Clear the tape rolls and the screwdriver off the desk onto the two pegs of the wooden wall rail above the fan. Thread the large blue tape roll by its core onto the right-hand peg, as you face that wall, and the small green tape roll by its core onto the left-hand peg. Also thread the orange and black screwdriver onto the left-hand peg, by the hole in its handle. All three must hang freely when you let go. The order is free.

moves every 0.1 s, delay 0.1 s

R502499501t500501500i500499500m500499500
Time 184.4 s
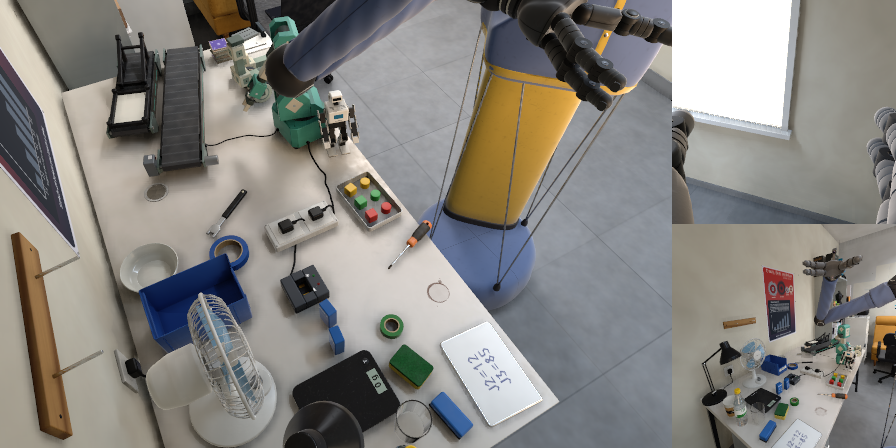C554 R598595384567507426426498433153t500408677i515590678m485590678e472665478

R501496493t500509500i500491500m500491500
R498491481t500512500i500488500m500488500
R495492477t500511499i500489499m500489499
R492496483t500508499i500491499m500491499
R490497490t500506500i500496500m500496500
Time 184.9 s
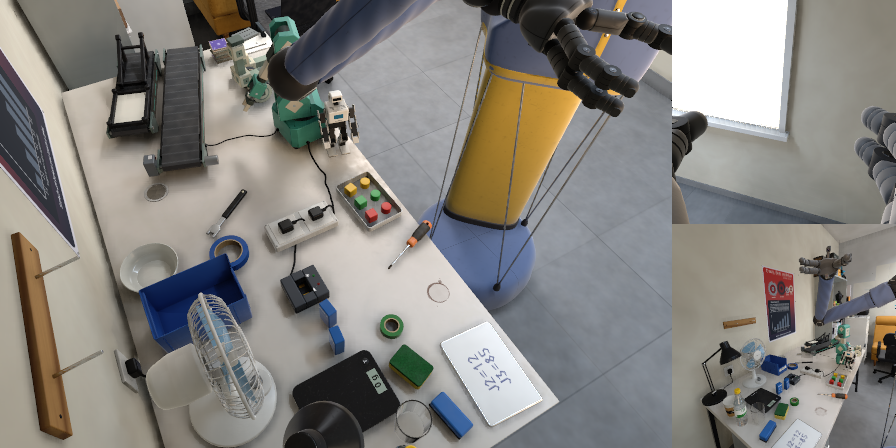C554 R596593376567507426426498433133t500421677i515577678m485577678e474664475

R490498492t500499500i500499500m500499500e495498511
R491498491500501500500t500505502i500492501m500492501e485485519
R492498490t500500499i500498500m500498500e473465532
R485500489500501500500t500507501i500495501m500495501e467452544
R470506488501504501500t500500499i500502499m500502499e467452554
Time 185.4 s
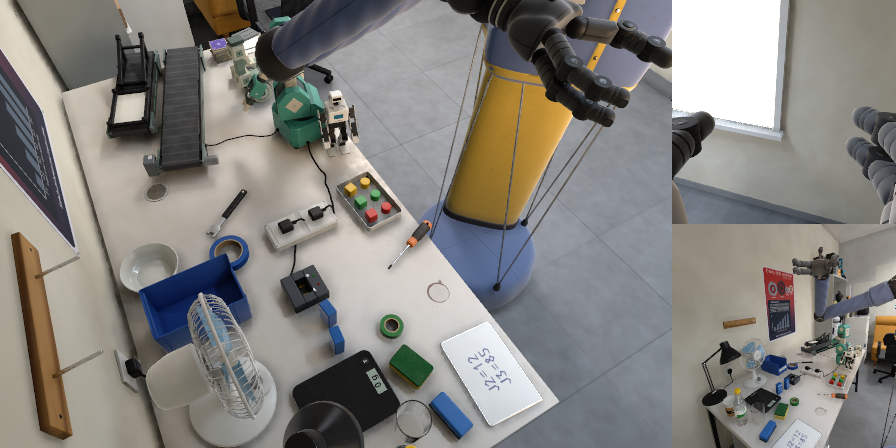C554 R590592370567507426426499433122t500426677i515570679m485570679e468656481

R457512489503507501500e472460557
R453516493505510501500e481475549
R455519498507513501500
R459521501508516501500i500501500m500501500
R463520503508517501500
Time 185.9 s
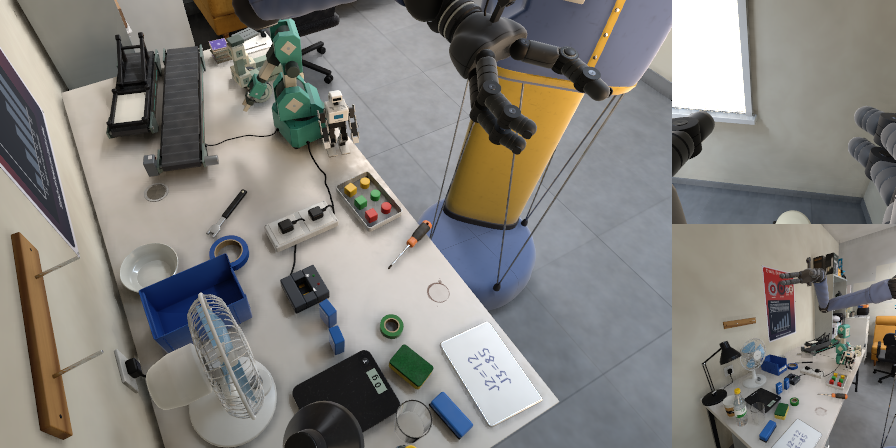C554 R566601366552515416415503447123t500426677i515572678m485572678e455638505

R467519505508517501500
R469519506509517501500
R469520507509518500500
R469520509508518500500
R468521510508518500500
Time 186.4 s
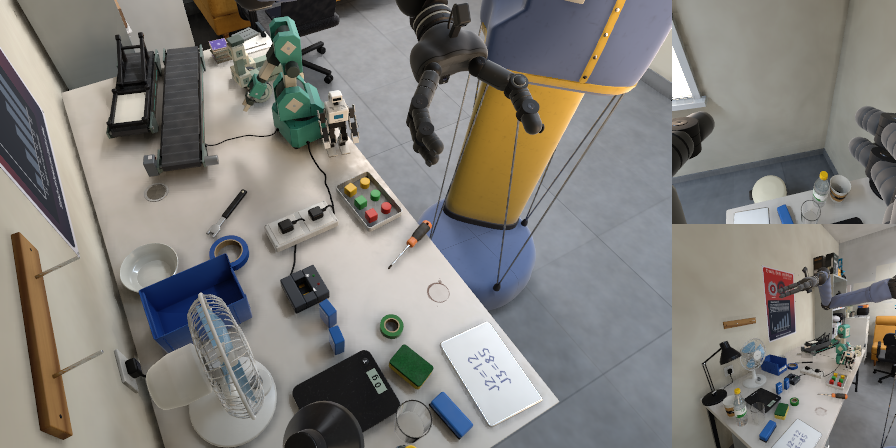C554 R546613368524529407403509478124t500426677i515572678m485572678e453632514

R468523510509518500500
R468524511509518499500
R468525511509518499500
R467526512509518499500
R466527513508518499500e499489499
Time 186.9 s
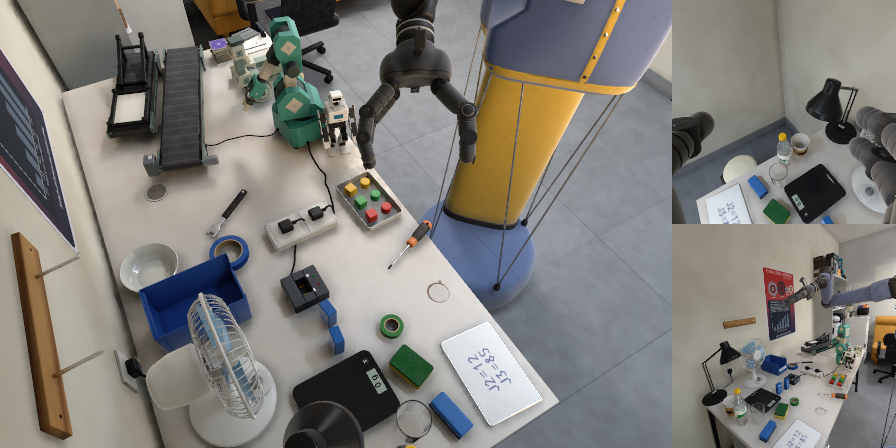C554 R526628373495543410401512511124t500426677i515572678m485572678e452628515

R465529515508518499500e497479505
R465529516508517498500e498473508
R466530517508516498500e498475509
R466531517508516498500e497476508
R466532517508515498500e498477509
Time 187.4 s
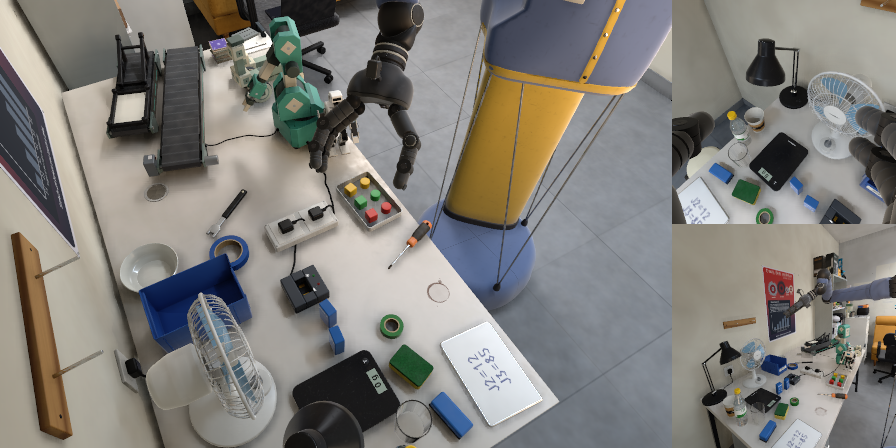C554 R505645381471555421410513542124t500426677i515572678m485572678e451617518

R466533518508513498500e498479513
R466533519507512498500e498487515
R465533520506512498500e498496516
R466532520506511498500
R469534520506509498500
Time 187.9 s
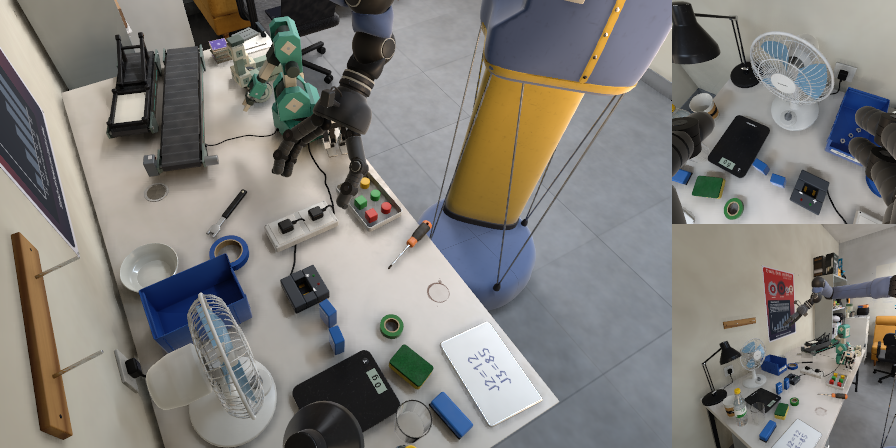C554 R485664391457565437423510563124t500426677i515572678m485572678e450609524

R469534519506508499500
R469534520505507499500
R470534521505506499500
R470534522505504500500
R471535521504503500500
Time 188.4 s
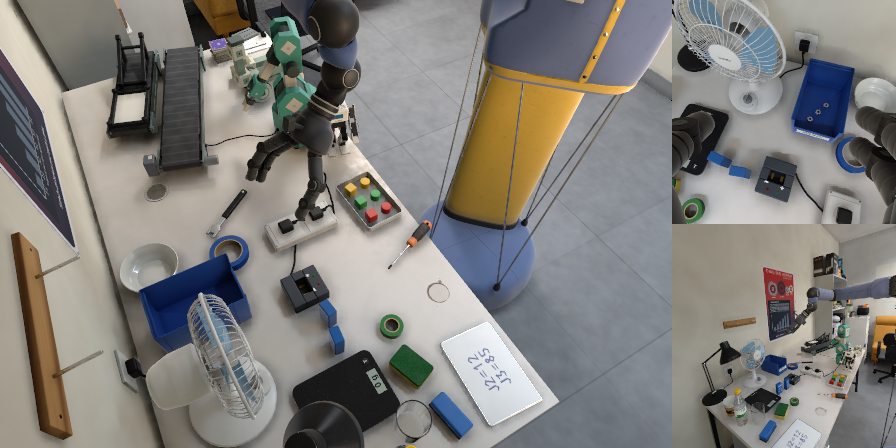C554 R467685402452572450432505573124t500426677i515572678m485572678e450613534

R471535522503503500500
R472536522503502500500
R472536523503501500500
R473536523503500501500
R473537523503500501500
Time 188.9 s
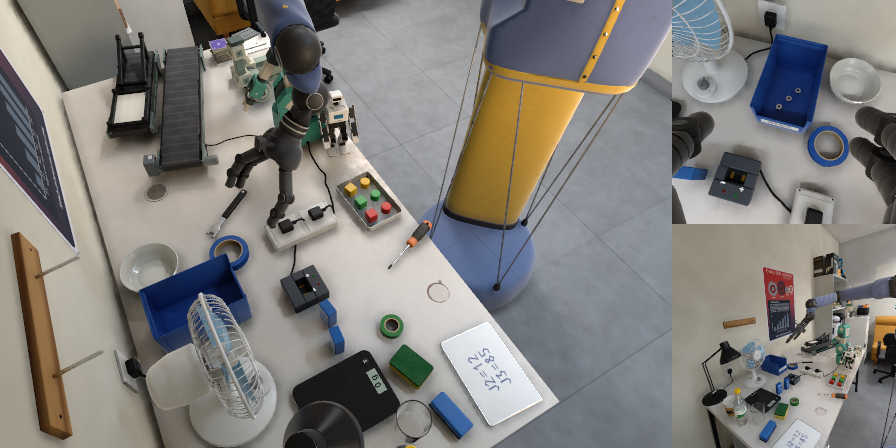C554 R450706414450575457435500576124t500426677i515572678m485572678e451617548

R474537523503499501500
R475537523502498501500
R475538524501498501500
R476538524501498501500
R477539524501498501500
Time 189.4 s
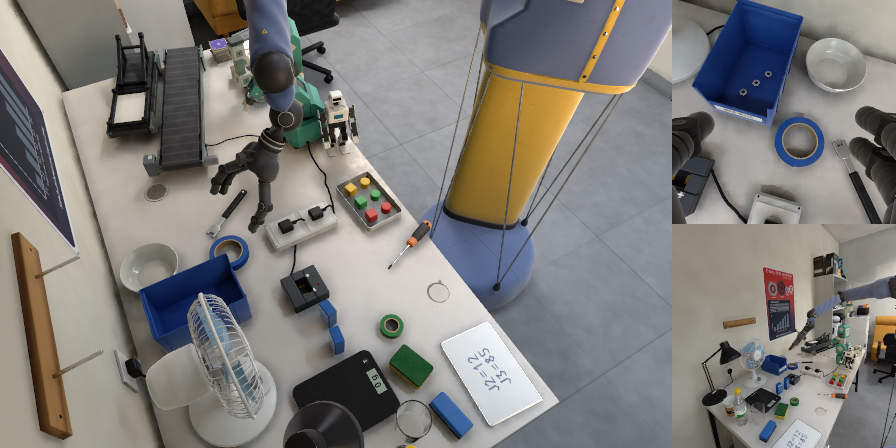C554 R434728426449577461434494575124t500426677i515572678m485572678e453617559

R479540522500498501500
R481542522500498501500
R484540520499498501500
R491534514
R497525508
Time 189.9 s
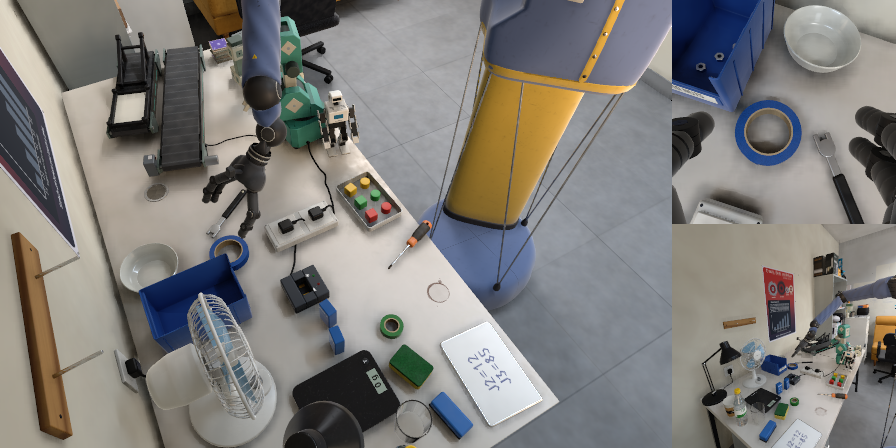C554 R423751437449576460432492573124t500426677i515572678m485572678e453619563

R501512504
hold
hold
R502498500
hold
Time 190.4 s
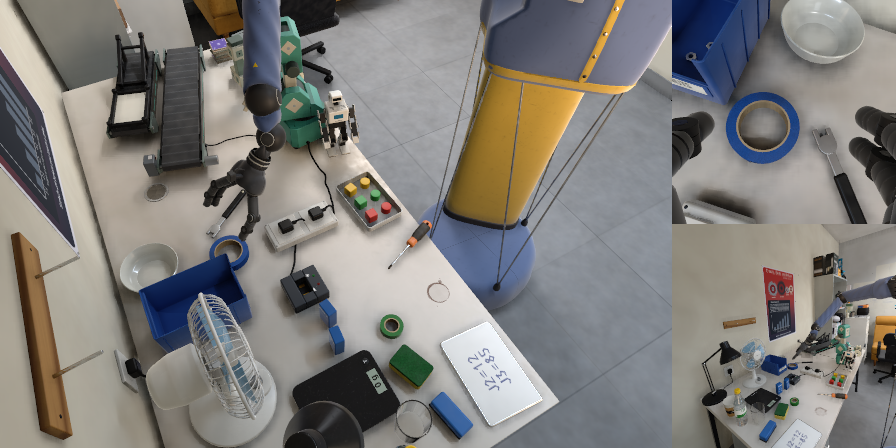C554 R422756439449576460432493573124t500426677i515572678m485572678e453620563

R502498500
R503497500
hold
hold
R501499499
R499506494
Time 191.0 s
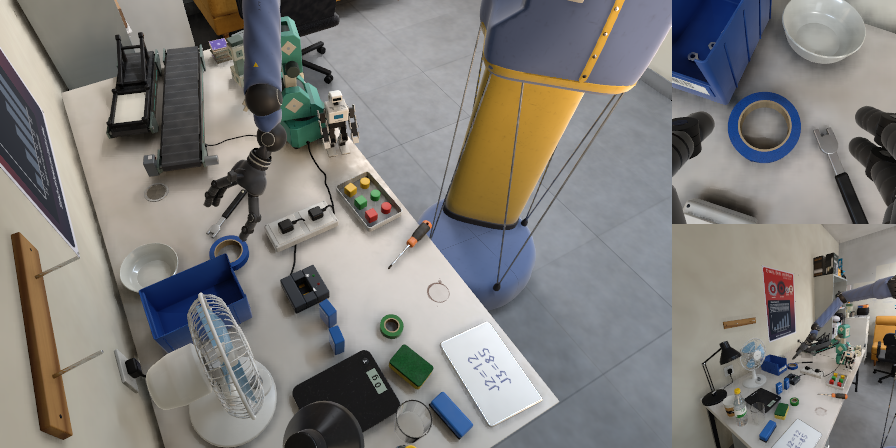C554 R423756438449576459432493573124t500426677i515572678m485572678e453620563

R496514488e496509479
R494521483
R493526479
R496530484
R497530490
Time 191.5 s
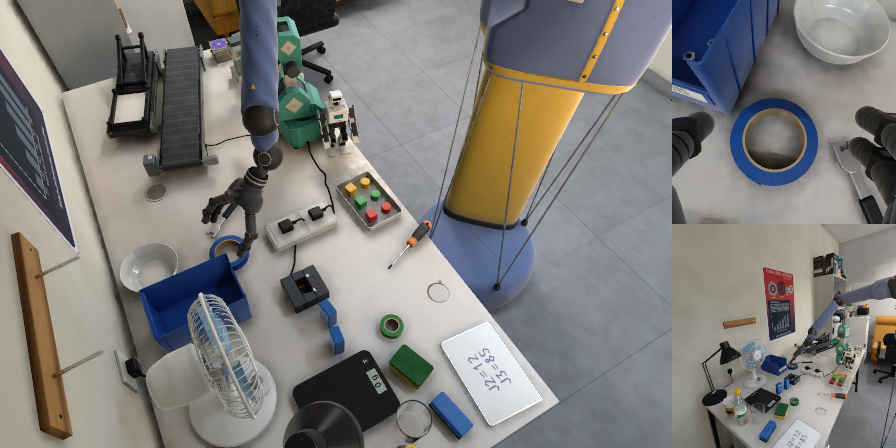C554 R420767430449576460432493573124t500426677i515572678m485572678e452625552

R499528496500500501500
R501525499
R502519501
R502512501
R501505501
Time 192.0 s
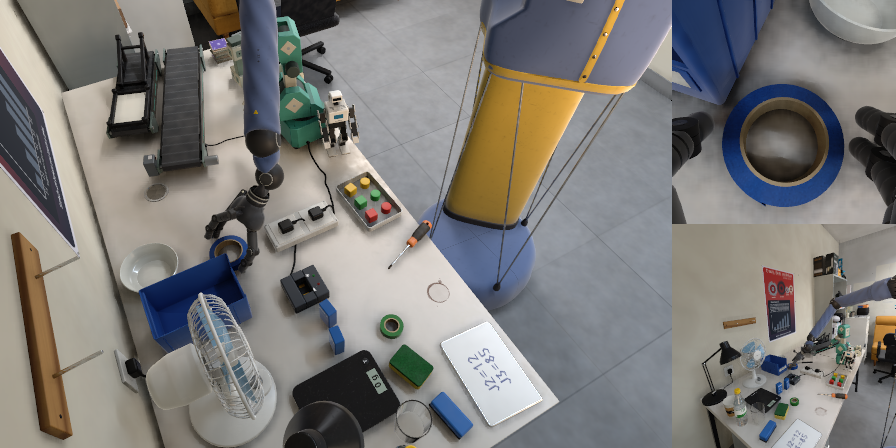C554 R419782428449576460432493573124t500426677i515572678m485572678e452633542

hold
hold
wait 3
R501498502
hold
hold
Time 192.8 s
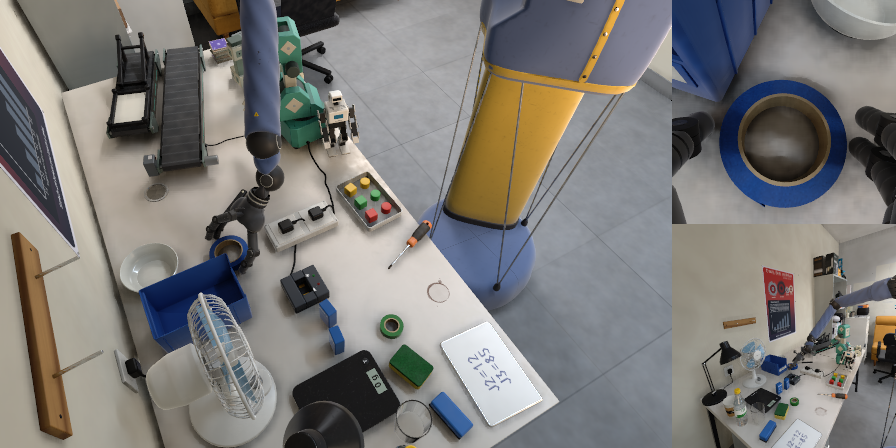C554 R419783428449576460432493573124t500426677i515572678m485572678e452634541

hold
R500499500t500509500i500491500m500491500
Rt500513500i500487500m500487500
Ri500487500m500487500
R502498500t500506500i500494500m500494500
Rt500494500i500499500m500498500
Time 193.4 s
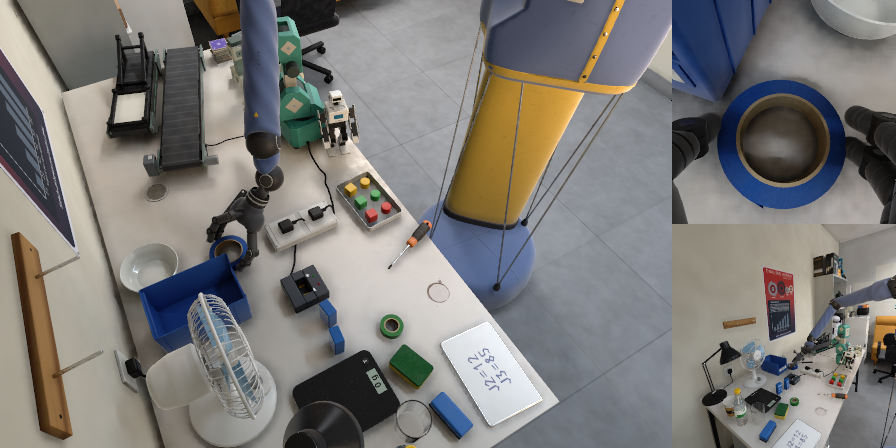C554 R419783428449576460432493573104t500436676i515561678m485563678e452634541

Rt500506502i500491501m500489501
Rt500521500i500481499m500479500
Rt500533498i500475498m500473499
Rt500530498m500473499
Rt500531496i500480497m500469497
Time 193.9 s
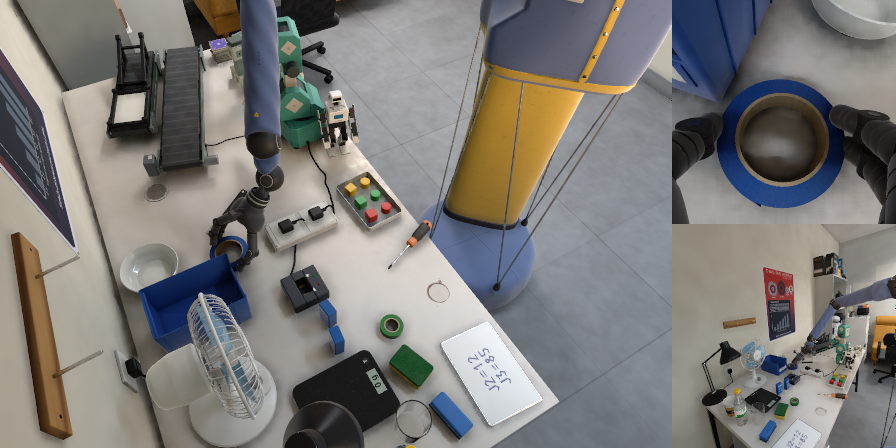C554 R419783428449576460432493573096t500437677i515549678m485561678e452634541

Rt500525498i500484498m500473498
R501497501t500520499i500488499m500478499
R501490502t500514500i500492500m500482500
R502482503t500510500i500495500m500484500
R503474505t500508500i500497500m500486500
R503470507t500507500i500500499m500488500
R502472505t500505500i500501499m500489500
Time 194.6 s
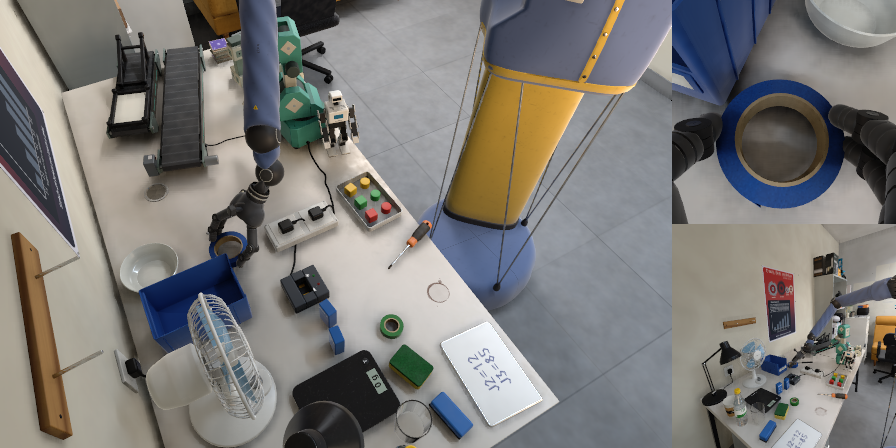C554 R420777429449576460432493573096t500436676i515549678m485561678e452631545

R502478504t500504500i500502500m500490500
R502488502m500491500
R501495501
hold
Rt500506501m500491500
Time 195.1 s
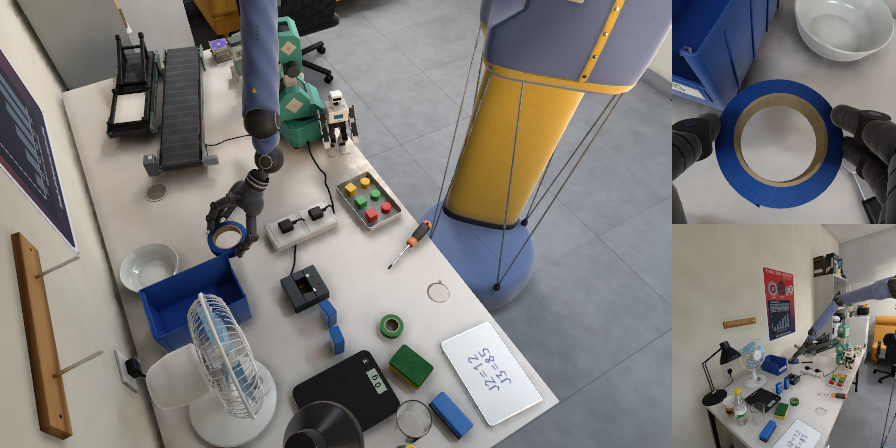C554 R420768431449576460432493573099t500435676i515550678m485561678e452627551

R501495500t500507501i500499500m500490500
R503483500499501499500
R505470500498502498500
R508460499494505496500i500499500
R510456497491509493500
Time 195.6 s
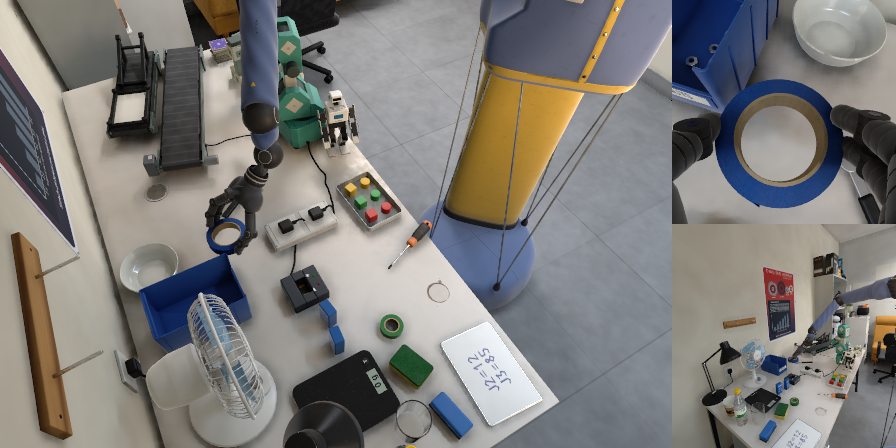C554 R421762431449576459433495574098t500435677i515550678m485560678e452624554

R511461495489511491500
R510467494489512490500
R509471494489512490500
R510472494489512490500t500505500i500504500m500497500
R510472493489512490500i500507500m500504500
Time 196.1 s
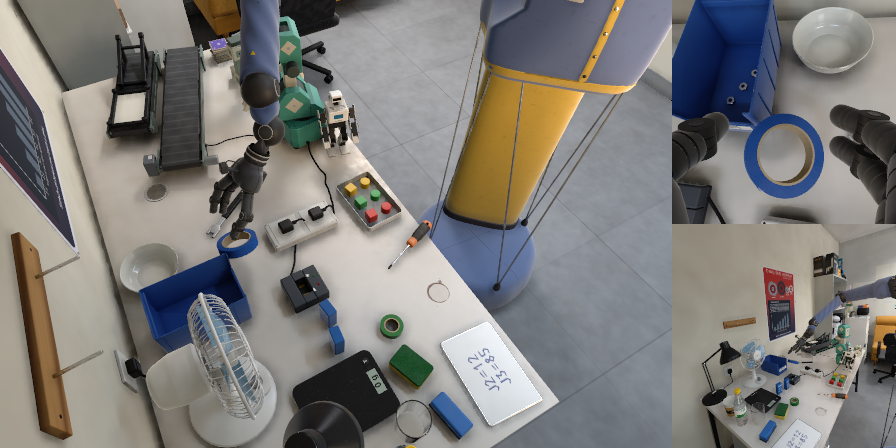C554 R426742428453576454450520585088t500440677i515550678m485552678e453618563

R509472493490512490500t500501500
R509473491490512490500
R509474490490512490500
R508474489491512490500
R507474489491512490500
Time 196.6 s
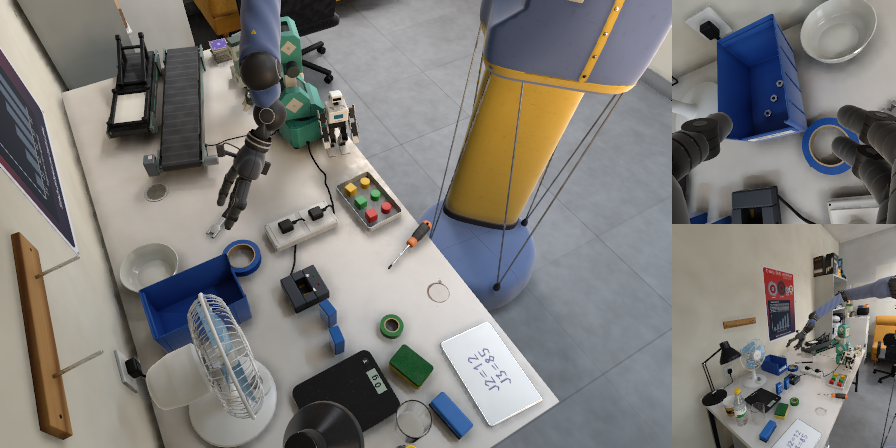C554 R431728423457575450477544587091t500442677i515556678m485556678e454615567

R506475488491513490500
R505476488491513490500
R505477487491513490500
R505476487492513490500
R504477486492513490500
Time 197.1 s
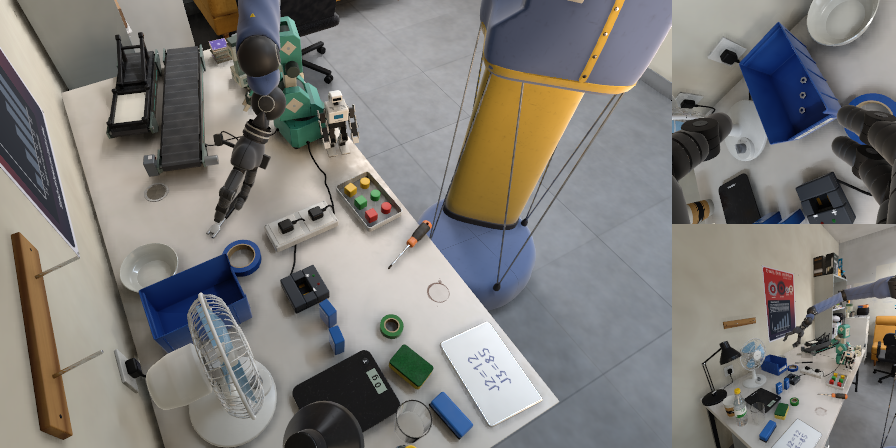C554 R433715416459575448509560579092t500442677i515556678m485556678e454614566

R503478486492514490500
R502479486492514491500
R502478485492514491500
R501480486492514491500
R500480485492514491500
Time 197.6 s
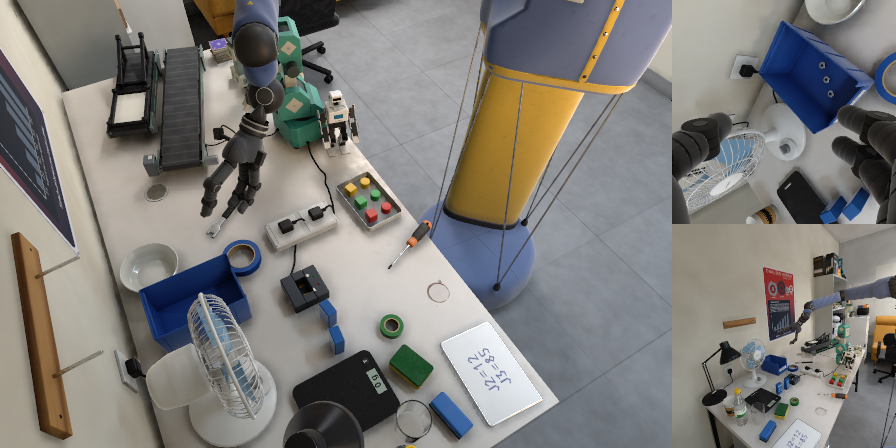C554 R434704408459574447540567563092t500442677i515556678m485556678e453615561

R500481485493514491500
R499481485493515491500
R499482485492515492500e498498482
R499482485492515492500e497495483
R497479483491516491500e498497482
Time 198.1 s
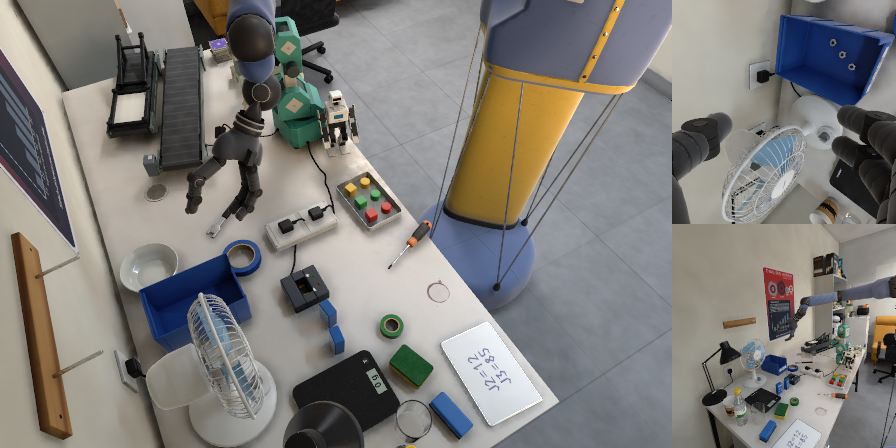C554 R433695400458574448565565540092t500442677i515556678m485556678e451615553

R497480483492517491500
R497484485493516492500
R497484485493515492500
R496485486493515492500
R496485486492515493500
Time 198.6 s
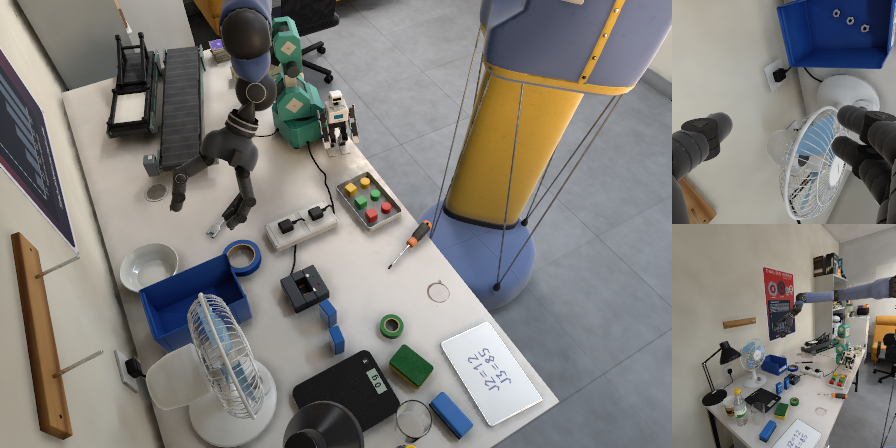C554 R431686391455574450583555508092t500442677i515556678m485556678e450614542

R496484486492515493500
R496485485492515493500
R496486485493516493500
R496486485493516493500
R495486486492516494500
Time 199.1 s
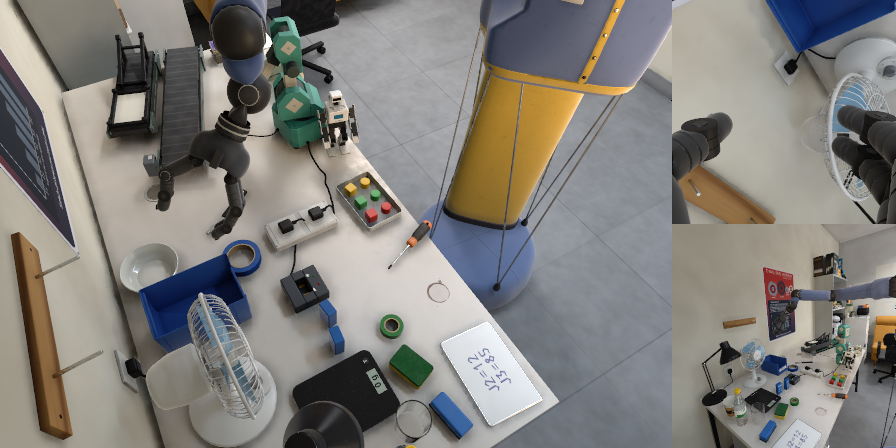C554 R427679383452574452588541475092t500442677i515556678m485556678e450614531

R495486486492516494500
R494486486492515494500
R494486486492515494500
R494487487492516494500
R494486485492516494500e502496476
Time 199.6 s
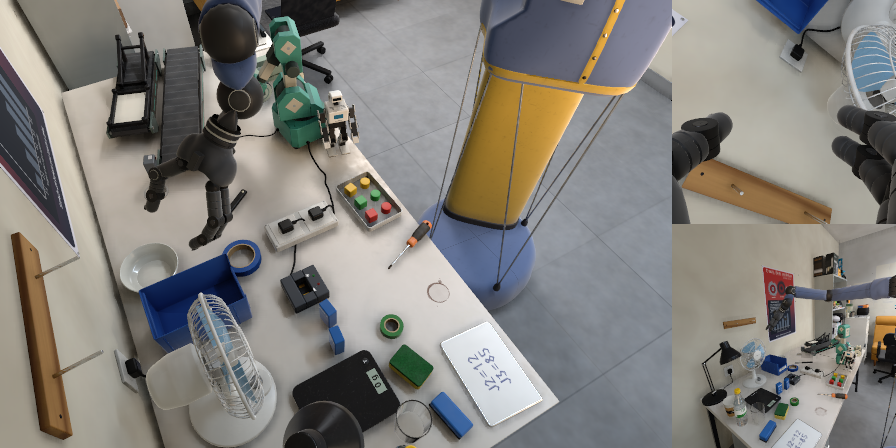C554 R423673375448573456580524445092t500442677i515556678m485556678e451614520

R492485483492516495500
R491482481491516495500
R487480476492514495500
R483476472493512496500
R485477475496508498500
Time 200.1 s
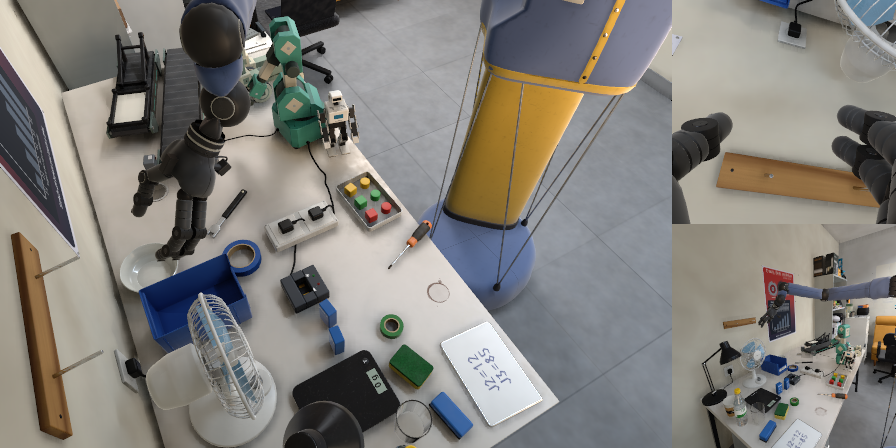C554 R417665364444573460562505422092t500442677i515556678m485556678e453612506

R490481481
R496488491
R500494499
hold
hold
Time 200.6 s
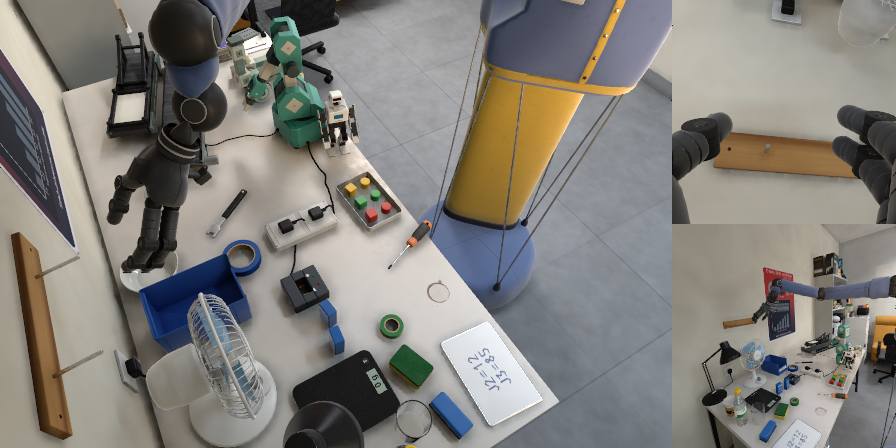C554 R412658355443573462556501417092t500442677i515556678m485556678e455609496

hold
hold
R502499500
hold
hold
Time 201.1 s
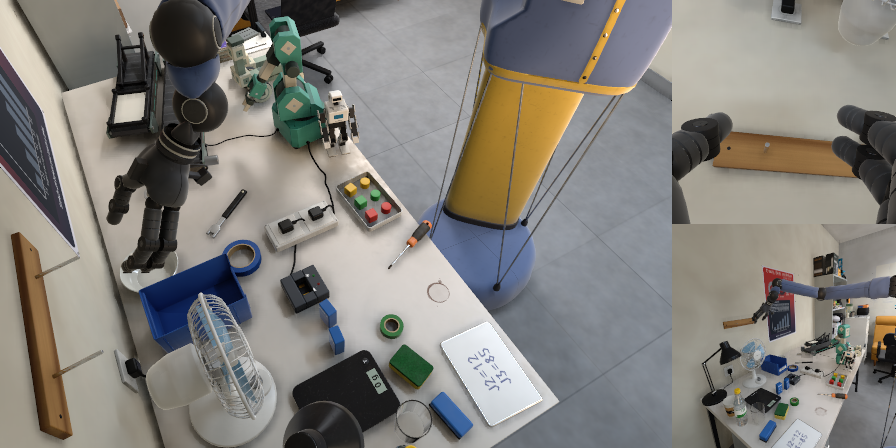C554 R412658355443573462556501417092t500442677i515556678m485556678e455609496

hold
R499510507501499501500t500491500i500509500m500509500
R496522514502497502500t500484500i500516500m500516500
R498526522506492504500e493508523
R503522527509488506500e493504527
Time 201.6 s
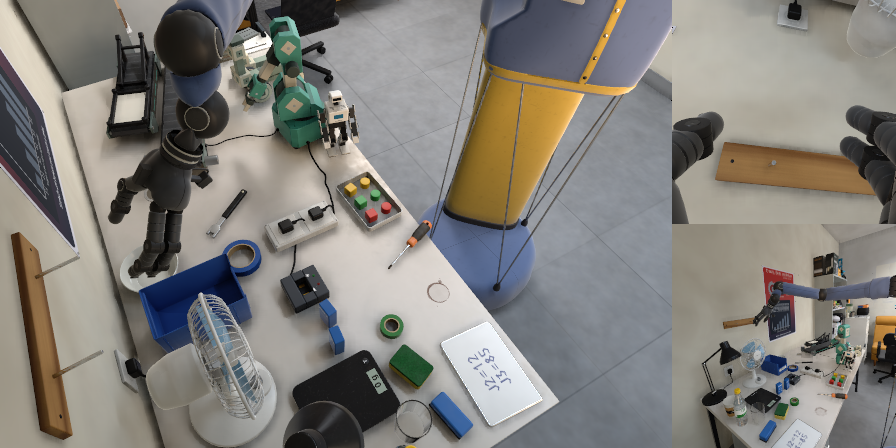C554 R410665359443573462559505419114t500431677i515567679m485567678e454612499

R508517526511486506500
R509513521511486506500
R509511517511486507500
R508512517511486507500
R508512517511486507500
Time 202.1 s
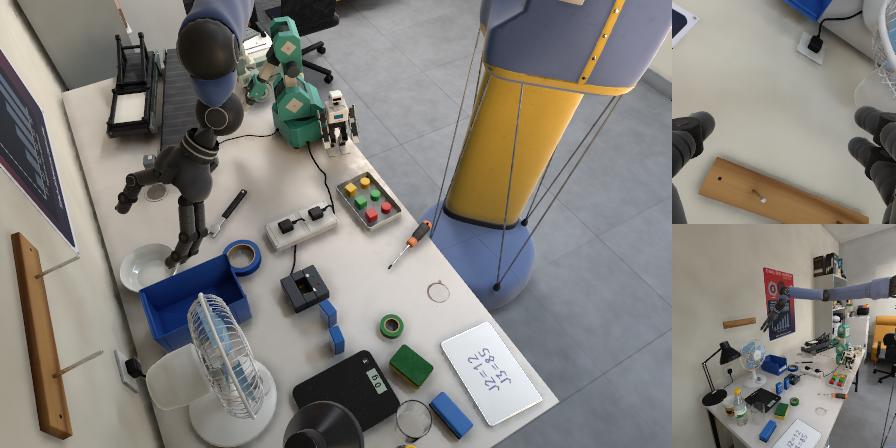C554 R413674371443573462576528441123t500427677i515572678m485572678e452613511

R509511517511487507500
R509511517511487506500
R509512516512486506500
R508512516512486507500
R508512516511487507500
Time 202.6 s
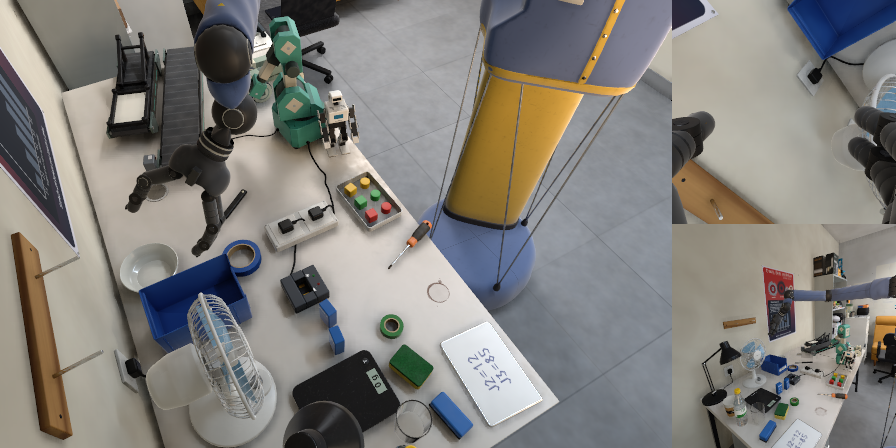C554 R417682380443573463582549471123t500427677i515572678m485572678e451614519

R509512515511486507500
R509513515511486506500
R508514516511487506500
R508514515511486507500
R508514514511486507500e500499511
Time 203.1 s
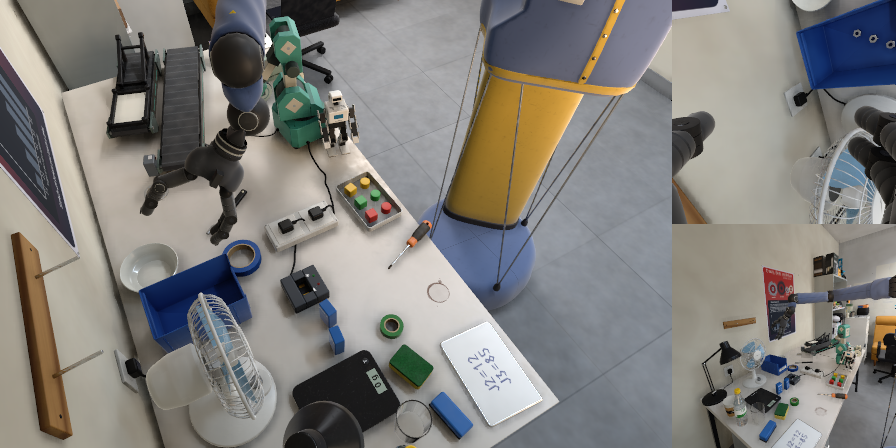C554 R421690388443574463578562504123t500427677i515572678m485572678e450615526

R508515515511487507500
R508515514511487507500
R508516514511486506500
R507515513511486506500
R507516514511487507500
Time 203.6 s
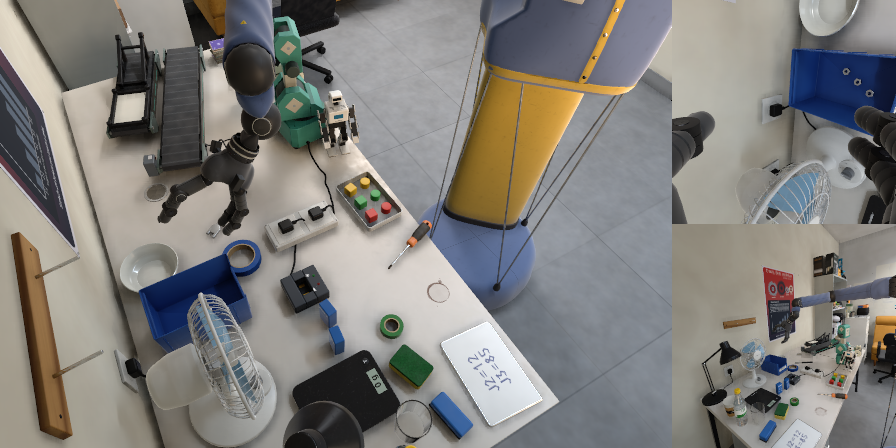C554 R424700395443574464564568537123t500427677i515572678m485572678e450616532

R508517514511487507500
R508516513512486506500
R507516512512486506500
R507517512511487507500
R507518513511487507500
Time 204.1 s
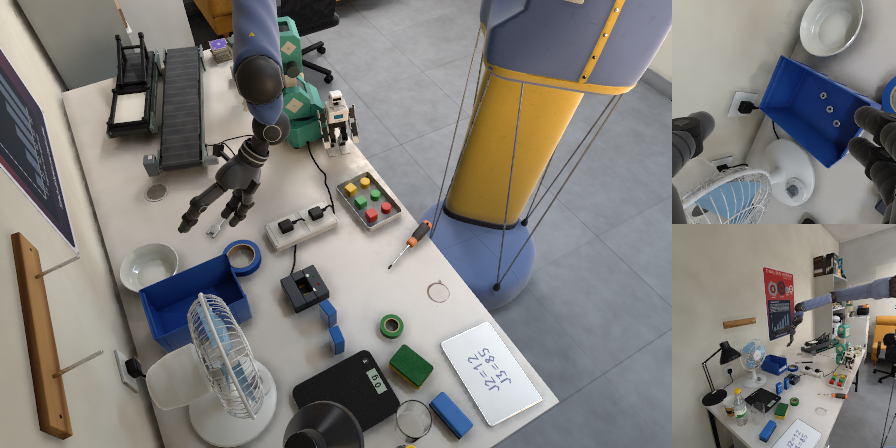C554 R427710402442574465541563566123t500427677i515572678m485572678e450617536

R506517513511486506500
R506517513512486506500
R507518512512487507500
R507518511511487507500
R506518512511487506500
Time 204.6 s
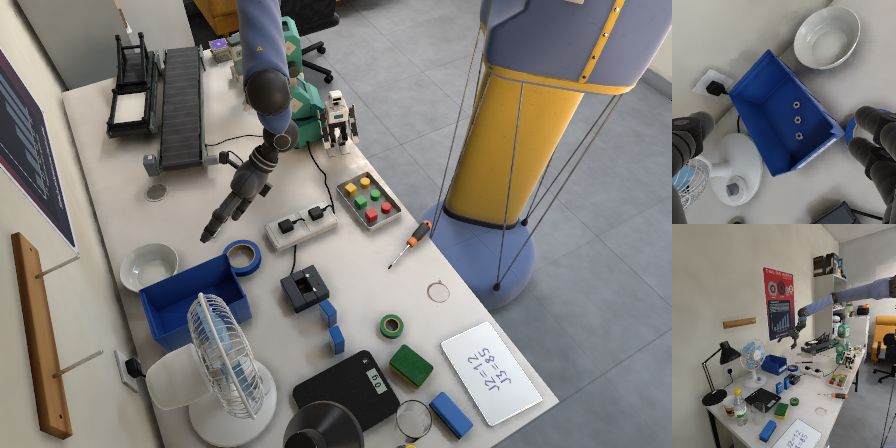C554 R430721409441574467514550586123t500427677i515572678m485572678e450619538

R506518513512486506500
R506518512512486506500
R506518512512487506500
R506518511511487506500
R506518511511487506500e500501501
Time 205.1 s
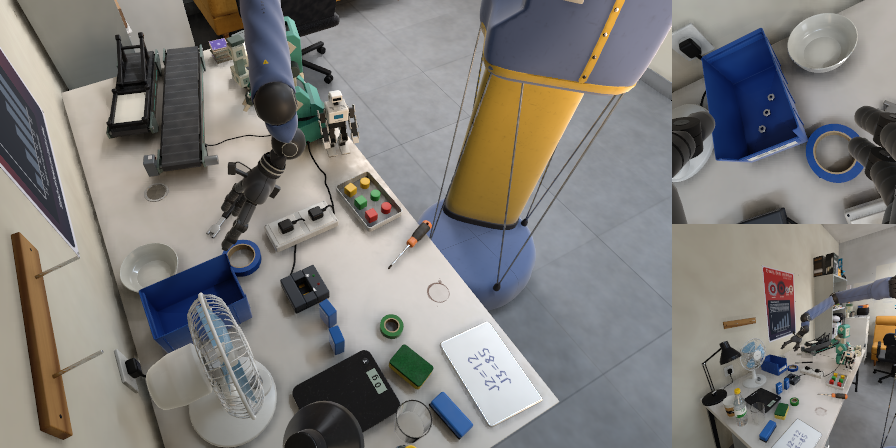C554 R432732415441574468485529595123t500427677i515572678m485572678e450621540

R506519512512487506500e500500498
R506519512512486506500
R506520513512486506500
R507524516512487506500
R508529518511488506500
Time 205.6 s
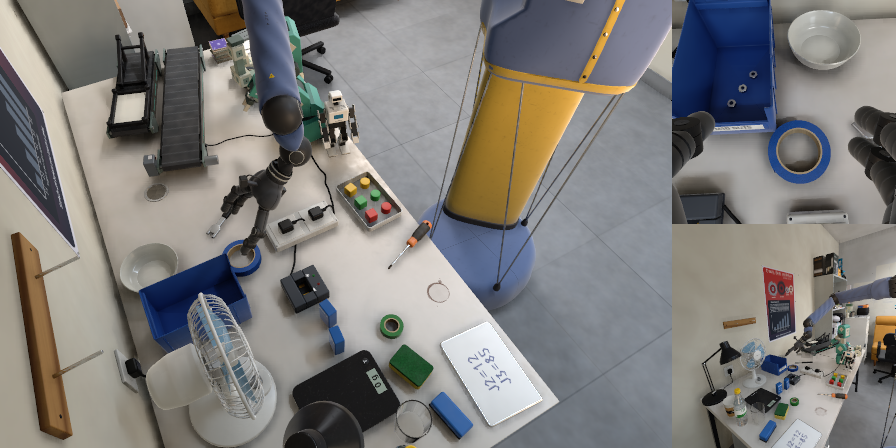C554 R435744422440574470458504591123t500427677i515572678m485572678e451622540

R507529517507491504500
R507525516504495502500
R505513510
hold
hold
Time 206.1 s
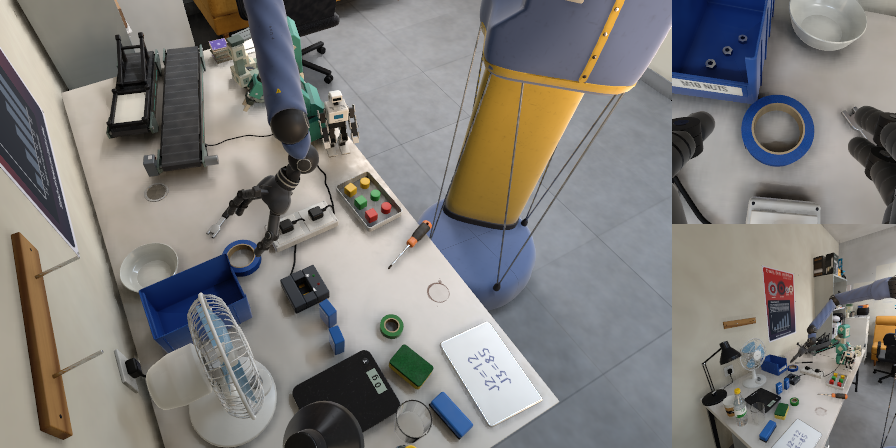C554 R437757429439574470448492585123t500427677i515572678m485572678e451625540

hold
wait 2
R494509497
R486521493
R482530490
R483534491
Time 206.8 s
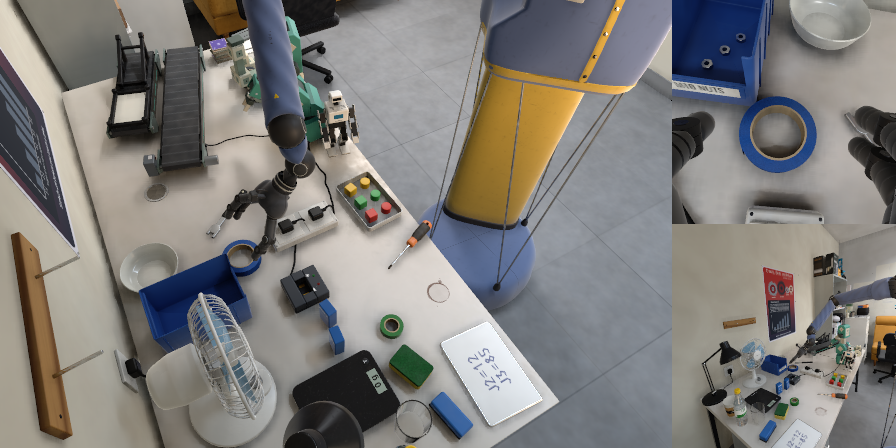C554 R434762427440574470449492585123t500427677i515572678m485572678e451627538

R490535494e502515477
R497534499e502513478
R500526501
R502517501
R502508501
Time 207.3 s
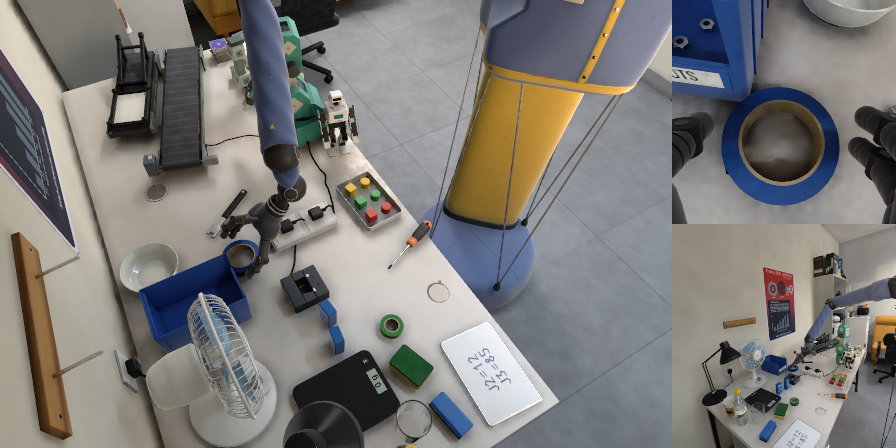C554 R429780424439574471449492586123t500427677i515572678m485572678e452634527

hold
hold
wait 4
R500498501
hold
hold
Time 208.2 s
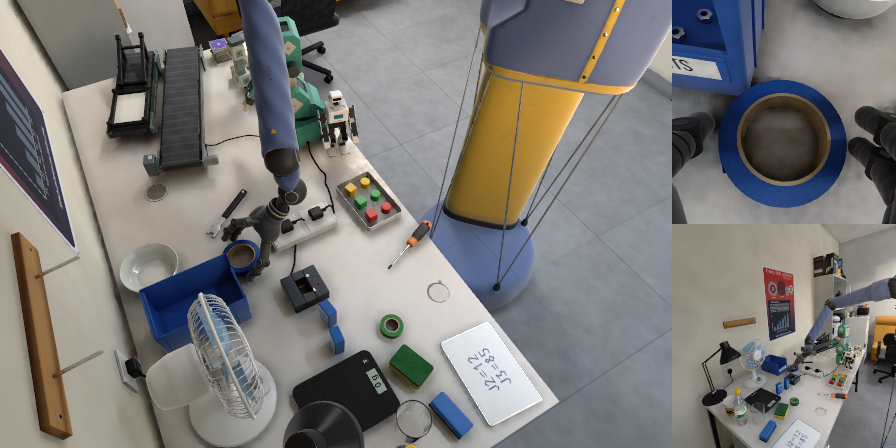C554 R429783424440574470449492585123t500427677i515572678m485572678e452635526

hold
Rt500510500i500492500m500491500
Rt500514500i500488500m500487500
Ri500488500m500487500
Rt500503500i500495500m500494500
Rt500492500i500495500m500500501
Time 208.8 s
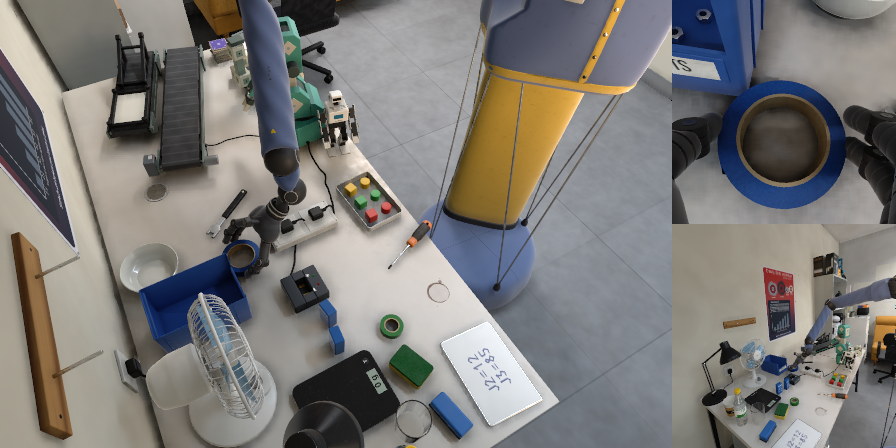C554 R429783424440574470449492585103t500436677i515560678m485563678e452635526

Rt500505501i500492500m500490501
Rt500521500i500482500m500480500
Rt500537496i500473497m500469497
Rm500469497
Ri500480497m500466496
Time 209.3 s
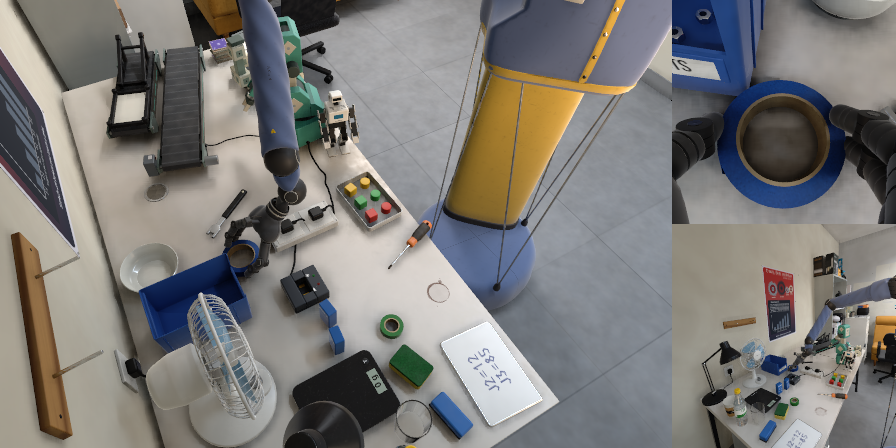C554 R429783424440574470449492585095t500438677i515549678m485562678e452635526

Rt500527498i500483498m500471498
Rt500521499i500487499m500475499
Rt500516500i500491499m500479499
Rt500513500i500494499m500482499
R502494501t500511500i500495499m500484499
R503486502t500509500i500497499m500485499
R503477504t500508500i500498500m500486500
R504471505t500507500i500499500m500488500
R504471505t500505500i500501500m500489500
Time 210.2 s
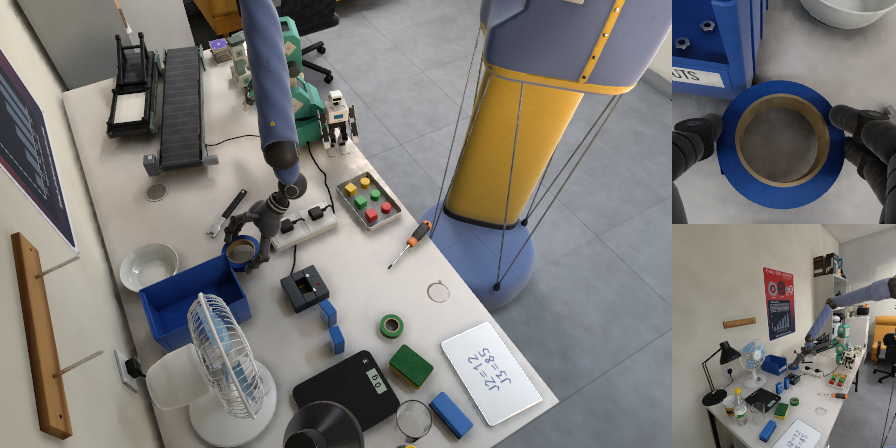C554 R429776426440574470449492585097t500436676i515549678m485562678e452633529

R504475504t500504500i500502500m500490500
R502483503m500491500
Rt500504500i500502500
R501497500t500504501
Rt500506501i500500501m500489500
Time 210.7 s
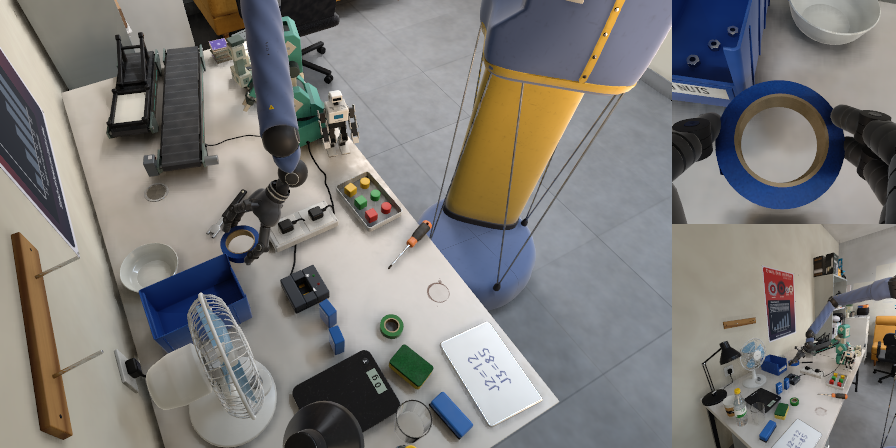C554 R430768427440574470448492585099t500435676i515551678m485561678e451629536

Rt500507501i500499500
R504490501t500510501i500497500m500488501
R508477501499500500500i500497499m500487500
R513465500496502498500
R519458498492506495500t500508500i500499500m500487500
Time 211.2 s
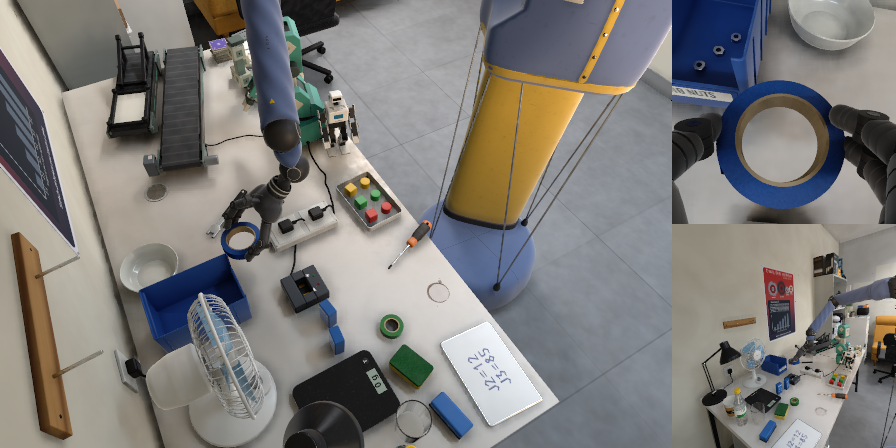C554 R432762427440574469449494586097t500436677i515549678m485561678e451627538

R519457495489508493500m500488500
R516462492487509492500t500507500i500501500m500489500
R511468490486510492500t500506500
R508470490486510491500t500505500m500490500
R507470489487510490500i500501500
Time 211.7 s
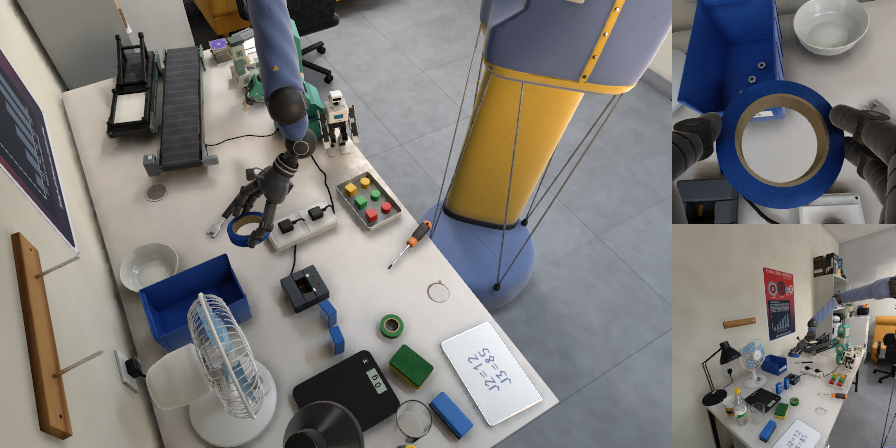C554 R440742423445574462464521591098t500436676i515549678m485561678e451622548

R506471488487510490500
R504471487487510490500
R503472486488510490500
R502473485489511490500
R500474485489511490500t500506501
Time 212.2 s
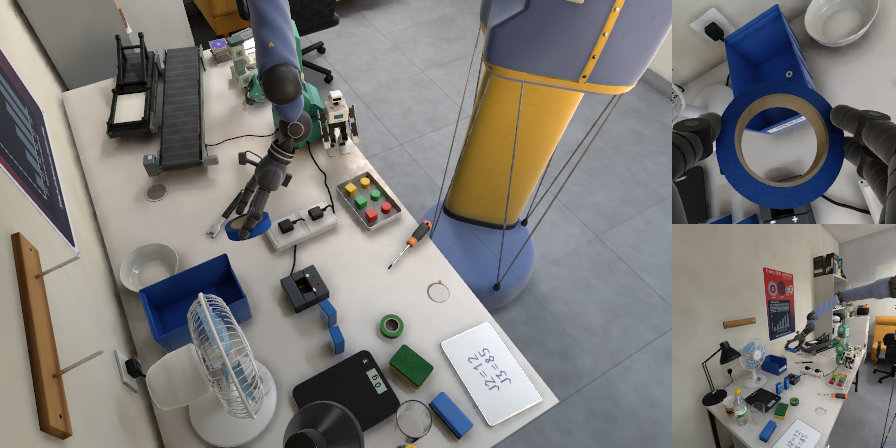C554 R442727415451574454489547588098t500435676i515550678m485561678e452619554

R499475485489511490500
R498474485489512490500
R498475485490512490500t500507500m500488500
R498477484490512489500t500508500i500499500
R496478484491513490500e498495491
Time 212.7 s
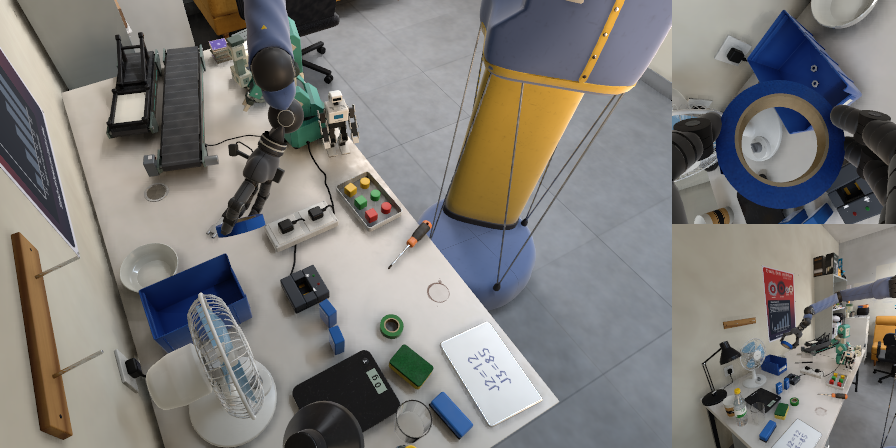C554 R441714407455574450519562576098t500436677i515550678m485561678e451617553

R496477484491513490500
R496478485491513490500
R495480486491513490500t500506500m500489500
R495480486492514491500i500501500
R495480485492514491500
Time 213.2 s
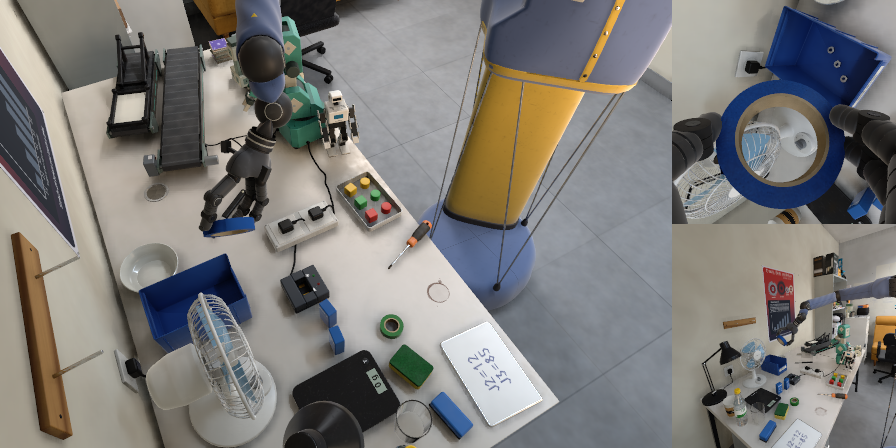C554 R437704398457574449549567556097t500436676i515549678m485561678e451615549

R495481485492514491500m500490500
R494481485492514491500t500505501
R494481486492515491500
R494482486492515491500e498496485
R494483486492515492500t500507500m500488500
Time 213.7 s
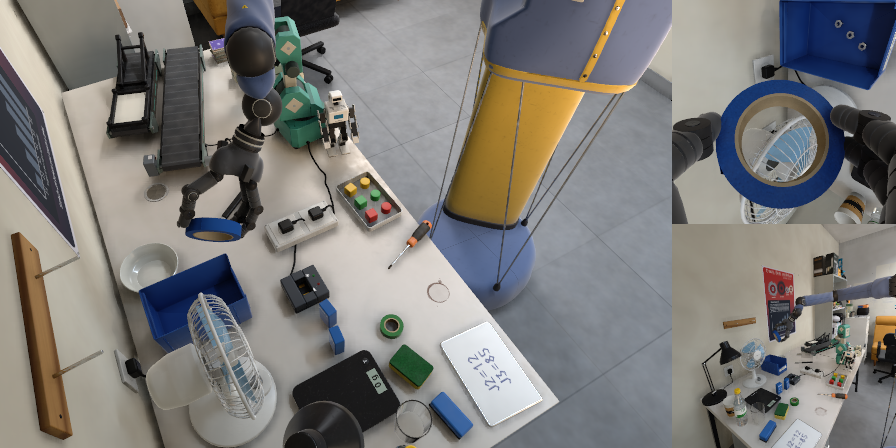C554 R434695389457575449573562529098t500435677i515550678m485561678e450615541

R493482486492515492500t500508500i500499500
R493483486492515492500m500487500
R492484487492515492500m500488500
R493484487492515492500
R493484487493515492500t500506500m500489500
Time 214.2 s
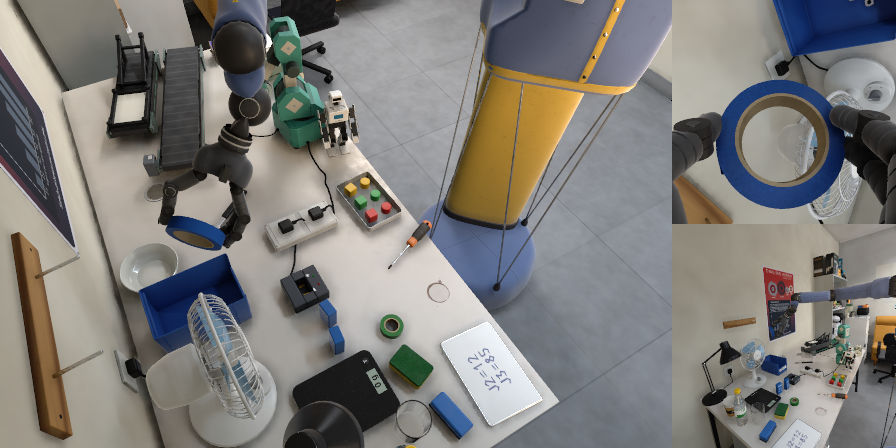C554 R429687381455574451586550497097t500436676i515549678m485561678e450613533

R493484487493515493500
R493485487492516493500i500501500
R492486488492516493500m500490500
R493485487492516493500t500505501
R492486488492516493500e500496481
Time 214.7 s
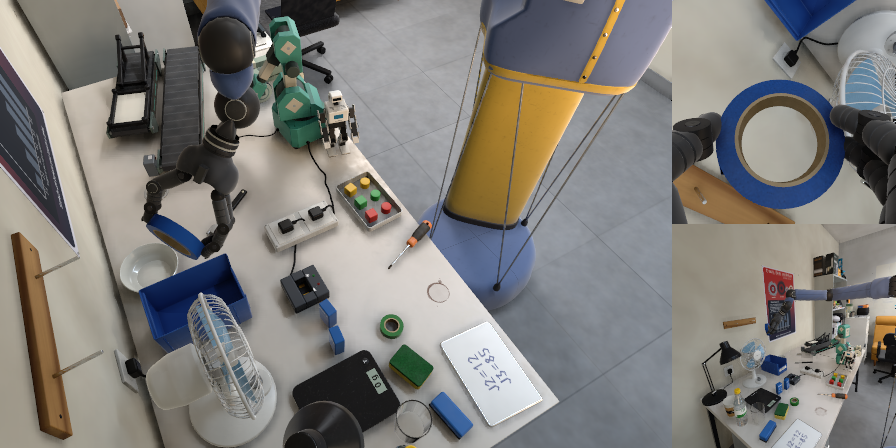C554 R423679374452575454587534464098t500436676i515550678m485561678e450613523

R492486488492515493500
R492485488492515494500t500507500m500489500
R491486488492516494500t500508500i500499500m500488500
R490486487492516494500
R489486487492516494500
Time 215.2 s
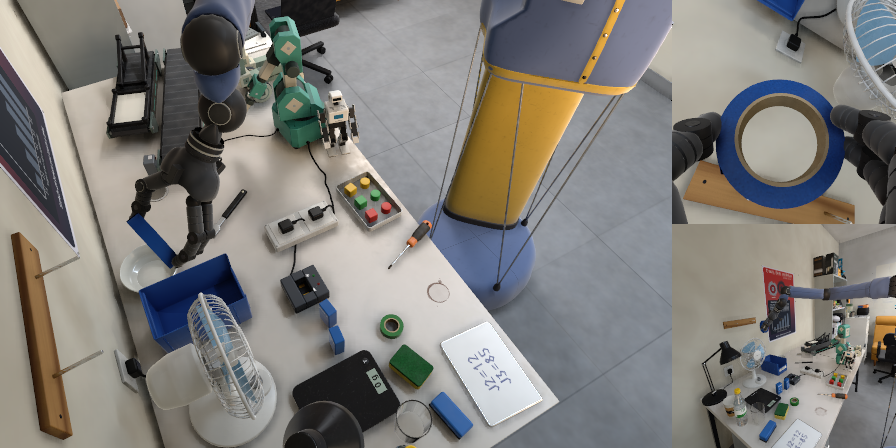C554 R418673367449575457575515436098t500436676i515550678m485561678e451611513

R486483483492516494500m500489500
R480480480492515495500t500507500
R479479479493512496500t500506500i500501500m500490500
R480482483496507498500
R486487489t500505501
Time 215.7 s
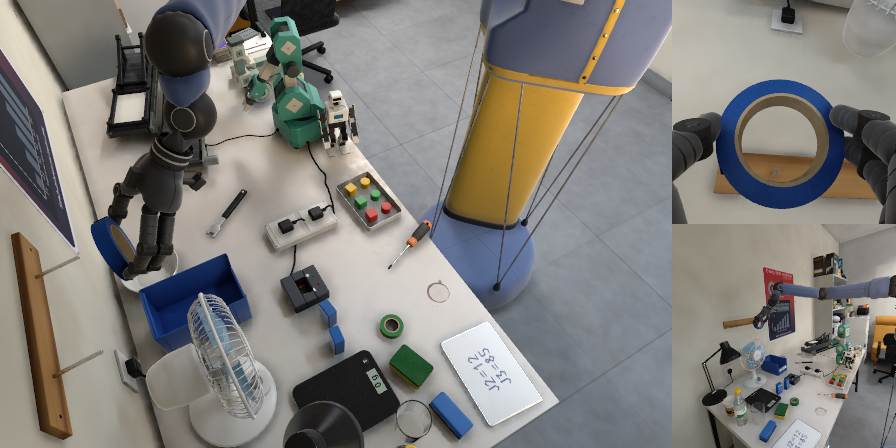C554 R407665356447575461557497418098t500435676i515550678m485561678e454609500

hold
hold
Rt500507500m500490500
Rt500508500i500499500m500489500
hold
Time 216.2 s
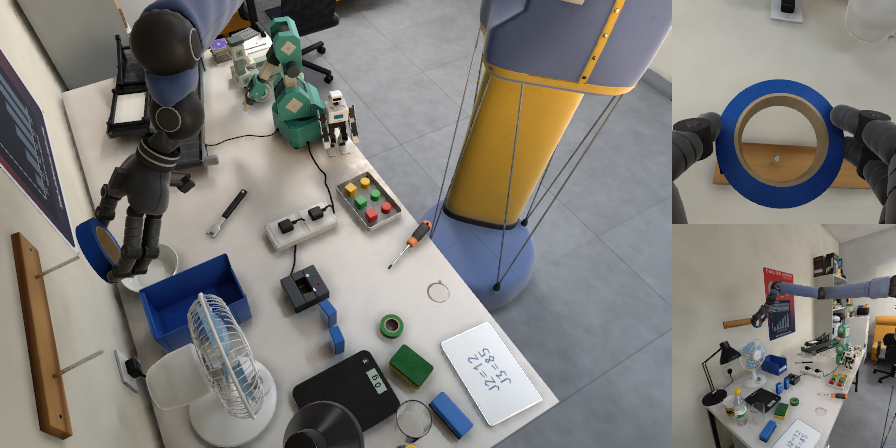C554 R404663354446575461556497417098t500435677i515550678m485561678e455608497

R500498500e501499498
R492499496e501499492
R482501491t500506500i500501500m500490500e503501486
R476503487
R474502485
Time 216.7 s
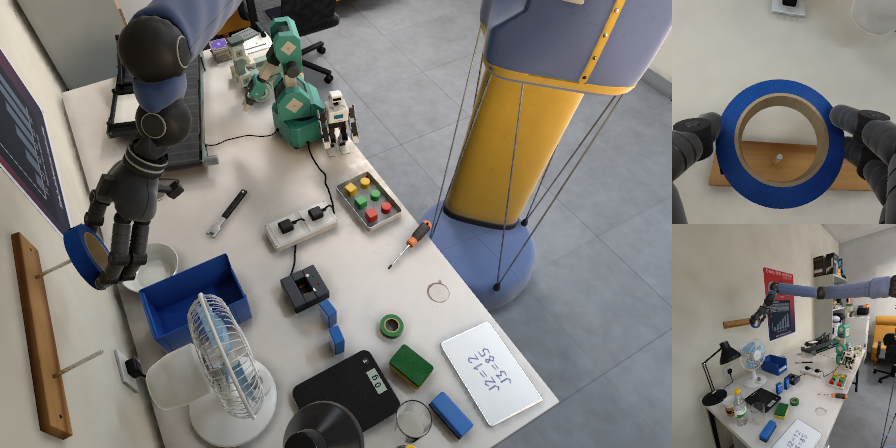C554 R398664351446575461556497417098t500435676i515550678m485561678e456608494

R476504487t500505501i500501500m500491500
R480508490
R488509495t500506501
R497508498t500508500i500499500m500489500
R501503500t500509500
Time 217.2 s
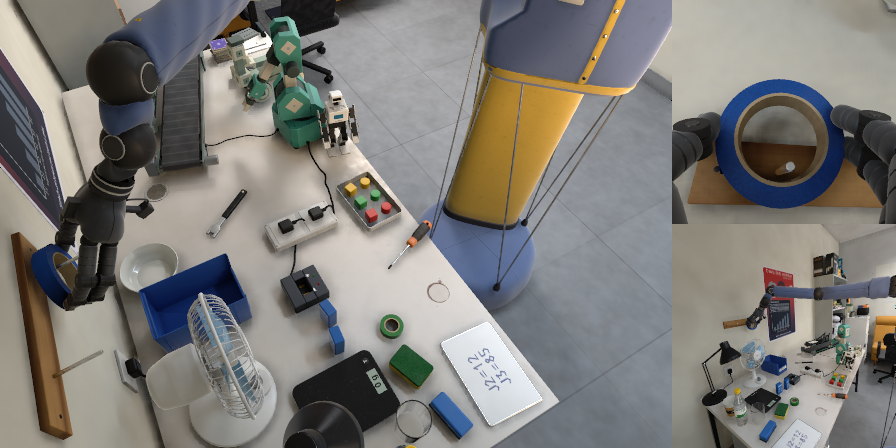C554 R387669345446575461556497417098t500435677i515550678m485561678e458609486

Ri500498500m500488500
Ri500499500m500489500
Rt500507500
Rt500506500i500501500m500490500
hold
Rt500505501i500502500m500491500
R503497501
hold
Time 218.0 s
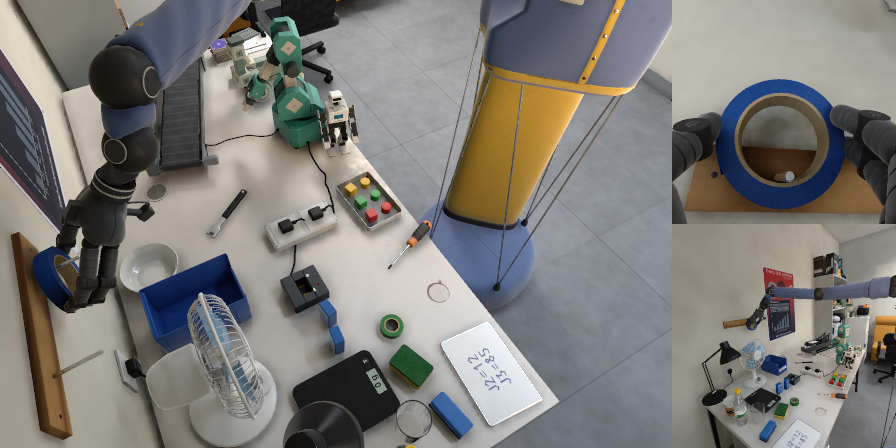C554 R387670345446575461556497417098t500435676i515550678m485561678e458610486

Rt500507500i500499500m500489500
Rt500508500i500498500m500488500
Rt500509500
Rt500504500i500499500m500494500
Rt500499500i500501500m500499500
Rt500498500i500503500m500501500
Rt500497500i500505500m500503500
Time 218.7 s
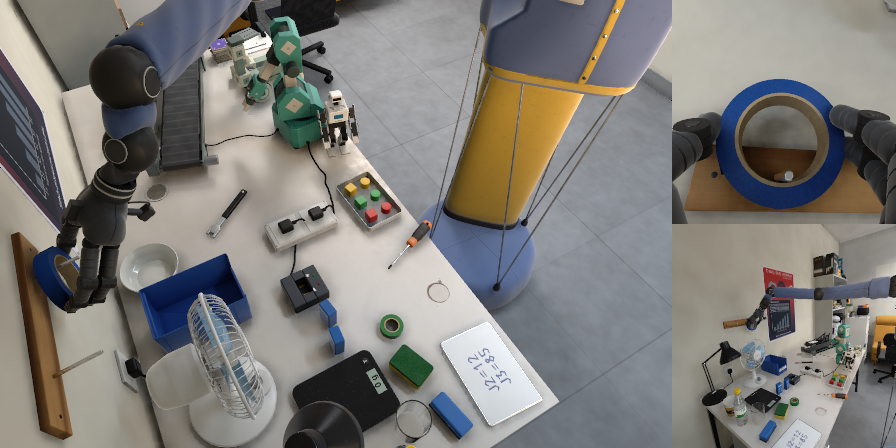C554 R387670345446575461556497417098t500435676i515549678m485562677e458610486

Rt500496500i500506500m500504500
Rt500493500i500513500m500507500
Rt500487500i500522500m500514500
Rt500491500m500510500
Rt500496500m500505500
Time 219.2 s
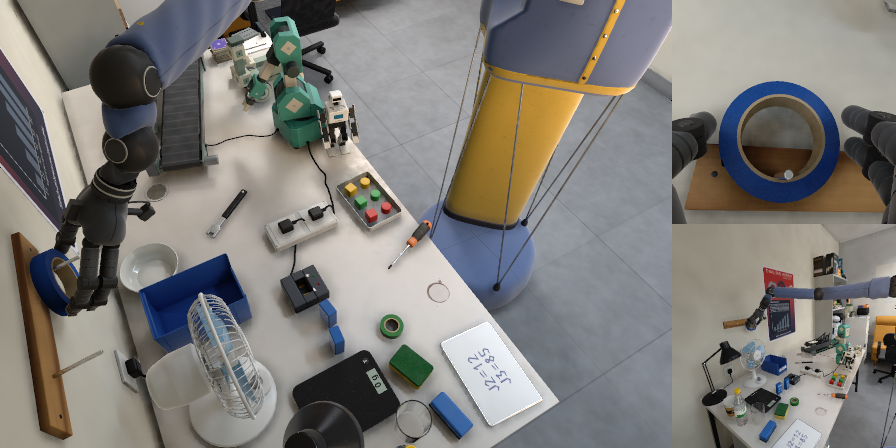C554 R387670345446575461556497417119t500426676i515564678m485570678e458610486

hold
Rt500501500
Rt500501500
hold
hold
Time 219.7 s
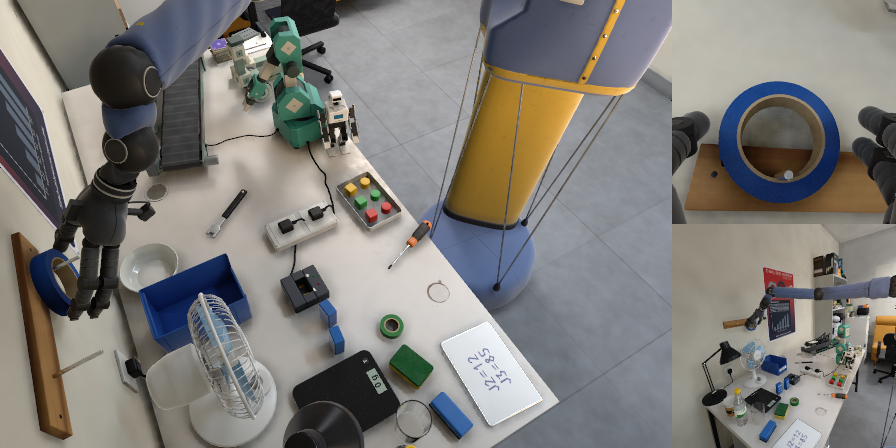C554 R387670345446575461556497417131t500422676i515575678m485576678e458610486

hold
hold
R514496508t500509500i500491500m500491500
R527495515t500512500i500488500m500487500
R537496524499501499500t500511500i500488500m500487500
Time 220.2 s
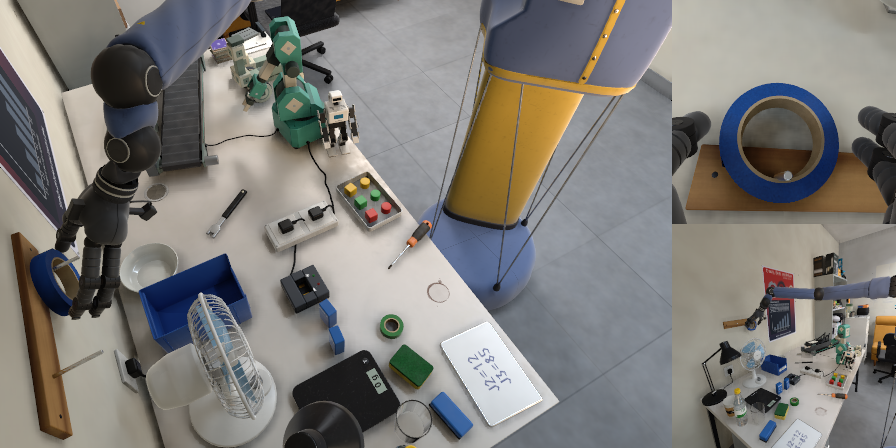C554 R389670346446575461556497417126t500425677i515573678m485574678e457610488

R542500529499501498500t500506500i500488500m500487500e492503528
R541506534498501496500t500504500i500488500m500487500e490504534
R538512536496501493500t500505500i500488500m500488500e490507539
R536518537493502490500t500507500i500495500m500494500e491510545
R536521536492503488500t500509500i500495500m500496500e494511546
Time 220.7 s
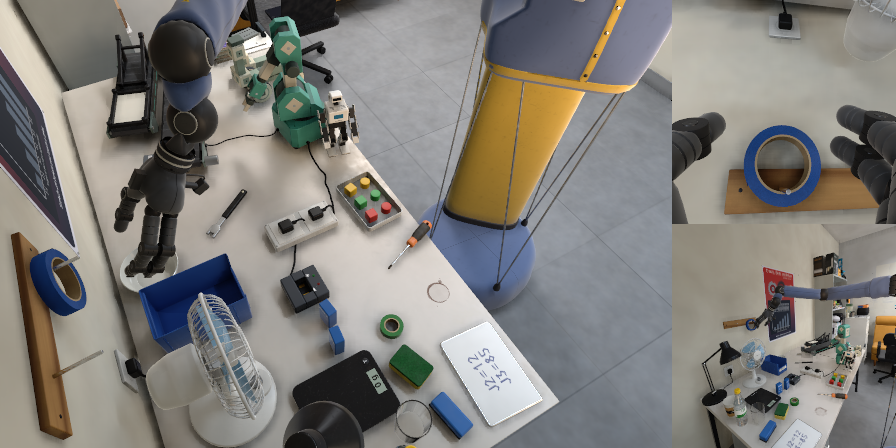C554 R410672362449575458554491417094t500437677i515554678m485553678e452611507

R537520533492503486500t500509500
R539523530492503484500t500501500i500496500m500496500
R541526526493504483500t500511499i500488499m500489499
R542526523494504483500t500503500i500498500m500498500
R543527518494505483500t500514499i500493500m500493500
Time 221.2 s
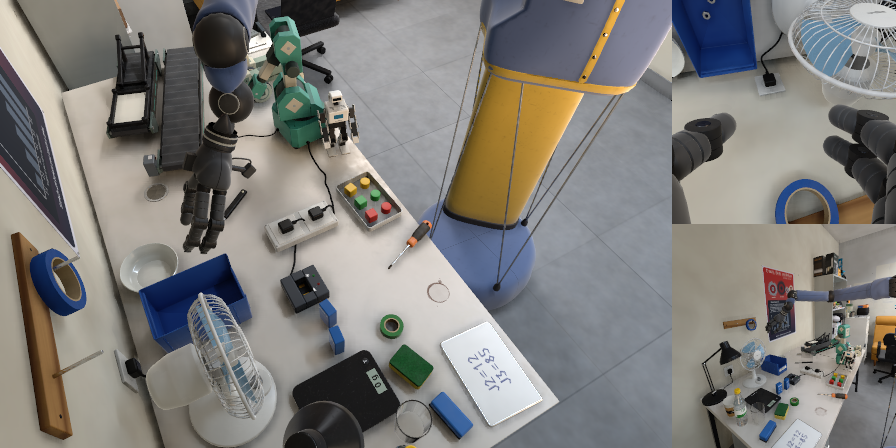C554 R430685378465579450543466416077t500447676i515546678m485546678e450616530

R543527515494506483500t500498501i500506501m500506501
R544527512495506483500t500497500
R545528509496506482500i500506500
R545528505497507482500
R545527502498508482500e500504499
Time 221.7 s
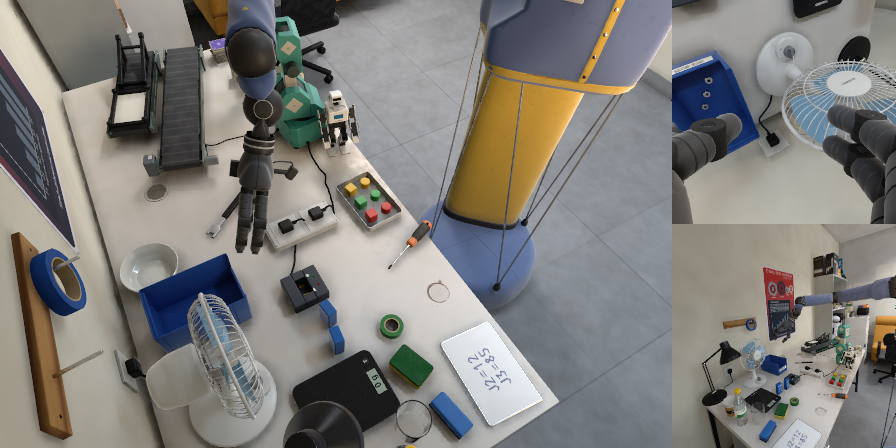C554 R454701386484582445519448417075t500450676i515548678m485548678e450619540

R544526500498508482500
R543525498498509483500
R542526497499509483500
R540525495500509483500
R539525495500510484500
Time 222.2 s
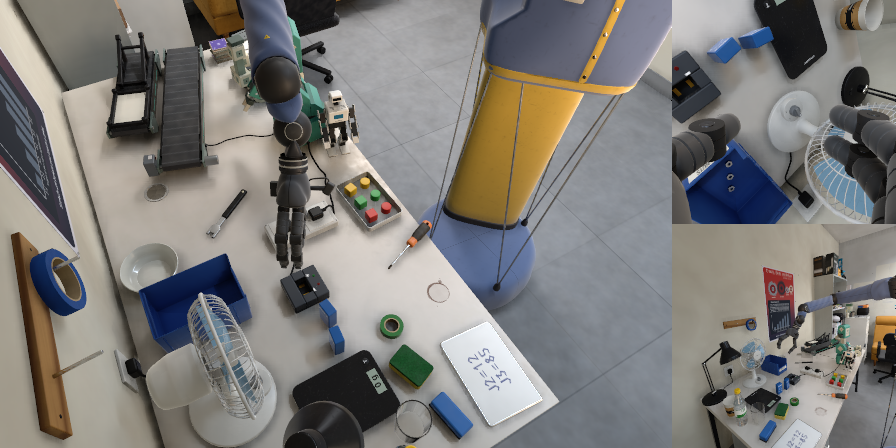C554 R477716385501583444487444418077t500450676i515549678m485549678e450623537

R539524494500510484500
R538523493500510484500
R537523493501510484500e502513485
R536524493501510485500e502513486
R535524493501510485500e503516486
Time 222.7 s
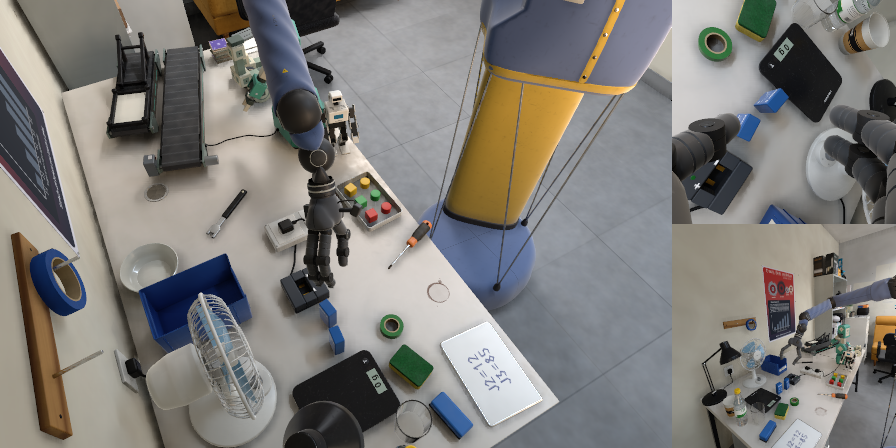C554 R498730381515581444455455423077t500450676i515549678m485549678e451631529

R534525494501511485500e503518489
R533525494501511485500e504519488
R534528494501510485500
R535531494501510485500
R535534496501508487500
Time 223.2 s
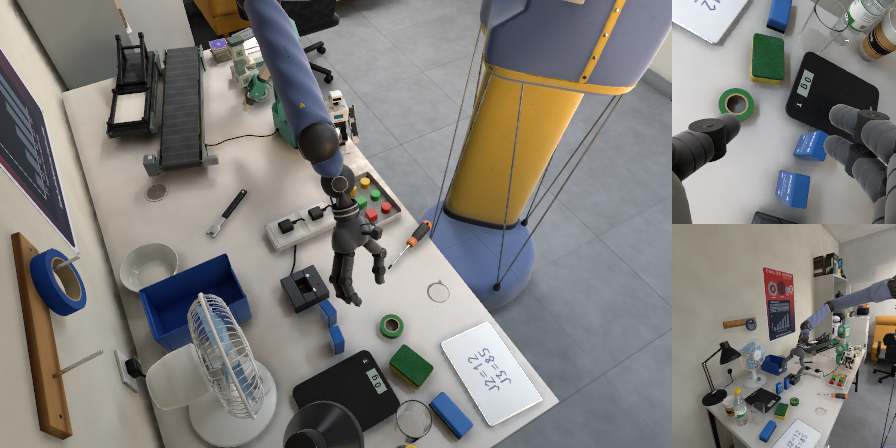C554 R517745377526577442430474433077t500450676i515549678m485549678e453640521

R535536498501506490500
R528532501501504494500
R521524502e506516491
R512513502e503507495
R504503501499500500500
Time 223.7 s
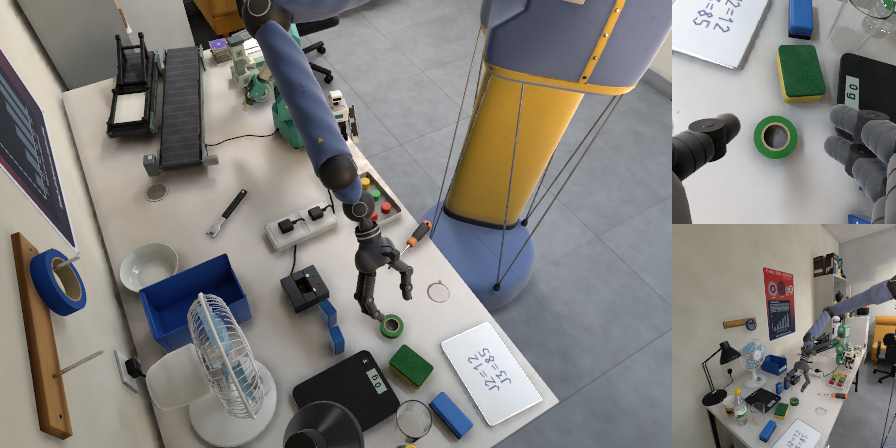C554 R533763376532574442421488441077t500450676i515549678m485549678e457653515

hold
hold
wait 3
R501499500
hold
hold
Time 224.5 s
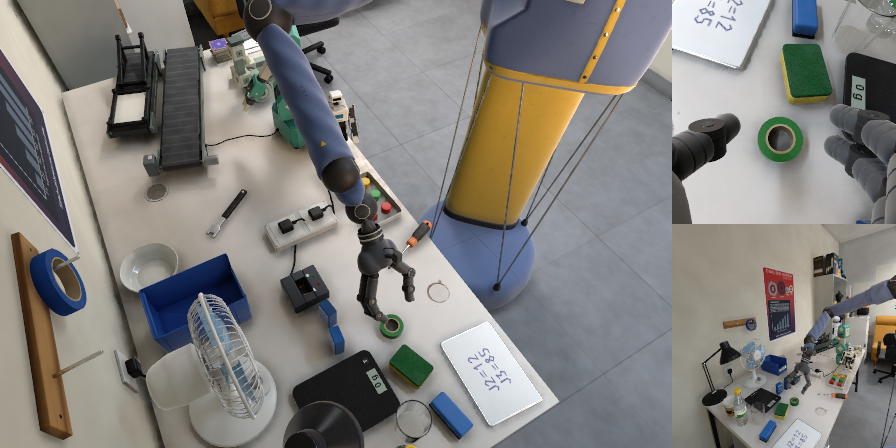C554 R534764376533574441421488441077t500450676i515549678m485549678e458654514

hold
R502506495
R503516490
R503524490
R502529493
R502528498e507515491
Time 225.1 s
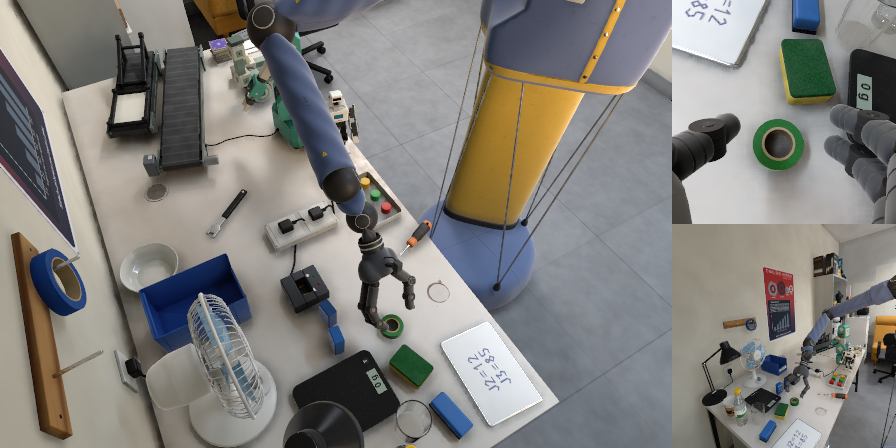C554 R534771373533574441421488440077t500450676i515549678m485549678e460658510

R502524501e505511493
R501517501
R501511501
R501505501
hold
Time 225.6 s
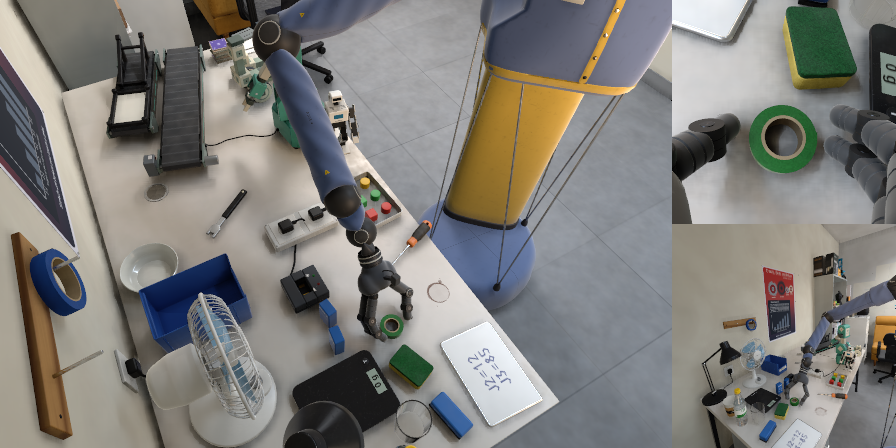C554 R534783372533574441421488441077t500450676i515549678m485549678e463664507

hold
R501499500t500508501i500492500m500492500
R501498500t500512501i500488500m500488500
Rt500512500i500488500m500488500
Rt500501500i500499500m500499500
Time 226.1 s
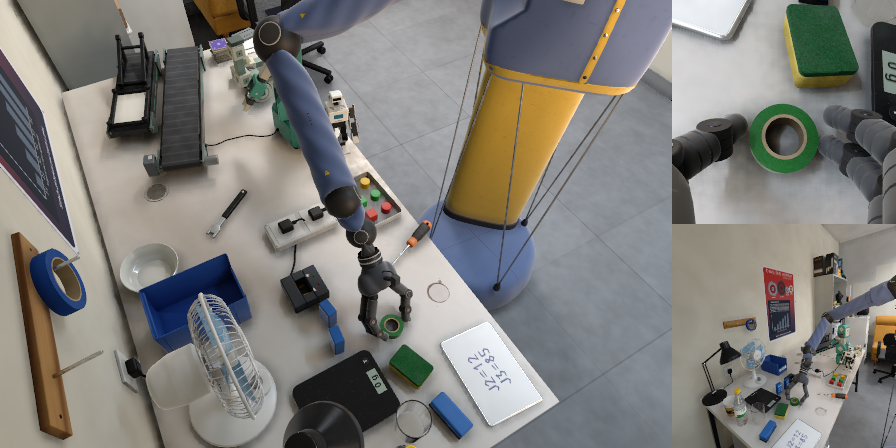C554 R534783372533574441420488441060t500458677i515541678m485541678e463664507

R502497501t500509498i500493499m500492499
Rt500522494i500484496m500483496
R501498501t500533489i500475494m500474493
Rm500473493
Rt500527491i500488497m500467491
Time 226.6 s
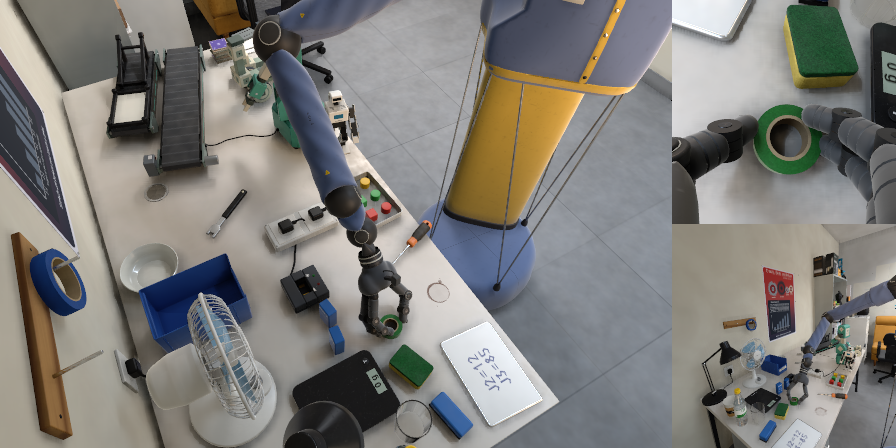C554 R534783372533574441420488441041t500468675i515520674m485542678e463664507

Rt500519494i500498500m500470493
Rt500513497i500505502m500474495
R501496500t500508498i500509503m500478496
R501484500t500505499i500510503m500481497
R501471500t500504499i500509502m500483497
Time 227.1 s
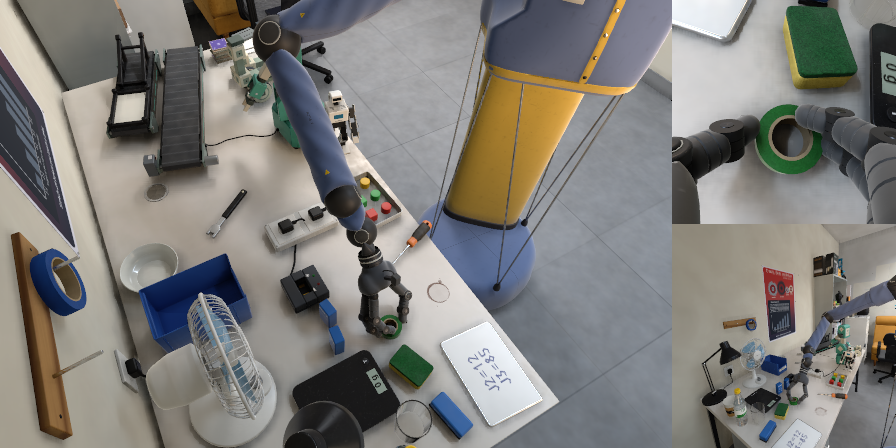C554 R534782372533574441420488441042t500467676i515520675m485543679e463664507

R501464500
R502466501t500508499i500502501m500481497e493483504
R501479501t500513497i500497500m500480496
Rt500516496i500495499m500479495
Rt500516496i500496499m500480496
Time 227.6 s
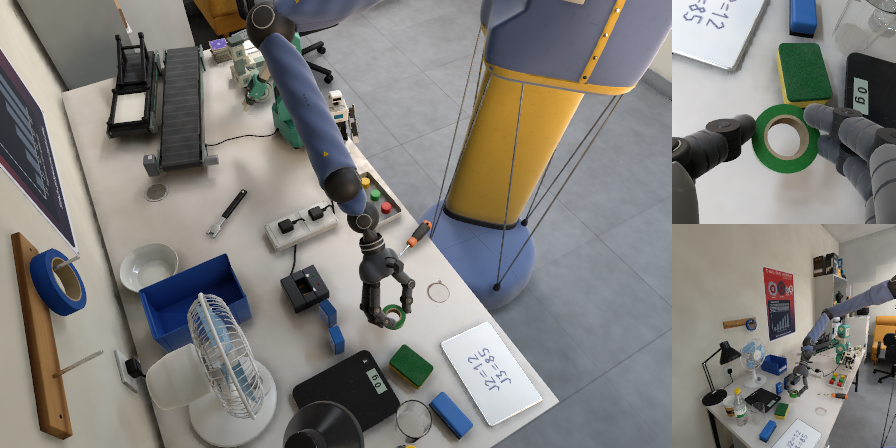C554 R534768372532574441420487441046t500464677i515525676m485540679e459657510

Rt500513497i500499500m500483497
Rt500511498i500503501m500485497
R501494501t500509498i500504501m500485497e500496500
R501487501t500508498m500486497e501490500
R501480500t500507498i500503500m500487497e501483500
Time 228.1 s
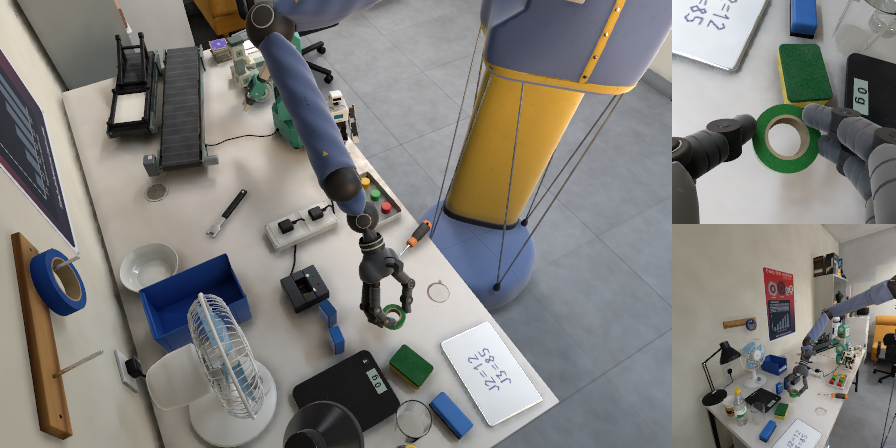C554 R534767372533574441421488441046t500465677i515526676m485540679e459656510

R502475500e500478500
R502471501t500510498i500501500m500484497e499476500
R501474501t500514496i500497499m500482496e499478501
R500479500t500515496i500495499m500481496e500481500
R500480500t500515496m500480496e501482500
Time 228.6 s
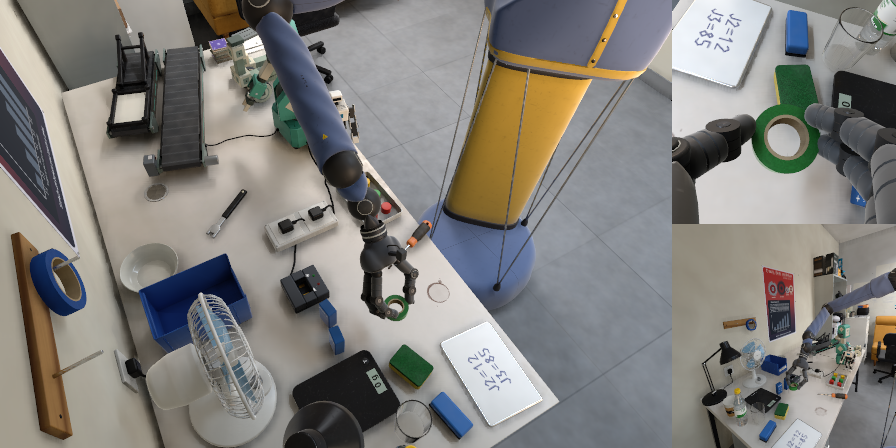C554 R535754372533574441420488441046t500464676i515526676m485540678e459645510

R501478501e500480500
R502479501t500514497m500482496e500481500
R501479501t500512497i500501500m500483496e500482500
R501481501m500483497e500483500
R501485500t500511498i500502501m500484497e501485499
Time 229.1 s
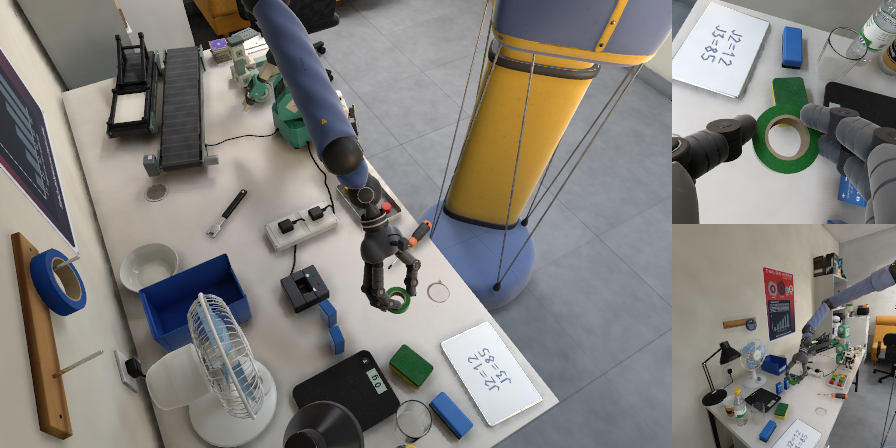C554 R534743372532574441420488441045t500465676i515523675m485540679e459634510

R501492500t500510498i500502501e502490498
Rm500483497
Rm500485497
Rt500509498i500501500
Ri500502500
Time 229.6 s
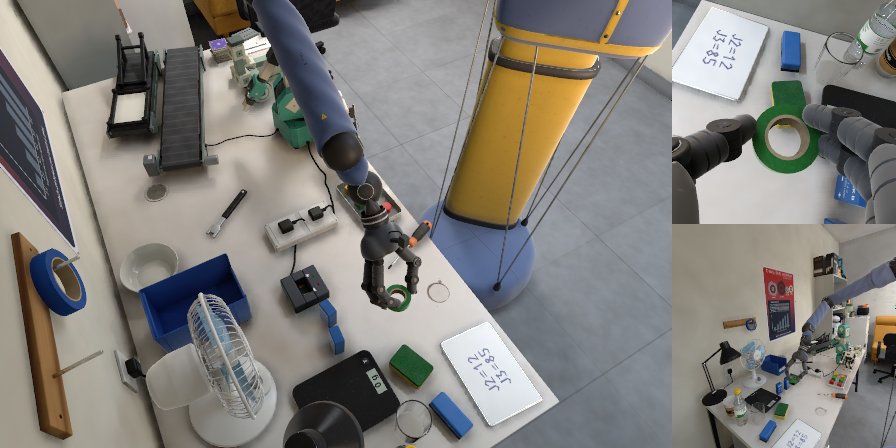C554 R534741372533574441421488441046t500465676i515525676m485540679e459630510

R501496501m500484497
R499486499500500501500m500483497
R495473496500499502500t500511498i500499500m500482497
R486463490498497505500t500512497i500498499m500481496
R476459483497495509500
R470462482497493512500m500483496e495478494
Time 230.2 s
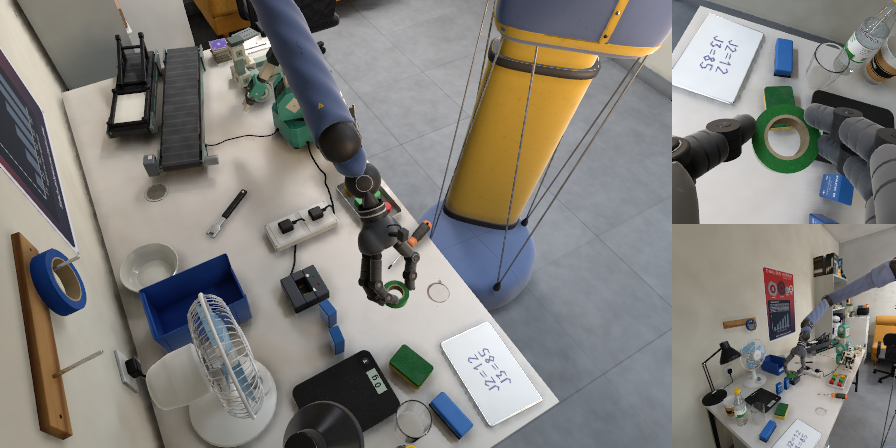C554 R531731369531574440422484439046t500464677i515526676m485540679e458625511

R467467482497492515500
R466470484497492517500
R466471486498492517500
R466472487499492517500
R466472487500492517500
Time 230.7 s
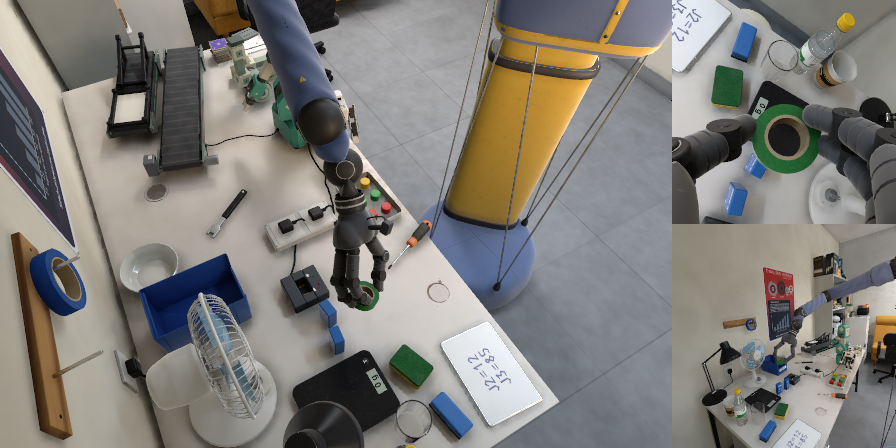C554 R512714360519577439440460431046t500465676i515525676m485540679e455615509

R467473488501492518500m500482496e499483488
R467474489501492518500e499483489
R468474489502491517500e500485488
R469474490503491517500e500485488
R470475491503492517500
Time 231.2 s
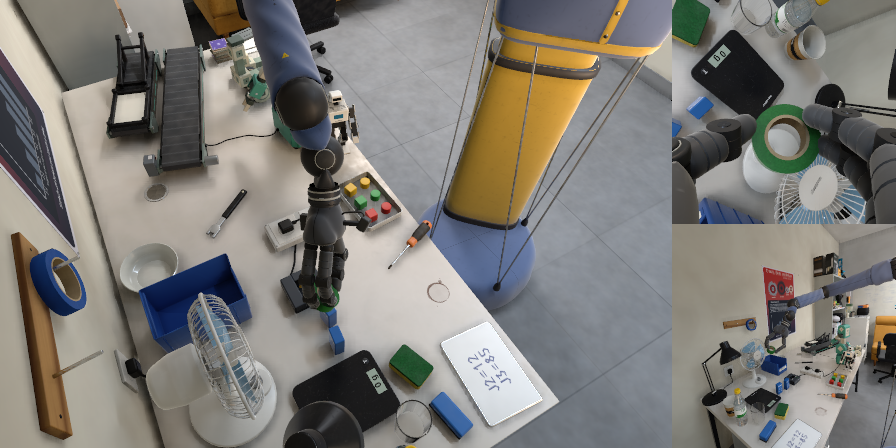C554 R492700353503581442468445423046t500465676i515525676m485540679e455605504

R470476491504492517500
R470476490505491517500
R471476489505491517500
R472477489505492517500
R472477489506492516500
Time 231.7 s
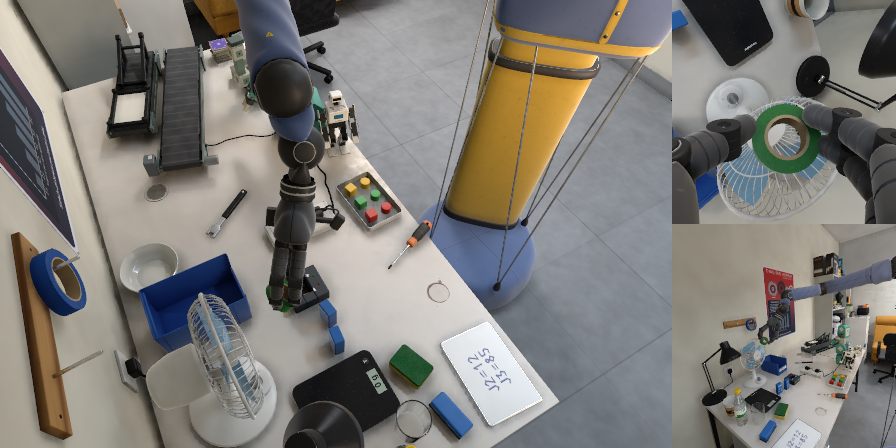C554 R474688347487583446499446416046t500465676i515525676m485540679e455598497

R473478489507491516500e506485477
R474479489507491516500e506485478
R475479488507492516500e507488477
R475480487508492516500e507488475
R475480486508492516500
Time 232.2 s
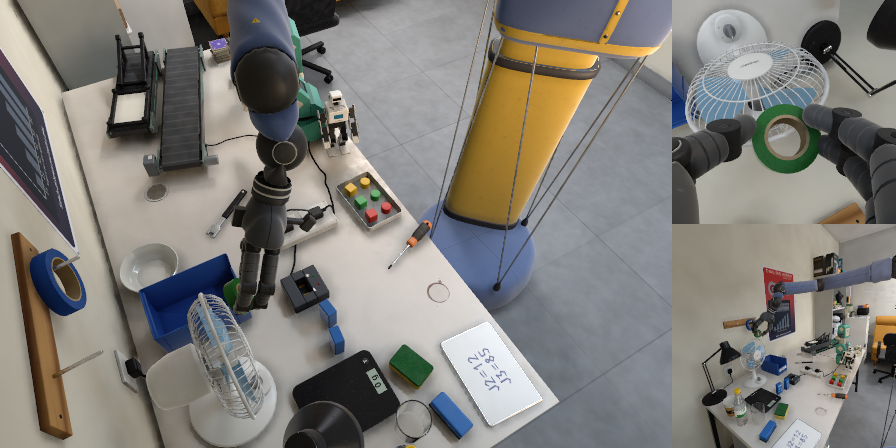C554 R458677341471583452528460413046t500465676i515525676m485540679e458590487

R476481485509492516500
R477483485509493515500
R477483483509493515500
R477483482510492516500
R476483480510493516500
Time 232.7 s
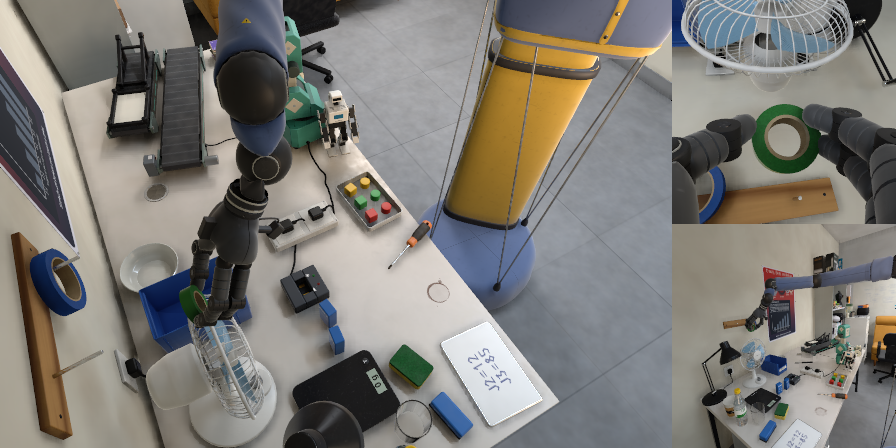C554 R443668332455580460550485415046t500465676i515525676m485540679e463583474

R473483474509494514500e521490462
R470483470508495512500e524491460
R475485472505497509500e522496464
R483490479e517500473
R491494489500500502500
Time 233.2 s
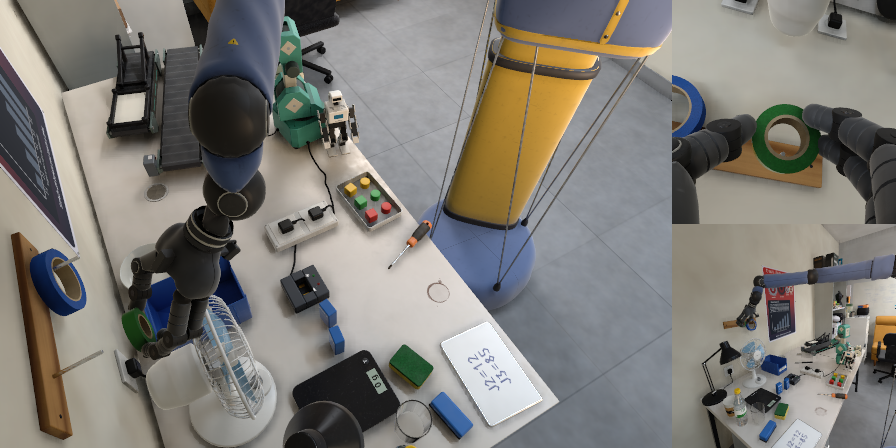C554 R427660318442574466560511421046t500465676i515525676m485540679e473577456

hold
hold
hold
hold
R502498500
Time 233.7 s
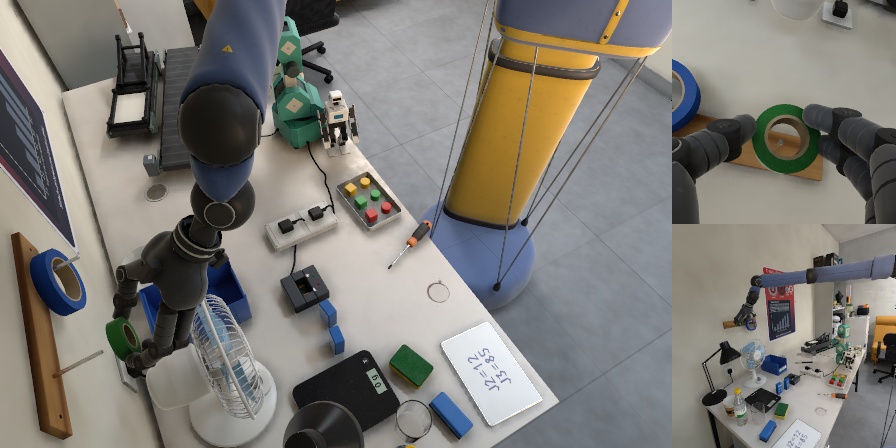C554 R424659315441573466560512421046t500465676i515525676m485540679e475577453

hold
R503498501
R503498501
hold
hold
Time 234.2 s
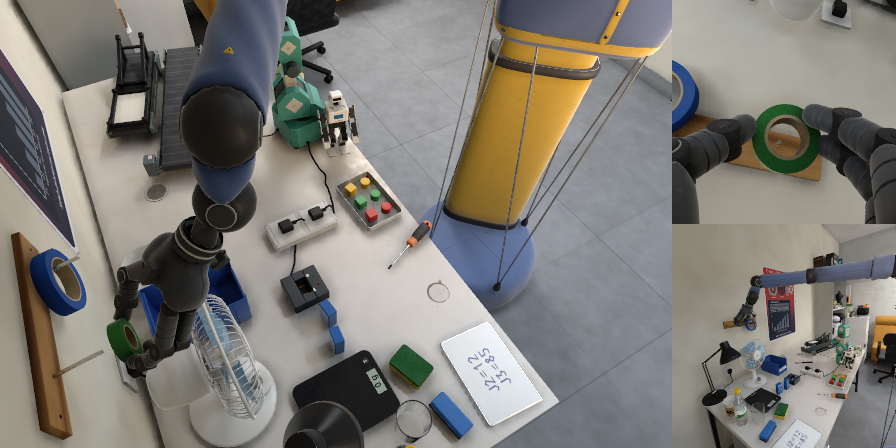C554 R425659315441573466560512421046t500465676i515525676m485540679e475577453

R492500496
R481503491
R474504487
R473503485
R474504486
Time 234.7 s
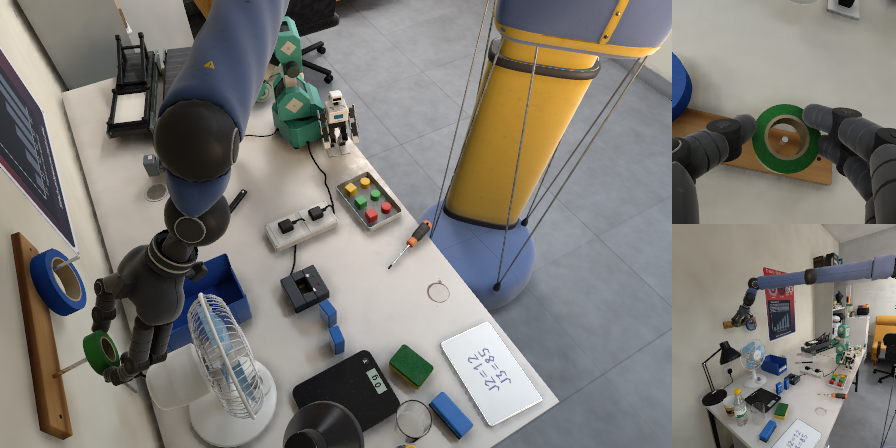C554 R415661310441574467560512421046t500465676i515525676m485540679e479579448

R477504488
R484505492
R492505497
R499503500
hold
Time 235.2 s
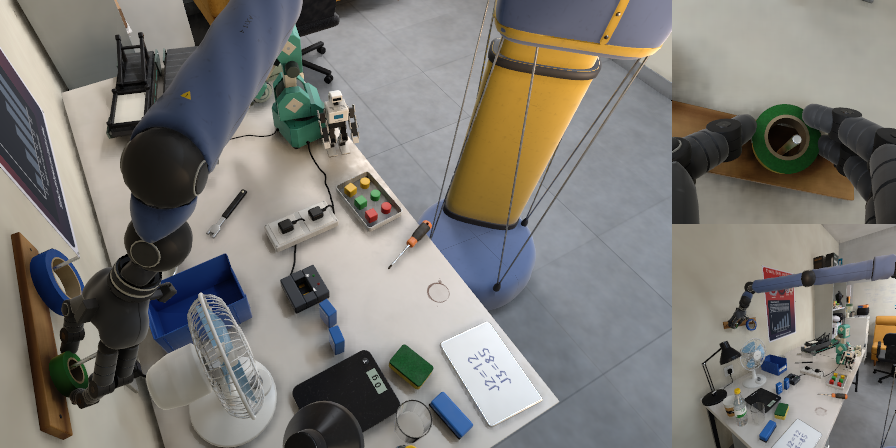C554 R405665305441574467560512421046t500465676i515525676m485540679e486583439

R502497502
hold
R502498501t500509498m500486497
Rt500503499m500495499
Rt500499500i500501500m500501500
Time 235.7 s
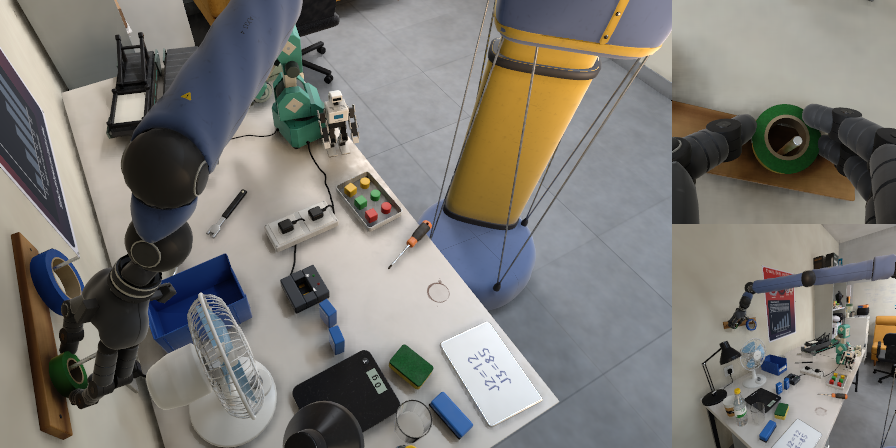C554 R405665304441573466560512421046t500464677i515525676m485540679e486584439

Rt500498500i500502500m500502500
Rt500497500i500504500m500503500
Rt500496500i500505500m500504500
Rt500488500i500518502m500511500
Rt500488500i500519502m500509500
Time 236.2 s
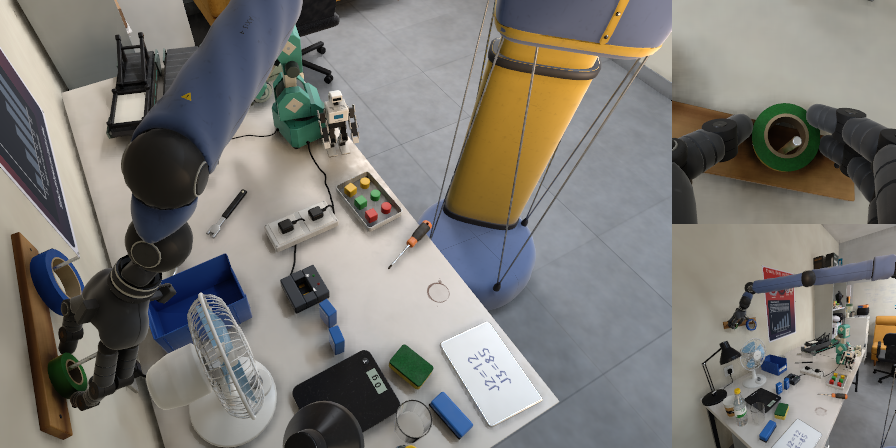C554 R405665304441573466560512421055t500460677i515530676m485545679e486584439

Ri500516502m500504500
Rm500499500
Rt500499500i500504500
Rm500498499
Ri500501500
hold
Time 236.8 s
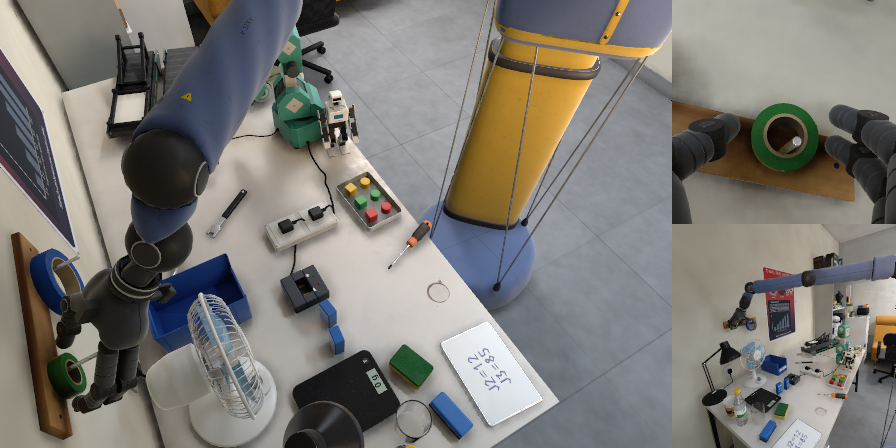C554 R405665304441573466560512421077t500449677i515549678m485549678e486584439

hold
R515496509t500508500i500491500m500492500
R529496516t500512500i500488500m500488500
R538499522t500512500i500488500m500488500e482496523
R545505525500499500500t500503500i500497500m500497500e483499522
R548510527502497500500t500513497i500490498m500490498e485502520
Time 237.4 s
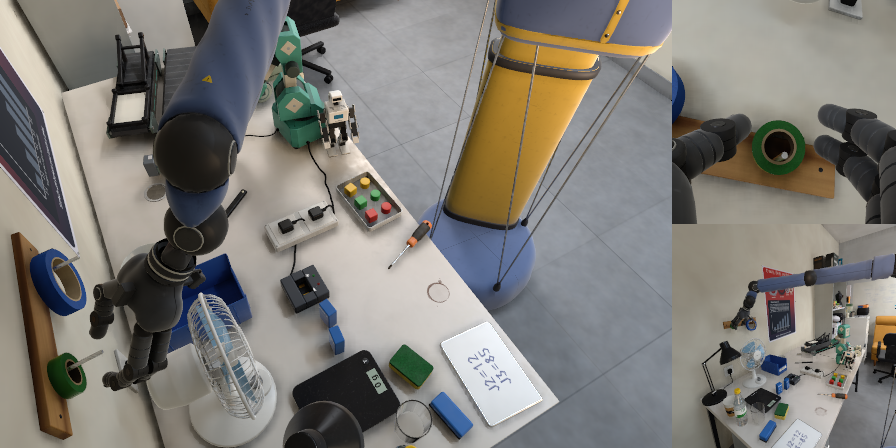C554 R417665312440573466560512421055t500461677i515538678m485538678e478581448

R547516527505495501500t500504500i500497500m500498500
R545514526507492502500t500514497i500489498m500489498
R544516526509488503500t500497501i500501501m500501501
R539514524510486503500
R534512522511485504500e495498507
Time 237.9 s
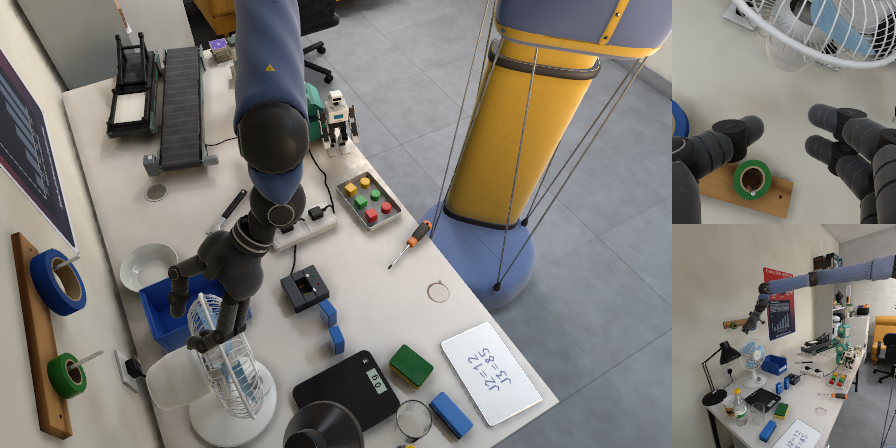C554 R441674326442573464571523433040t500469675i515531677m485531677e470581461

R530511520511484504500t500497501
R529511519511485504500i500501500
R528512519511485504500
R528511518511484504500
R527511519511484504500
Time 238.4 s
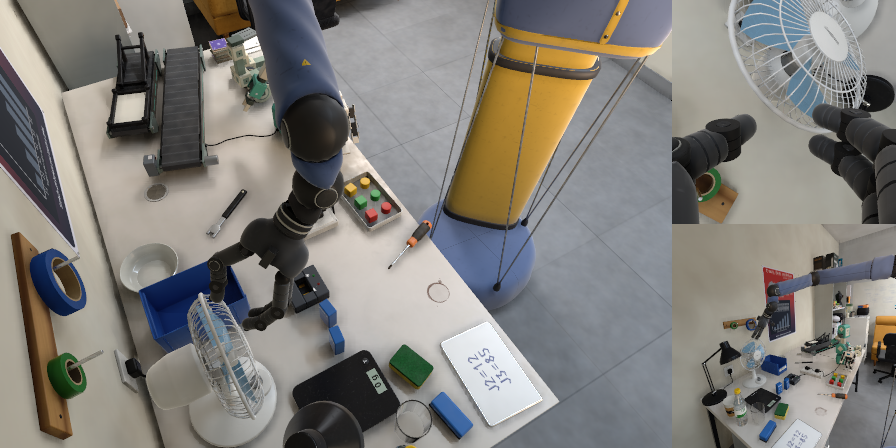C554 R457681337446576462583540462048t500464677i515534678m485534678e467580466

R527511519510485505500e498499502
R527511519510485505500e499498501
R527511519510485505500e499500502
R527512520510485505500e499501502
R527512520510484505500
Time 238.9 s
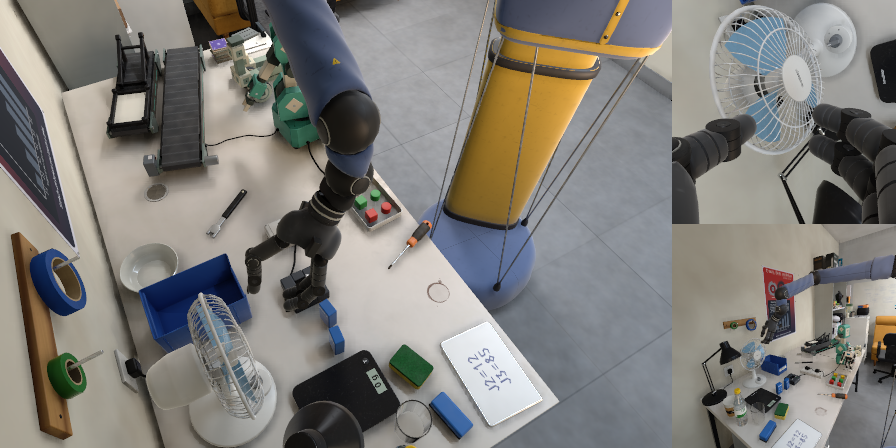C554 R471688347450578462585553496048t500464677i515534678m485534678e466578469

R527512520510484505500
R526513520510485505500
R527513520509485505500
R527513521509485505500
R527513521510484505500e501500498
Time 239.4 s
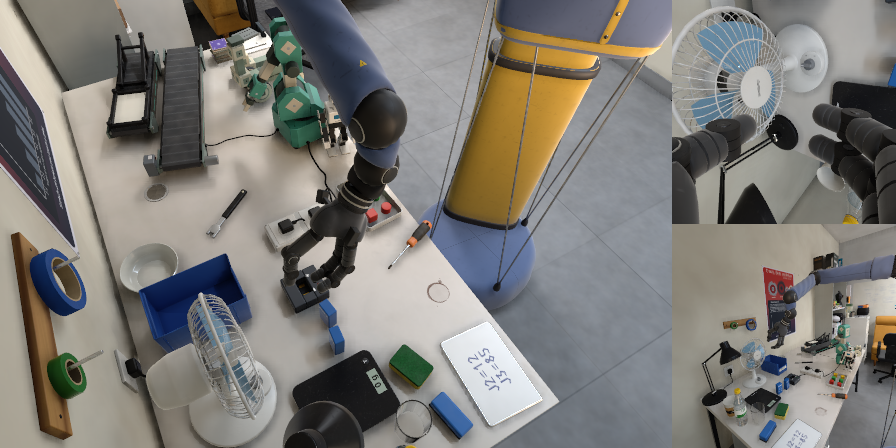C554 R485696358453579461575559531048t500464677i515534678m485534678e465579470

R527513521510484505500e502499498
R526514522509485505500
R526514522509485505500
R527514522510484505500
R527515522510484506500
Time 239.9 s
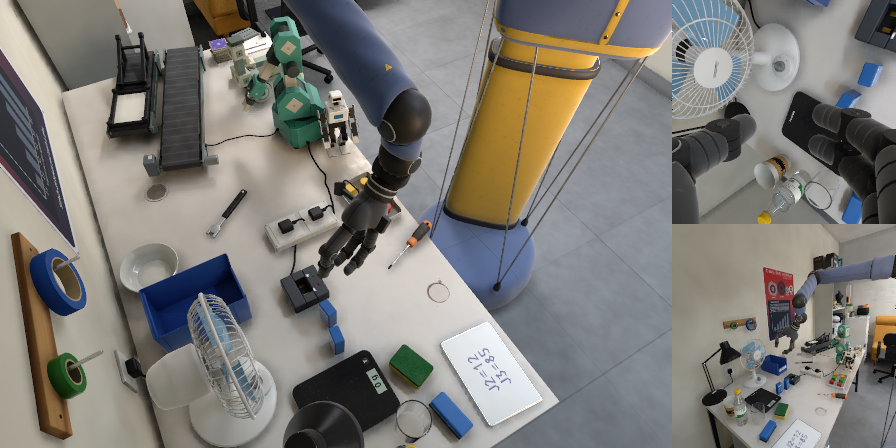C554 R499704370457581461554558561048t500464677i515534678m485534678e466579468

R526516523509485506500e505503490
R527516523509485505500
R526515523509485505500
R526517524510484505500
R526517525510484505500
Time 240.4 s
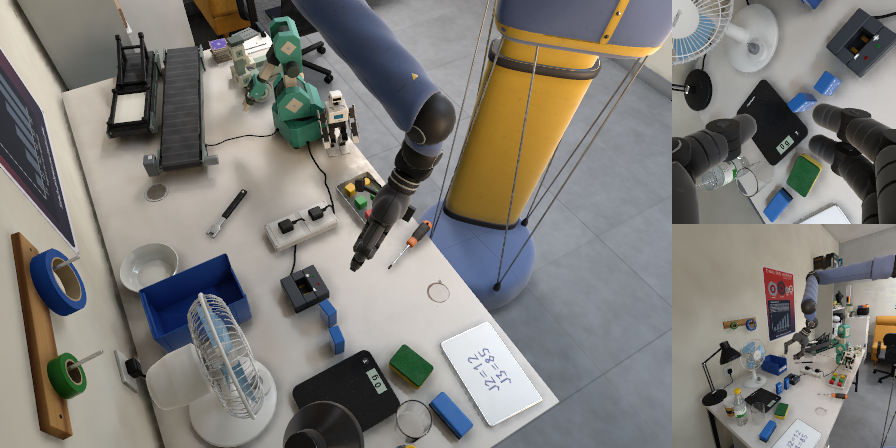C554 R513714382459583463526550583048t500464677i515534678m485534678e469581462

R526517525509485506500
R526517525509485506500e509509484
R525518525509484505500e509508485
R526518525509484505500e509509485
R525519527510485505500
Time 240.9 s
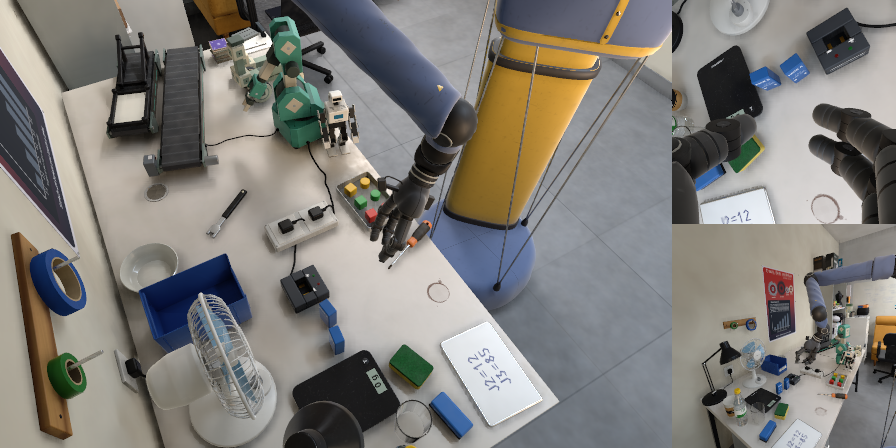C554 R526725396461585465494536593048t500464677i515534678m485534678e475585454

R525518527509485505500
R524522529509484505500
R524520528509484505500
R523521528509484505500e516516483
R523522528509484505500e516518483
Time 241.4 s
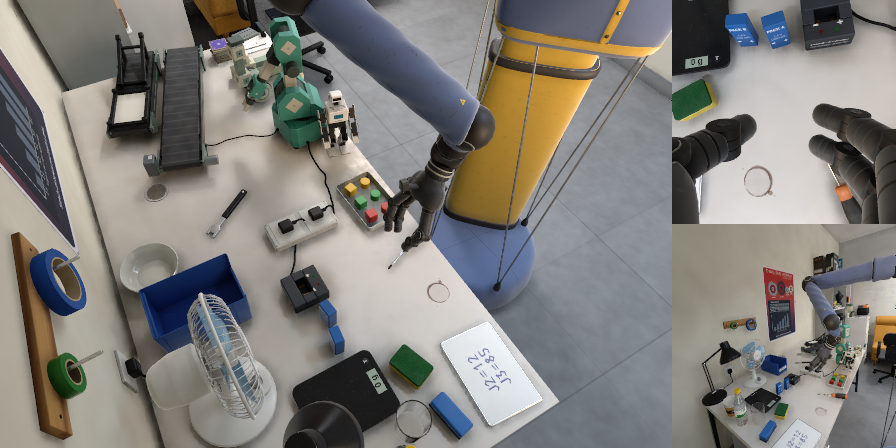C554 R538736411463587468463517591048t500464677i515534678m485534678e482594444

R523522529509484505500
R522522530509484505500
R521523531509484504500
R523526534509485504500
R524528535508486504500e524531485
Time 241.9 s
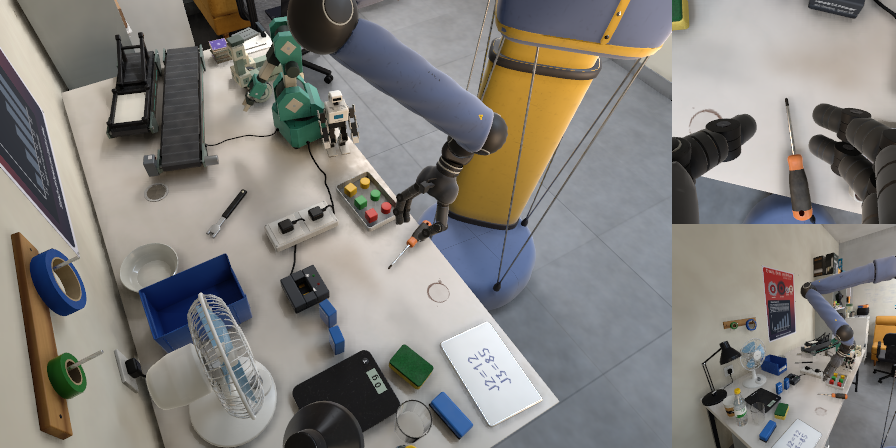C554 R550750428464589472436499577048t500464677i515534678m485534678e493606434

R525530537507489503500e527535486
R526529535505492502500
R523524530503495501500
R519516522501497501500
R511508513
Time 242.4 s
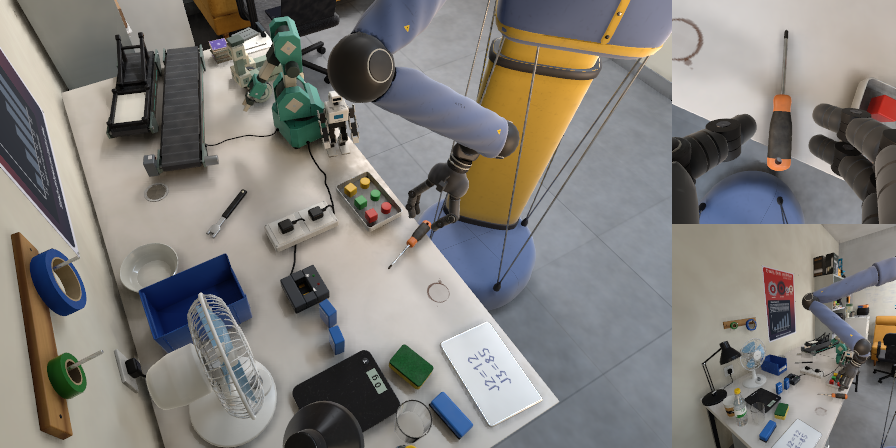C554 R562765445465590474424489564048t500464677i515534678m485534678e510626426

R505502505
hold
hold
R498510500
R495523501500501500500
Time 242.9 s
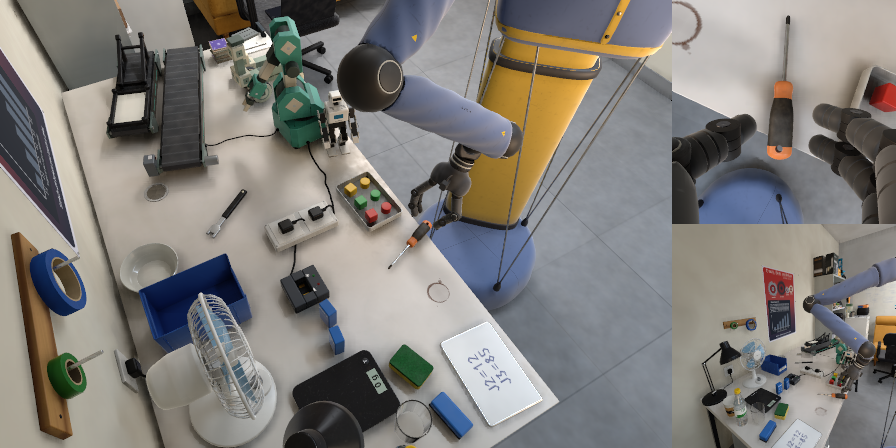C554 R564767447465590474424489564048t500464677i515534678m485534678e514631425

R497529502e477522528
R500530502e472530539
R500524502e473527539
R501515502e478518532
R502507501e486508519
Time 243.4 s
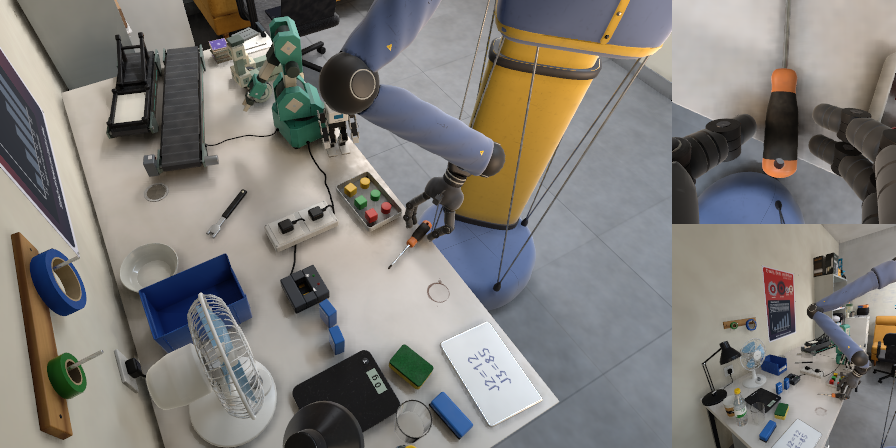C554 R562782447464590475425488565048t500464677i515534678m485534678e505644439

Re492500508
hold
hold
Rt500499500
hold
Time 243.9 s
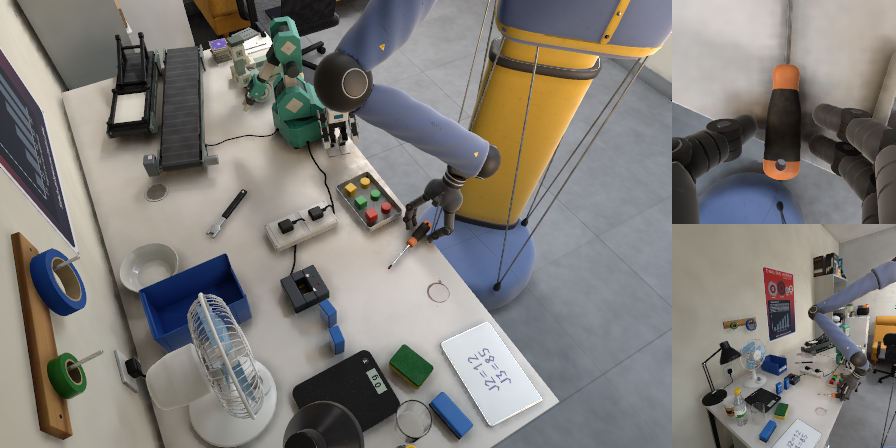C554 R562784447465590474424489565047t500465677i515534678m485534678e502646443

hold
R501499501t500499500
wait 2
Rt500504500i500495500m500495500
hold
Rt500505500i500495500
Rt500505500i500495500m500496500
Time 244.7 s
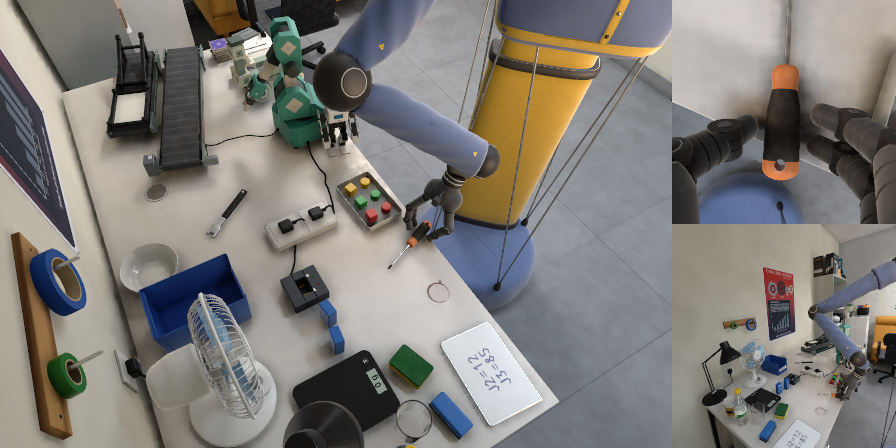C554 R562784447465590474424489564042t500467676i515531678m485531678e502646443

Rt500504500i500495500m500496500
Rt500504500i500495500m500496500
Rt500504500i500495500m500496500
Rt500504500i500495500m500496500
Rt500499500i500495500m500501500
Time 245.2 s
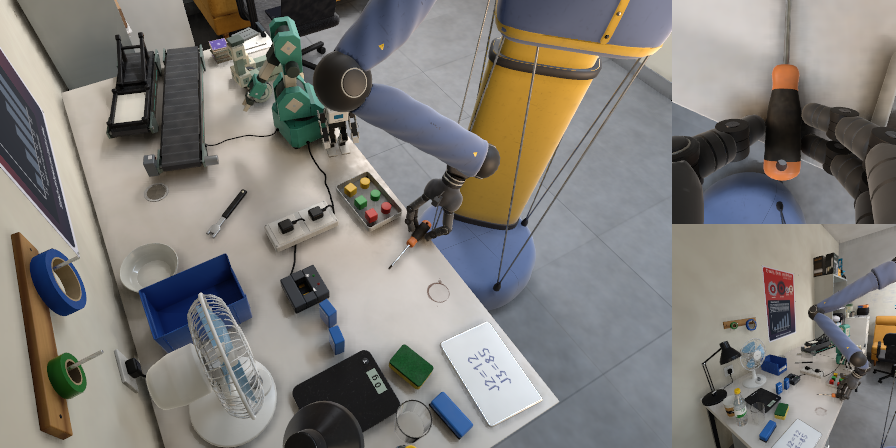C554 R562784447465590474424489564030t500472676i515524678m485526678e502646443

Rt500506498i500496498m500496498
Rt500518493i500488495m500487495
Rt500529487i500480491m500478492
Rt500530487i500477491m500477492
hold
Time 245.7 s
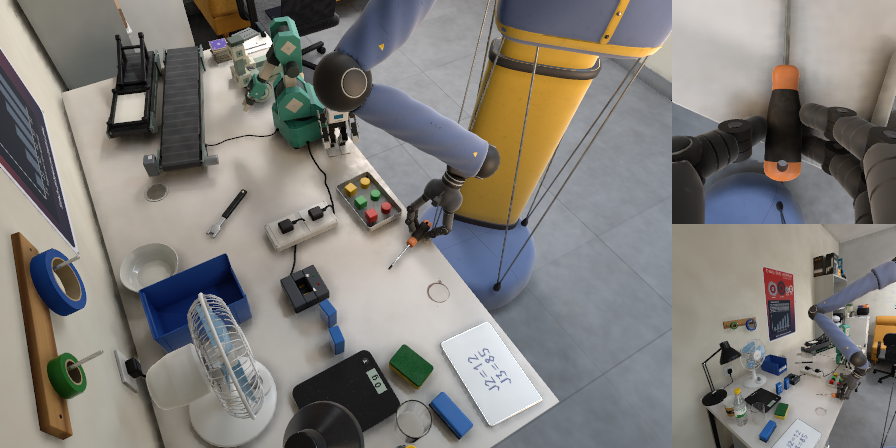C554 R562784447465590474424489564026t500475675i515522678m485524677e502646443

hold
Ri500476491
Rt500527488i500476490m500476491
hold
R500491500
R498478497
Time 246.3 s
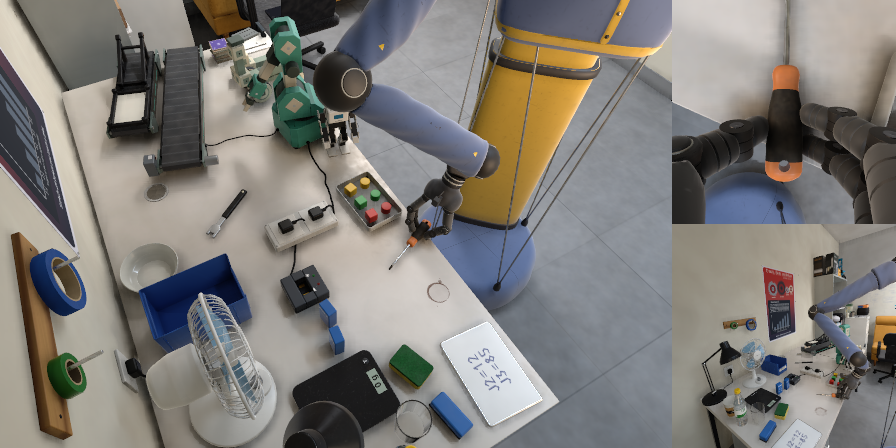C554 R562784447465590474424489564025t500476675i515523678m485525677e502646443

R497469495
R496467494
R497475495
R500488498
hold
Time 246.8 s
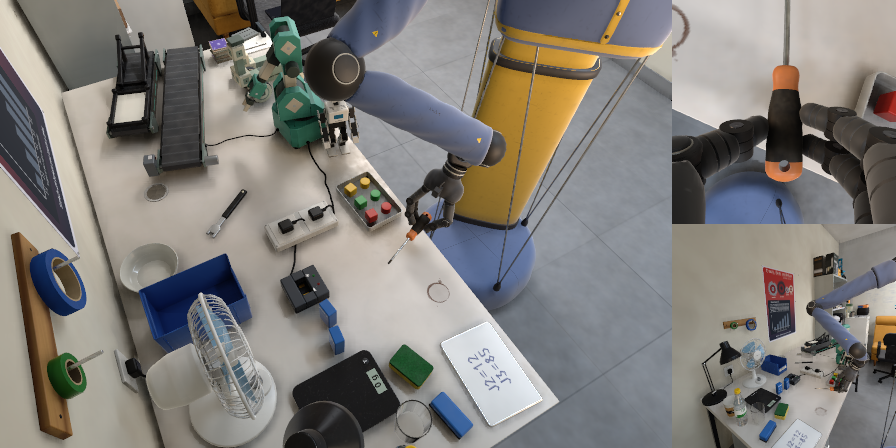C554 R559770445466590474424489564025t500476675i515523678m485525677e498638442

hold
hold
R498486495
R494472487
R490462479499501500500e483463499
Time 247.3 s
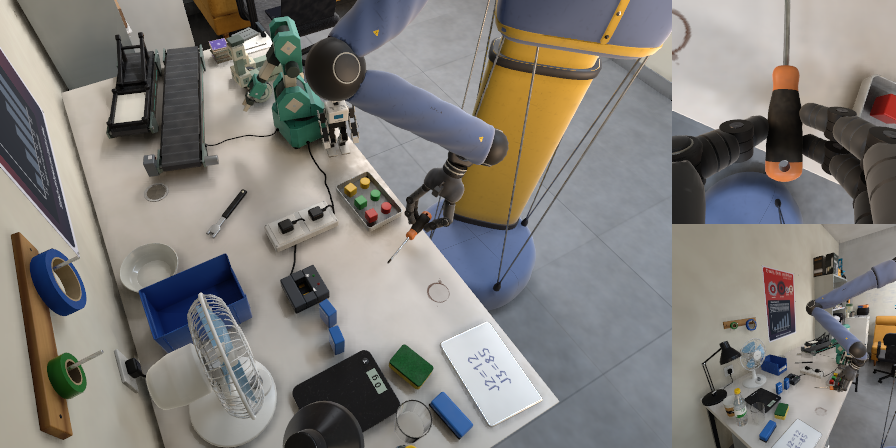C554 R559768444465590474424489564025t500476675i515523678m485525677e498636441

R486458474499502500500
R485456472498503500500
R483456472496505499500
R482456471493508497500
R482456472492509496500
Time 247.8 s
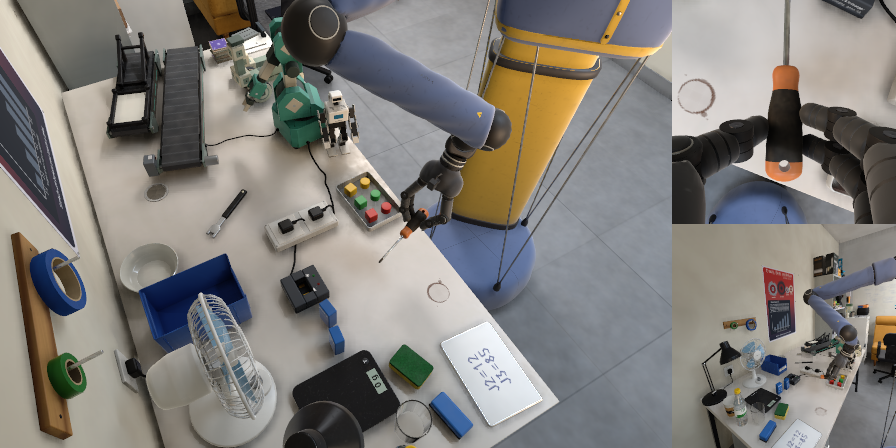C554 R551746430465590473427493568025t500476675i515522678m485525677e488615443

R481457472491510496500e471466529
R480458472489512495500e471468533
R480458471489513494500e470471538
R480458472489513493500e471474542
R479459472489513492500e472475545
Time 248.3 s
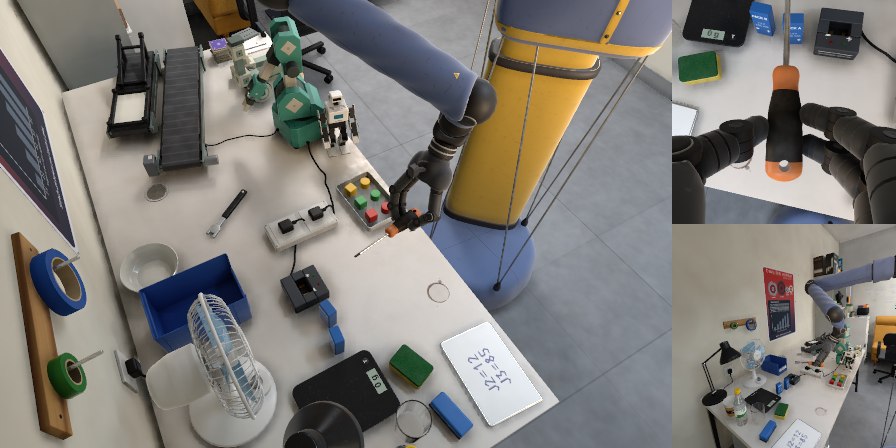C554 R539723413467588464444512582025t500476675i515523678m485525677e473597457

R478460473489513492500
R478460474489514492500
R479462475490514492500
R479463474490514492500
R479464475490514491500e486487534
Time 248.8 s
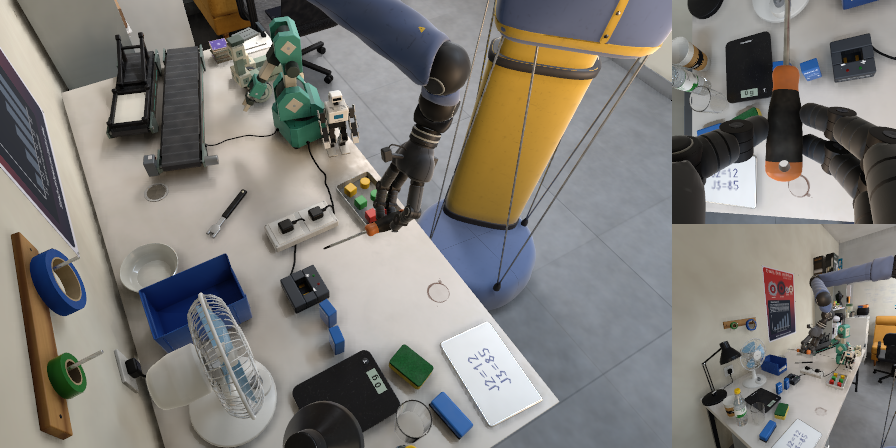C554 R527702398470585456470536589025t500476675i515523678m485525677e462585477

R479466477490514491500
R479467478491514492500
R480469479491515492500
R480470479491515491500
R480470479491514491500
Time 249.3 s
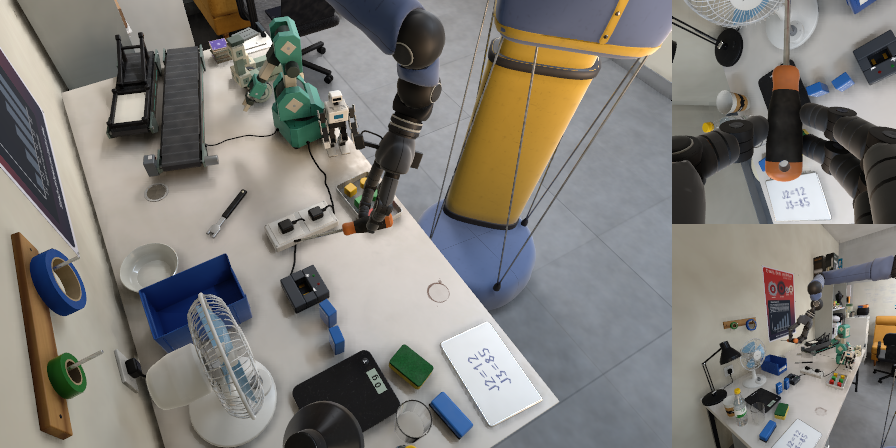C554 R514684384471582450503553585025t500476675i515523678m485525677e457579490

R480471480491515492500
R480473481492515492500e497494509
R480473481492515492500e498492508
R481473481492515492500
R481475482492515493500
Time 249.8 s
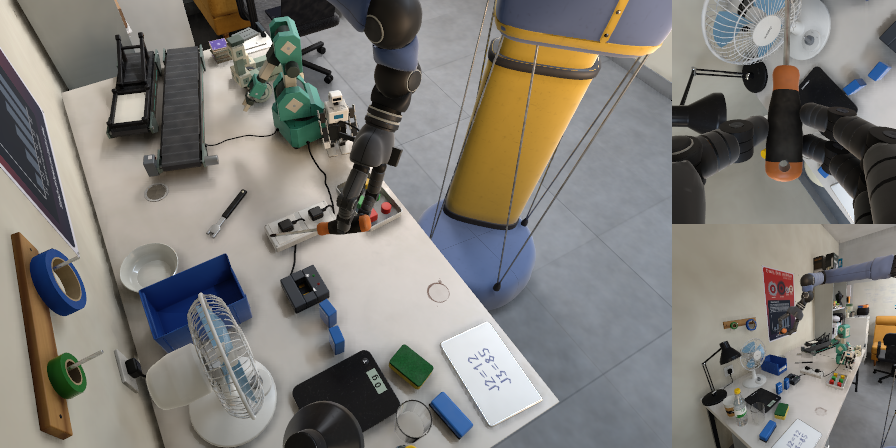C554 R502669372470579446535562570025t500476675i515523678m485525677e455575495

R481476483492515493500
R481477483491516493500
R481477483491516493500
R481478483492515493500
R481479483492515493500
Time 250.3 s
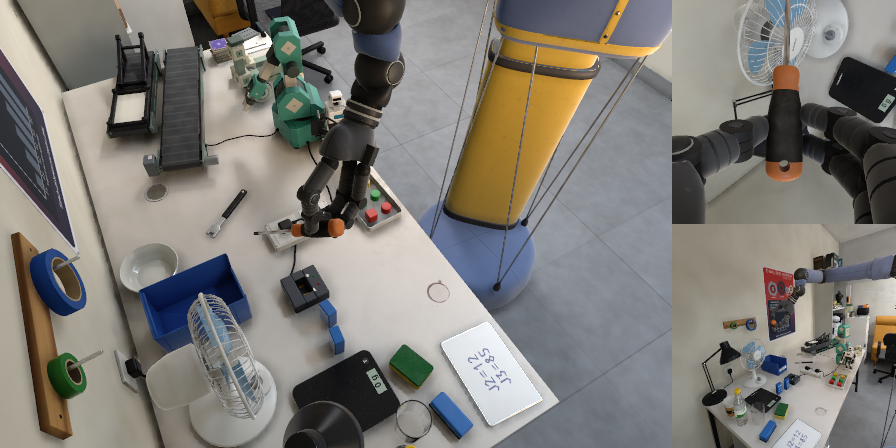C554 R491657362465575444562563546025t500476675i515523678m485525677e456573495

R481480484492516493500e502495495
R481480485492516493500
R480480485491516494500
R480481485491516494500t500526489i500475489
R480482484491516494500
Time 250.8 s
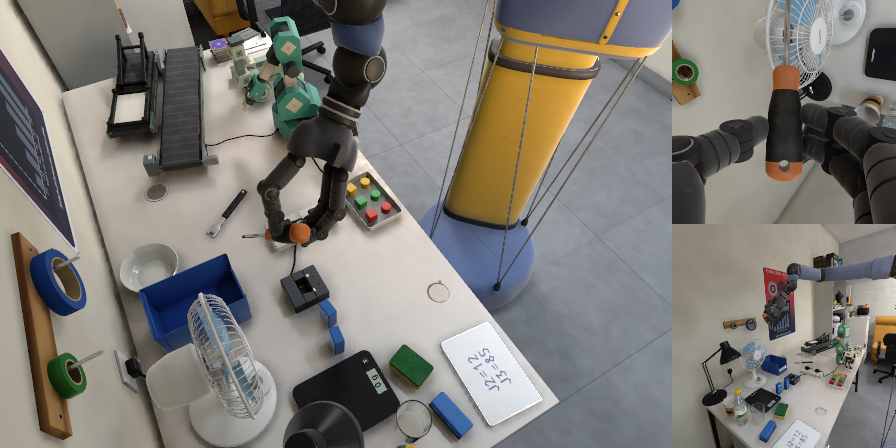C554 R479647353459572444581557515025t500476675i515523678m485525677e457571492

R480484484491516494500
R480485485491516494500
R480485485491516494500
R480486485491515495500e504498489
R480487485491515495500
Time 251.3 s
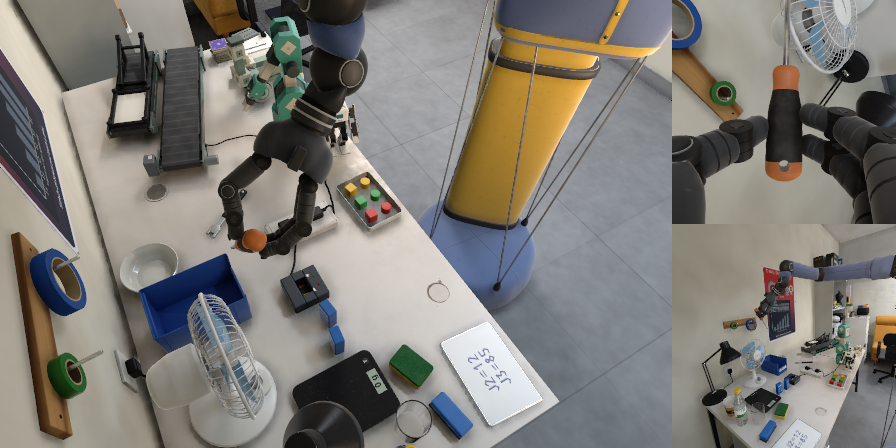C554 R466639343452569446587545481025t500476675i515522678m485524677e459570486

R479488486490516495500
R479490486490516495500
R478491485490516495500
R478493485490516496500
R479496485490515496500
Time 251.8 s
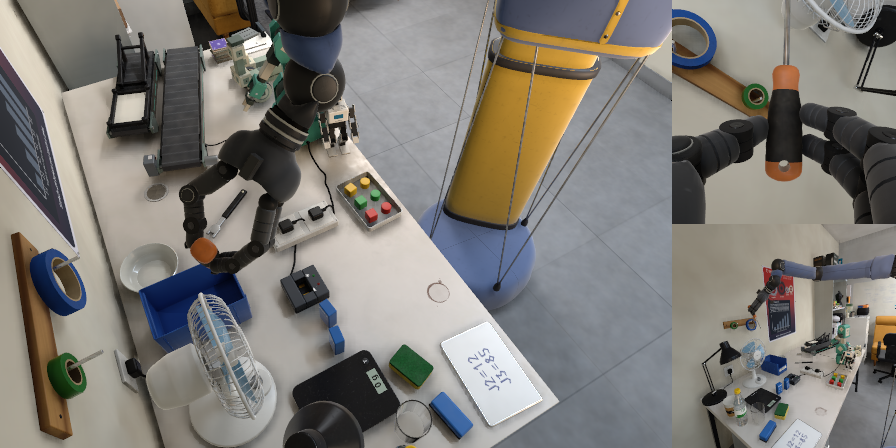C554 R453634334444566450580529448025t500476675i515522678m485524677e462570479

R478498484490515496500e508504482
R477501483490515496500
R475507481489516497500
R474515480489515497500
R475525478490514497500
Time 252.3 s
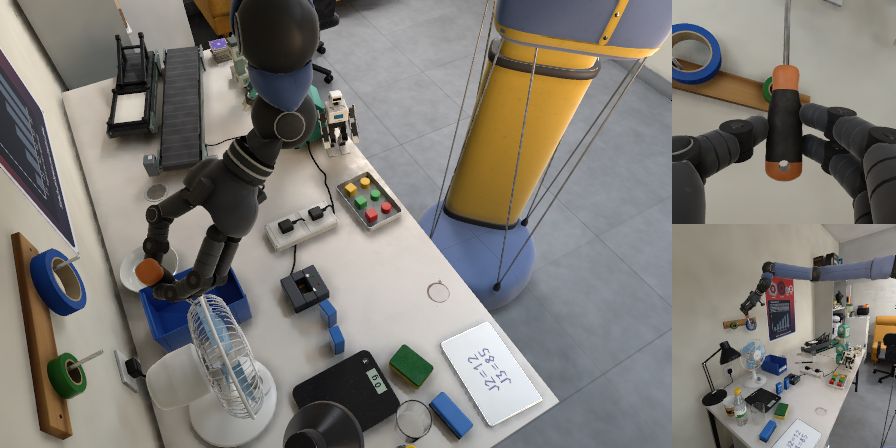C554 R439636324435562456563511423025t500476675i515522678m485524677e466573468

R478535477491512498500
R485542479494507500500e513524476
R492544483496503500500e512523479
R499536488e509520485
R502528492499500501500e508517487
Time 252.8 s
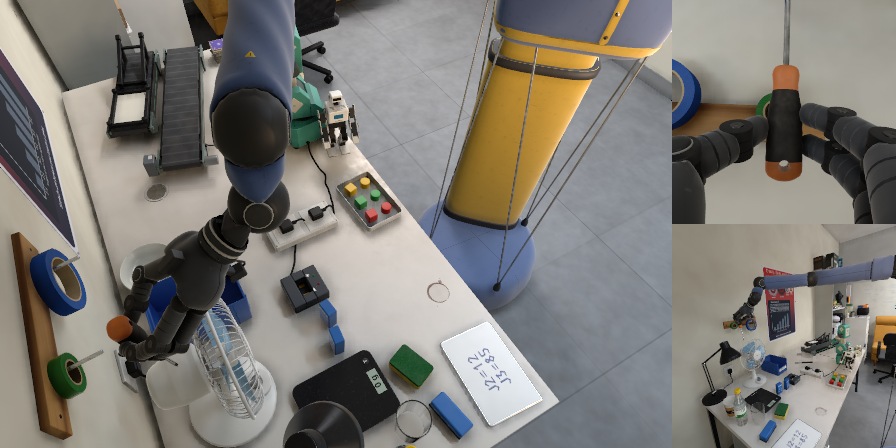C554 R427656312430560461547497412025t500476675i515522678m485524677e473583455

R503516495e506511490
R504512498
R502507500
hold
hold
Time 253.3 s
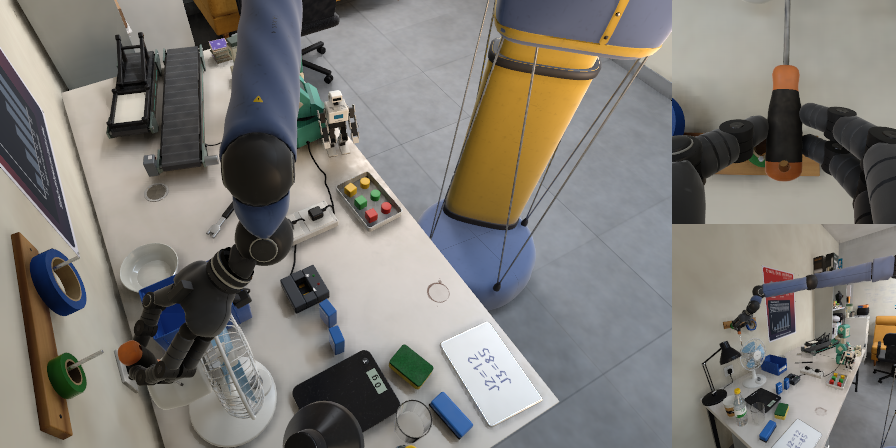C554 R427666309430559461547497412025t500476675i515522678m485524677e476588452

R503498501
hold
hold
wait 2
R499497504
R497497508
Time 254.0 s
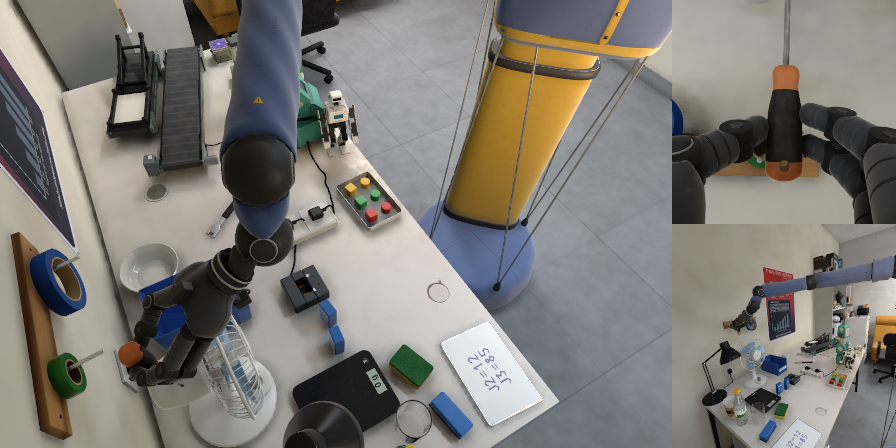C554 R428666309430559460547497412025t500476675i515522678m485524677e476588452

R495498511
R494498511
R495498508
R496498505
R497498502
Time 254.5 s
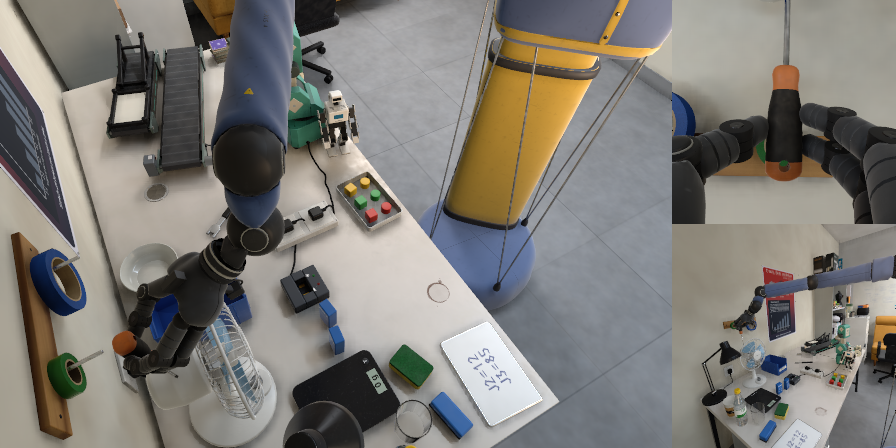C554 R424666313430559460547497412025t500476675i515522678m485524677e473588456

R498498500
R499498500
R498498500
R497498499
R497498498
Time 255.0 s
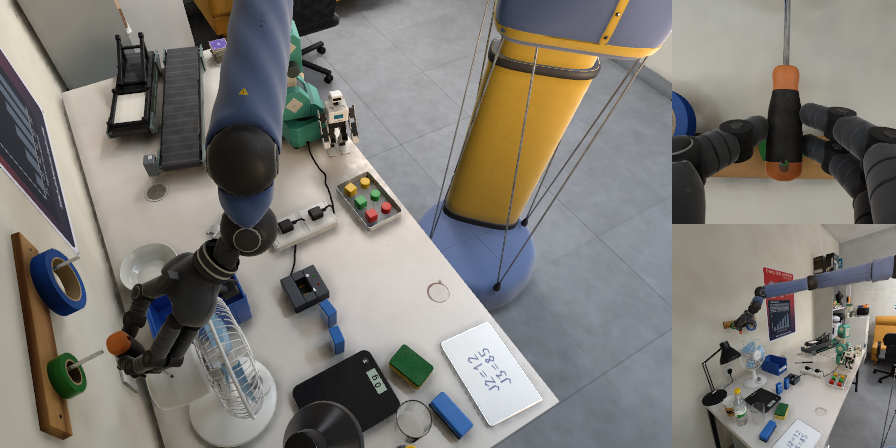C554 R422667313430559460547497412025t500476675i515522678m485524677e473589457

R497498498t500525490i500475489m500475490
R497499498
R495499498
R494499497
R493498496
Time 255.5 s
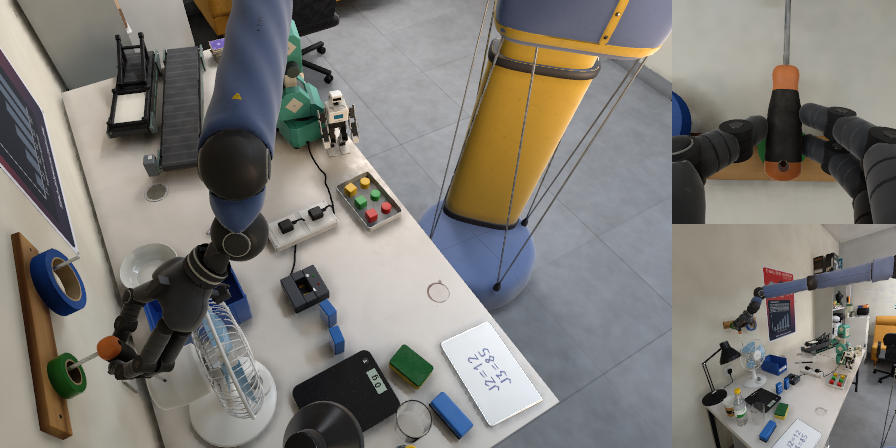C554 R419667311430559461547497412025t500476675i515522677m485524677e474589455

R493498496
R492499497
R493499497
R495498497
R497498498
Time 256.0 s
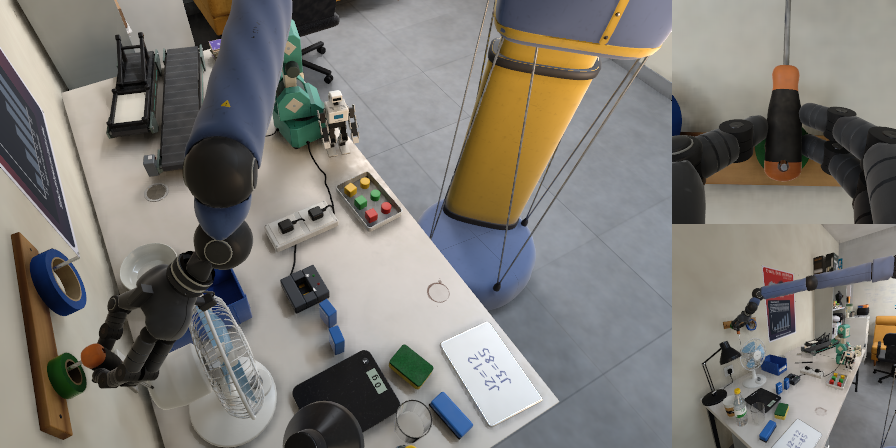C554 R414668308430560461547497412025t500476675i515522677m485524677e476590452

R499498500
hold
hold
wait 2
R503497501
hold
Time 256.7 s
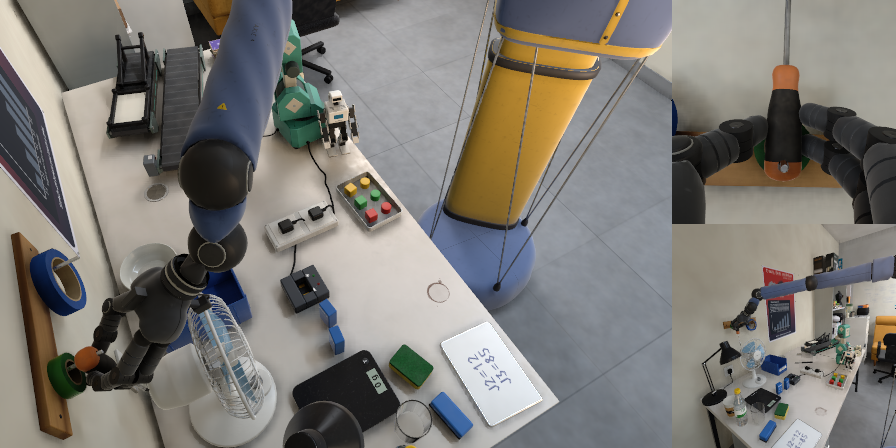C554 R412668307430559460547497412025t500476675i515522677m485524677e476590452

hold
hold
Rt500513496i500487496m500487496
Rt500499500i500499500m500499500
Rt500499500i500501500m500501500
Rt500498500i500503500m500503500
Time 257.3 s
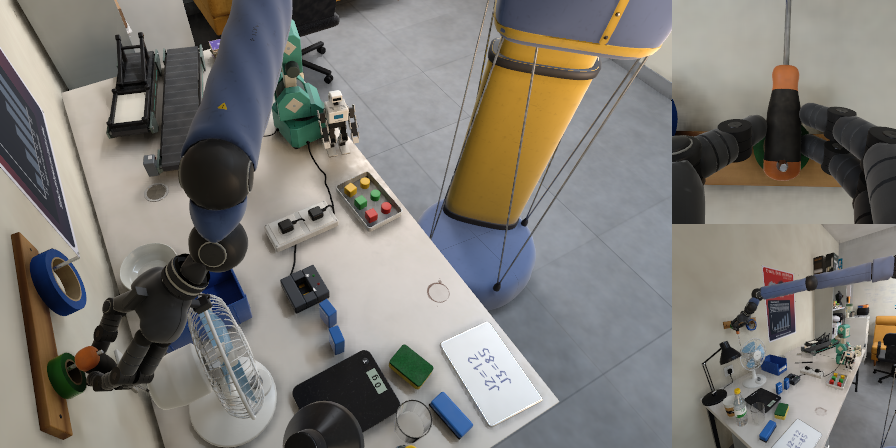C554 R412668307430559460547497412028t500473676i515523678m485525678e476590452

Rt500498500i500504500m500504500
Rt500492500i500510500m500508500
Rt500484500i500517500m500516500
Rt500483500i500518500m500516500
hold
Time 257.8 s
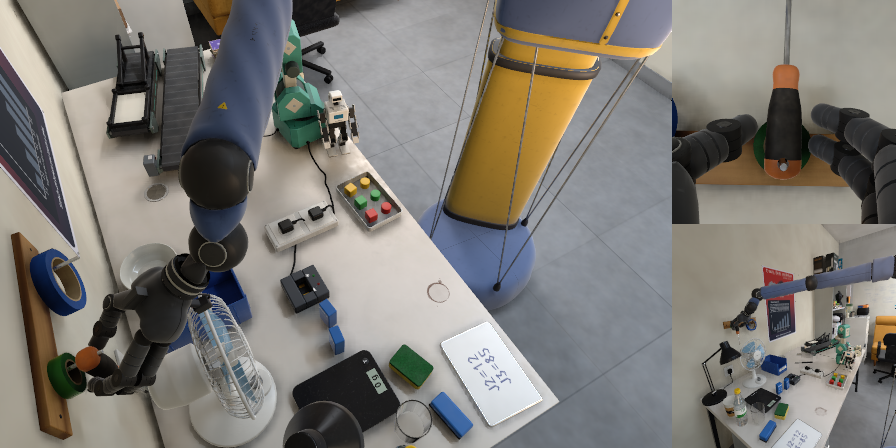C554 R412668307430559460547497412053t500462676i515536678m485537678e476590452

hold
hold
hold
hold
hold
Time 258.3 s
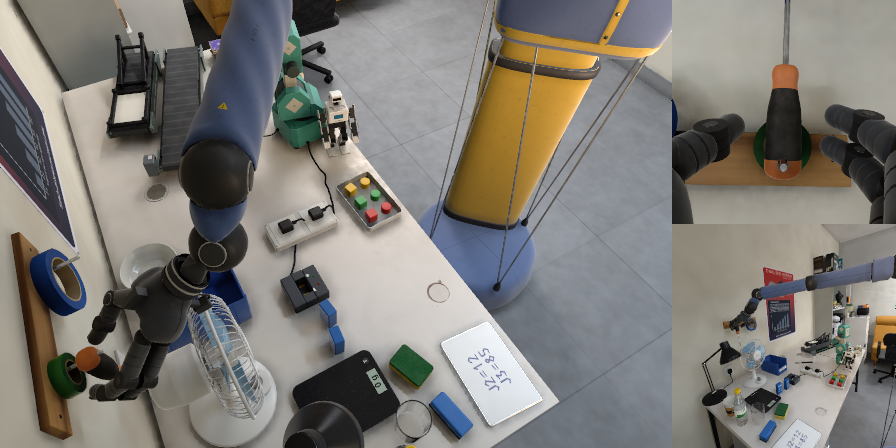C554 R412668307430559460547497412069t500453676i515545678m485545678e476590452

hold
hold
hold
hold
R505497503
R510496505
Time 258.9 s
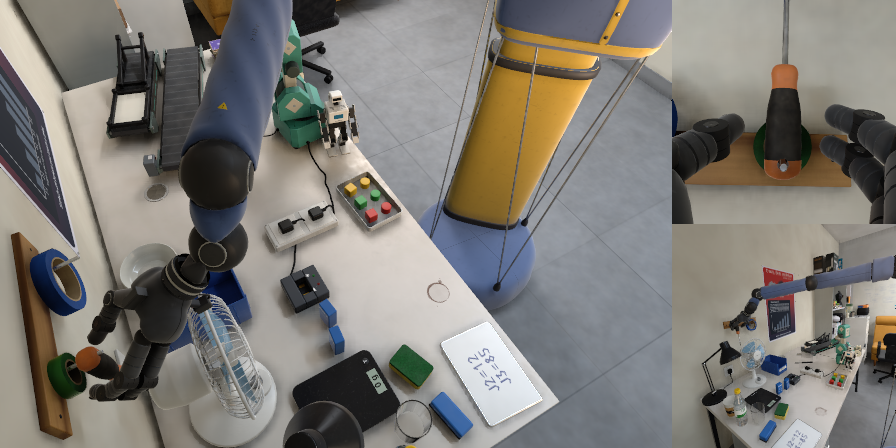C554 R413668307430559460547497412069t500453676i515545678m485545678e476590452

R516495509e500499502
R522494513e495497505
R529491517
R536487520
R539482521
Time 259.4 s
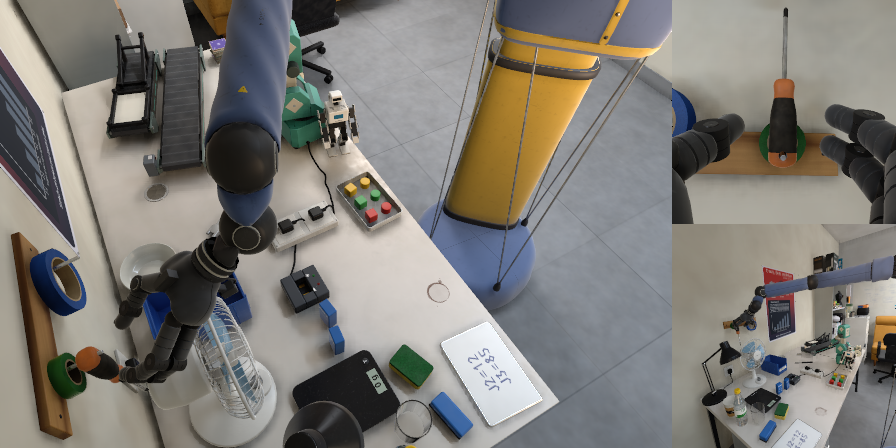C554 R424665314430559460547496412069t500453676i515545678m485545678e472588457

R539479519
R532479516e499494502
R524482512
R515488507
R507495503
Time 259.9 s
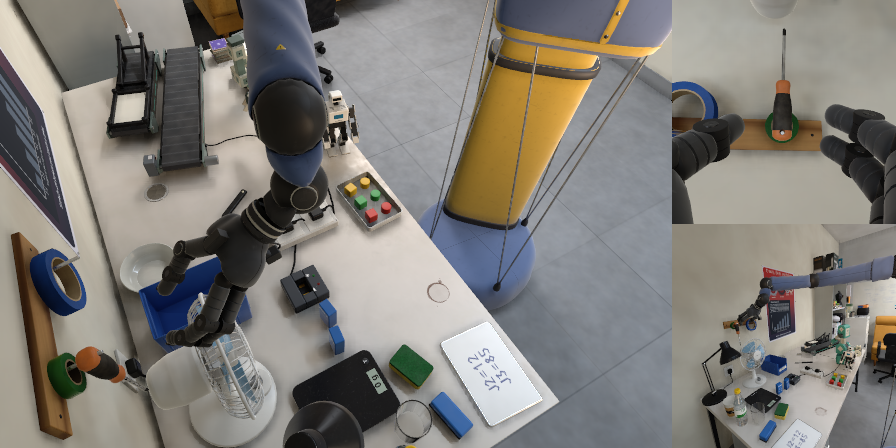C554 R440656323430559460548496412069t500453676i515545678m485545678e469585463

hold
R502498501
hold
hold
hold
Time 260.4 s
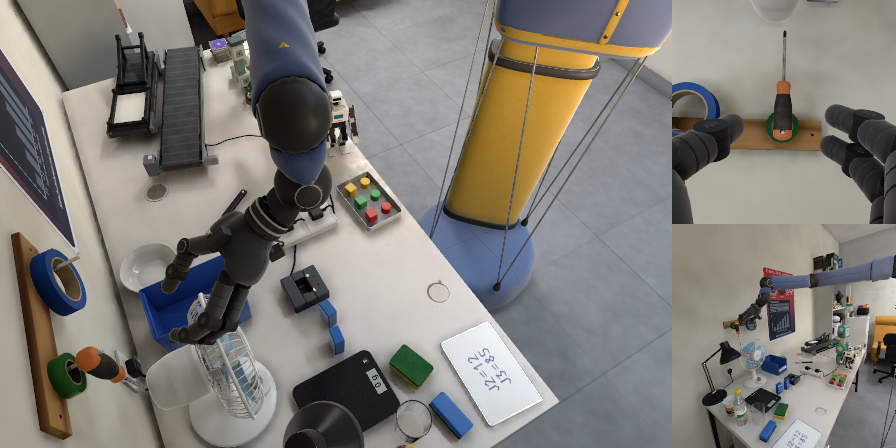C554 R441656323430559460547497412069t500453676i515545678m485545678e469584462

hold
hold
hold
hold
hold
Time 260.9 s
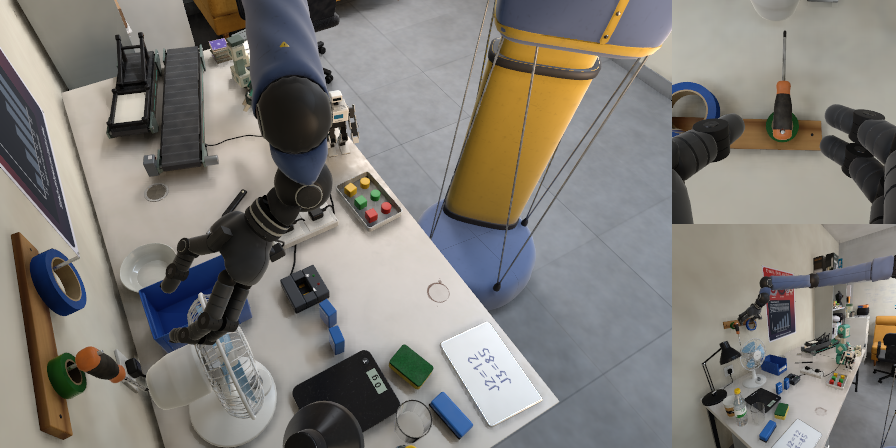C554 R441656323430559460547497412069t500453676i515545678m485545678e469584462

done
